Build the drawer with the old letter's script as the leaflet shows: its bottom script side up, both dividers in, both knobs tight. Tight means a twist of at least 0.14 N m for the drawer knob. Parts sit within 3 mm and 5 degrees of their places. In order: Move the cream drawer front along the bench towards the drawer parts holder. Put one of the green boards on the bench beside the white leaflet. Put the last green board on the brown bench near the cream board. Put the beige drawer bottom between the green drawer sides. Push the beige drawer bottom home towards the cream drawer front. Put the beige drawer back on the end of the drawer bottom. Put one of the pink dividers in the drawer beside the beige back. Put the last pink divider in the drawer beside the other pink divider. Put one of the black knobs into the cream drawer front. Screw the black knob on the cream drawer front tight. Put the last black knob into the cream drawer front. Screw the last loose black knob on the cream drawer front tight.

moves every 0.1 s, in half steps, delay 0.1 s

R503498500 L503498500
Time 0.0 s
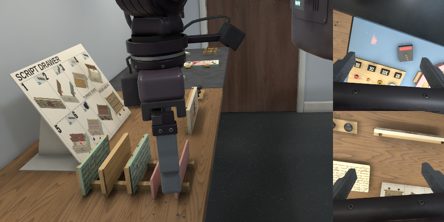C519 R507546548500600501505501400110e578458560 L500553353500600499506499400110e563453325

R503492500 L503494500
R503478500e496480499 L501480498e496482502
R504462498e496464499 L501464498e496464502
R504454498e496456499 L504454498e496456502
R504458498e494458500 L504458498e496458502
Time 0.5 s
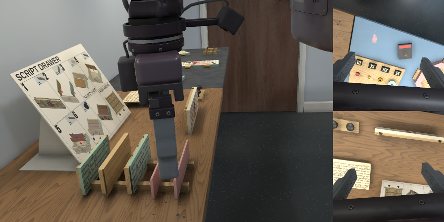C519 R507538548500600500505500400110e579451559 L500546353500600499506499400110e564446325

R503466500e492462501 L501466498e493462502
R501482498e493478499 L501482498e493478502
R501496498
hold
hold
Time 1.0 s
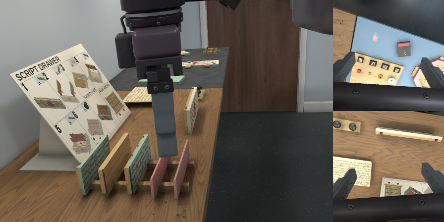C519 R507534548500600500505500400110e578446560 L500541353500600499506499400110e563441325

hold
R514512496500486500500e500490494 L517510493500514500500
R522528493500470500500e502482491 L530524486500530500500
R528540489500456500500e504490495 L544536480500544500500
R532548485500446503460e504502501 L553542475502554501460
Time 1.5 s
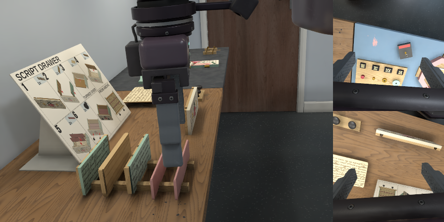C519 R510539547500600500520500402110e579444559 L504545352500600499491499400110e565442324

R534552482500442500460 L556546475502558501460
R534554482500442500460 L557546477500558500460
R532556485500442500500 L555546479500558500500
R530554486499442502460 L555546479500560500500
R533552486499442502460 L557546477500560500460
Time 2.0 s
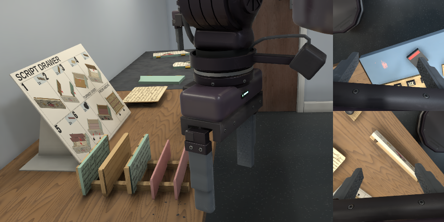C519 R518554542500600500569500428080e580446560 L519558345499600500439500420092e574448317

R534550485502442501460 L557546477499558502462
R536552483502442501472 L554546478499558502500e520504496
R534552485500442500500 L554546481500558500500e511496502
R532552485500444500500e480512504 L554542481498558499500
R532550485500446500500 L551538481500554500500
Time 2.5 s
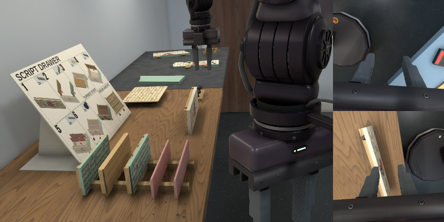C519 R526569538500600500597500475030e577449561 L534571339500600501406500465047e582451314

R523540488499458502500 L540532482500544500500
R517526493499472502500 L527522487500530500500
R510512495500484500500 L515510492500516500500
L507502498
hold
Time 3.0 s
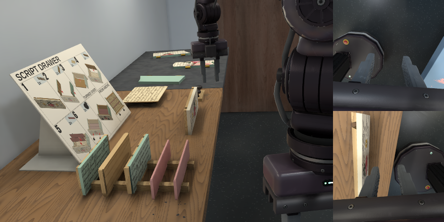C519 R531577535500600499600500505030e574452562 L541578336500600501400500495047e583450314

hold
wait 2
R504498501
L504498501
R504498501
hold
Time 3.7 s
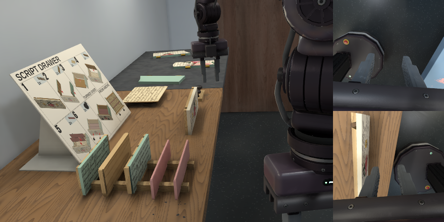C519 R531577536500600499600500504030e574452562 L541577336500600501400500494047e583449314

hold
hold
Le508510494
Le524528484
L501500498e534540479
Le533544481
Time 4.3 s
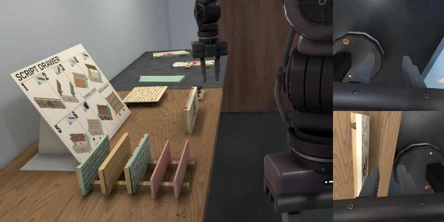C519 R531577536500600499600500504030e574452562 L541577336500600501400500494047e585452313

Le531544482
Le529542485
Le523540488
Le522536490
Le518532492
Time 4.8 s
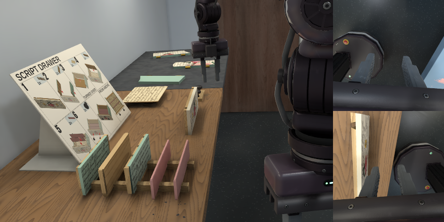C519 R531577536500600499600500504030e574452562 L541578336500600501400500494047e595465309

Le517530493
Le515530495
Le511524496
Le508520497
hold
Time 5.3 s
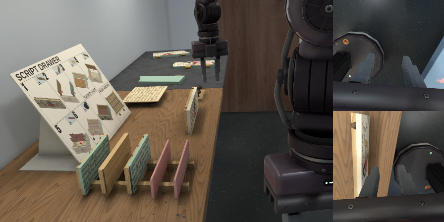C519 R531577536500600499600500504030e574452562 L541577336500600501400500494047e598470308

hold
hold
hold
Re506510505
Re522526514 L503498500
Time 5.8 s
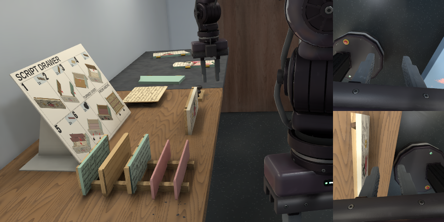C519 R531577536500600499600500504030e574452562 L541578336500600501400500494047e598471308

Re527538518
Re525540517
Re524538515
Re521538513
Re519534511
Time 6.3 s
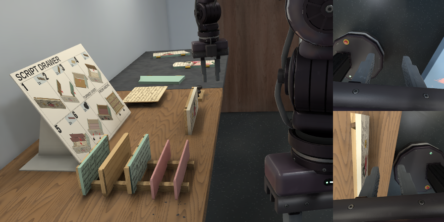C519 R531577536500600499600500504030e581460566 L541577336500600501400500494047e599471308

Re516532509
Re510528506
Re510526506
Re513526506
Re512524505
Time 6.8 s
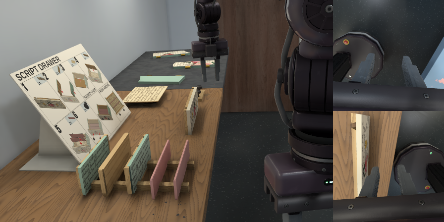C519 R531577536500600499600500504030e585467568 L541577336500600501400500494047e598471308

hold
Re502512501
hold
hold
hold
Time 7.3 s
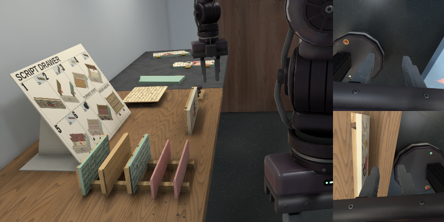C519 R531577536500600499600500504030e587471568 L541577336500600501400500494047e598471308

B500498499
B501492497
B503482494
B504473490
B505465487
B506457485
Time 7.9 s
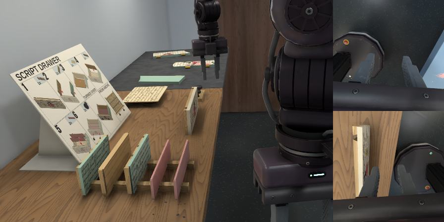C519 R532576543500600500600500503030e588471576 L538578343500600501400500496047e595472315

B507450483
B507445480
B507442479
B507439478
B508438477
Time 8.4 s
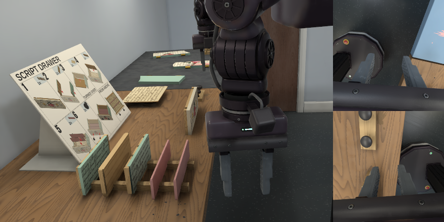C519 R535577580500600500600500495030e594471611 L526578380500600501400500504047e579471351

B508437477
B508439478
B507442479
B507447481
B506452483
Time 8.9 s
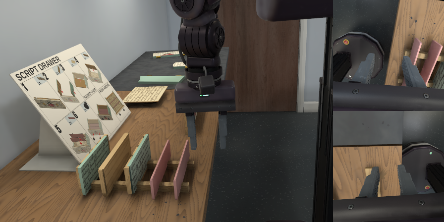C519 R542577620500600499599500486030e603471644 L516577421500600500401500512047e566471386

B506459485
B505467488
B504475491
B502483494
B501492497
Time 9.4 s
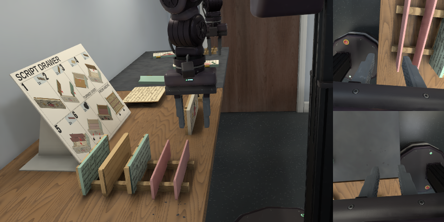C519 R547577642500600499598500482030e609471661 L512577445500600500401500517047e561471404

hold
hold
hold
hold
hold
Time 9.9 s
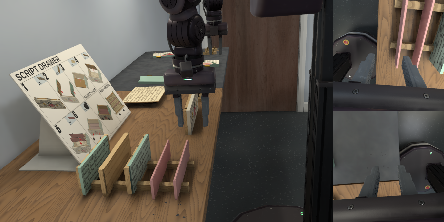C519 R547576642500600500598500481030e609471661 L512578445500600501402500517047e561471405

hold
hold
hold
R475502489500498500500 L501500517
R445504478500496500500 L501500538
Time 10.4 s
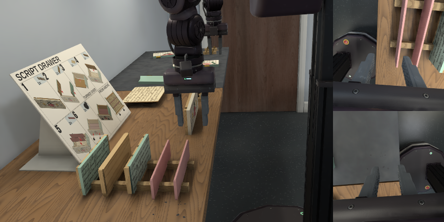C519 R548577642500600499598500481030e609471661 L512577446500600501402500517047e561471405

R418508469500494500500 L500500561
R408510463500492500500 L501502575
R412508461500492500500 L502502574
R421504466502494501500 L505500565500498500500
R428504467502494501500e418538487 L507500559
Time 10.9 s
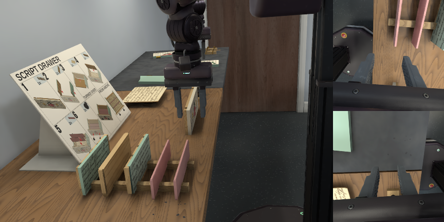C519 R526579634500600499599500487030e591493664 L511578462500600501402500517047e552485406

R431504467502494501500e418514487 L507502556
R433504471502494501500e419506483 L504504554e448532524
R431506470500494500500e419508478 L501504559e435512529
R419508465500494500500e411502471 L501500569e421506540
R411510460500494500500e402492463 L504502578500498500500e415506553
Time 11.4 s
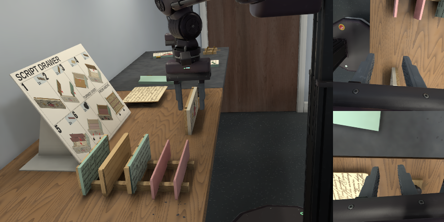C519 R504581624500600499600500493030e564499658 L512579480500600501401500516047e534497414

R406506459502492501500e400482453 L503500582e412504562
R405502457500492503500e401472446 L505500583e414500571
R403504456499492502500e403468435 L506500582499500502500e418498577
R402504457500492500500e404468422 L506498579e427492582
R402504457502492501500e408468407 L506500576e436484577
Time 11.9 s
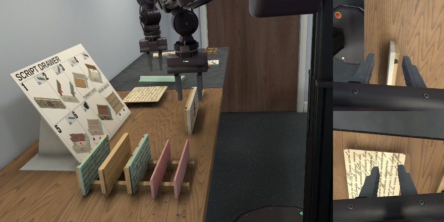C519 R477583613500600499600500501030e537491641 L513579503499600500401499516047e512496434

R409504461500492503500e422482404 L505500568503498500500e448478572
R430504468500494503500e444498418 L504500551e465474559
R457502476 L504500532500500500500e476480540
R484500488 L503498515e489490519
Le497496503
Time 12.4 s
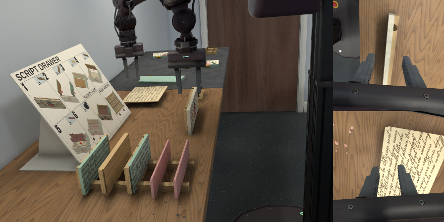C519 R457585604500600500600500506030e524489624 L513580517500600500401500515047e503491448

hold
hold
L503500500
hold
L502516501e496496507
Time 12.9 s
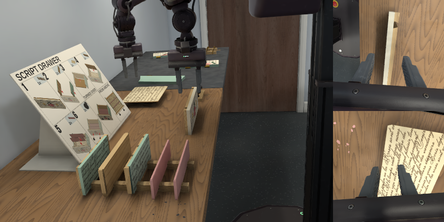C519 R457585605499600500600501506030e524489624 L513579517500600500401499515047e503491448

L497542503e491490516
R503498500500498500500 L496560502e490496521
L498566499502500501460e496512517
L501560498502502501460
L501548498500500500460
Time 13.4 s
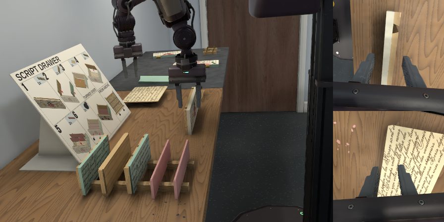C519 R457585605499600500600501507030e524489624 L512593517499600500401499515047e501491452

L501530498500500500500
L503510500
L503500500500500500462
hold
hold
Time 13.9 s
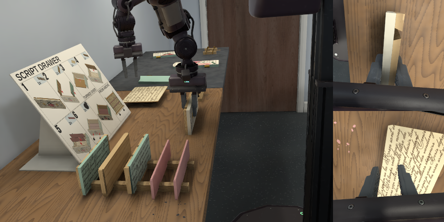C519 R457585605499600500600501507030e524489624 L512599517500600500401500515018e501495453

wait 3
L498476499
L495456496500502500500
L488460487502518501500
L478476476502536501500
L471488467500548500500
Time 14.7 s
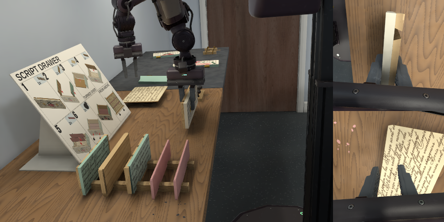C519 R457585605499600500600501507030e524489624 L510593516499600501402499521018e502491450

L465494461500554500500e512476471
L462498459500556500500e512474471
L459500459502556501500e514476475
Re497504492 L462500459502558501500e514482475
L462498459500558500500
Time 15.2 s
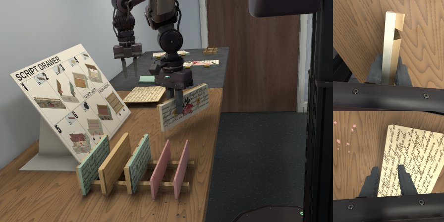C519 R457585605499600500600501507030e524489624 L500591505500600501425499566018e505484442

L462498459500556500500
L457496461500556500500
L459496462500558500500e511500481
L462498462500558500500e510506482
L468502464500552500500e508500488
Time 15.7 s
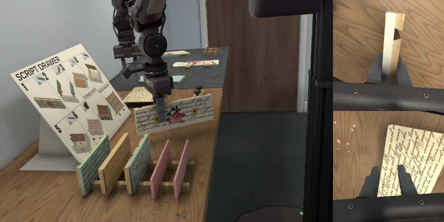C519 R457585605499600500600501507030e524489624 L487591493501600501476499597018e510482434

L474504472502542501500e501498498
Re495502490 L483518483500526500500e497512503
L494532492500510500500e495528509
L500530497e495528509
L501520498
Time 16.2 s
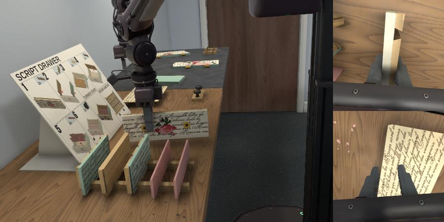C519 R457585604499600500600501507030e524489624 L481597487501600501503499600018e511485434

L503510500
hold
hold
hold
L502498501
hold
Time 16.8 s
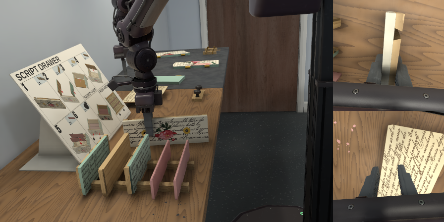C519 R457585605499600500600501507030e524489624 L481599487501600501503499600018e511486434

hold
hold
L503498500500500500528
hold
hold
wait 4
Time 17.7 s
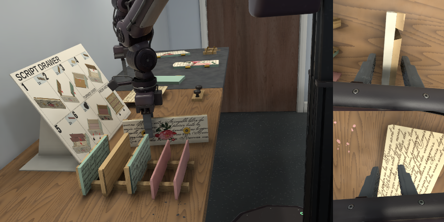C519 R457585605499600500600501507030e524489624 L481599487501600501503499600046e511486434

hold
L502498501
L503480500
L504456498500502500500
L498434493
L487420484500498500500
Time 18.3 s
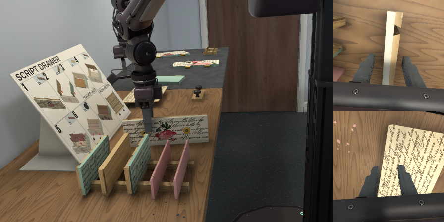C519 R457585604499600500600501507030e524489624 L481593487501600501504499600046e512484432

L481434479500478500500
L477462475498456499484
L471484469498444499500
L466494466500442500500e501496498
L465500461500442500500e500502500
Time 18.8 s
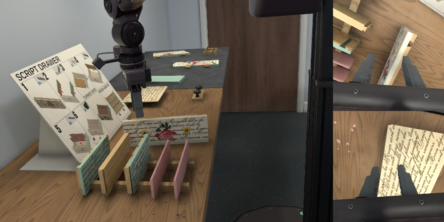C519 R457585605499600500600501507030e524489624 L475581480501600501470499596042e516480427

L462500459499442502500e499508502
L463502457500442500500e497508503
L460500460500444500500
L460500458499444502500
L460500458499442502500
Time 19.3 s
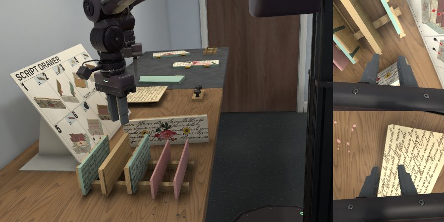C519 R457585604499600500600501507030e524489624 L462581467500600501421499561030e517481427

L460498458500442500500
L462498459500446500500
L471498467500456500500
L480498477499468502500
L491498489499484502500
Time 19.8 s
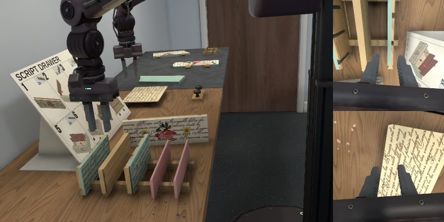C519 R457585604499600500600501507030e524489624 L453581457500600501403499522030e515483428

hold
hold
L503498503500500500500
hold
L502506501
L502524501498498499500
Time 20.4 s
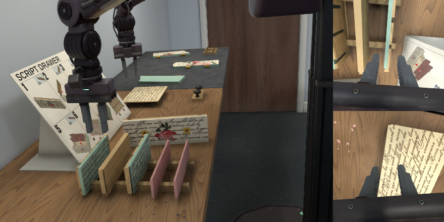C519 R457585604499600500600501507030e524489624 L452582457499600501402499518030e515483428

L503542503
L505554504
L506554502500500503470e484520518
L506546500
L504530501
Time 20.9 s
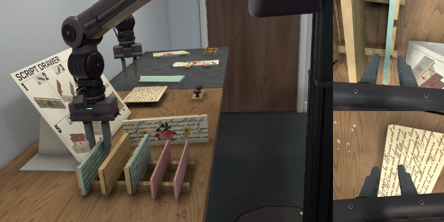C519 R457585604499600500600501507030e524489624 L452595457500600500401500517030e513488432

L504514501
L502500501500500500500
hold
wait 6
L503496503
hold
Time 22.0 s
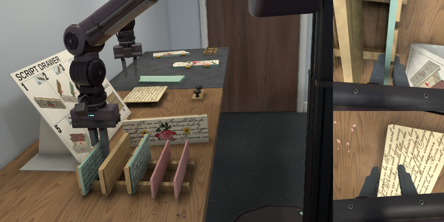C519 R457585604499600500600501507030e524489624 L452598457500600501401499517012e512490433

hold
L504470501
L506440502
L512418508
L521412513498506499500
L522436514498528499500
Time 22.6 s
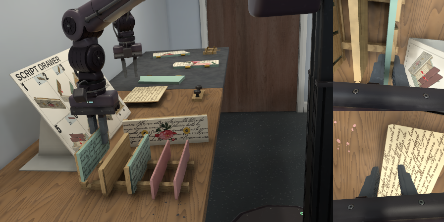C519 R457585604499600500600501507030e524489624 L453587458499600501401499517012e515485429

L519468514500550500500
L521486515500560500500
L524490515498562499500e497484503
L525490517500562500500
L527490521500562500500
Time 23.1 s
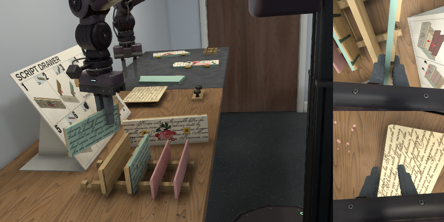C519 R457585604500600500600500507030e524489624 L459578461500600500418500557012e517480426

L531494519500560500500
L530496521500560500500
L530498521500562500500
L530500521500562500500
L529500522500562500500
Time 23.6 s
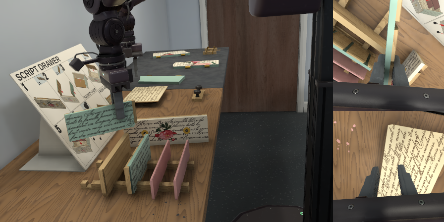C519 R457585604499600500600501507030e524489624 L467577467500600501470500595012e520478424

L526498522500560500500e493490508
L522496524500560500500
L519496524500562500500
L516498527500562500500
L514498530500560500500
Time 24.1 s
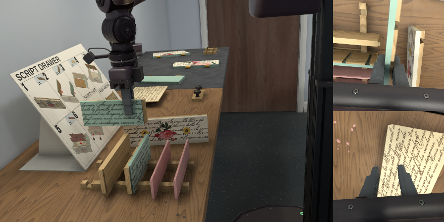C519 R457585604499600500600501507030e524489624 L472577473501600500523499597012e519476424

L509498532500562500500
L505498531502562501500e479488524
L501498530502560501500
L498498530500560500500
L495498533500562500500
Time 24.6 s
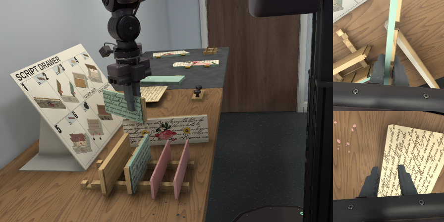C519 R457585604499600500600501507030e524489624 L473577481501600500573499568012e515474429

L493498536500562500500
L494498534500562500500
L495500533502560501500
L494500534502550501500
L494502537500538500500
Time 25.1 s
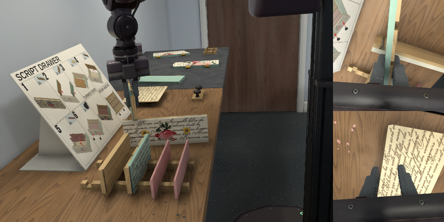C519 R457585605499600500600501507030e524489624 L471577490501600500599499515012e509472437

L493506542500522500500
L490508542
L495504527
Le493494518
hold
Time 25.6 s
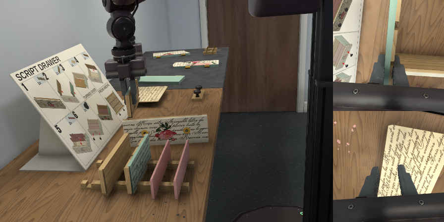C519 R457585605499600500600501507030e524489624 L468579500501600499600499497012e504472446

hold
hold
L500502500
L498506499502502501500
L501508498
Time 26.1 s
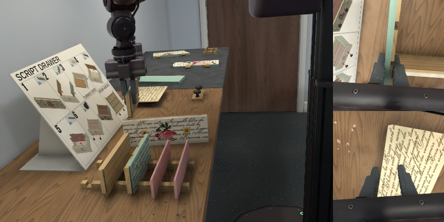C519 R457585605499600500600501507030e524489624 L468579500501600500600499497012e504472446

L501508498
L503508500
L503508500
L501508498
L501506498
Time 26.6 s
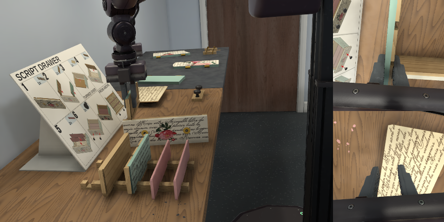C519 R457585605499600500600501507030e524489624 L468582500500600500600500496012e504473446

hold
hold
hold
L503516503
L504536501
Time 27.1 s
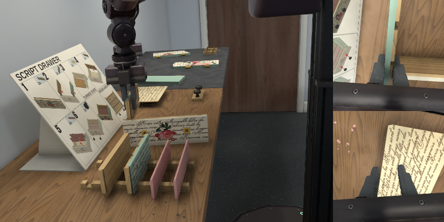C519 R457585605499600500600501507030e524489624 L468583500500600500600500496012e504474446

L503546500
L500548500
L502544501
L503536503
L503526500
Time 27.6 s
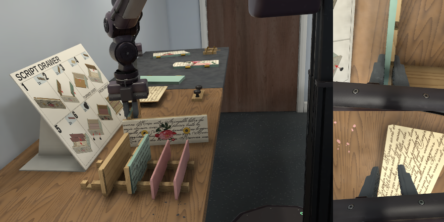C519 R457585605499600500600501507030e524489624 L468597500501600500600499496012e501481450

L503518500
L503508500
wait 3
L503500500500500500519
hold
hold
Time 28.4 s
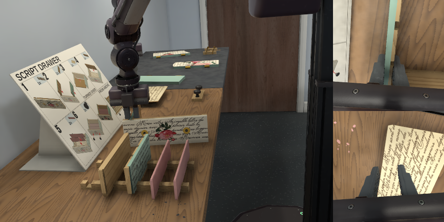C519 R457585605499600500600501507030e524489624 L468600500500600500600500496012e501483451

hold
hold
hold
L501484498
L500456500
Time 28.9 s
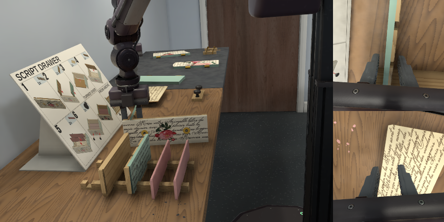C519 R457585605499600500600501507030e524489624 L468600500500600500600500496031e501483451

L501430493
L503412481
L507422453500502500500
L511454420500504500500e540490432
L512482397498506499500
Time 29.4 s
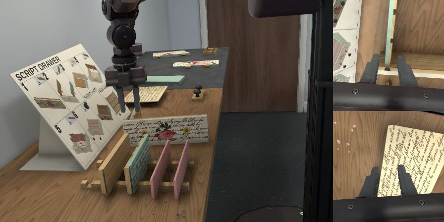C519 R457585605499600500600501507030e524489624 L469581492500600500600500495031e509474437

L515496391498506499500e552512431
L512500394500506500500e554520438
L514502396500506500500
L514502396500506500500
L512502394498506499500
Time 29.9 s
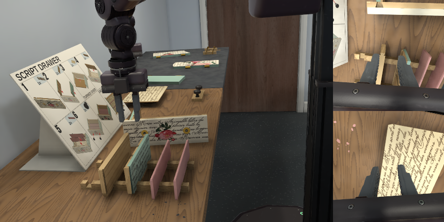C519 R457585604499600500600501507030e524489624 L472581463500600500599500489031e525477419

L515502394498506499500
L518500394499506502500
L516498408499506502500
L514498432
L507498461498502499500
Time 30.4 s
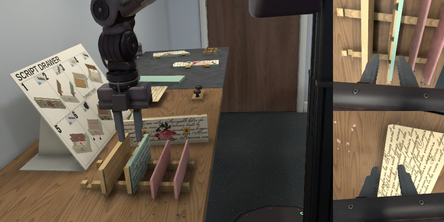C519 R457585604499600500600501507030e524489624 L475581435500600500599500483031e539480410

L502498486
hold
hold
hold
L506518500
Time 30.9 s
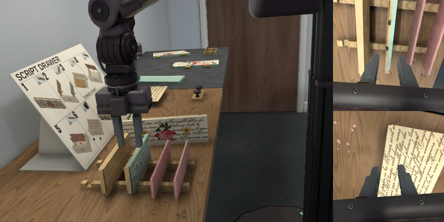C519 R457585605500600500600500507030e524489624 L475581432501600500599499483031e539480410

L504540498
L503554500
L500558503500500503470
L502550504
L502536504
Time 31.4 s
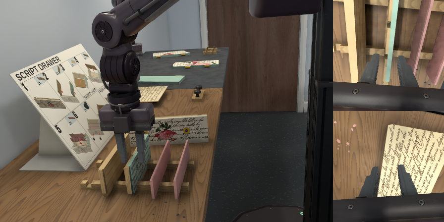C519 R457585604499600500600501507030e524489624 L476594432500600500599500483031e535482413

L503518503500500500500
L503504503
hold
hold
L502476501
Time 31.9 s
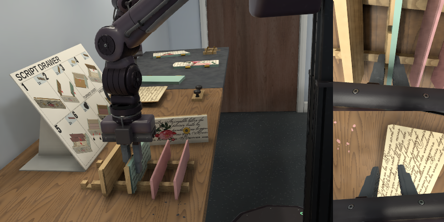C519 R457585604499600500600501507030e524489624 L475598432500600500599500483012e533483414

L503450503
R504498501 L508424509
L516412522
L531426543500498500500
L543452564498494499500
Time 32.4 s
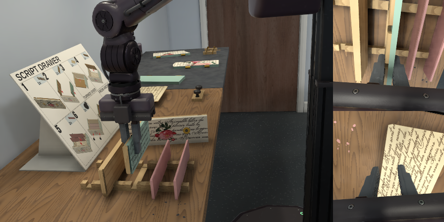C519 R457585604499600500600501507030e524489624 L477581435500600500599500483012e542481409

L551476576498494499500
L556492582501494498500
L559500585501494498500
L556498585500496500500
L556496588500496500500e464492517
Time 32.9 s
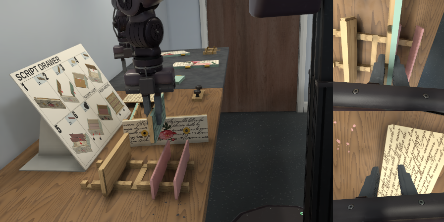C519 R457585604500600500600501507030e524489624 L490577454501600499599499488012e542481409

L557496587501494498500e459488520
L556498585503494500500e450490528
L556498585502494501500e446490532
L557496584500494500500
L556496582
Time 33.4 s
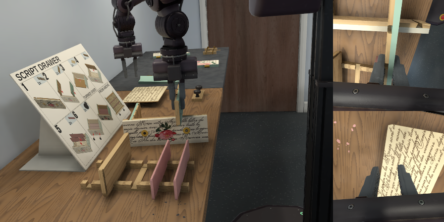C519 R457585604499600500600501507030e524489624 L505577478500600499600500493012e531479415

L550500577501496498500
L542506568
L534508553
L525506538
L516504519
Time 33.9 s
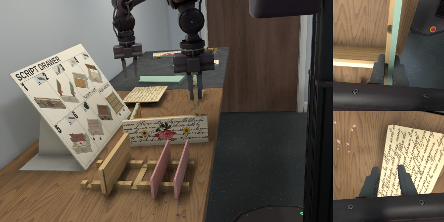C519 R457585605499600500600501507030e524489624 L517578497501600499600499496012e514479430

L506500505
L503498500
hold
hold
hold
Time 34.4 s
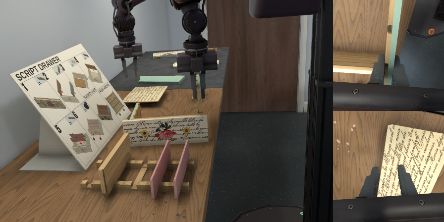C519 R457585604499600500600501507030e524489624 L519579499501600500600499496012e512480432

L500500500
hold
L501500498
hold
hold
hold
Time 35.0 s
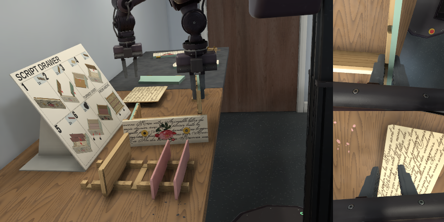C519 R457585604499600500600501507030e524489624 L518579499501600500600499496012e512480432

L502500501
L500504500502498501500
L500506500
L502508501
L503510503
L502510501
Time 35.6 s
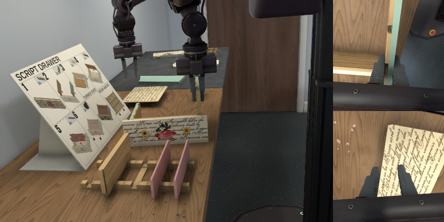C519 R457585604499600500600501507030e524489624 L518581499501600500600499497012e512481432

L502510501
L503506500
hold
hold
hold
hold
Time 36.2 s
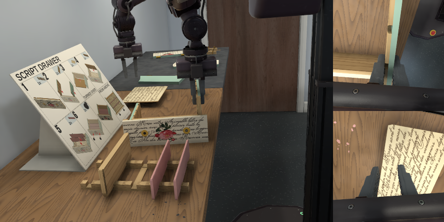C519 R457585604499600500600501507030e524489624 L518583499500600500600500497012e511482432

L500516500
L500536500
L502546501
L502548501
L501544498e493518515
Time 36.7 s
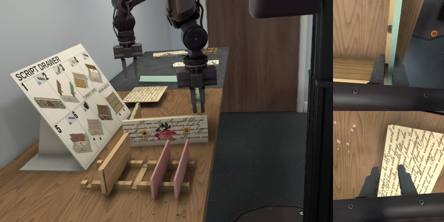C519 R457585605499600500600501507030e524489624 L518592499501600500600499497012e510487434

L503538497e495514512
L501526498
L501518498
L501510498
hold
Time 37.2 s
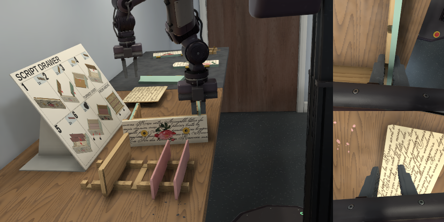C519 R457585605499600500600501507030e524489624 L518599499500600500600500497012e509490436

hold
L500498500
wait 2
L503498500
L503500500500500500519
hold
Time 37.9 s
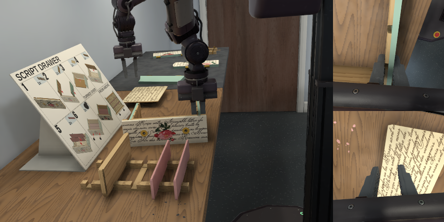C519 R457585605499600500600501507030e524489624 L517599499501600500600499497012e509490436

hold
hold
hold
hold
hold
L504480501
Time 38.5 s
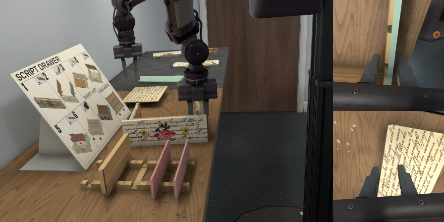C519 R457585605499600500600501507030e524489624 L518599499501600500600499497031e509490436

L504454501
L498432506499498502500
L490420512499494502500
L483436517498476499500
L477464520498454499500
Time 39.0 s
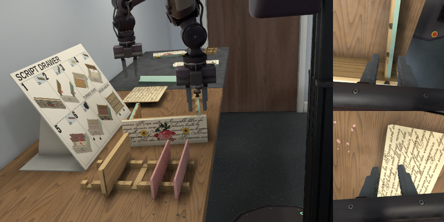C519 R457585604499600500600501507030e524489624 L517586500500600500600500499031e510483434

L473486525500442500500e485494524
L469496529500438500500e479500530
L465498531500436500500e481504531
L466502534500438500500e478508531
L466502534500438500500e480508533
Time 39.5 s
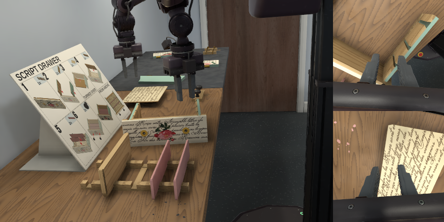C519 R457585605499600500600501507030e524489624 L507581508501600500583499555031e505482442

L464504532500438500500
L464502532502438501500
L465502531500438503500
L465502531500438500500
L464502532500438500500
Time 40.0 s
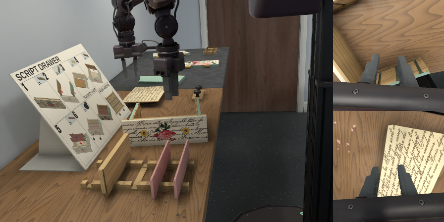C519 R457585605499600500600501507030e524489624 L498582516500600500543500590031e502485448

L464504532500438500500
L464504532500438500500
L464502532500438500500
L464502532500438500500e489504541
L464502532500438503500e488488545
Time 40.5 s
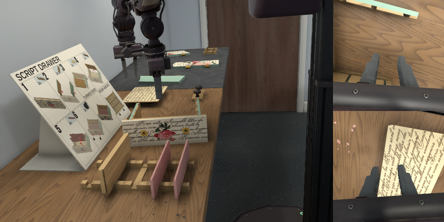C519 R457585605499600500600501507030e524489624 L487583525501600500485500599031e499489457

L465502531500438503500e490496542
L467500529500438500500e493510539
L467500529500438500500e494514540
L465500531500438500500
L467502532502438501500e495502546
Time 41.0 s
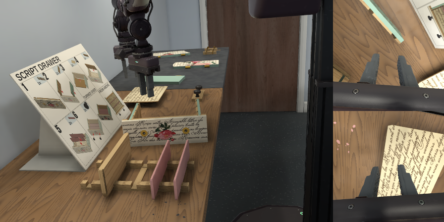C519 R457585605499600500600501507030e524489624 L477584534500600500432500573031e497489468

L468504531500438500500e495492551
L464500532500438500500e498488554
L463500531502440501500e498500554
L464502530502440501500e502510549
L473502525500450500500e503508548
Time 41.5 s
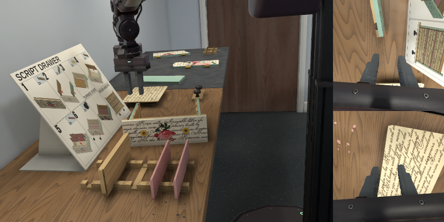C519 R457585605499600500600501507030e524489624 L467585543500600501402500522031e496488480

L480500517500464500500e503498542
L489498509500478500500e505500525
hold
hold
hold
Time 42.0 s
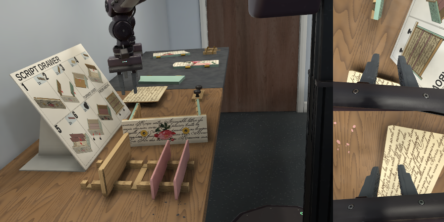C519 R457585605499600500600501507030e525489624 L462586548500600501400500492031e496489488

hold
L501498498
B501501498
B504505487
B508512469
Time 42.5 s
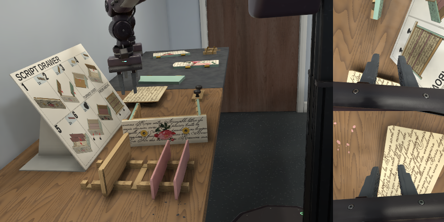C519 R457585605499600500600501506030e525489624 L462585548500600501400500493031e496489488

B513519453
B517523444
B517524442
B515521449
B511515462
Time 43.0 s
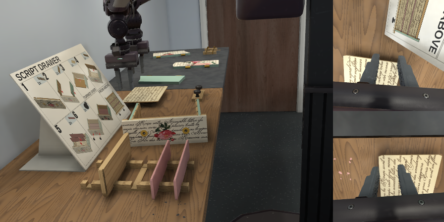C519 R463585621500600500599500487030e532489627 L457586564501600501401501512031e481489498

B506508479
hold
hold
hold
hold
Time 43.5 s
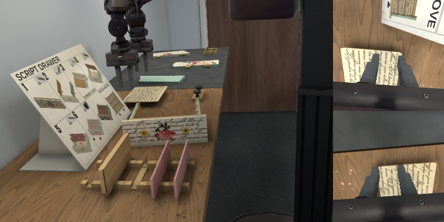C519 R466585626499600500598501482030e536489629 L457585570500600501402500517031e475489503

hold
R498522496 L497524495
R497546495 L495548493
R498564493 L495562493
R495566493 L497564495500500503500
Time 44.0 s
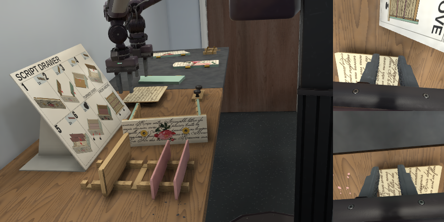C519 R465592626499600500598500482030e535492626 L456593569501600501401500517031e476492504

R498552493 L500552497
R501532496 L502534501
R502516491 L505516507
R502504486 L506504508
R502498483 L505498510
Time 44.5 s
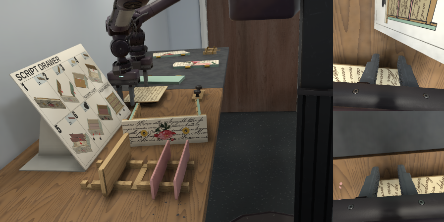C519 R464603624499600500598500482030e532500620 L455603570499600500401499517031e479499508

R500498482 L505498512
R500498479
hold
hold
R500482479 L506482511
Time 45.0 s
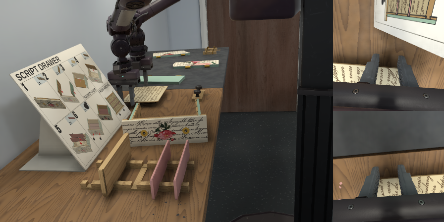C519 R464603624500600502598501481030e531500619 L455603570499600499402499517031e481500510

R500466479 L506466511
R503458479 L508454512
R508460472497500500500 L511454509
R519470469497506500500 L510466506504508498500
R530482465494514500500 L510478504504516498500
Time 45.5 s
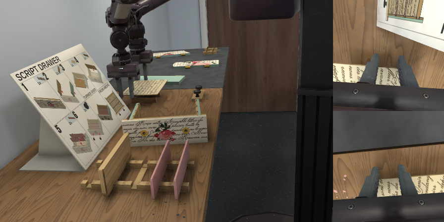C519 R465595623500600503598501480030e533496623 L456595569499600498402499518031e478495507

R546492456494522500500 L516488500506524500500
R561496447494528500500 L520492496506530500500e492486485
R571498440494532500500e541506538 L524494494505534497500e495482490
R572496438496534502500e539506531 L528494495505536497500e494488489
R572494435496534502500 L531496495506536500500
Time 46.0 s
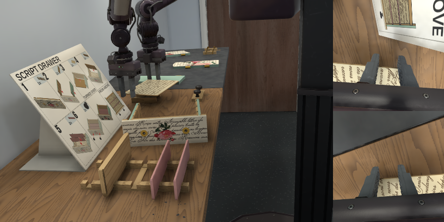C519 R481594615500600502589501455030e544495635 L458594565499600498410500543031e476491503

R568494434494534500500 L531496495506536500500
R567496431494534500500 L532496496505536497500
R566496430496534502500 L535498499504536495500
R559496429496534505500e513508506 L534500500504536498500
R552498428495534503500e500498500 L530498502504536498500
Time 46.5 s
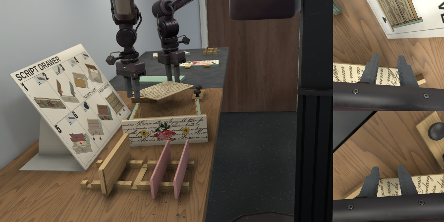C519 R502594600501600502569501428030e554499641 L464594561499600499429500571031e474488499

R539498433495534503500e491498495 L525498508504536495500
R530498438496536502500 L519500514504536495500
R521496442497536503500e485506490 L518502519504536495500
R517496443496534505500e479496487 L520500517504536495500
R516496442496534505500e479504485 L524500515504536495500
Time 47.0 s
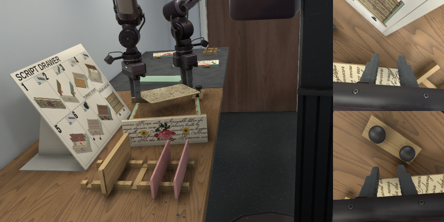C519 R514595586502600502542501409030e553500640 L465595562498600499457500590031e474486500

R514496438496536505500e473500482 L525502514503536497500
R510496437498536506500e464496474 L526502512503538497500
R505496439498536506500e468506473 L528502511502536494500
R503498444499534504500 L532506509502534494500
R499502452499530504500 L532508509501532496500
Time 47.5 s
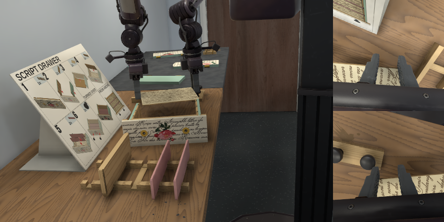C519 R521596570502600501506501400030e544502633 L467595565498600500492500600031e475484504

R494510461498522506500 L530514502501524496500
R492518469498514506500 L528522495501514493500
R487526478 L525532490
R483532483 L520540489501504496500
R483530486 L519538490
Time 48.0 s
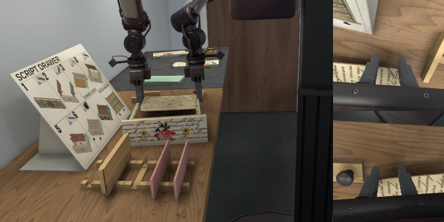C519 R523601563503600500495500400030e542507629 L468601564498600500503500600031e476486505

R487522491 L521530494
R487510497 L521516497
L521504497500500494500
R486496498
hold
hold
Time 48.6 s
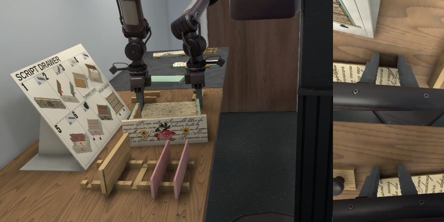C519 R523606561502600500495500400030e542511627 L468606563498600500503500600031e476489505

L520502501
R487494500499502504500 L520502501498502493500
R487492500
R487492500497500503500 L521500497498500493500
R487494494 L521500491e502496504
R486494485 L520500486e498496496
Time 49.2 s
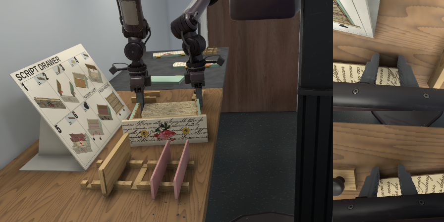C519 R523606561503600499495499400030e542510627 L468606563499600499503501600031e476490506

R486494480 L520500483
R486494480 L521500481
R484494481e483492486 L520500483
R483496483e483492486 L519500484
R484496488e492498491 L519500490
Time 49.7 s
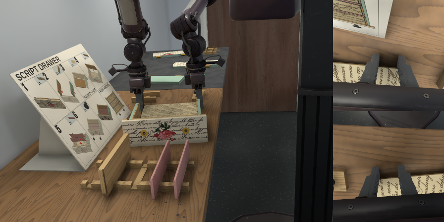C519 R523605556504600499495499400030e539511623 L468606558499600499504501600031e475488502

hold
hold
hold
R485496487 L520502486
R484496470 L521502470
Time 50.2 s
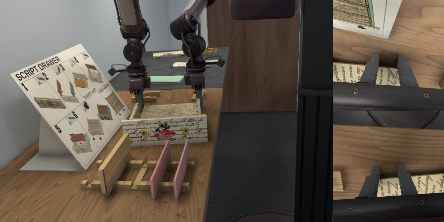C519 R523606555504600499495499400030e538511622 L468606556499600499504501600031e474488501

R483496464 L519502463e491506468
R482496463 L519502463e490514465
R483498464 L519502463e492512464
R485498466 L520502465
R485498468 L520500467
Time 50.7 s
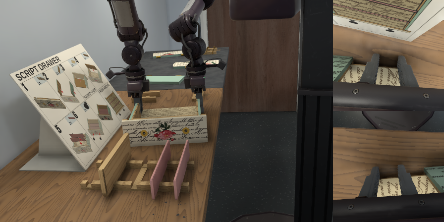C519 R522606546504600499495499400030e534513616 L468606547499600499504501600031e472488493

R484498473 L521500470
R483498483 L521500481
hold
hold
R486496501
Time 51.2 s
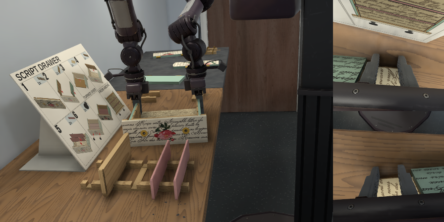C519 R522606541504600499495499400030e532515610 L468606542499600499504501600031e471488487

hold
R489498501 L518500500
R499498502 L507500501
R510498506500500506500 L495500509
R514498533500494503500 L492500533
R511498560502486501500 L497498556
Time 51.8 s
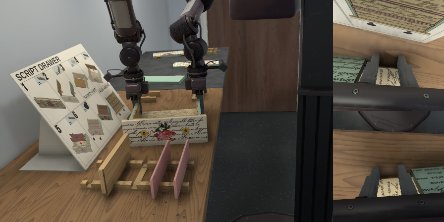C519 R523606541502600499495499400030e533515611 L467607543501600499504501600031e471488488

R507496572502484501500 L505496568
R499496565500482503500e522472551 L512496566502498501500
R462498541500476503500e500470521 L541496538
R430498514502472501500 L566496507503500503500
R444498488503482500500 L548496484
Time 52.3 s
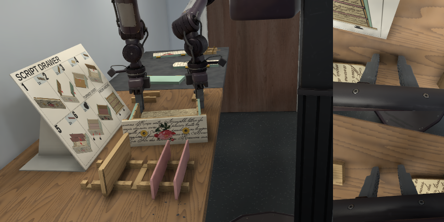C519 R521605557500600499512499401030e538509623 L470606558501600499503500600031e474491500

R480498475 L515498473e495494488
R497498463 L500500466
R501500456 L498500459
R502500452 L500500455e491506458
R501498450 L499500452e491510452
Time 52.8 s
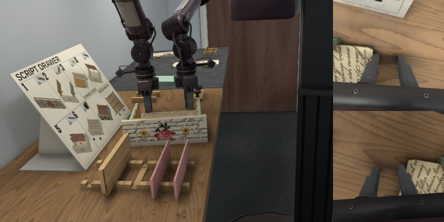C519 R513605550500600501520501402030e532509615 L476606551500600501503499600031e472489493

R499498452 L501502450e493506457
R500498455 L501500453e494500461
R500498457 L500498457
R501500462 L501500459
R501500472 L501498469
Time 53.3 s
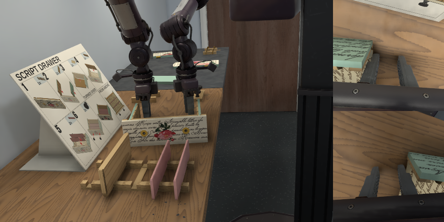C519 R512605537500600501520501402030e527512604 L476607538500600501503499600031e470490481

R503498481 L501498480e501510477
R502498489 L502498486e501512480
R502500489 L500500487e502512483
hold
R503498497 L503498497
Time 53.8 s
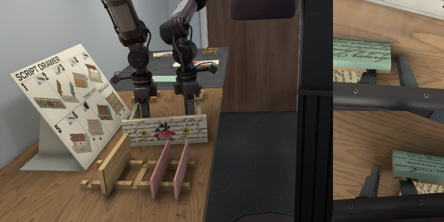C519 R512605532500600501520501402030e526513599 L475606532500600501503499600031e470491474

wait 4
R502498501
L504498501
R502500501
hold
hold
hold
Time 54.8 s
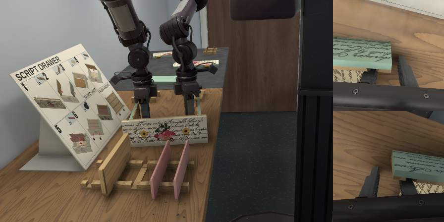C519 R512605531500600501520501402030e526513598 L475606532500600501503499600031e470491473

R503496505 L502494504
R505492507 L503488508
R503486505e495484506 L503472508
R502480504e489474504 L503452505
R502464501e486462504 L499424502
R503448503e483448504 L497406497500498500500
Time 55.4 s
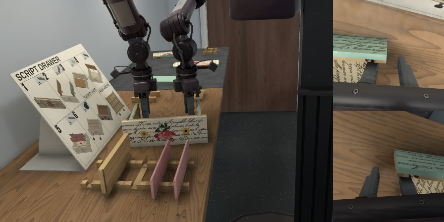C519 R512603532500600501519501402030e525510600 L475600533500600501504499600031e470488473

R502434501e480430504 L499410483500494500500
R503428500e480420499 L499428462498486499500
R507438495500498500500e487438500 L495456432498472499500
R513456491500496500500e491454492 L491482410500462500500
R527480478500490500500e490466478 L485498398500458500500
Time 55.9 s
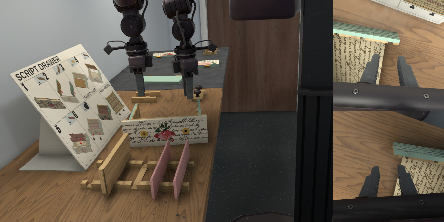C519 R513586532500600500520501402030e520493600 L474580525500600501492499600031e472477459

R540502466500484500500e490490465 L483502398500458500500
R548512460500480500500e492508461 L485502398497458500500
R548514460500482500500 L488502397497458500500
R539512470500486500500 L491502394500458500500
R525508480499490502500 L491500394500458500500
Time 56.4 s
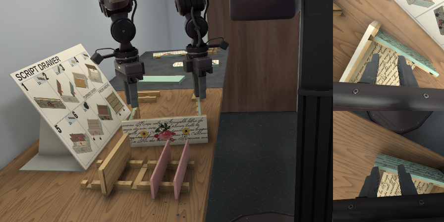C519 R522586523500600501534501406030e518490590 L469580496500600501453499588031e484479432

R515504489 L488500395497458500500
R507500498500498500500 L487498396497458500500
L488498397500458500500
L488500397500458500500
L488502397500458500500
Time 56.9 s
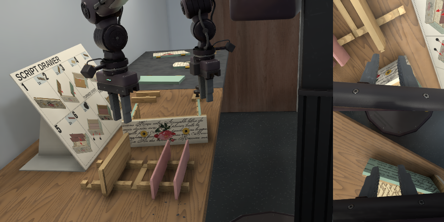C519 R526587520499600501538501408030e518492587 L466581467500600501422499562031e506484412

L488500397499458502500
L488500397497458500500
L492500403498460499500
L493500423500470500500
L496498446499480502500
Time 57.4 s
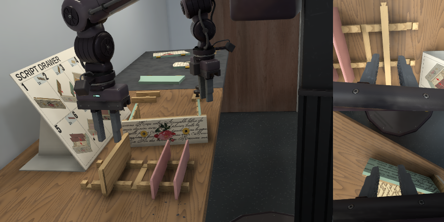C519 R526587520499600501538501408030e518492588 L462582436500600501403500524031e523486404

L498498475499488502500
L501498493
hold
hold
hold
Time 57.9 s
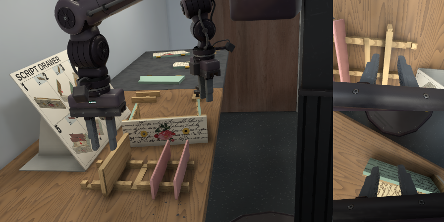C519 R526587520499600501538501408030e518491588 L461581431500600501401500517031e524486404

hold
L505520504
L505540504
L503552503
L502556501500500500470
L503550503
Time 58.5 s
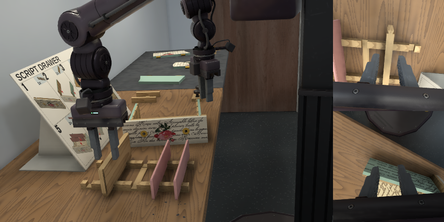C519 R526587520499600501538501408030e518492588 L461589431500600500401500517031e521486405

L504538501
L504520501500500503500
hold
hold
hold
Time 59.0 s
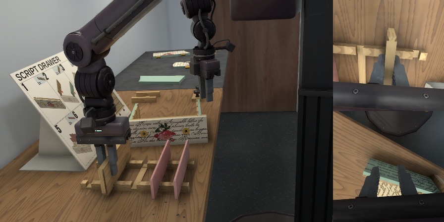C519 R526587520499600501538501408030e518491587 L462598431499600501401499517012e517485406

R505494494 L502474501
R512486486 L503444503
R516482485 L506416511
R516484487 L513408525500504500500
R510490495 L517426554500524500500
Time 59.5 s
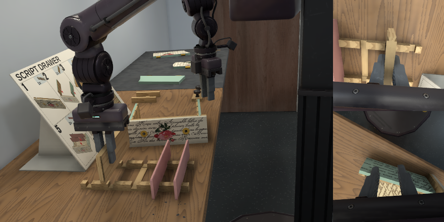C519 R528585517499600501538501408030e517491585 L462585433499600501402499517012e524485404

R503496500 L519454582498544499500
L518478598498552499500
L522494603501550498500
L526500604501548498500
L528498606500548500500
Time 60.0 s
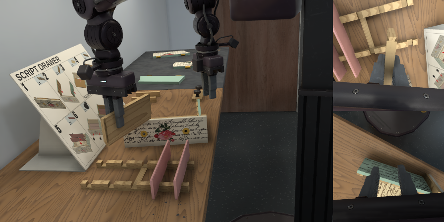C519 R528584517500600501538501408030e517491585 L466577454500600500414500551012e517484406

L528498606502548501500
L528498606503548500500e423492550
L526498604500548500500e415488561
L523496605500550500500e416490573
L523498605500550500500e423492579
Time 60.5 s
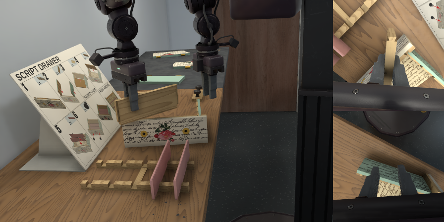C519 R528584517499600501538501408030e517491584 L474577485500600500451500587012e492482423

L524498603501548498500e428494589
L524498603501548498500
L523498605502546501500
L521502595502538501500
L519508582500528500500
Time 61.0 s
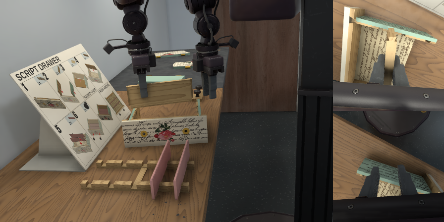C519 R528584517499600501538501408030e517491584 L479577511500600500491500600012e477481444

L516514564500514500500
L513516546
L509510523
hold
L503498500501500498500
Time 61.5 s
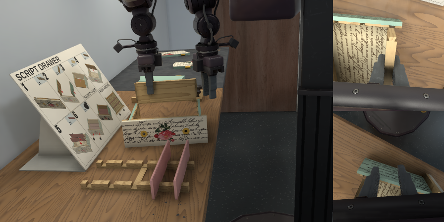C519 R528584517499600501538501408030e517491584 L482581527500600500503500600012e471484461

hold
hold
hold
L503500503
L503502503
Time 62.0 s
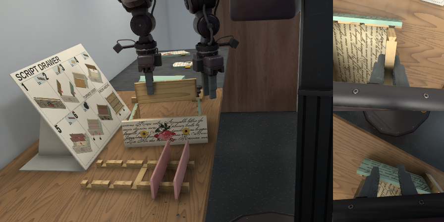C519 R528584517499600501538501408030e517491584 L482581527501600501503499600012e472484460

L503506503e499500510
L503508503e499500510
L502508501
L503508500
L503508500
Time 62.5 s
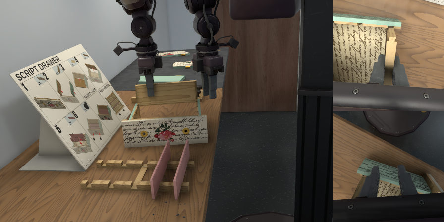C519 R528584517499600501538501408030e517491584 L482583527501600500504499600012e471485461

L503508500
L504510501
L503510503
L502508501499500502500
L503508500
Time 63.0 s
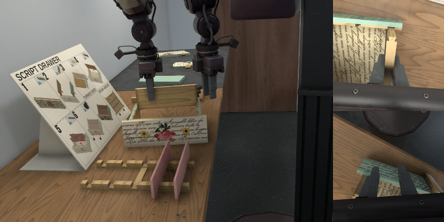C519 R528584517499600501538501408030e517491584 L482586527501600501503499600012e471486462

L503508500
hold
hold
L504500501
L503518500
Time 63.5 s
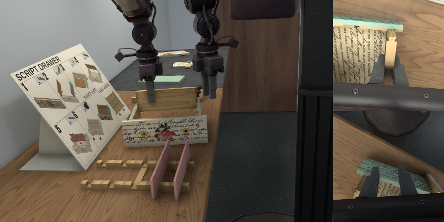C519 R528584517499600501538501408030e517491584 L482588527500600500503500600012e471487462

L502538501
L502544501
L502540501
L503530500
L503518500
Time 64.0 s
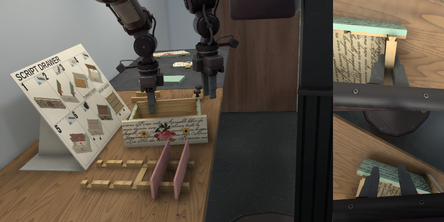C519 R528584517499600501538501408030e517491584 L482598527500600500503500600012e471492464

L502508501
hold
hold
hold
L502498501
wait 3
L502498501500500500519
hold
hold
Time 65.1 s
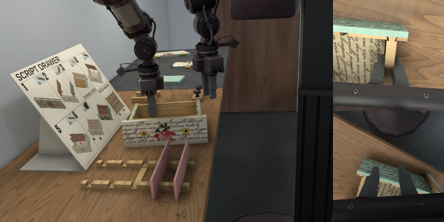C519 R528584517499600501538501408030e517491584 L482599527500600500504500600012e472493465

hold
hold
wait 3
L503498500
R503500500e500498503 L503492500e500494503
Re502494501 L503484500e500486503
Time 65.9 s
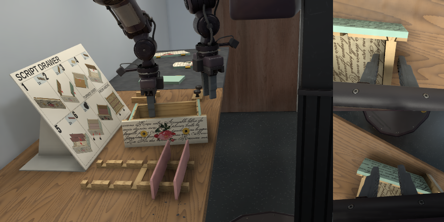C519 R528584517499600501538501408030e517491584 L481599527500600500504500600031e472493465

Re503488500 L504476501e500478503
R503502503e501484498 L504470501e500472503
Re501484498 L502466501e499468502
Re503484500 L502464501e500468500
Re504480498 L502462501e502464501
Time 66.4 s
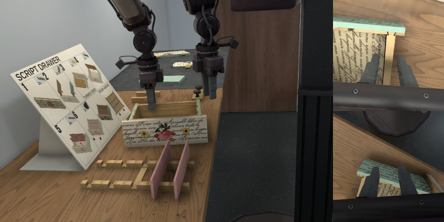C519 R528584517499600501538501408030e518487583 L482592527500600500504500600031e472487465

R503498500e503480497 L503464500e500464503
Re503484497 L503468500e500468503
Re503488500 L503472500e499474502
Re503490500 L502480501e500482503
R502498501 L504490501
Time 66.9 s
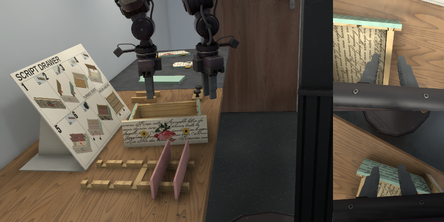C519 R528584517500600501538501408030e519483581 L481583527500600500504500600031e472477465

hold
L503498500
hold
hold
hold
L504488490500496500500
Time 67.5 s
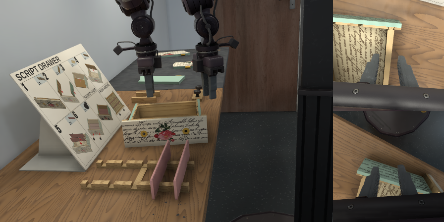C519 R528584517499600501538501408030e519482581 L482582527500600500504500600031e472476464

L504480474500490500500
L506486447500478500500
L510496418500466500500
L511502401500458500500
L511504393499456502500
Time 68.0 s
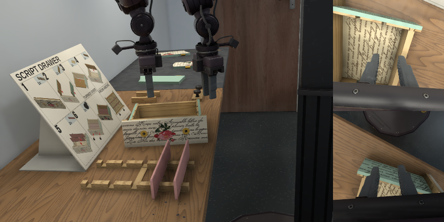C519 R528584517499600500538501408030e519482581 L482580516501600500487500599031e475475452

L511506393499458502500
L510504397500458500500e561484405
L510502397500456500500
L509502394500456500500
L509504392500458500500
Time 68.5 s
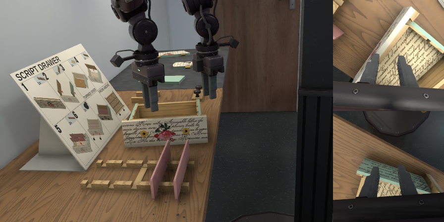C519 R528584517499600501538501408030e519482582 L485581483500600501444499583031e496471419

L508504393500458500500
L511504396500456500500
L510504397500456500500
L510504397497458500500e583486466
L509504394497458500500
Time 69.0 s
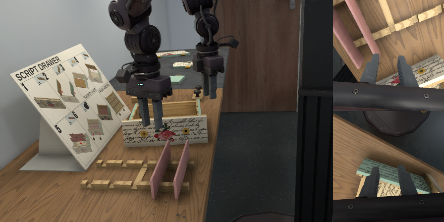C519 R528584517499600501538501408030e519482582 L487583457500600501418499557031e516467406

L510504397500456500500
L511502399500458500500
L508502420500468500500
L507500446500478500500e531500495
L504498474499488502500e515504497
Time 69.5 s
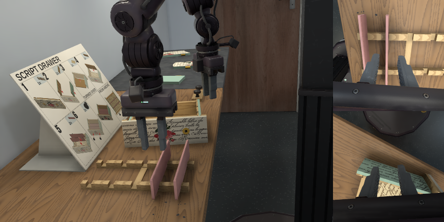C519 R528584517499600501538501408030e519482582 L489584428500600501402500520031e536463401

hold
hold
hold
L502520501
L500542503
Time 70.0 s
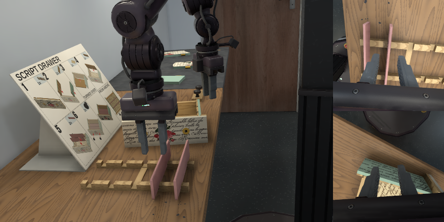C519 R528584517499600501538501408030e519482582 L489585426500600500401500517031e535463401

L499556502
L499558502502502501470e433508513
L502550501e436506516
L504538501e451510513
L504520501e475508507
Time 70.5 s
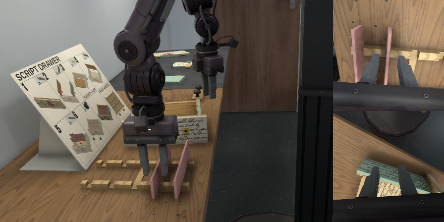C519 R528584517499600501538501408030e519482582 L488598426500600501402500518031e522465404

Le489502501
hold
hold
hold
hold
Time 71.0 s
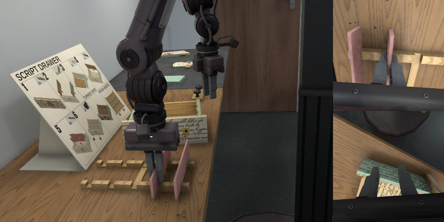C519 R528584517499600501538501408030e519482582 L489601426499600501402499518005e519466405

hold
L502470501
L502438501
L502414513
L506408529500504500500
L501430557498524499500
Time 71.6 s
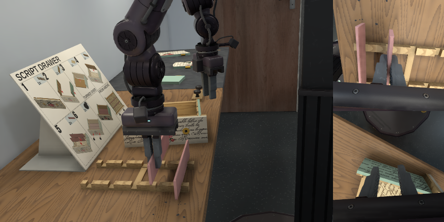C519 R528584517500600501538501408030e519482582 L488590427499600501402499518005e529461402

L495458583498548499500
L489480601500558500500
L488492609501556498500
L491496611501556498500
L492494610500556500500
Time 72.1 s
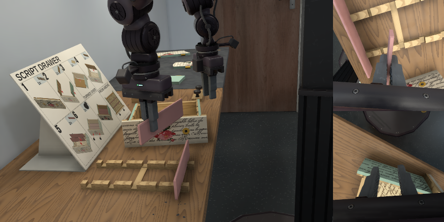C519 R528584517500600501538501408030e519482582 L486579450500600501417499555005e522463404

L494496608500556500500
L495498610500556500500
L494500608500556500500e409530562
L492500607502556501500e413524576
L492500607502554501500
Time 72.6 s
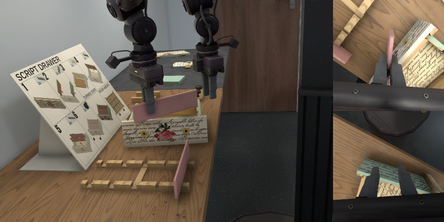C519 R528584517499600501538501408030e519482582 L484579480501600501457500590005e498473418

L492500607500552500500
L494504598500544500500
L498510585500534500500
L501516567500518500500
L501518548
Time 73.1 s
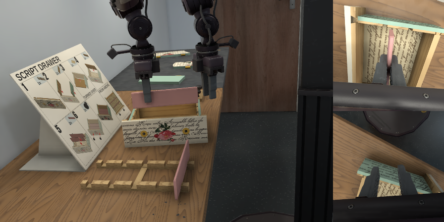C519 R528584517499600501538501408030e519482582 L481581507501600500501500600005e480479441

L502510525502500501500
L502502510
L502498501
hold
hold
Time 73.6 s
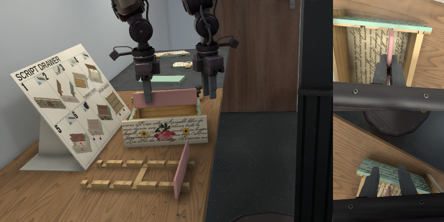C519 R528584517499600501538501408030e519482581 L481583514501600501503499600005e478482447

hold
L503500500
L504504501
L504506501498500499500
L504508501
L503508503
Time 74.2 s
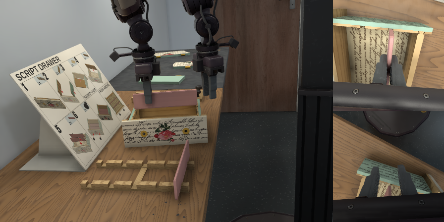C519 R528584517499600501538501408030e519482582 L481584514501600501503499600005e477482448

L502510501
L503508500
L504508501
L504504501
hold
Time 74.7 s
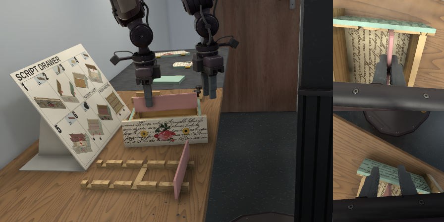C519 R528584517499600501538501408030e519482581 L481587514501600500503500600005e477484449

hold
L502520501
L502540501
L501546498e500516513
L500540500
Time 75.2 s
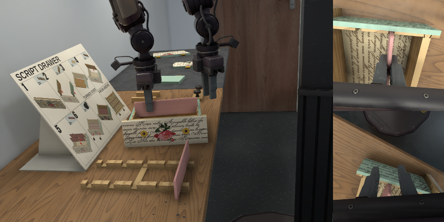C519 R528584517499600501538501408030e519482582 L481592514501600500503500600005e478486450

L502530501
L503520503
hold
hold
L502502501
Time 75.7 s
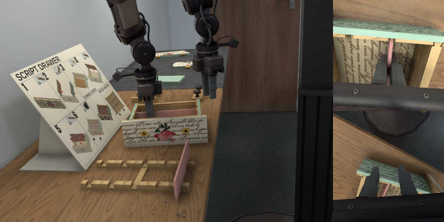C519 R528584517499600501538501408030e519482582 L481599514501600500503500600005e478489452

hold
L502498501
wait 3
L502498501500500500525
hold
hold
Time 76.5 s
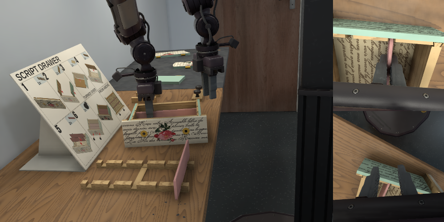C519 R528584517499600501538501408030e519482582 L481599514501600500503500600009e478489452

hold
hold
hold
hold
L506478500
L506450500
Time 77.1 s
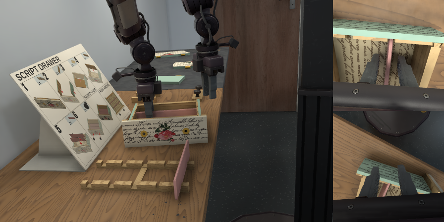C519 R528584517499600501538501408030e519482582 L481599514501600500503500600030e478489452

L504426490500498500500
L504416474500494500500
L513436445500478500500
L525466416500458500500
L530490399500450500500
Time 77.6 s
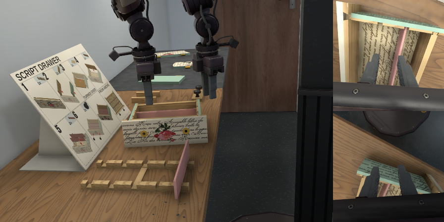C519 R528584517499600500538501408030e519482581 L482581505501600501491499600030e480480441

L529502396498450499500
L528504397497450500500
L527502399499452502500
L525502398500452500500
L525504398500452500500
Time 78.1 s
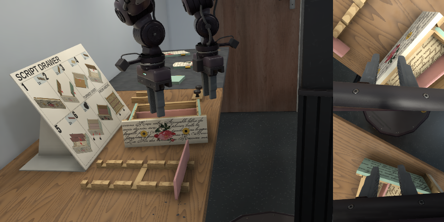C519 R528584517499600501538501408030e519482582 L490582473500600501442499581030e505471413

L524504396500452500500
L525504395500452500500
L528504394500452500500e588462468
L528504397500452500500
L524504399499452502500
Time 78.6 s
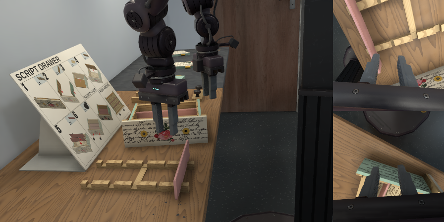C519 R528584517499600501538501408030e519482582 L497583444500600501412499547030e529460402

L524506399497454500500
L519504416500462500500
L517502438500472500500e534490498
L509500465499486502500
L506498490500496500500
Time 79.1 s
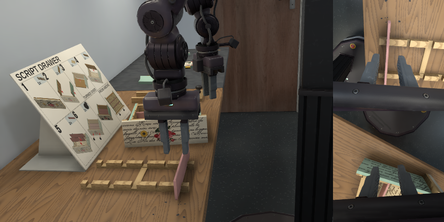C519 R528584517499600501538501408030e519482582 L501585425500600501402499518030e539455401

hold
hold
hold
hold
L500520500499500502500
L500544500
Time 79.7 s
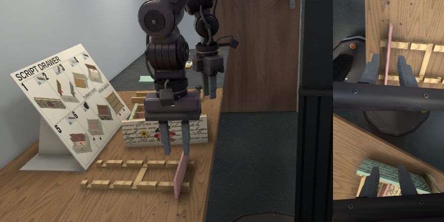C519 R528584517499600501538501408030e519482582 L501585424500600501402499517030e539456401

L502556501
L502556501500500500470
L502548501e443522511
L503536503e450516512
L506518502
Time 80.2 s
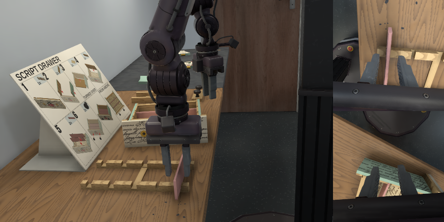C519 R528584517500600501538501408030e519482582 L501600424500600501402500517030e524462404

hold
hold
L502498501
hold
hold
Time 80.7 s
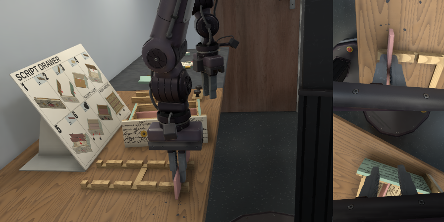C519 R528584517499600501538501408030e519482582 L501601424499600501402499517005e523462404

hold
hold
L504472501
L504444501
L502420507
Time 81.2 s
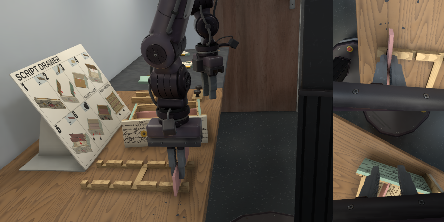C519 R528584517500600501538501408030e519482582 L501597424499600501402499517005e525461403

L498410517500502500500
L493426539500520500500
L488452563500542500500
L481476584498554499500
L476492598498558499500
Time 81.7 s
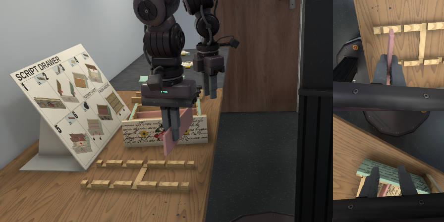C519 R528584517499600501538501408030e519482582 L499579435499600500407499538005e536452402

L475498605500558500500
L475498605502558501500
L475498602500558500500
L475498600500558500500
L475498600500558500500
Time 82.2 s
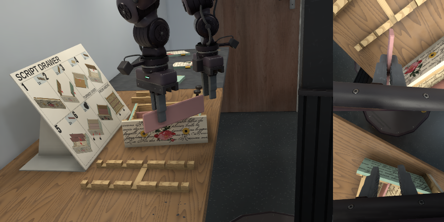C519 R528584517499600501538501408030e519482582 L490579466500600501447499585005e512467408

L476500601500558500500
L478498602500558500500e415542564
L479498598500556500500
L481502586500544500500
L487510573500530500500
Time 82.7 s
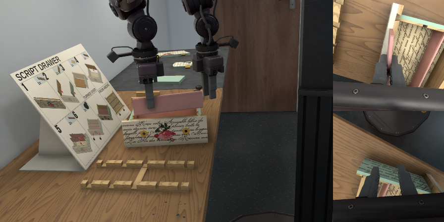C519 R528584517499600501538501408030e519482582 L483580492501600500496500600005e490479426

L490516557502516501500
L492518540
L497510521
L502502507
hold
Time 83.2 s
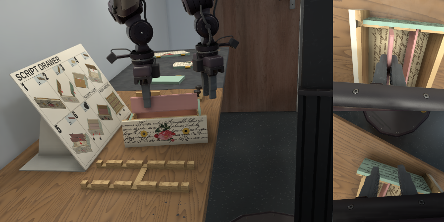C519 R528584517499600501538501408030e519482582 L481583502500600501503499600005e485483434

hold
hold
L502500501
L502504501498502499500
L503508503
L504510501
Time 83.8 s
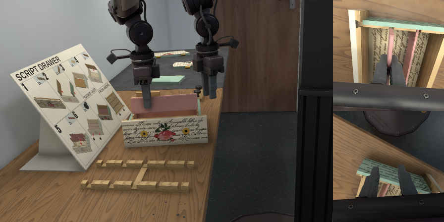C519 R528584517499600501538501408030e519482582 L481584502501600500503500600005e485484435

L503508500
L502508501
L503510503
L504510501
L503506500
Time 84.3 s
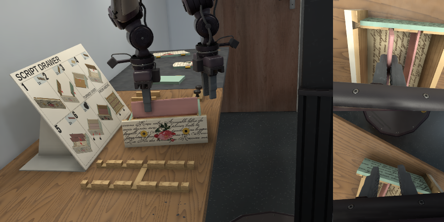C519 R528584517499600501538501408030e519482582 L481587502501600500504500600005e485485436

hold
hold
L503518500
L504540501
L504546501
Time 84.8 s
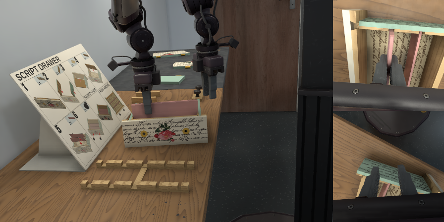C519 R528584517499600501538501408030e519482582 L481589502501600501503499600005e485486436

L503540500
L502530501
L502520501e495504509
L503508500
L503504500
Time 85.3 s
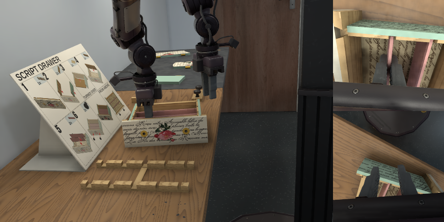C519 R528584517499600501538501408030e519482582 L481599502501600500504500600005e484490439

hold
hold
L502498501
hold
hold
hold
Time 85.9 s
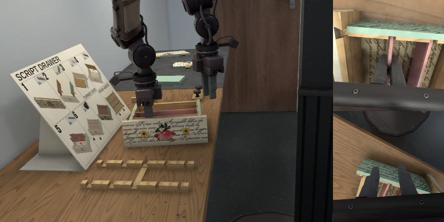C519 R528584517499600501538501408030e519483582 L481599502501600500504500600005e484490439

L503500500500500500525
hold
hold
hold
hold
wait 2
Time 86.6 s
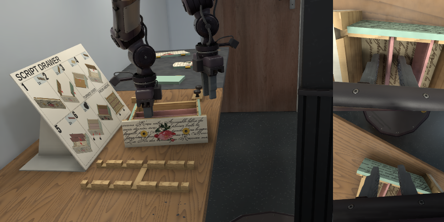C519 R528584517499600501538501408030e519482582 L481600502501600500504500600030e484490439

R501498520500490500500e503508524 L503488503
R499498544500476500500e506508551 L503474503
R495498573500464500500 L503458503
R493498594500452500500 L503442503
R493498603500446500500 L502434510
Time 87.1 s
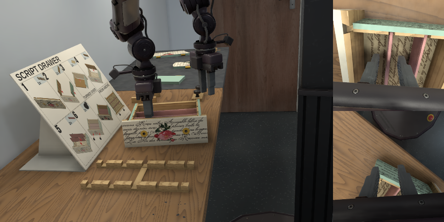C519 R527584531500600501561501421030e520480596 L481591502501600501504499600030e484486437

R493498605500446500500 L499436520
R493500605500446500500e523448578 L493450536500504500500
R496498605500444500500 L487464552500508500516
R498498604500444500500e543468585 L483480562499510502500
R499500605500446500500e564496597 L482492567500510500500
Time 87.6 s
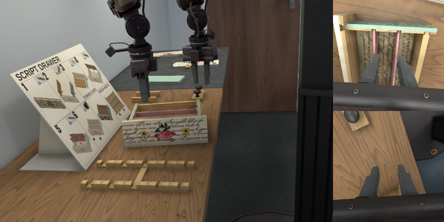C519 R524583560499600500593501462030e528468618 L478579513501600501508499600030e480485444

R499502608500446500500e578508596 L482496569500508500500
R498504607500444500500e583512588 L485498569500508500500e475498571
R496502602500444500500e588516576 L485498569500508500500e476490580
R496502602502444501508e591516566 L482498569500508503500e480490578
R493504603502444501500e583510551 L481500568502510501500
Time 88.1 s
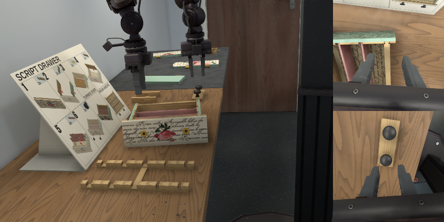C519 R523584589500600499599501513030e552471642 L472579532501600500516500599046e473484464

R492504601500444500500e572506536 L481498565500510500500
R493506600500444500500e559496527 L482496564500508500500
R497508601502444501500e555500522 L485496563500508500500
R496506602502446501500e551500518 L485496561502508501500
R496504605500446500500e546502514 L484496558502508501500
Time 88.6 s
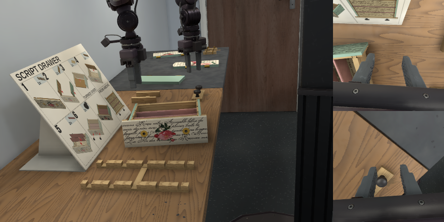C519 R521586615500600500582500557038e567471649 L468579549501600500524500597046e472484479

R495504601500444500500e530504508 L489498546502506501500
R494506595502446501500e520508504 L494498532502504501500
R493502578502454501500e511504502 L495498515
R496500557502466501500
R498500533502482501500 L501498496500500500500
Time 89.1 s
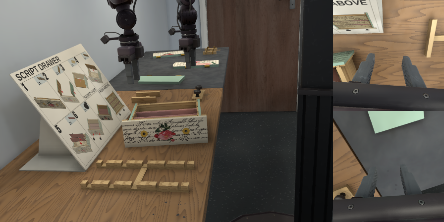C519 R520588640500600499547501588038e577472652 L465578559500600501528499596046e474484490

R501498511501494498500
hold
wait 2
R501498496
L501500496
R499498492 L500500494
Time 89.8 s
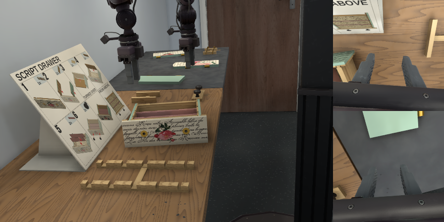C519 R519588643500600500542500591038e577471652 L465578559500600500528500596046e474484490

hold
hold
hold
B498501502
B491506508
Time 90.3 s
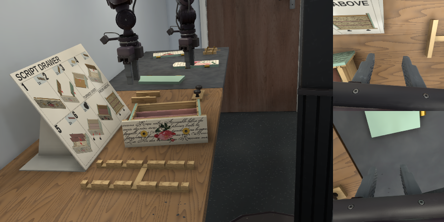C519 R519588642500600500542500591038e576471651 L465579558501600500528500596046e474484489

L502498494 B480514516
B469522525
B460527533
B454531539
B451533541
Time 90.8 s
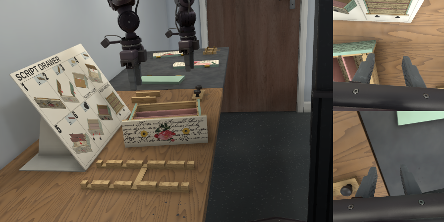C519 R518588620500600500534500594038e575471632 L472578531501600500519500598046e489483459

B451532540
B455530538
B461526533
B470520525
B481513516
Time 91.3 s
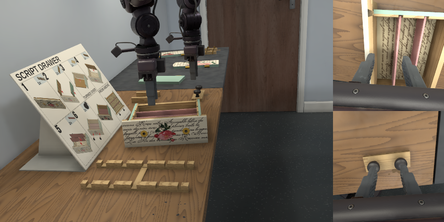C519 R521587588500600500522500598038e574471609 L487578493500600501506499600046e510484429

hold
hold
hold
hold
hold
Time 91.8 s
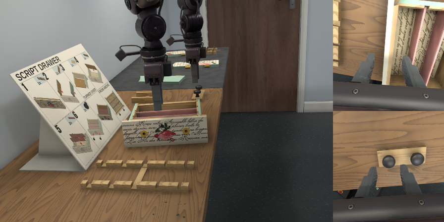C519 R521588582501600500519500598038e575472604 L489579487501600500504500600046e515484423

hold
hold
hold
hold
hold
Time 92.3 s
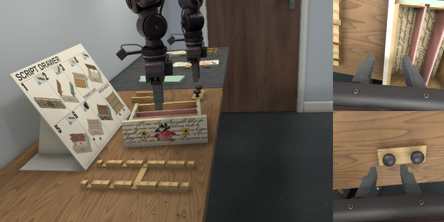C519 R522588581500600500519500598038e575471604 L490578486500600501504499600046e515484422

R501526498 L501526498
R503552497 L501552498
R504558495500498500500 L500556497
R503548497 L500548497
R503534500 L503534497502498501500
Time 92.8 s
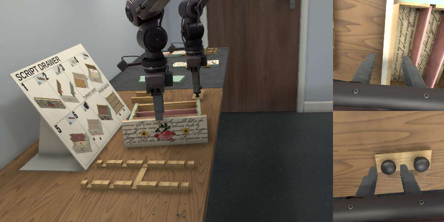C519 R522598581501600500518500598038e571477601 L489589487501600500503500600046e517489425

R503518500499500502462 L503518497502498501460
R503506497 L501508496500500500460
R504502498 L504504498500502500460
hold
L501500498500500500468
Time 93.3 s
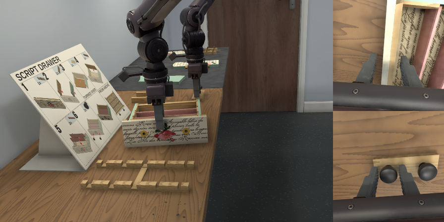C519 R522603582500600499518501598026e571479601 L490593487500600501504499600025e517491426

hold
hold
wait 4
R500498500
hold
hold
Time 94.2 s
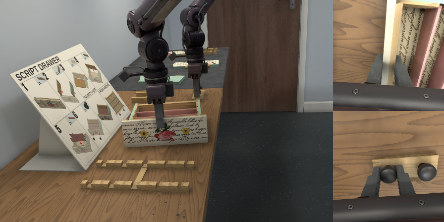C519 R522603582500600499518501598026e571479601 L490593487500600500503500600018e517491426

L503500500502496501500
L506500502502490501500
L510500506500484500500
L518500510500480500500
L522500514500474500500
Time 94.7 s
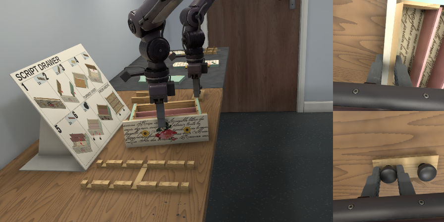C519 R522603582500600499518501598026e571479601 L491593488500600501495499600018e518491426

L524500518500468500500
L526500522500466500500
L527500524500468500500
L524500524500468500500
L523500525501466498500
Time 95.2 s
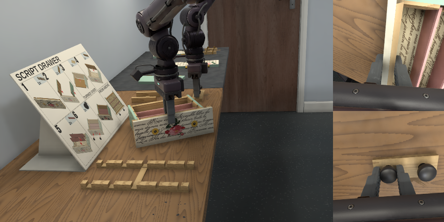C519 R522603582500600499518501598026e571479601 L497593494500600500467500594018e519495429

L525500527501466498500
L526500528500468500500
L528500529500468500500
L525502529500468500500
L524502531500468500500
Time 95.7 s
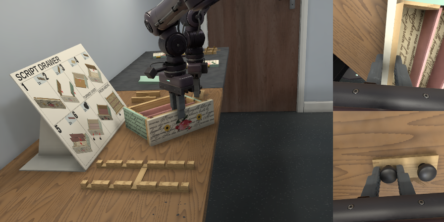C519 R522603582500600499518501598026e571479601 L503593502500600500439499580018e521498434

L524500531501466498500
L524500534503466500500
L522500535500468500500
L524500534500468500500
L524500534502466501500
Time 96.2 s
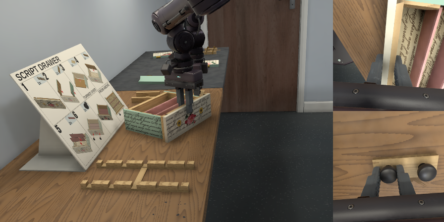C519 R522603582500600499518501598026e571479601 L509593512500600500418500557018e524502442

L522500535502468501500
L520500538501468498500
L518500537501468498500
L518498534502470501500
L515498529502476501500
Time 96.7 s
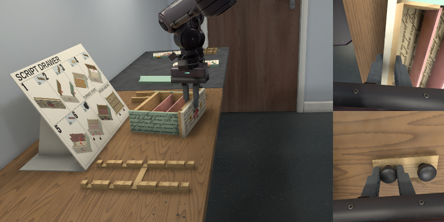C519 R522603582500600499518501598026e571479601 L515593523499600500404499527018e530504454

L510498522501482498500
L508498515501488498500
L506498508502492501500
hold
hold
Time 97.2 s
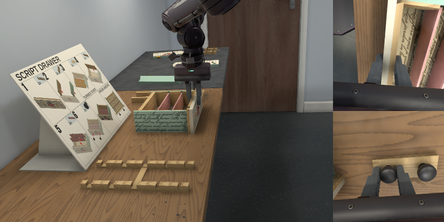C519 R522603582500600499518501598026e571479601 L517593527499600500402499517018e532504458

L501498498
hold
R501492498
R501470498
R504448495503500503500
R517446480504500514500
R531456464505500525500
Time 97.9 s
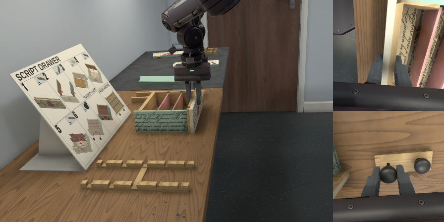C519 R523594580495600501518500598026e576475605 L517593527499600500402499517018e532504458

R543474447507500538500
R548486438509500548500
R547490443508500546500e581516517
R539492452506502539500e566522509
R534494455504500535500e548526502
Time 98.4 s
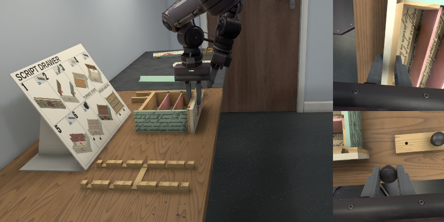C519 R534590567462592507518500598026e594475610 L517593527499600500402499517018e532504458

R531496458507500532500e528532498
R524496463505500531500e504538493
R521496463505500531500e488552487
R517498465508500531500e476572476
R512504468514498533500e469592463
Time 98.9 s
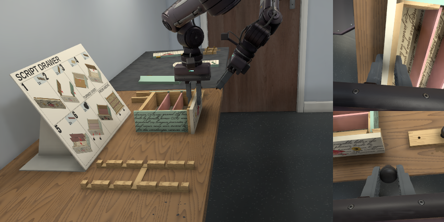C519 R541589557438577511519501598026e600485609 L517593527499600500401499517018e532504458

R504506471520494535500e476606448
R498506472522494535500e492604442
R493508475522494535500e517592443
R488508474522494535500e556582445
R485512474525492538500e583580437
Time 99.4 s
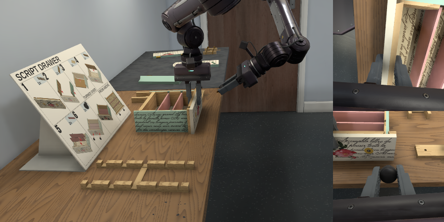C519 R540591550415548520515487598026e601514593 L517593527499600500401499517018e532504458

R481514476528492540500e584576424
R478516473531492543500e569572409
R477518472531492543500e552566394
R478516476528492535500e530552401
R479512482520494525500e511536420
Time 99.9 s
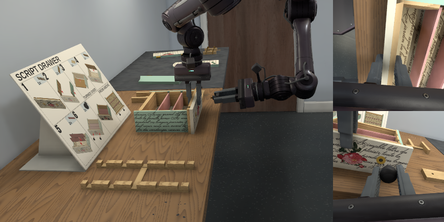C519 R534595544403507521517467593026e618533569 L517593527499600500401499517018e532504458

R474508491511496515500e502520449
R472504499e500508476
R479502503e498502493
hold
R500498497
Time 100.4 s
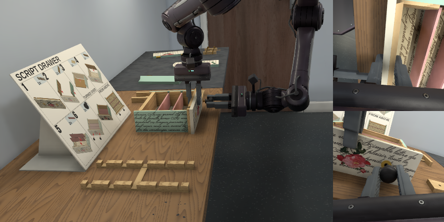C519 R528597544402500520518463591026e618535561 L517593527499600500401499517018e532504458

hold
hold
R497500497
R491502495500498500500
R488502495e500502494
R491500498e502502494
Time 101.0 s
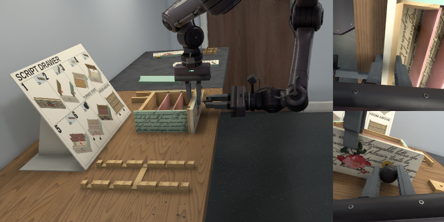C519 R526597543402500519517463591026e618536561 L517593527499600500401499517018e532504458

R494500498e501502496
R491498498e498502499
R490498499e498502499
R489498501e497500497
R489498501e497500497
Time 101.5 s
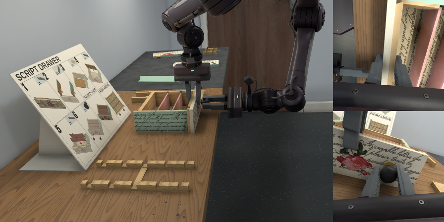C519 R524598543402500519518463591026e618536560 L516593527498600500401498516018e532504458

R494500498
hold
R501498498 L501498498500500500500
hold
hold
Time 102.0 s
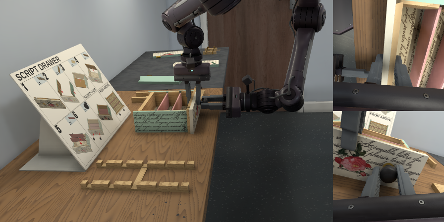C519 R523598543402500519517463591026e618536560 L516593527498600500401498516018e532504458

L503498497
hold
hold
R501500496452500509500e517500486
R501500496405500518500
R501500496388500522500
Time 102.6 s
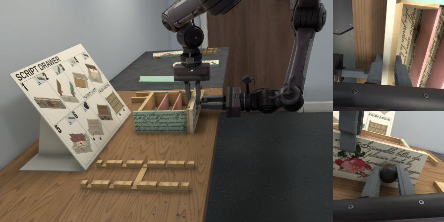C519 R523598543402500518518477596026e620536559 L516593527498600500401498516018e532504458

R500498494388500522500
R500498494387500521500
R501498496387500521500
R501498496387502521500
R501496496387502521500
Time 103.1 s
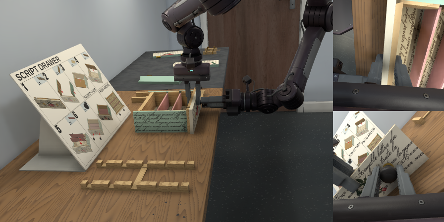C519 R523597543402499518511576564026e627536554 L516593527498600500401498517018e532504458

R501496496388500522500
R500496497388500522500
R500496497388500522500
R500496497388500522500
R500496497388500522500
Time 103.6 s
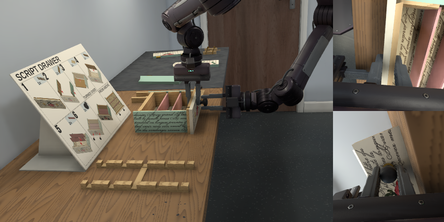C519 R523597543402500519493593463026e634535548 L516593527498600500401498517018e532504458

R501496498388502522500
R501496498388502522500
R501496498387502524500
R501496498388502522500
R501498498388502522500
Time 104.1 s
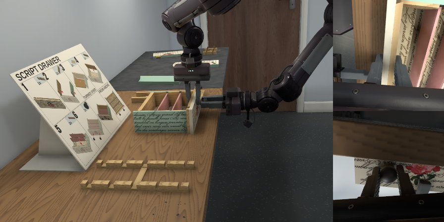C519 R523597544402501519481508402026e639533540 L516593527498600500401498517018e532504458

R500498500388502522500
R501498498388502522500
R501498498388500522500
R500498497388500522500
R500498497388500522500e494500474
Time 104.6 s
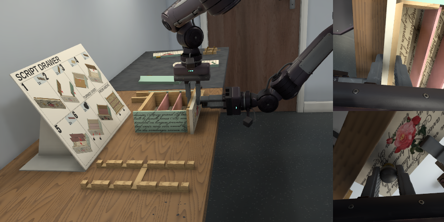C519 R523598544402501519491410457026e640532528 L516593527498600500401498517018e532504458

R501498496387500521500
R501500496388500522500
R500500497388500522500
R503500497388500522500e491502487
R501498498388502522500e496502502
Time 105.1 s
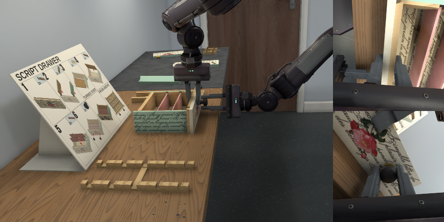C519 R523598543402501518508414551026e638532521 L516593527498600500401498517018e532504458

R501498498388502522500e496502502
R501498498397502522515e494502500
R501498498436502513509
hold
R501498498497500503500
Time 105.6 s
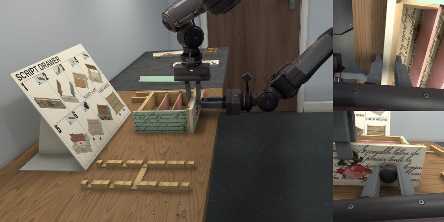C519 R523598543402501518518492598026e638532521 L516593527498600500401498517018e532504458

hold
hold
hold
hold
R501498498546502490500
R501498498592502482500
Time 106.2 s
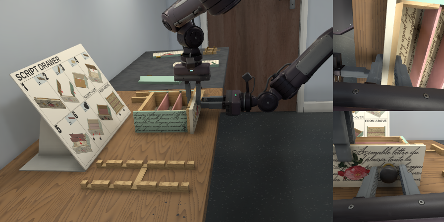C519 R523597543402500518518492598035e638532521 L516593527498600500401498517018e532504458

R503500497608500479500e508504539
R501500496608500479500
R503498497608500479500
R503498497608500479500
R501498496608500479500
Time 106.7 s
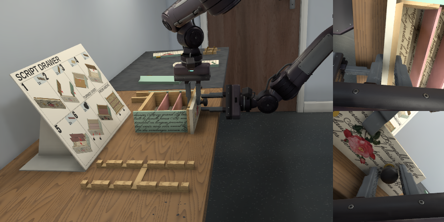C519 R523598543402500519507408539035e640533531 L516593527498600500401498517018e532504458

R500498497608500479500
R501498498606500481500
R501498498608500479500
R501498498608500479500e487506539
R501498498608500479500
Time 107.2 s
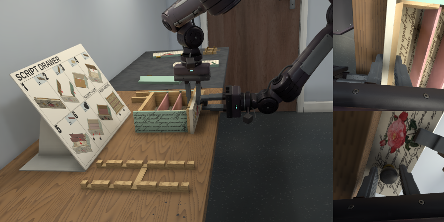C519 R523598543402500519488420441035e638534541 L516593527498600500401498517018e532504458

R501498498608500479500
R501498498606500481500
R503500497606500481500
R501498498608500479500
R500498497608500479500
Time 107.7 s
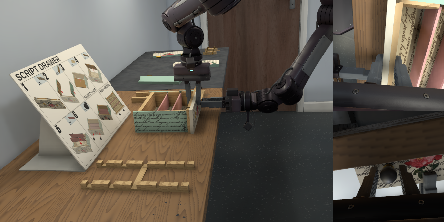C519 R523598544402500519481502402035e634535547 L516593527498600500401498516018e532504458

R500498497608500479500
R501498498606502481500
R501498498606500481500e469504521
R501498498608500479500
R501498498609500481500
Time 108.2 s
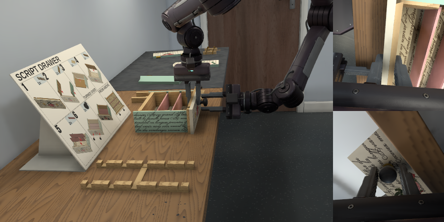C519 R523597544402500519491587452035e628535554 L516593527498600500401498516018e532504458

R501498498608500479500
R500498497608500479500
R500498497606500481500
R501498498609500481500
R503498497609500481500e489502504
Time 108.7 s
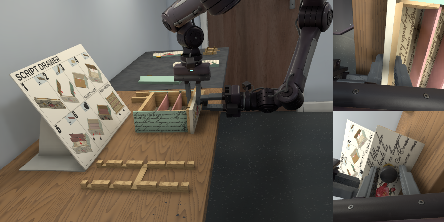C519 R523597543402500519509586551035e622536558 L516593527498600500401498516018e532504458

R503498497608500479500e501502498
R503498497608500479500
R501498498608500479500e494500500
R500498497608500479500
R503500497601500481481
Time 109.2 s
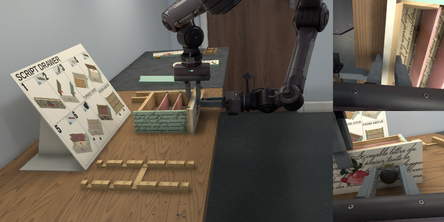C519 R523597543402500519518497598035e621536559 L516593527498600500401498516018e532504458

R501500498563500488500
hold
R501498498503500500500
hold
hold
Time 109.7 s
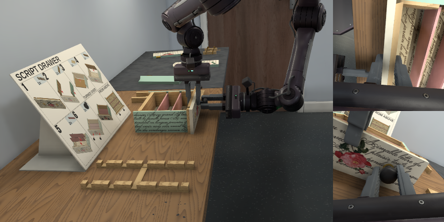C519 R523597543402500519516450585026e619536559 L516593527498600500401498516018e532504458

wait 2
R503498497454498508500
R503500497408498518500
R501500496394500522500
R501498496392500521500
R501498496391500519500
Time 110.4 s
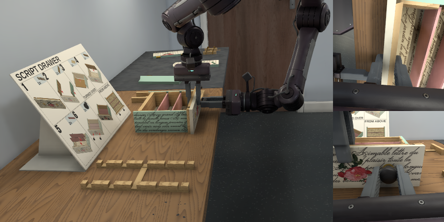C519 R523597543402499518518514597026e623536557 L516593527498600500401498517018e532504458

R500498497391500519500
R500498497392500521500
R500498497392502521500
R501498496392502521500
R501498496392500521500
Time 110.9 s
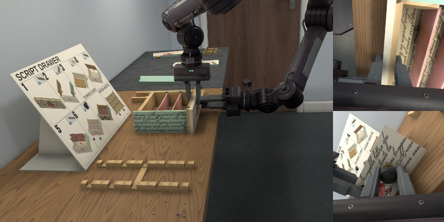C519 R523597544402500519506593536026e629535552 L516593527498600500401498517018e532504458

R501498496392500521500
R503498497392500521500
R501498496392500521500
R500498497392500521500
R500498497392500521500
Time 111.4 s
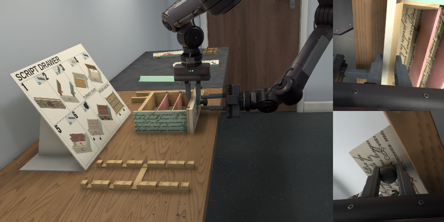C519 R523597544402500519490584447026e634535547 L516593527498600500401498517018e532504458

R500496497392502521500
R500496497392502521500
R500496497393502523500
R501496498394502522500
R501496498392502521500e505498473
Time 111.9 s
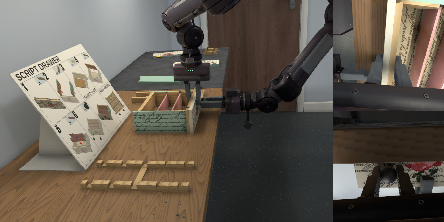C519 R523598544402500518482495402026e639534539 L516593527498600500401498517018e532504458

R501496498392502521500
R500496497392502521500
R500498497392500521500
R500498497392500521500
R500498497394500519500
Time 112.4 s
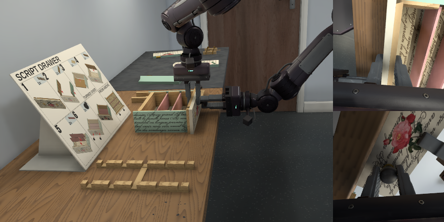C519 R523598543402500518491411456026e640533530 L516593527499600500401499517018e532504458

R500498497394500519500
R500498497392502521500
R501498498392502521500e487500473
R500498497394500522500e494502489
R500498497394500522500e496502499
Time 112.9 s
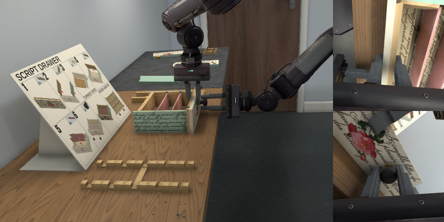C519 R523597543402501518511423562026e638532521 L516593527498600500401498517018e532504458

R500498497392500521500e496502499
R500498497401500520514e496500499
R500496497439502513509
hold
hold
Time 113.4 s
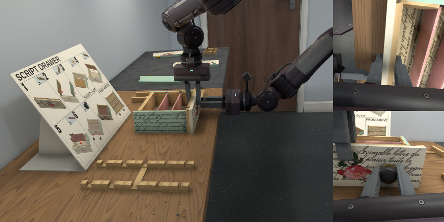C519 R523597543402500518518492598038e638532520 L516593527498600500401498517018e532504458

R503500500500500500500
hold
hold
hold
R503500497548500491500e504502520
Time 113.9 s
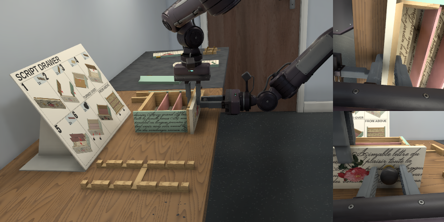C519 R523597543402500518518492598035e638532520 L516593527498600500401498517018e532504458

R503500497592500482500
R503498500608500479500
R501498498609500481500
R500498497609500481500
R500498497606500481500e499506538
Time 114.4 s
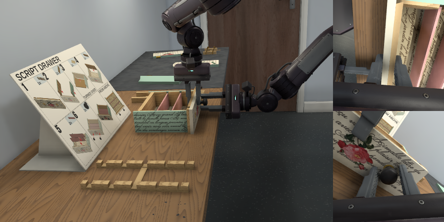C519 R523597543402500518510418556035e640533529 L516593527498600500401498517018e532504458

R501500498606500481500
R501500498608500479500
R500498497608500479500
R503498497608500479500
R501498498608500479500
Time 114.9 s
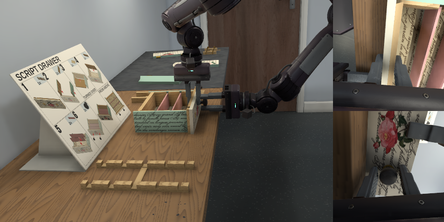C519 R523598543402500518494405468035e639534537 L516593527498600500401498516018e532504458

R501498498606500481500e483506535
R503500497606500481500
R503500497608502479500
R500498497608502479500
R500498497608500479500
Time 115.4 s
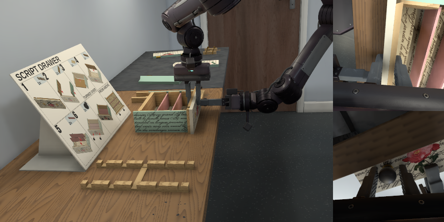C519 R523598543402500519481481404035e635535545 L516593527498600500401498516018e532504458

R501500498608500479500
R503500500608500479500
R501498498608500479500
R501498498606500481500e471504525
R501498498606500481500
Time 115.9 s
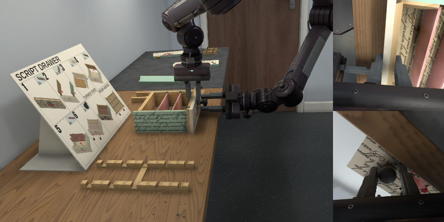C519 R523597544402500519488576436035e630535552 L516593527498600500401498516018e532504458

R501498498608500479500
R501498498608500479500
R501498498609500481500
R500498497608500479500
R501498496608500479500
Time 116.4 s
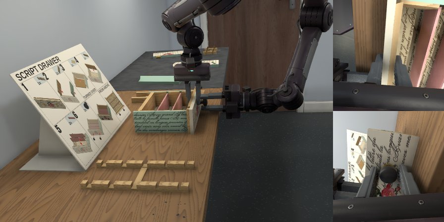C519 R523597544402500519506594532035e623536557 L516593527498600500401498516018e532504458

R503498497608500479500e488500505
R501498498608500479500e498500499
R501498498609498481500e500500497
R501498496608498479500
R500498497608500479500e488500505
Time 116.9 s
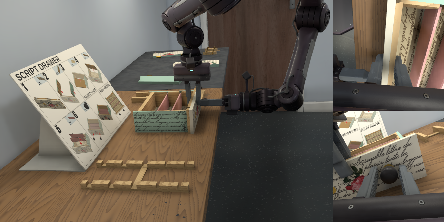C519 R523597543402500518518518597035e621536558 L516593527498600500401498516018e532504458

R501498498601500481481
R503498497563500488500
hold
R501498498503500500500
hold
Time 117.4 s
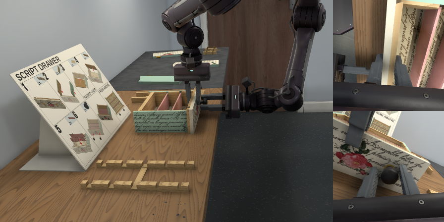C519 R523597543402500518516451585035e619536559 L516593527498600500401498516018e532504458

hold
hold
hold
R503500497455500509500
R503500497408500518500
R501500496392500521500
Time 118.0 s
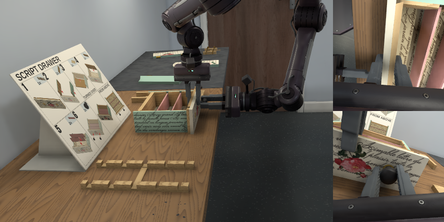C519 R523597543402500518518472594026e619536559 L516593527498600500401498517018e532504458

R501500496391500519500
R501500496389500521500
R501500496389500521500
R501500496391500519500
R501500496391500519500
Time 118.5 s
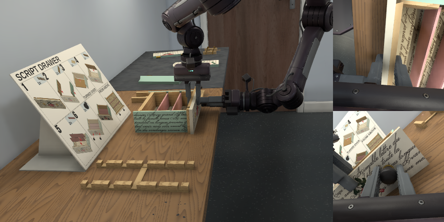C519 R523597544402499518511576564026e627536555 L516593527498600500401498517018e532504458

R500498494391502519500
R500498494391502519500
R500498494389500521500
R500498494389500521500
R500498494391500522500
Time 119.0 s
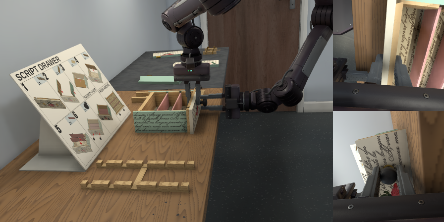C519 R523597544402500519494594466026e633535549 L516593527498600500401498517018e532504458

R500496494391500522500
R500496494391500522500
R501496496391500522500
R501496496391500522500
R501496496391502522500
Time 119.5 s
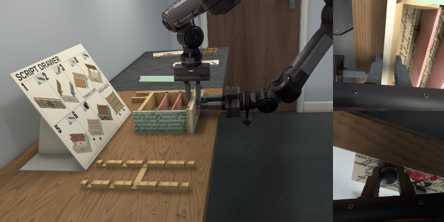C519 R523598544402501518483527405026e637534543 L516593527498600500401498517018e532504458

R500496497391502522500e505500470
R500496497392502521500
R500496497392502521500
R500496497392502521500
R500496497392500521500
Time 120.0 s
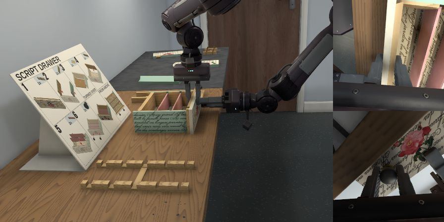C519 R523598543402501519486430430026e640533534 L516593527498600500401499517018e532504458

R501498498392500521500
R501498498392502521500
R501498498394502519500
R501498498394500519500
R501498498392500521500e488500477
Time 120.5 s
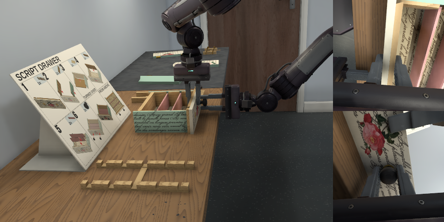C519 R523598543402501518504403525026e639532524 L516593527498600500401498517018e532504458

R501498498392500521500e492502493
R500498497394500522500e494502498
R500500497394502522500e494502498
R500500497399502519515e496502499
R500500497437500512509
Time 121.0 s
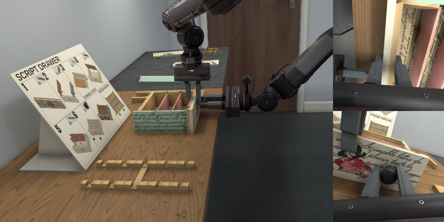C519 R523597543402500518518473595026e638532521 L516593527498600500401498517018e532504458

hold
hold
hold
hold
hold
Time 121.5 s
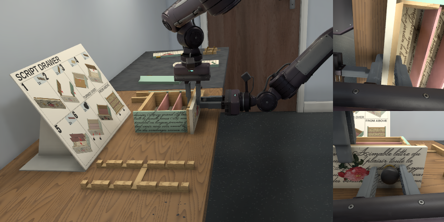C519 R522597543402500518518491598035e637532521 L516593527498600500401498517018e532504458

hold
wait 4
R503498500545500491500
R503498500591500483500
R501500498608500479500
R500500497608500479500e504504538
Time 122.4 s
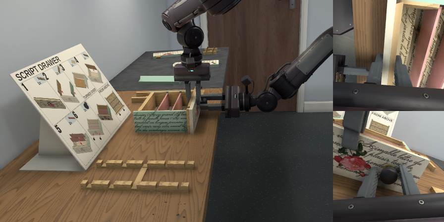C519 R523597543402500518515449584035e639532523 L516593527498600500401498517018e532504458

R501498496608500479500
R503498497609500481500
R501498498608500479500
R501498498608500479500
R501498498606500481500e490506539
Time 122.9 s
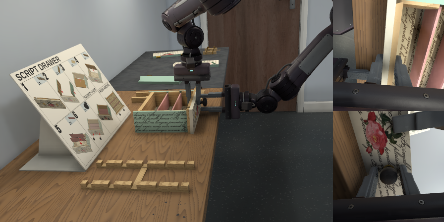C519 R523598543402501519497401487035e639533535 L516593527498600500401498517018e532504458

R501500498606500481500
R500498497608500479500
R501498498608500479500
R501498498608500479500
R501498498608500479500
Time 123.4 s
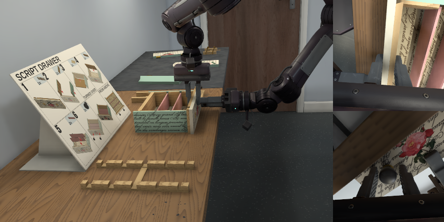C519 R523598544402500519484452414035e637534543 L516593527498600500401498517018e532504458

R503498497608500479500
R501500498606500481500
R500500497606500481500
R500498497609500481500e471504525
R501498498609500481500
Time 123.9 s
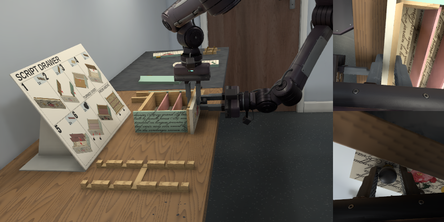C519 R523598544402500519484552416035e632535550 L516593527498600500401498516018e532504458

R501498498608500479500
R503498497608500479500
R501498498606500481500
R501498498606500481500
R500498497609500481500
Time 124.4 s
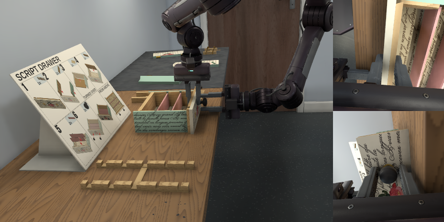C519 R523597544402500518500600503035e626536556 L516593527498600500401498516018e532504458

R500498497609500481500
R501498498609500481500
R501498498608500479500
R501498498606500481500e496502499
R503498497606500481500e505502494
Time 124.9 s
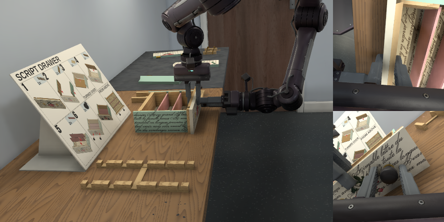C519 R522597543402500518516547587035e620536559 L516593527498600500401498517018e532504458

R503498497608500479500
R503498497609500481500e489500504
R501498498602500483482
R500498497563500488500
hold
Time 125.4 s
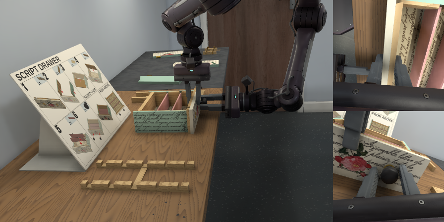C519 R522597543402500518516451586035e618536559 L516593527498600500401498516018e532504458

hold
R503500500500500500500
R503500497
hold
hold
R503500497454500508500
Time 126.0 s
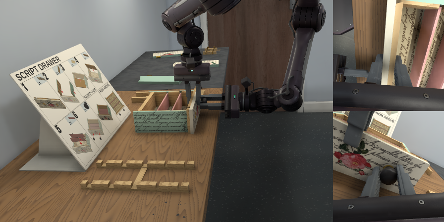C519 R522597543402500518516450585026e618536559 L516593527498600500401498516018e532504458

R501500498409500517500
R501500498392500521500
R501500498389500521500
R503502497389500521500
R501502496391502519500
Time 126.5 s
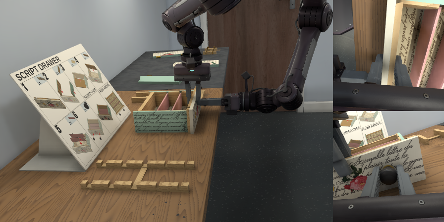C519 R522597544402499518516534593026e623536557 L516593527498600500401498517018e532504458

R501502496391500519500
R501502496391500519500
R501500496391500519500
R500500494391500519500
R500500494389500521500
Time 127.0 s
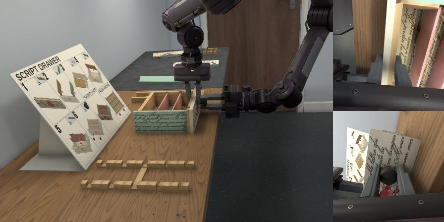C519 R522597544402499519503598518026e629536552 L516593527498600500401498517018e532504458

R500498494389500521500
R500498494392498521500
R500498494391500522500
R501498496391500522500
R501496496391500522500
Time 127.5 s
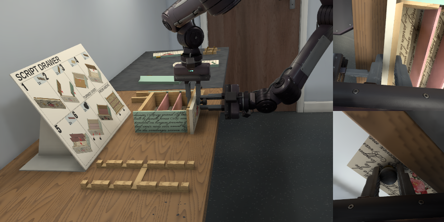C519 R522598544402500519484556418026e636535544 L516593527498600500401498517018e532504458

R501496496392500521500e511498475
R501496498392500521500
R501496498392502521500
R503496497392502521500
R501496496392502521500
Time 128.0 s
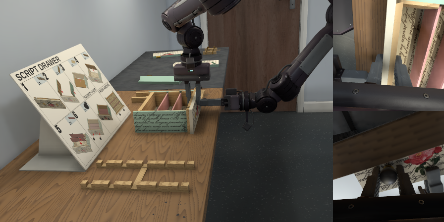C519 R522598544402501519482465408026e639534538 L516593527498600500401498517018e532504458

R500496497397502522500
R501498498417500516500
R501498498440500511500
R501498498450500509500
R501498498452500509500
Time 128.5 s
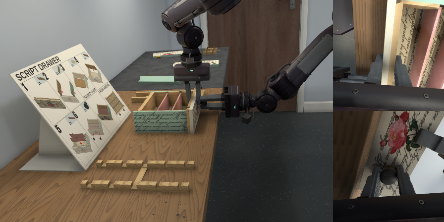C519 R522598543402500519492408461026e639533529 L516593527499600500401499517018e532504458

R501498498452500509500
R501498498450500509500
R501498498450500509500
R501498498451500511500
R501498498451500511500
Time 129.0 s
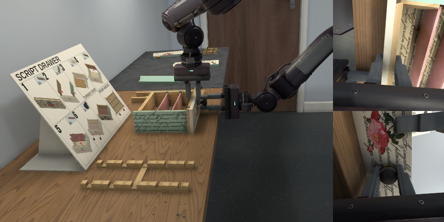C519 R522598543402500518501400507026e639533525 L516593527498600500401498517018e532504458

R501498498450500509500
R500498497450500509500
R500498497452500509500
R501498498471500506500
R501498498
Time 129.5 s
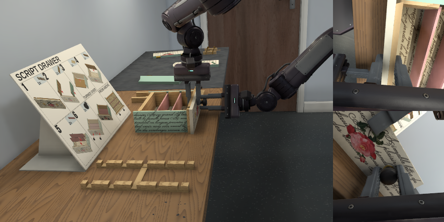C519 R522597543402500518509413549026e637532521 L516593527498600500401498516018e532504458

R501498498497500500500
hold
hold
R501498498500500500514
R501498498500500500512
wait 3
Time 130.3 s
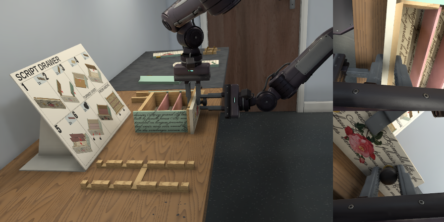C519 R522597543402500518509414550038e637532521 L516593527498600500401498516018e532504458

hold
R503498497
R507500495e505500507
R512500495507500498500
R520498496543500493500
R524498494581500486500
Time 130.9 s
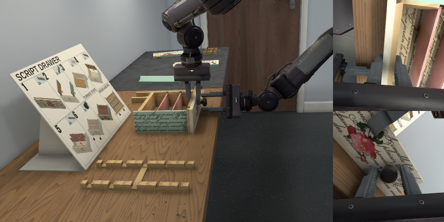C519 R524597543402500518506408537038e640532522 L516593527498600500401498516018e532504458

R524500494598500482500
R524498494601500481500
R524498494601500481500
R524498494601500481500
R524496494601500481500
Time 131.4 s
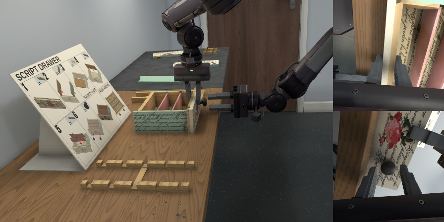C519 R530598542402501519491411455038e644530528 L516593527498600500401498517018e532504458

R524496497601500481500
R524494500601500481500
R523490501601500481500
R520488501601500481500
R517488504601500481500e499498541
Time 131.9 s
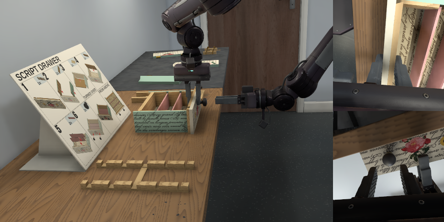C519 R537596543402501519481499402038e649528538 L516593527498600500401498517018e532504458

R510488506601500481500
R503486508599500483500
R501484508599500483500
R502482510601500481500
R505482510601500481500
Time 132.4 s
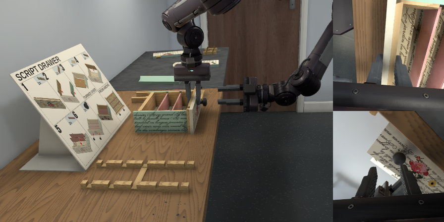C519 R538592545402500519488577437038e647528548 L516593527498600500401498517018e532504458

R505484510601500481500
R504482511602500483500
R504482511595498482500
R505478512564492478500
R504474514532484475500
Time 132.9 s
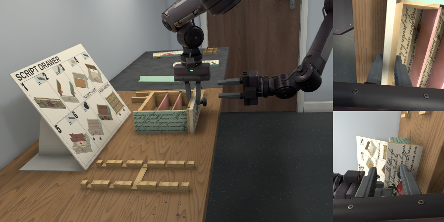C519 R539588548402502517506597522038e645526559 L516593527498600500401498517018e532504458

R501472520520476467500
R501470527520470459500
R495476533521468455500
R490484536524468454500
R485494542524468454500
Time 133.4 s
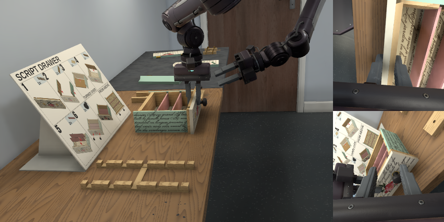C519 R538581556407536496530583547038e643505590 L516593527498600500401498517018e532504458

R481502550522468456500
R480508551522468456500
R481510552524468454500
R481508555524470454500
R484506558524470454500
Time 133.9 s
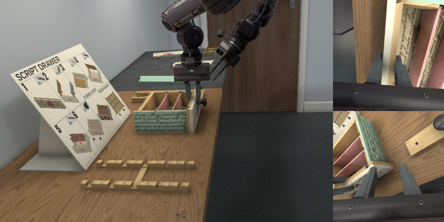C519 R532582570434573484541553574038e624479609 L516593527498600500401499517018e532504458

R484506558522470456500
R485504554520472459500
R485506551520474459500
R485508551521472457500
R486508546521470457500
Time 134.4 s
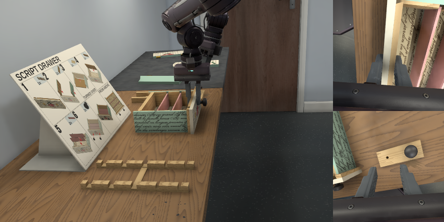C519 R527584587471595490534520592038e617488608 L516593527498600500401498516018e532504457

R489508538518472458500
R491512526515478468500e403532477
R494522513507486482500e438510486
R500526506504494493500
R501516498
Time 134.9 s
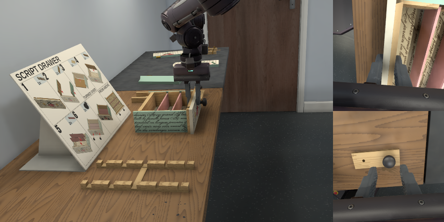C519 R524589596500600499518501598038e596500602 L516593527499600500401499516018e532504457

hold
hold
hold
hold
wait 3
R504518495
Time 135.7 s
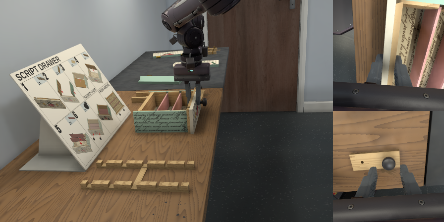C519 R524590596500600500518500598038e595501602 L516593527498600500401498516018e532504457

R505538494
R504544495
R501540498
R503530497
R504516498500500500462
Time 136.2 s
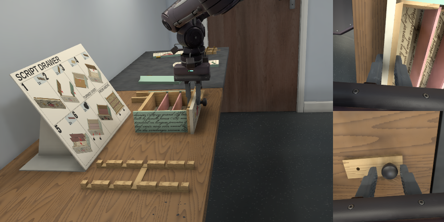C519 R524600596500600500518500598038e594504599 L516593527498600500401498516018e532504457

R501506498
R501502498
hold
hold
hold
R504470498
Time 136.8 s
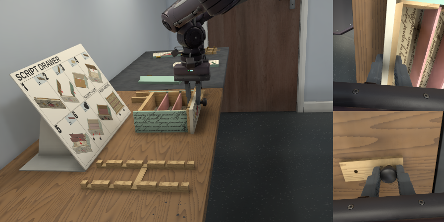C519 R524602596500600499518500598026e594505599 L516593527498600500401498516018e532504457

R507444492500500503500
R515442473503500515500
R525456450506500526500
R533474428507500538500
R538486414506500545500
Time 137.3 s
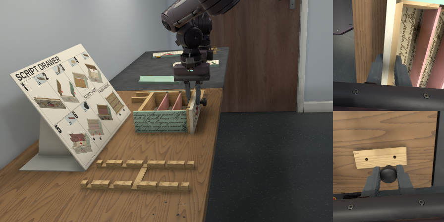C519 R527592591490599502518500598026e604498604 L516593527498600500401498516018e532504457

R536490412506498545500
R531490421504498541500e550466506
R529492427504500538500e544490498
R527492436505500536500e536512489
R524494439507500535500e533536481
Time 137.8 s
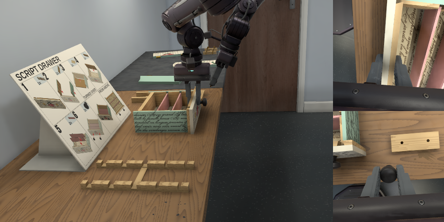C519 R536589569453588507517502598026e620487608 L516593527498600500401498516018e532504457

R522498437508500533500
R513502430513498537500
R503506423520496541500
R491512418526494544500
R477518414532492546500
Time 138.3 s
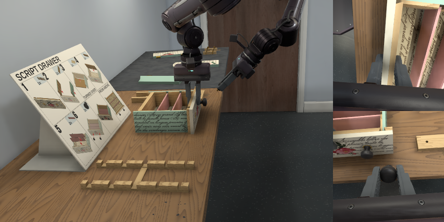C519 R541589550427567512515499599026e630506596 L516593527498600500401498516018e532504458

R468518409535492546500
R466516407533490544500
R466516407530490545500e475570376
R468516409529490543500e470558366
R470514421527492536500e468540372
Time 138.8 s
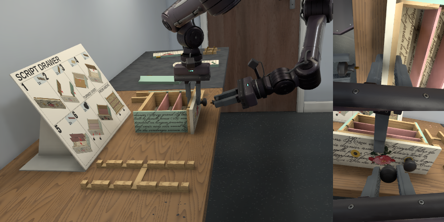C519 R532594524404520519513473595026e627536555 L516593527498600500401498516018e532504458

R474514438522492530500e462526391
R472510462511494518500
R468504485503498505500
R477500499
hold
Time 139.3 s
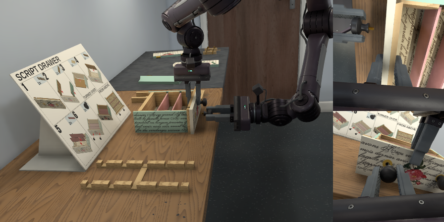C519 R524597513401500516515464592026e620539539 L516593527498600500401498516018e532504458

R500500500
R501500498
hold
R498500499
R493502499
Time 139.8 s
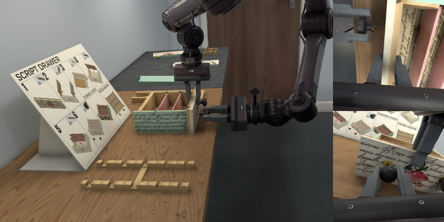C519 R522597513401500516515464592026e619540539 L516593527498600500401498516018e532504458

R490502499
R489500498
R490498499
R490498499
R490498499
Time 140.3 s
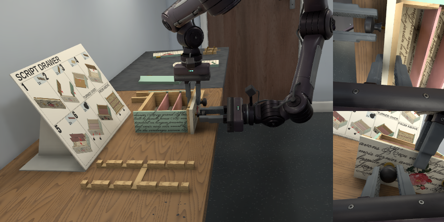C519 R519597513401500516515464592026e617540538 L516593527498600500401498516018e532504458

R489500501
R490500499
R501498498 L503498497500500500500
hold
hold
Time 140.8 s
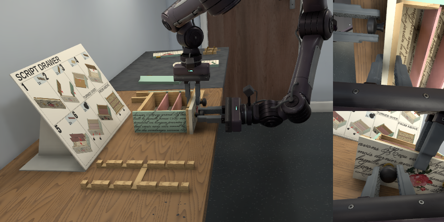C519 R518597513401500517515464592026e616540538 L516593527498600500401498517018e532504458

hold
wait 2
R501500498454500508500
R501500498408500515500
R501500498392500518500
R503500497392502518500
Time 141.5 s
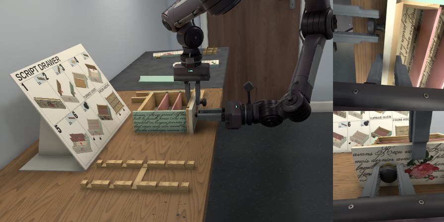C519 R518597513401500516516508598026e618540537 L516593527498600500401498517018e532504458

R503500497389502518500
R501500498389500518500
R501500498389500518500
R501500498391502516500
R500500497391502516500
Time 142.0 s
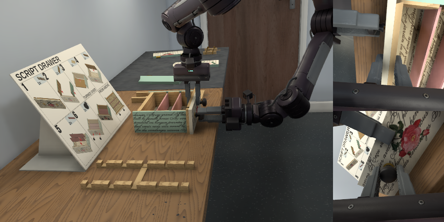C519 R518597514401499516504595531026e626538531 L516593527498600500401498517018e532504458

R501500498391500516500
R501500498391500516500
R501500498391500516500
R501500498391500516500
R501498498391500516500
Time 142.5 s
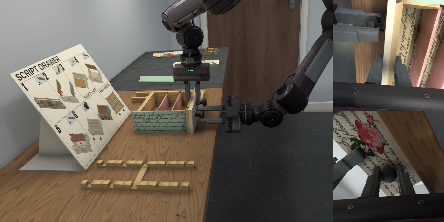C519 R518597514401499517489580441026e631536526 L516593527498600500401498517018e532504458

R501498498392500518500
R501500498391500519500e502496483
R501500498391500519500e495500496
R500498500391500519500e496502502 L501498498
R500498500391500519500e497502497
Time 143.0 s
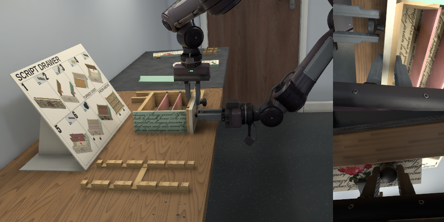C519 R518598514401500517483487402026e633534521 L516593527498600500401498517018e532504458

R502498501391502519500e497500497
R502498501389502518500e497502497
R502498501389500518500e497502500
R503498500391502519500e496502499
R501500498392502518500e496502499
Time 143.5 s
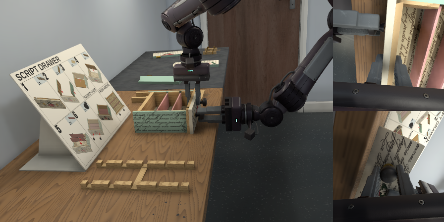C519 R518598514402500517496404474026e633534521 L516593527498600500401499517018e532504458

R501500498391500516500e498500496
R500498500389500518500e500500497
R500500500389500518500e497502500
R500500500389500518500e497502500
R501500498389500518500e497500500
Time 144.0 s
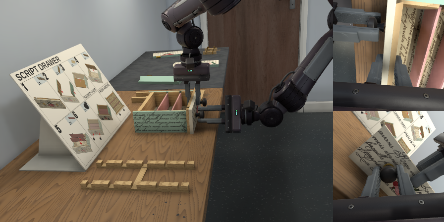C519 R518597513401500517512430570026e633534521 L516593527498600500401498517018e532504458

R501500498398500517514e498500499
R501500498437500512509
hold
R501500498497500500500
hold
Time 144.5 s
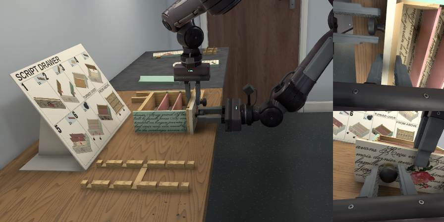C519 R518597514401500517516473595037e633534520 L516593527498600500401498517018e532504458

hold
hold
hold
R501498498548500491500
R501498498597500483500
R500498500612500481500
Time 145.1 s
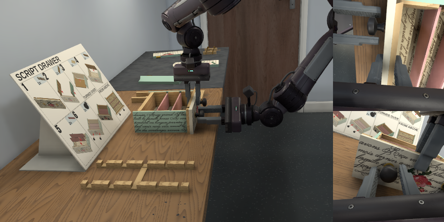C519 R518597514401501517514450585035e633534521 L516593527498600500401498517018e532504458

R500498500612500481500
R501498498613500479500
R504500498613500479500
R501498498612500481500
R501500498612500481500
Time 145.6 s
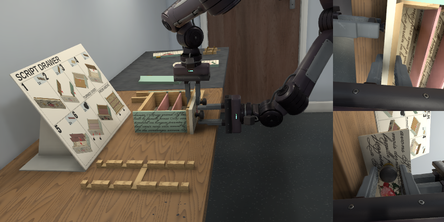C519 R518598514402501518498400495035e629537528 L516593527498600500401498517018e532504458

R501498498614498482500
R501498498612498481500e469510526
R501500498612500481500
R501500498614500482500
R501498498612500481500
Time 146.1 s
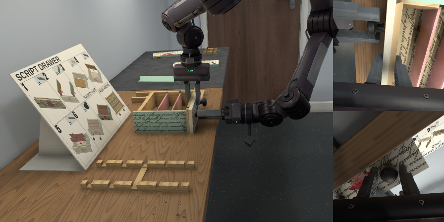C519 R518598514401500517484469406035e621539535 L516593527498600500401498517018e532504458

R500496497612502481500
R501500498615500480500
R501500498615500480500
R501498498612500481500
R501498496612500481500e494502500
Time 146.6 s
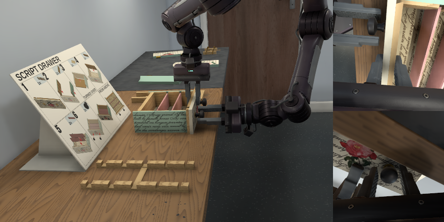C519 R518598514402500518486563423035e617540538 L516593527498600500401498517018e532504458

R501500498612500481500e502500494
R503500497612500481500e502500494
R501498498614500482500e498500499
R501498498614500482500e498500499
R501498498612500481500e497500500
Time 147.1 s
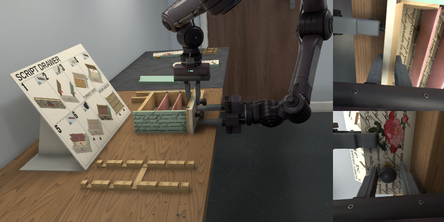C519 R518597514401499517503598519035e616540538 L516593527498600500401498517018e532504458

R501498498613500479500e497500500
R501498498615500480500e498500499
R501498498614500482500e497500497
R501500498612500481500e494500500
R500498497612500481500
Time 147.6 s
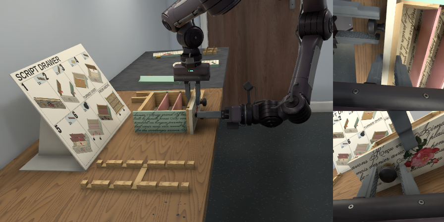C519 R518597514401500517517517597035e616540538 L516593527498600500401498517018e532504458

R501498498613500479500
R501500498606500481481
R501498498564500490500
R501498498521500497500
hold
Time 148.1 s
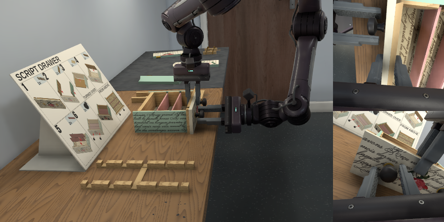C519 R518598513402500517514447583034e612540539 L516593527498600500401498517018e532504458

hold
hold
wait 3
R501498498454500508500
R503498497405500515500
R503498497388500519500
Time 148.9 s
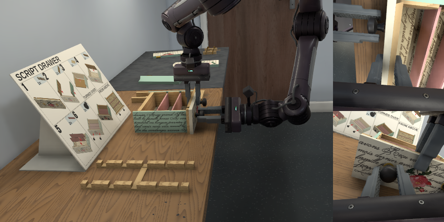C519 R518597514401501517516469594026e613540539 L516593527498600500401498517018e532504458

R501498498387500521500
R501498498387500521500
R501498498388502519500
R501498498388502519500
R503498500388502519500
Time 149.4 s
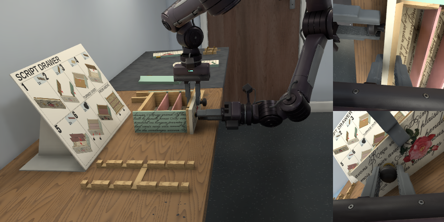C519 R518597514401499516511571570026e619539536 L516593527498600500401498517018e532504458

R503498500386502518500
R501498498386500518500
R500500500386500518500
R500500500386500518500
R501500498388500517500
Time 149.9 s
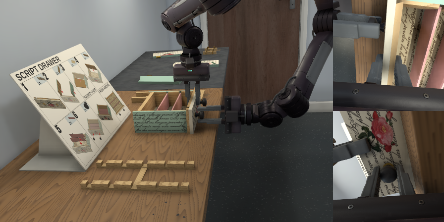C519 R518597514401499517494595470026e626538531 L516593527498600500401498517018e532504458

R501500498388500517500
R501500498386500518500
R503500500388500519500
R503500500388500519500
R503500500388500519500
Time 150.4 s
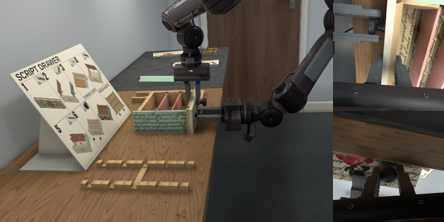C519 R518597514402500518482505402026e632535522 L516593527498600500401498517018e532504458

R503500500386500518500e503496487
R503500500388500519500e498500499
R503500500388500519500e497502500
R501500498386500518500e497502500
R501500498386500518500e497502500
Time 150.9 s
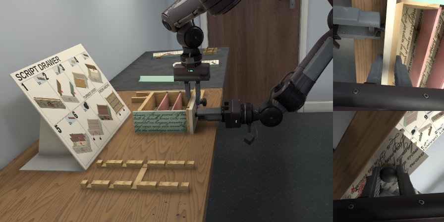C519 R518598514401500517490420441026e633534521 L516593527498600500401498517018e532504458

R501500498388502517500e497502500
R501500498388502517500e497500497
R501500498386500518500e498500496
R501500498387500521500e498500499
R501500498388500519500e497502500
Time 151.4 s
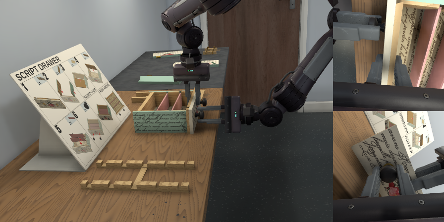C519 R518598514401500517509416553026e633534521 L516593527498600500401498517018e532504458

R501498498386500518500e499500502
R501498498394500519514e496500502
R501498498434500512509
hold
R501498498497500500500
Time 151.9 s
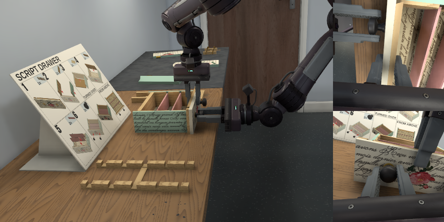C519 R518597514401500517516473595035e633534521 L516593527498600500401498517018e532504458

hold
hold
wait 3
R501498498548500491500
R501498498595500485500
R501500498611500482500
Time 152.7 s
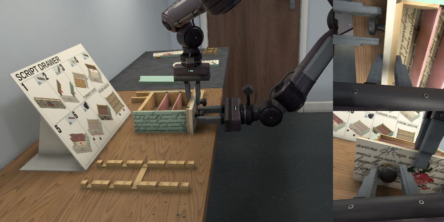C519 R518597514401501517515459590035e633534522 L516593527498600500401498517018e532504458

R501500498612500481500
R500498497613500479500
R501498498613500479500
R501498498612500481500
R501498498612500481500
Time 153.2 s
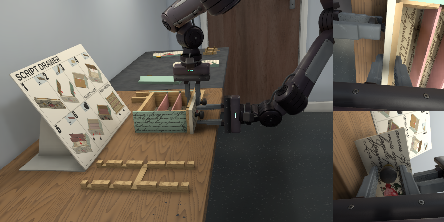C519 R518598514402501517500400506035e629537528 L516593527498600500401498517018e532504458

R501498498612500481500e472510526
R501500498612500481500
R501500498614500482500
R501498498612500481500
R501498498613500479500
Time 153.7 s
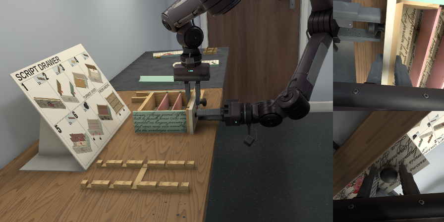C519 R518598514402500518484459410035e621539535 L516593527498600500401498517018e532504458

R501500498613500479500
R501500498612500481500e468504515
R501498498612500481500e478502510
R500498500612500481500e490500502
R500498497612500481500e497500497
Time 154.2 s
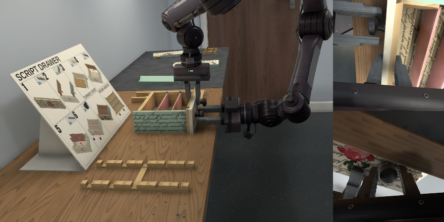C519 R518597514402500518486562423035e616540538 L516593527498600500401498517018e532504458

R501498496614500482500
R503498497613500479500e498500499
R501498498613500479500e506498500
R503498500612500481500e501500498
R501498498614500482500e496500499
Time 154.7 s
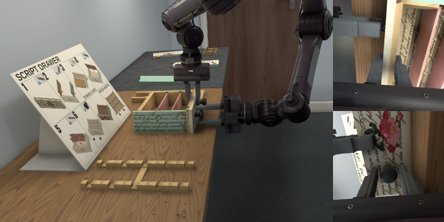C519 R518597514402500517503598519035e616540538 L516593527498600500401498517018e532504458

R501498498615498480500e497502500
R501500498613500479500e498500499
R501500498612500481500e500500497
R501498498612500481500
R501498498612500481500
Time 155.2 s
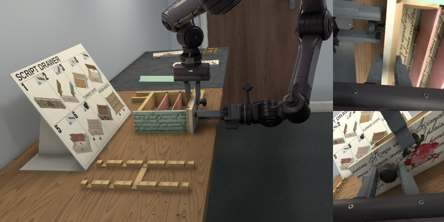C519 R518597514401500517517528595035e615540538 L516593527498600500401498517018e532504458

R501498498614498482500
R500498497606498481481
R501498498566500488500
hold
R503500497503500500500
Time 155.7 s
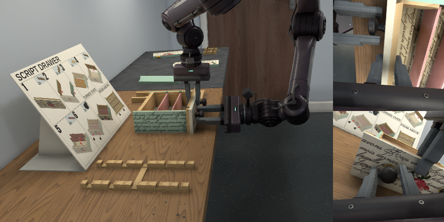C519 R518597513401501517514448584032e611540540 L516593527498600500401498517018e532504458

hold
hold
hold
hold
R503498497452500509500
R501498498403500517500
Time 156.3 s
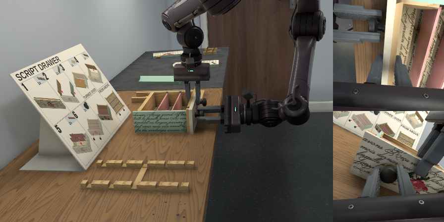C519 R518597513401500517514451586026e611540540 L516593527498600500401498517018e532504458

R503498497388500519500
R503498497388502519500
R501498498386502518500
R501498498385502520500
R501500498387502521500
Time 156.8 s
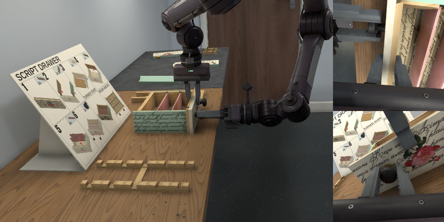C519 R518597514401500516514554583026e617540538 L516593527498600500401498517018e532504458

R503500497388502519500
R503500497386500518500
R503500497386500518500
R501500498386500518500
R501500498386500518500
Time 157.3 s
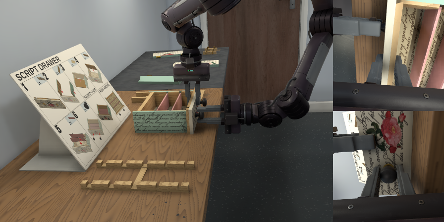C519 R518597514402499517497600491026e624539532 L516593527498600500401498517018e532504458

R501500498388500517500
R501500498388500517500
R501500498388500519500
R501500498388500519500
R503500497388500519500
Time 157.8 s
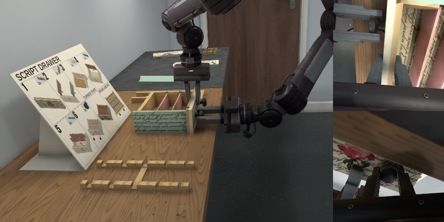C519 R518597514402500518483537409026e630536526 L516593527498600500401498517018e532504458

R501498498388500519500
R501498498388500519500e505494485
R501498498388500519500e500500497
R501498498388500519500e497502500
R501498498387500521500e497500497
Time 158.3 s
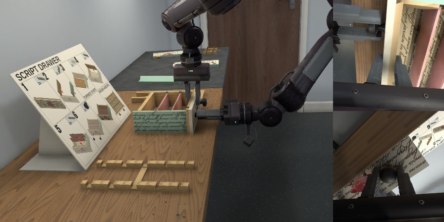C519 R518598514402500517488427433026e633534521 L516593527498600500401498517018e532504458

R501498498385500520500e497500497
R501498498386500518500e498500499
R501500498388502519500e497502500
R503500500386502518500e497502500
R501500498386500518500e499500502
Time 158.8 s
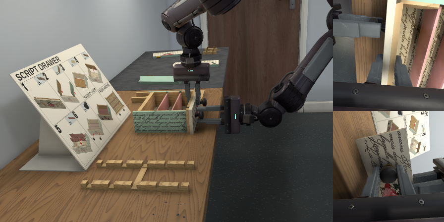C519 R518598514402500518504403524026e632535521 L516593527498600500401498517018e532504458

R500500500386500518500e498500499
R501500498386500518500e498500499
R501500498395500518514e497500500
R501500498434498512509
hold
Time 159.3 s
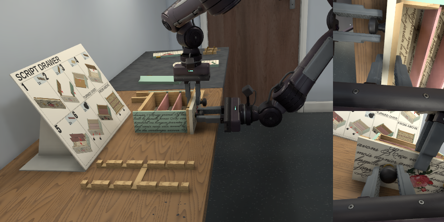C519 R518597514401500517516472595026e632534521 L516593527498600500401498517018e532504458

R501500498497500500500
hold
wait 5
R500498500
hold
hold
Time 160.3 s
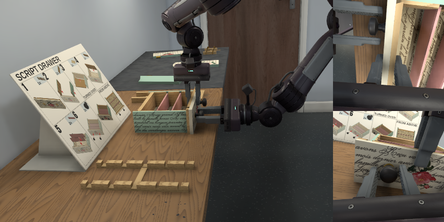C519 R517597514401500517516474595035e632534521 L516593527498600500401498517018e532504458

hold
R503500500548500491500
R503500500597500483500
R501500498612500481500
R500498497612500481500
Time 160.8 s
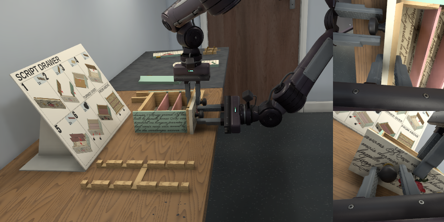C519 R517598514401501517511425565035e631535524 L516593527498600500401498517018e532504458

R500498497612500481500
R501498498612500481500
R503500497613500479500
R501498498613500479500
R501498498612500481500
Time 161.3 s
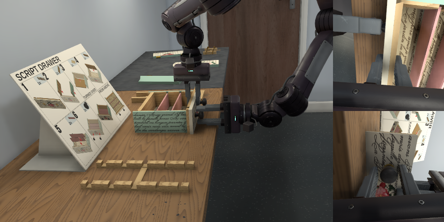C519 R517598514402501518493407464035e626538530 L516593527498600500401498517018e532504458

R501500498612500481500
R500500497612500481500
R501498498612500481500e469508524
R501498498612500481500
R500498500613500479500
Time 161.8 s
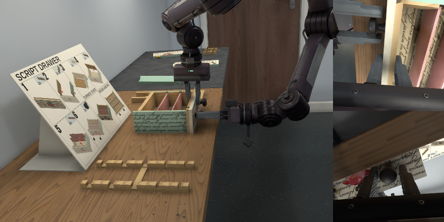C519 R517598514402500518482479404035e621539535 L516593527498600500401498517018e532504458

R501498498613500479500
R501498498612500481500
R501498498612500481500e485500503
R501498498614500482500e496500499
R501500498612500481500e500500497
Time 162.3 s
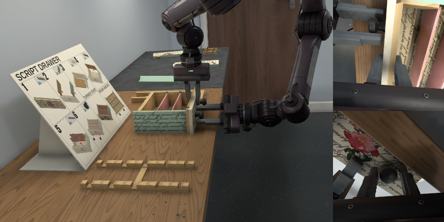C519 R517597514402500518490584446035e615540538 L516593527498600500401498517018e532504458

R501500498612500481500e498500499
R501498498615500480500e498498499
R501498498615500480500
R503498497612500481500e497500500
R501498498612500481500e505498497
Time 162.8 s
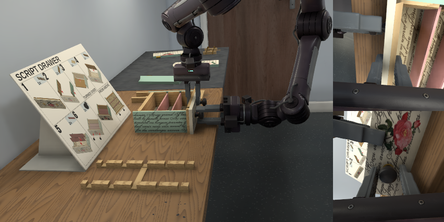C519 R517597514401500517508587549035e615540538 L516593527498600500401498517018e532504458

R501498498613500479500e501498498
R501498498615500480500e499500502
R503498500614498482500e496500502
R503500500612500481500
R501500498612500481500
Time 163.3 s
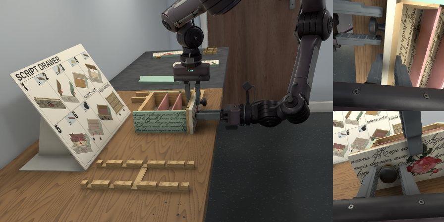C519 R517597514401500517517507598035e615540538 L516593527498600500401498517018e532504458

R500498497605500482482
R503498500566500488500
R501498498522500496500
hold
R501498498500500500500
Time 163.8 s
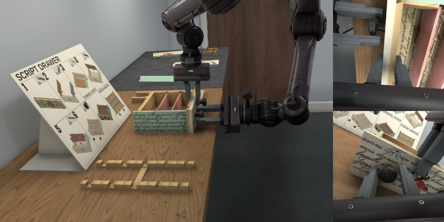C519 R517598514401500517514447584027e611540539 L516593527498600500401498517018e532504458

hold
hold
hold
R501498498454500508500
R501498498406500517500
R501498498392500521500
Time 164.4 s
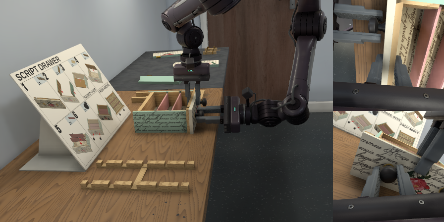C519 R517597514401501516516470594026e613540539 L516593527498600500401498517018e532504458

R501498498391502519500
R501498498391502519500
R501498498391502519500
R501498498391502519500
R503500500389502518500
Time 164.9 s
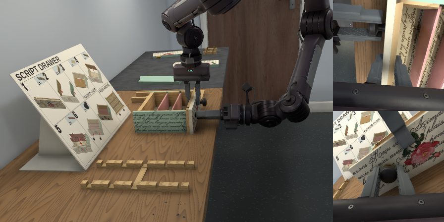C519 R517597514401499516511568572026e620539535 L516593527498600500401498517018e532503458

R503500500389500518500
R503500500391500516500
R503500500391502516500
R501500498391502516500
R501500498392500518500
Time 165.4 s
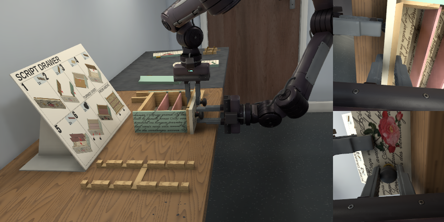C519 R517597514402499517495597476026e626538530 L516593527498600500401498517018e532503458

R500500500392500518500
R500500500391500516500
R501500498389500518500
R501500498389500518500
R501500498391500519500
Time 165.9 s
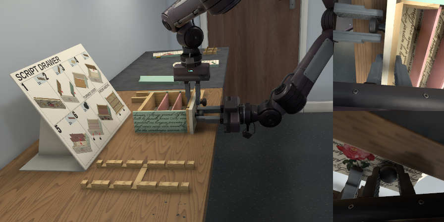C519 R517597514402500518483535408026e631536524 L516593527498600500401498517018e532504458

R500500497391500519500e503498484
R500500497392500518500e498500496
R500500497392500518500e497500497
R500500497391500519500e496502499
R500500497389500518500e497502500
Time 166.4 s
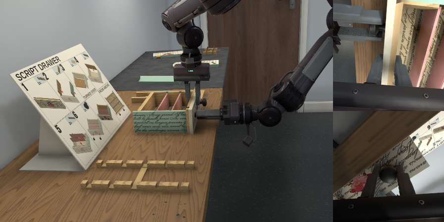C519 R517598514402500518486436424026e632534521 L516593527498600500401498517018e532504458

R501500498393500516500e497502500
R501500498416500515500e497502500
R501500498438502510500
R501500498448500508500e500500497
R501500498451500508500
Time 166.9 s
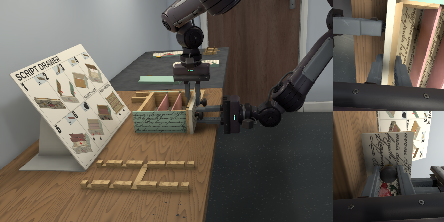C519 R517598514402500518501400505026e632534520 L516593527498600500401498517018e532504458

R501500498451500508500e497500503
R501500498449500506500
R501500498451500508500e497502503
R501500498450500509500
R501500498450500509500e496502502
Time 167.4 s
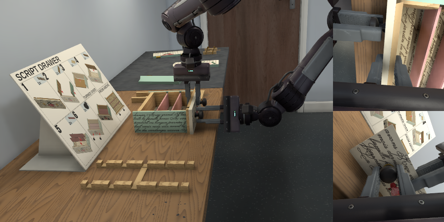C519 R517598514401500517508413549026e632534520 L516593527498600500401498517018e532504458

R501500498448500508500
R501500498448500508500e499500502
R501500498452500509500
R501500498471500506500
R501498498
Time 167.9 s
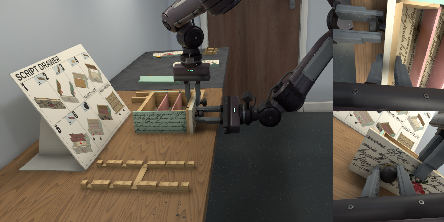C519 R517598514401500517514441580026e632534521 L516593527498600500401498517018e532504458

hold
hold
R501498498499500502514 L501498498500500500517
R501498498499500502512
hold
hold
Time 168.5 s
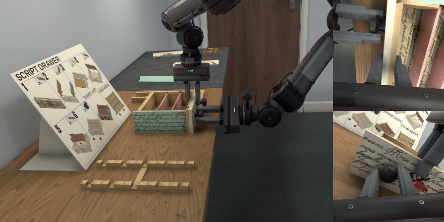C519 R517598514401500517514445582036e632534520 L516593527498600500401498517018e532504458

hold
hold
hold
hold
R510498498 L501486498
R524498494 L503462500
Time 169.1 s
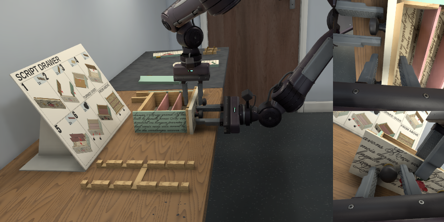C519 R518598514401500517514445583038e633534520 L516592527498600500401498517035e531503458

R542500491 L501434498e479474490
R557498489 L502416494e467450490
R564498487 L502422473500500500500e457442471
R563500488500500500500 L503444442e455450442
R553500490 L504468413e456458420
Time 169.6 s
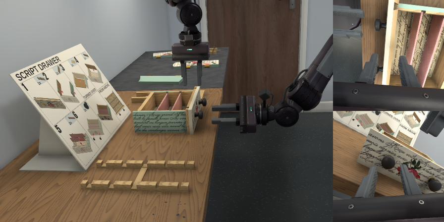C519 R532598511401500517514445583038e642530519 L516574521497600500401497517035e522492450

R538498493 L501480398e459452407
R522498496 L504486392e466444405
L506486392e475436407
L507484395e484432412
L507482397e494438413
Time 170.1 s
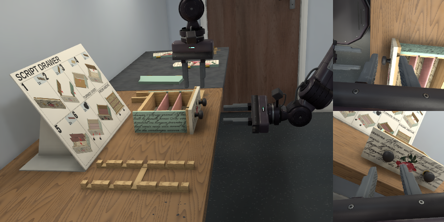C519 R538598510401500517514445583038e645528519 L516570495497600500401497517035e514480429

R503498500 L508484412e503460420
L507490434
L501496462
L500498484
hold
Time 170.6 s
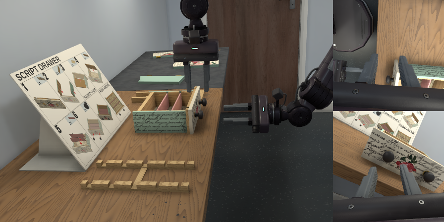C519 R538597510401500517514445582038e645528519 L517567477498600501401498517035e515471410

hold
hold
hold
hold
L503500503
L502500504
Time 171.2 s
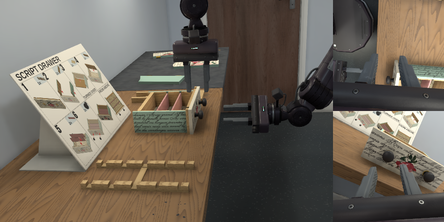C519 R538597510401500517514445583038e645528519 L517567477498600500401498517035e515471410

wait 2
L503498500
L503500503
L500514516
L497532534
L494548550
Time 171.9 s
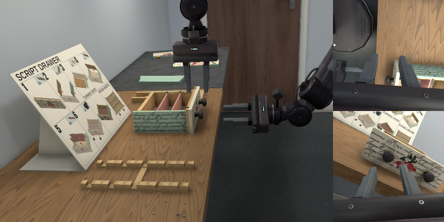C519 R538597510401500517514445582038e645528519 L517570480498600500401498517035e514473414

L493558557
L492562552501500498500
L494560540
L499556526
L502554513
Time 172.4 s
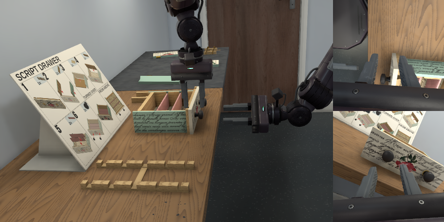C519 R538598510401500517514445583038e645528519 L515584492499600500401499517035e515482427

L503546508
L505536507e506516518
L502518504
hold
hold
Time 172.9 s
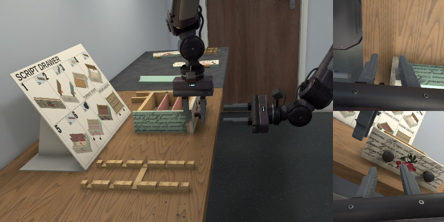C519 R538597510401500517514445583038e645528519 L515596495499600500401499517035e516488432

hold
L503500503
L503500508
L505500510
L503498505
L503498503
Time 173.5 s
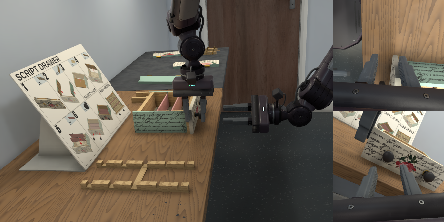C519 R538598510401500517514445583038e645528519 L515596496499600501401499517035e517488433

L502498504
hold
hold
hold
L498494475
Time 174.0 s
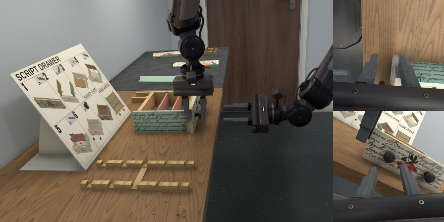C519 R538597510401500517514445583038e645528519 L515596497499600501401499517035e517488434

L493484447
L486458430
L485432429
L488420431e495442427
L493420438
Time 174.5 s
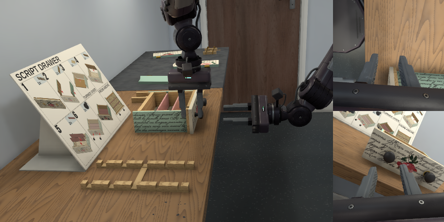C519 R538597510401500517514445583038e645528519 L512582480499600501401499517035e515478415

L494434452
L496456468
L499478483
hold
hold
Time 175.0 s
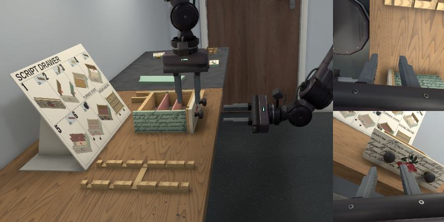C519 R538597510401500517514445582038e645528519 L511572472499600501401499517035e516472406

hold
hold
hold
hold
hold
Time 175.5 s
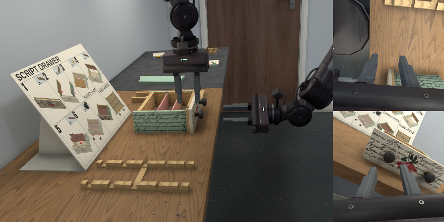C519 R538597510401500517514445583038e645528519 L511572472499600501401499517035e516472406

hold
hold
hold
hold
hold
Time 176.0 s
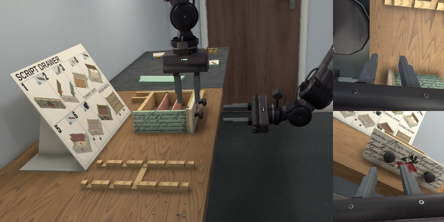C519 R538597510401500517514445583038e645528519 L511572472499600501401499517035e516472406

done
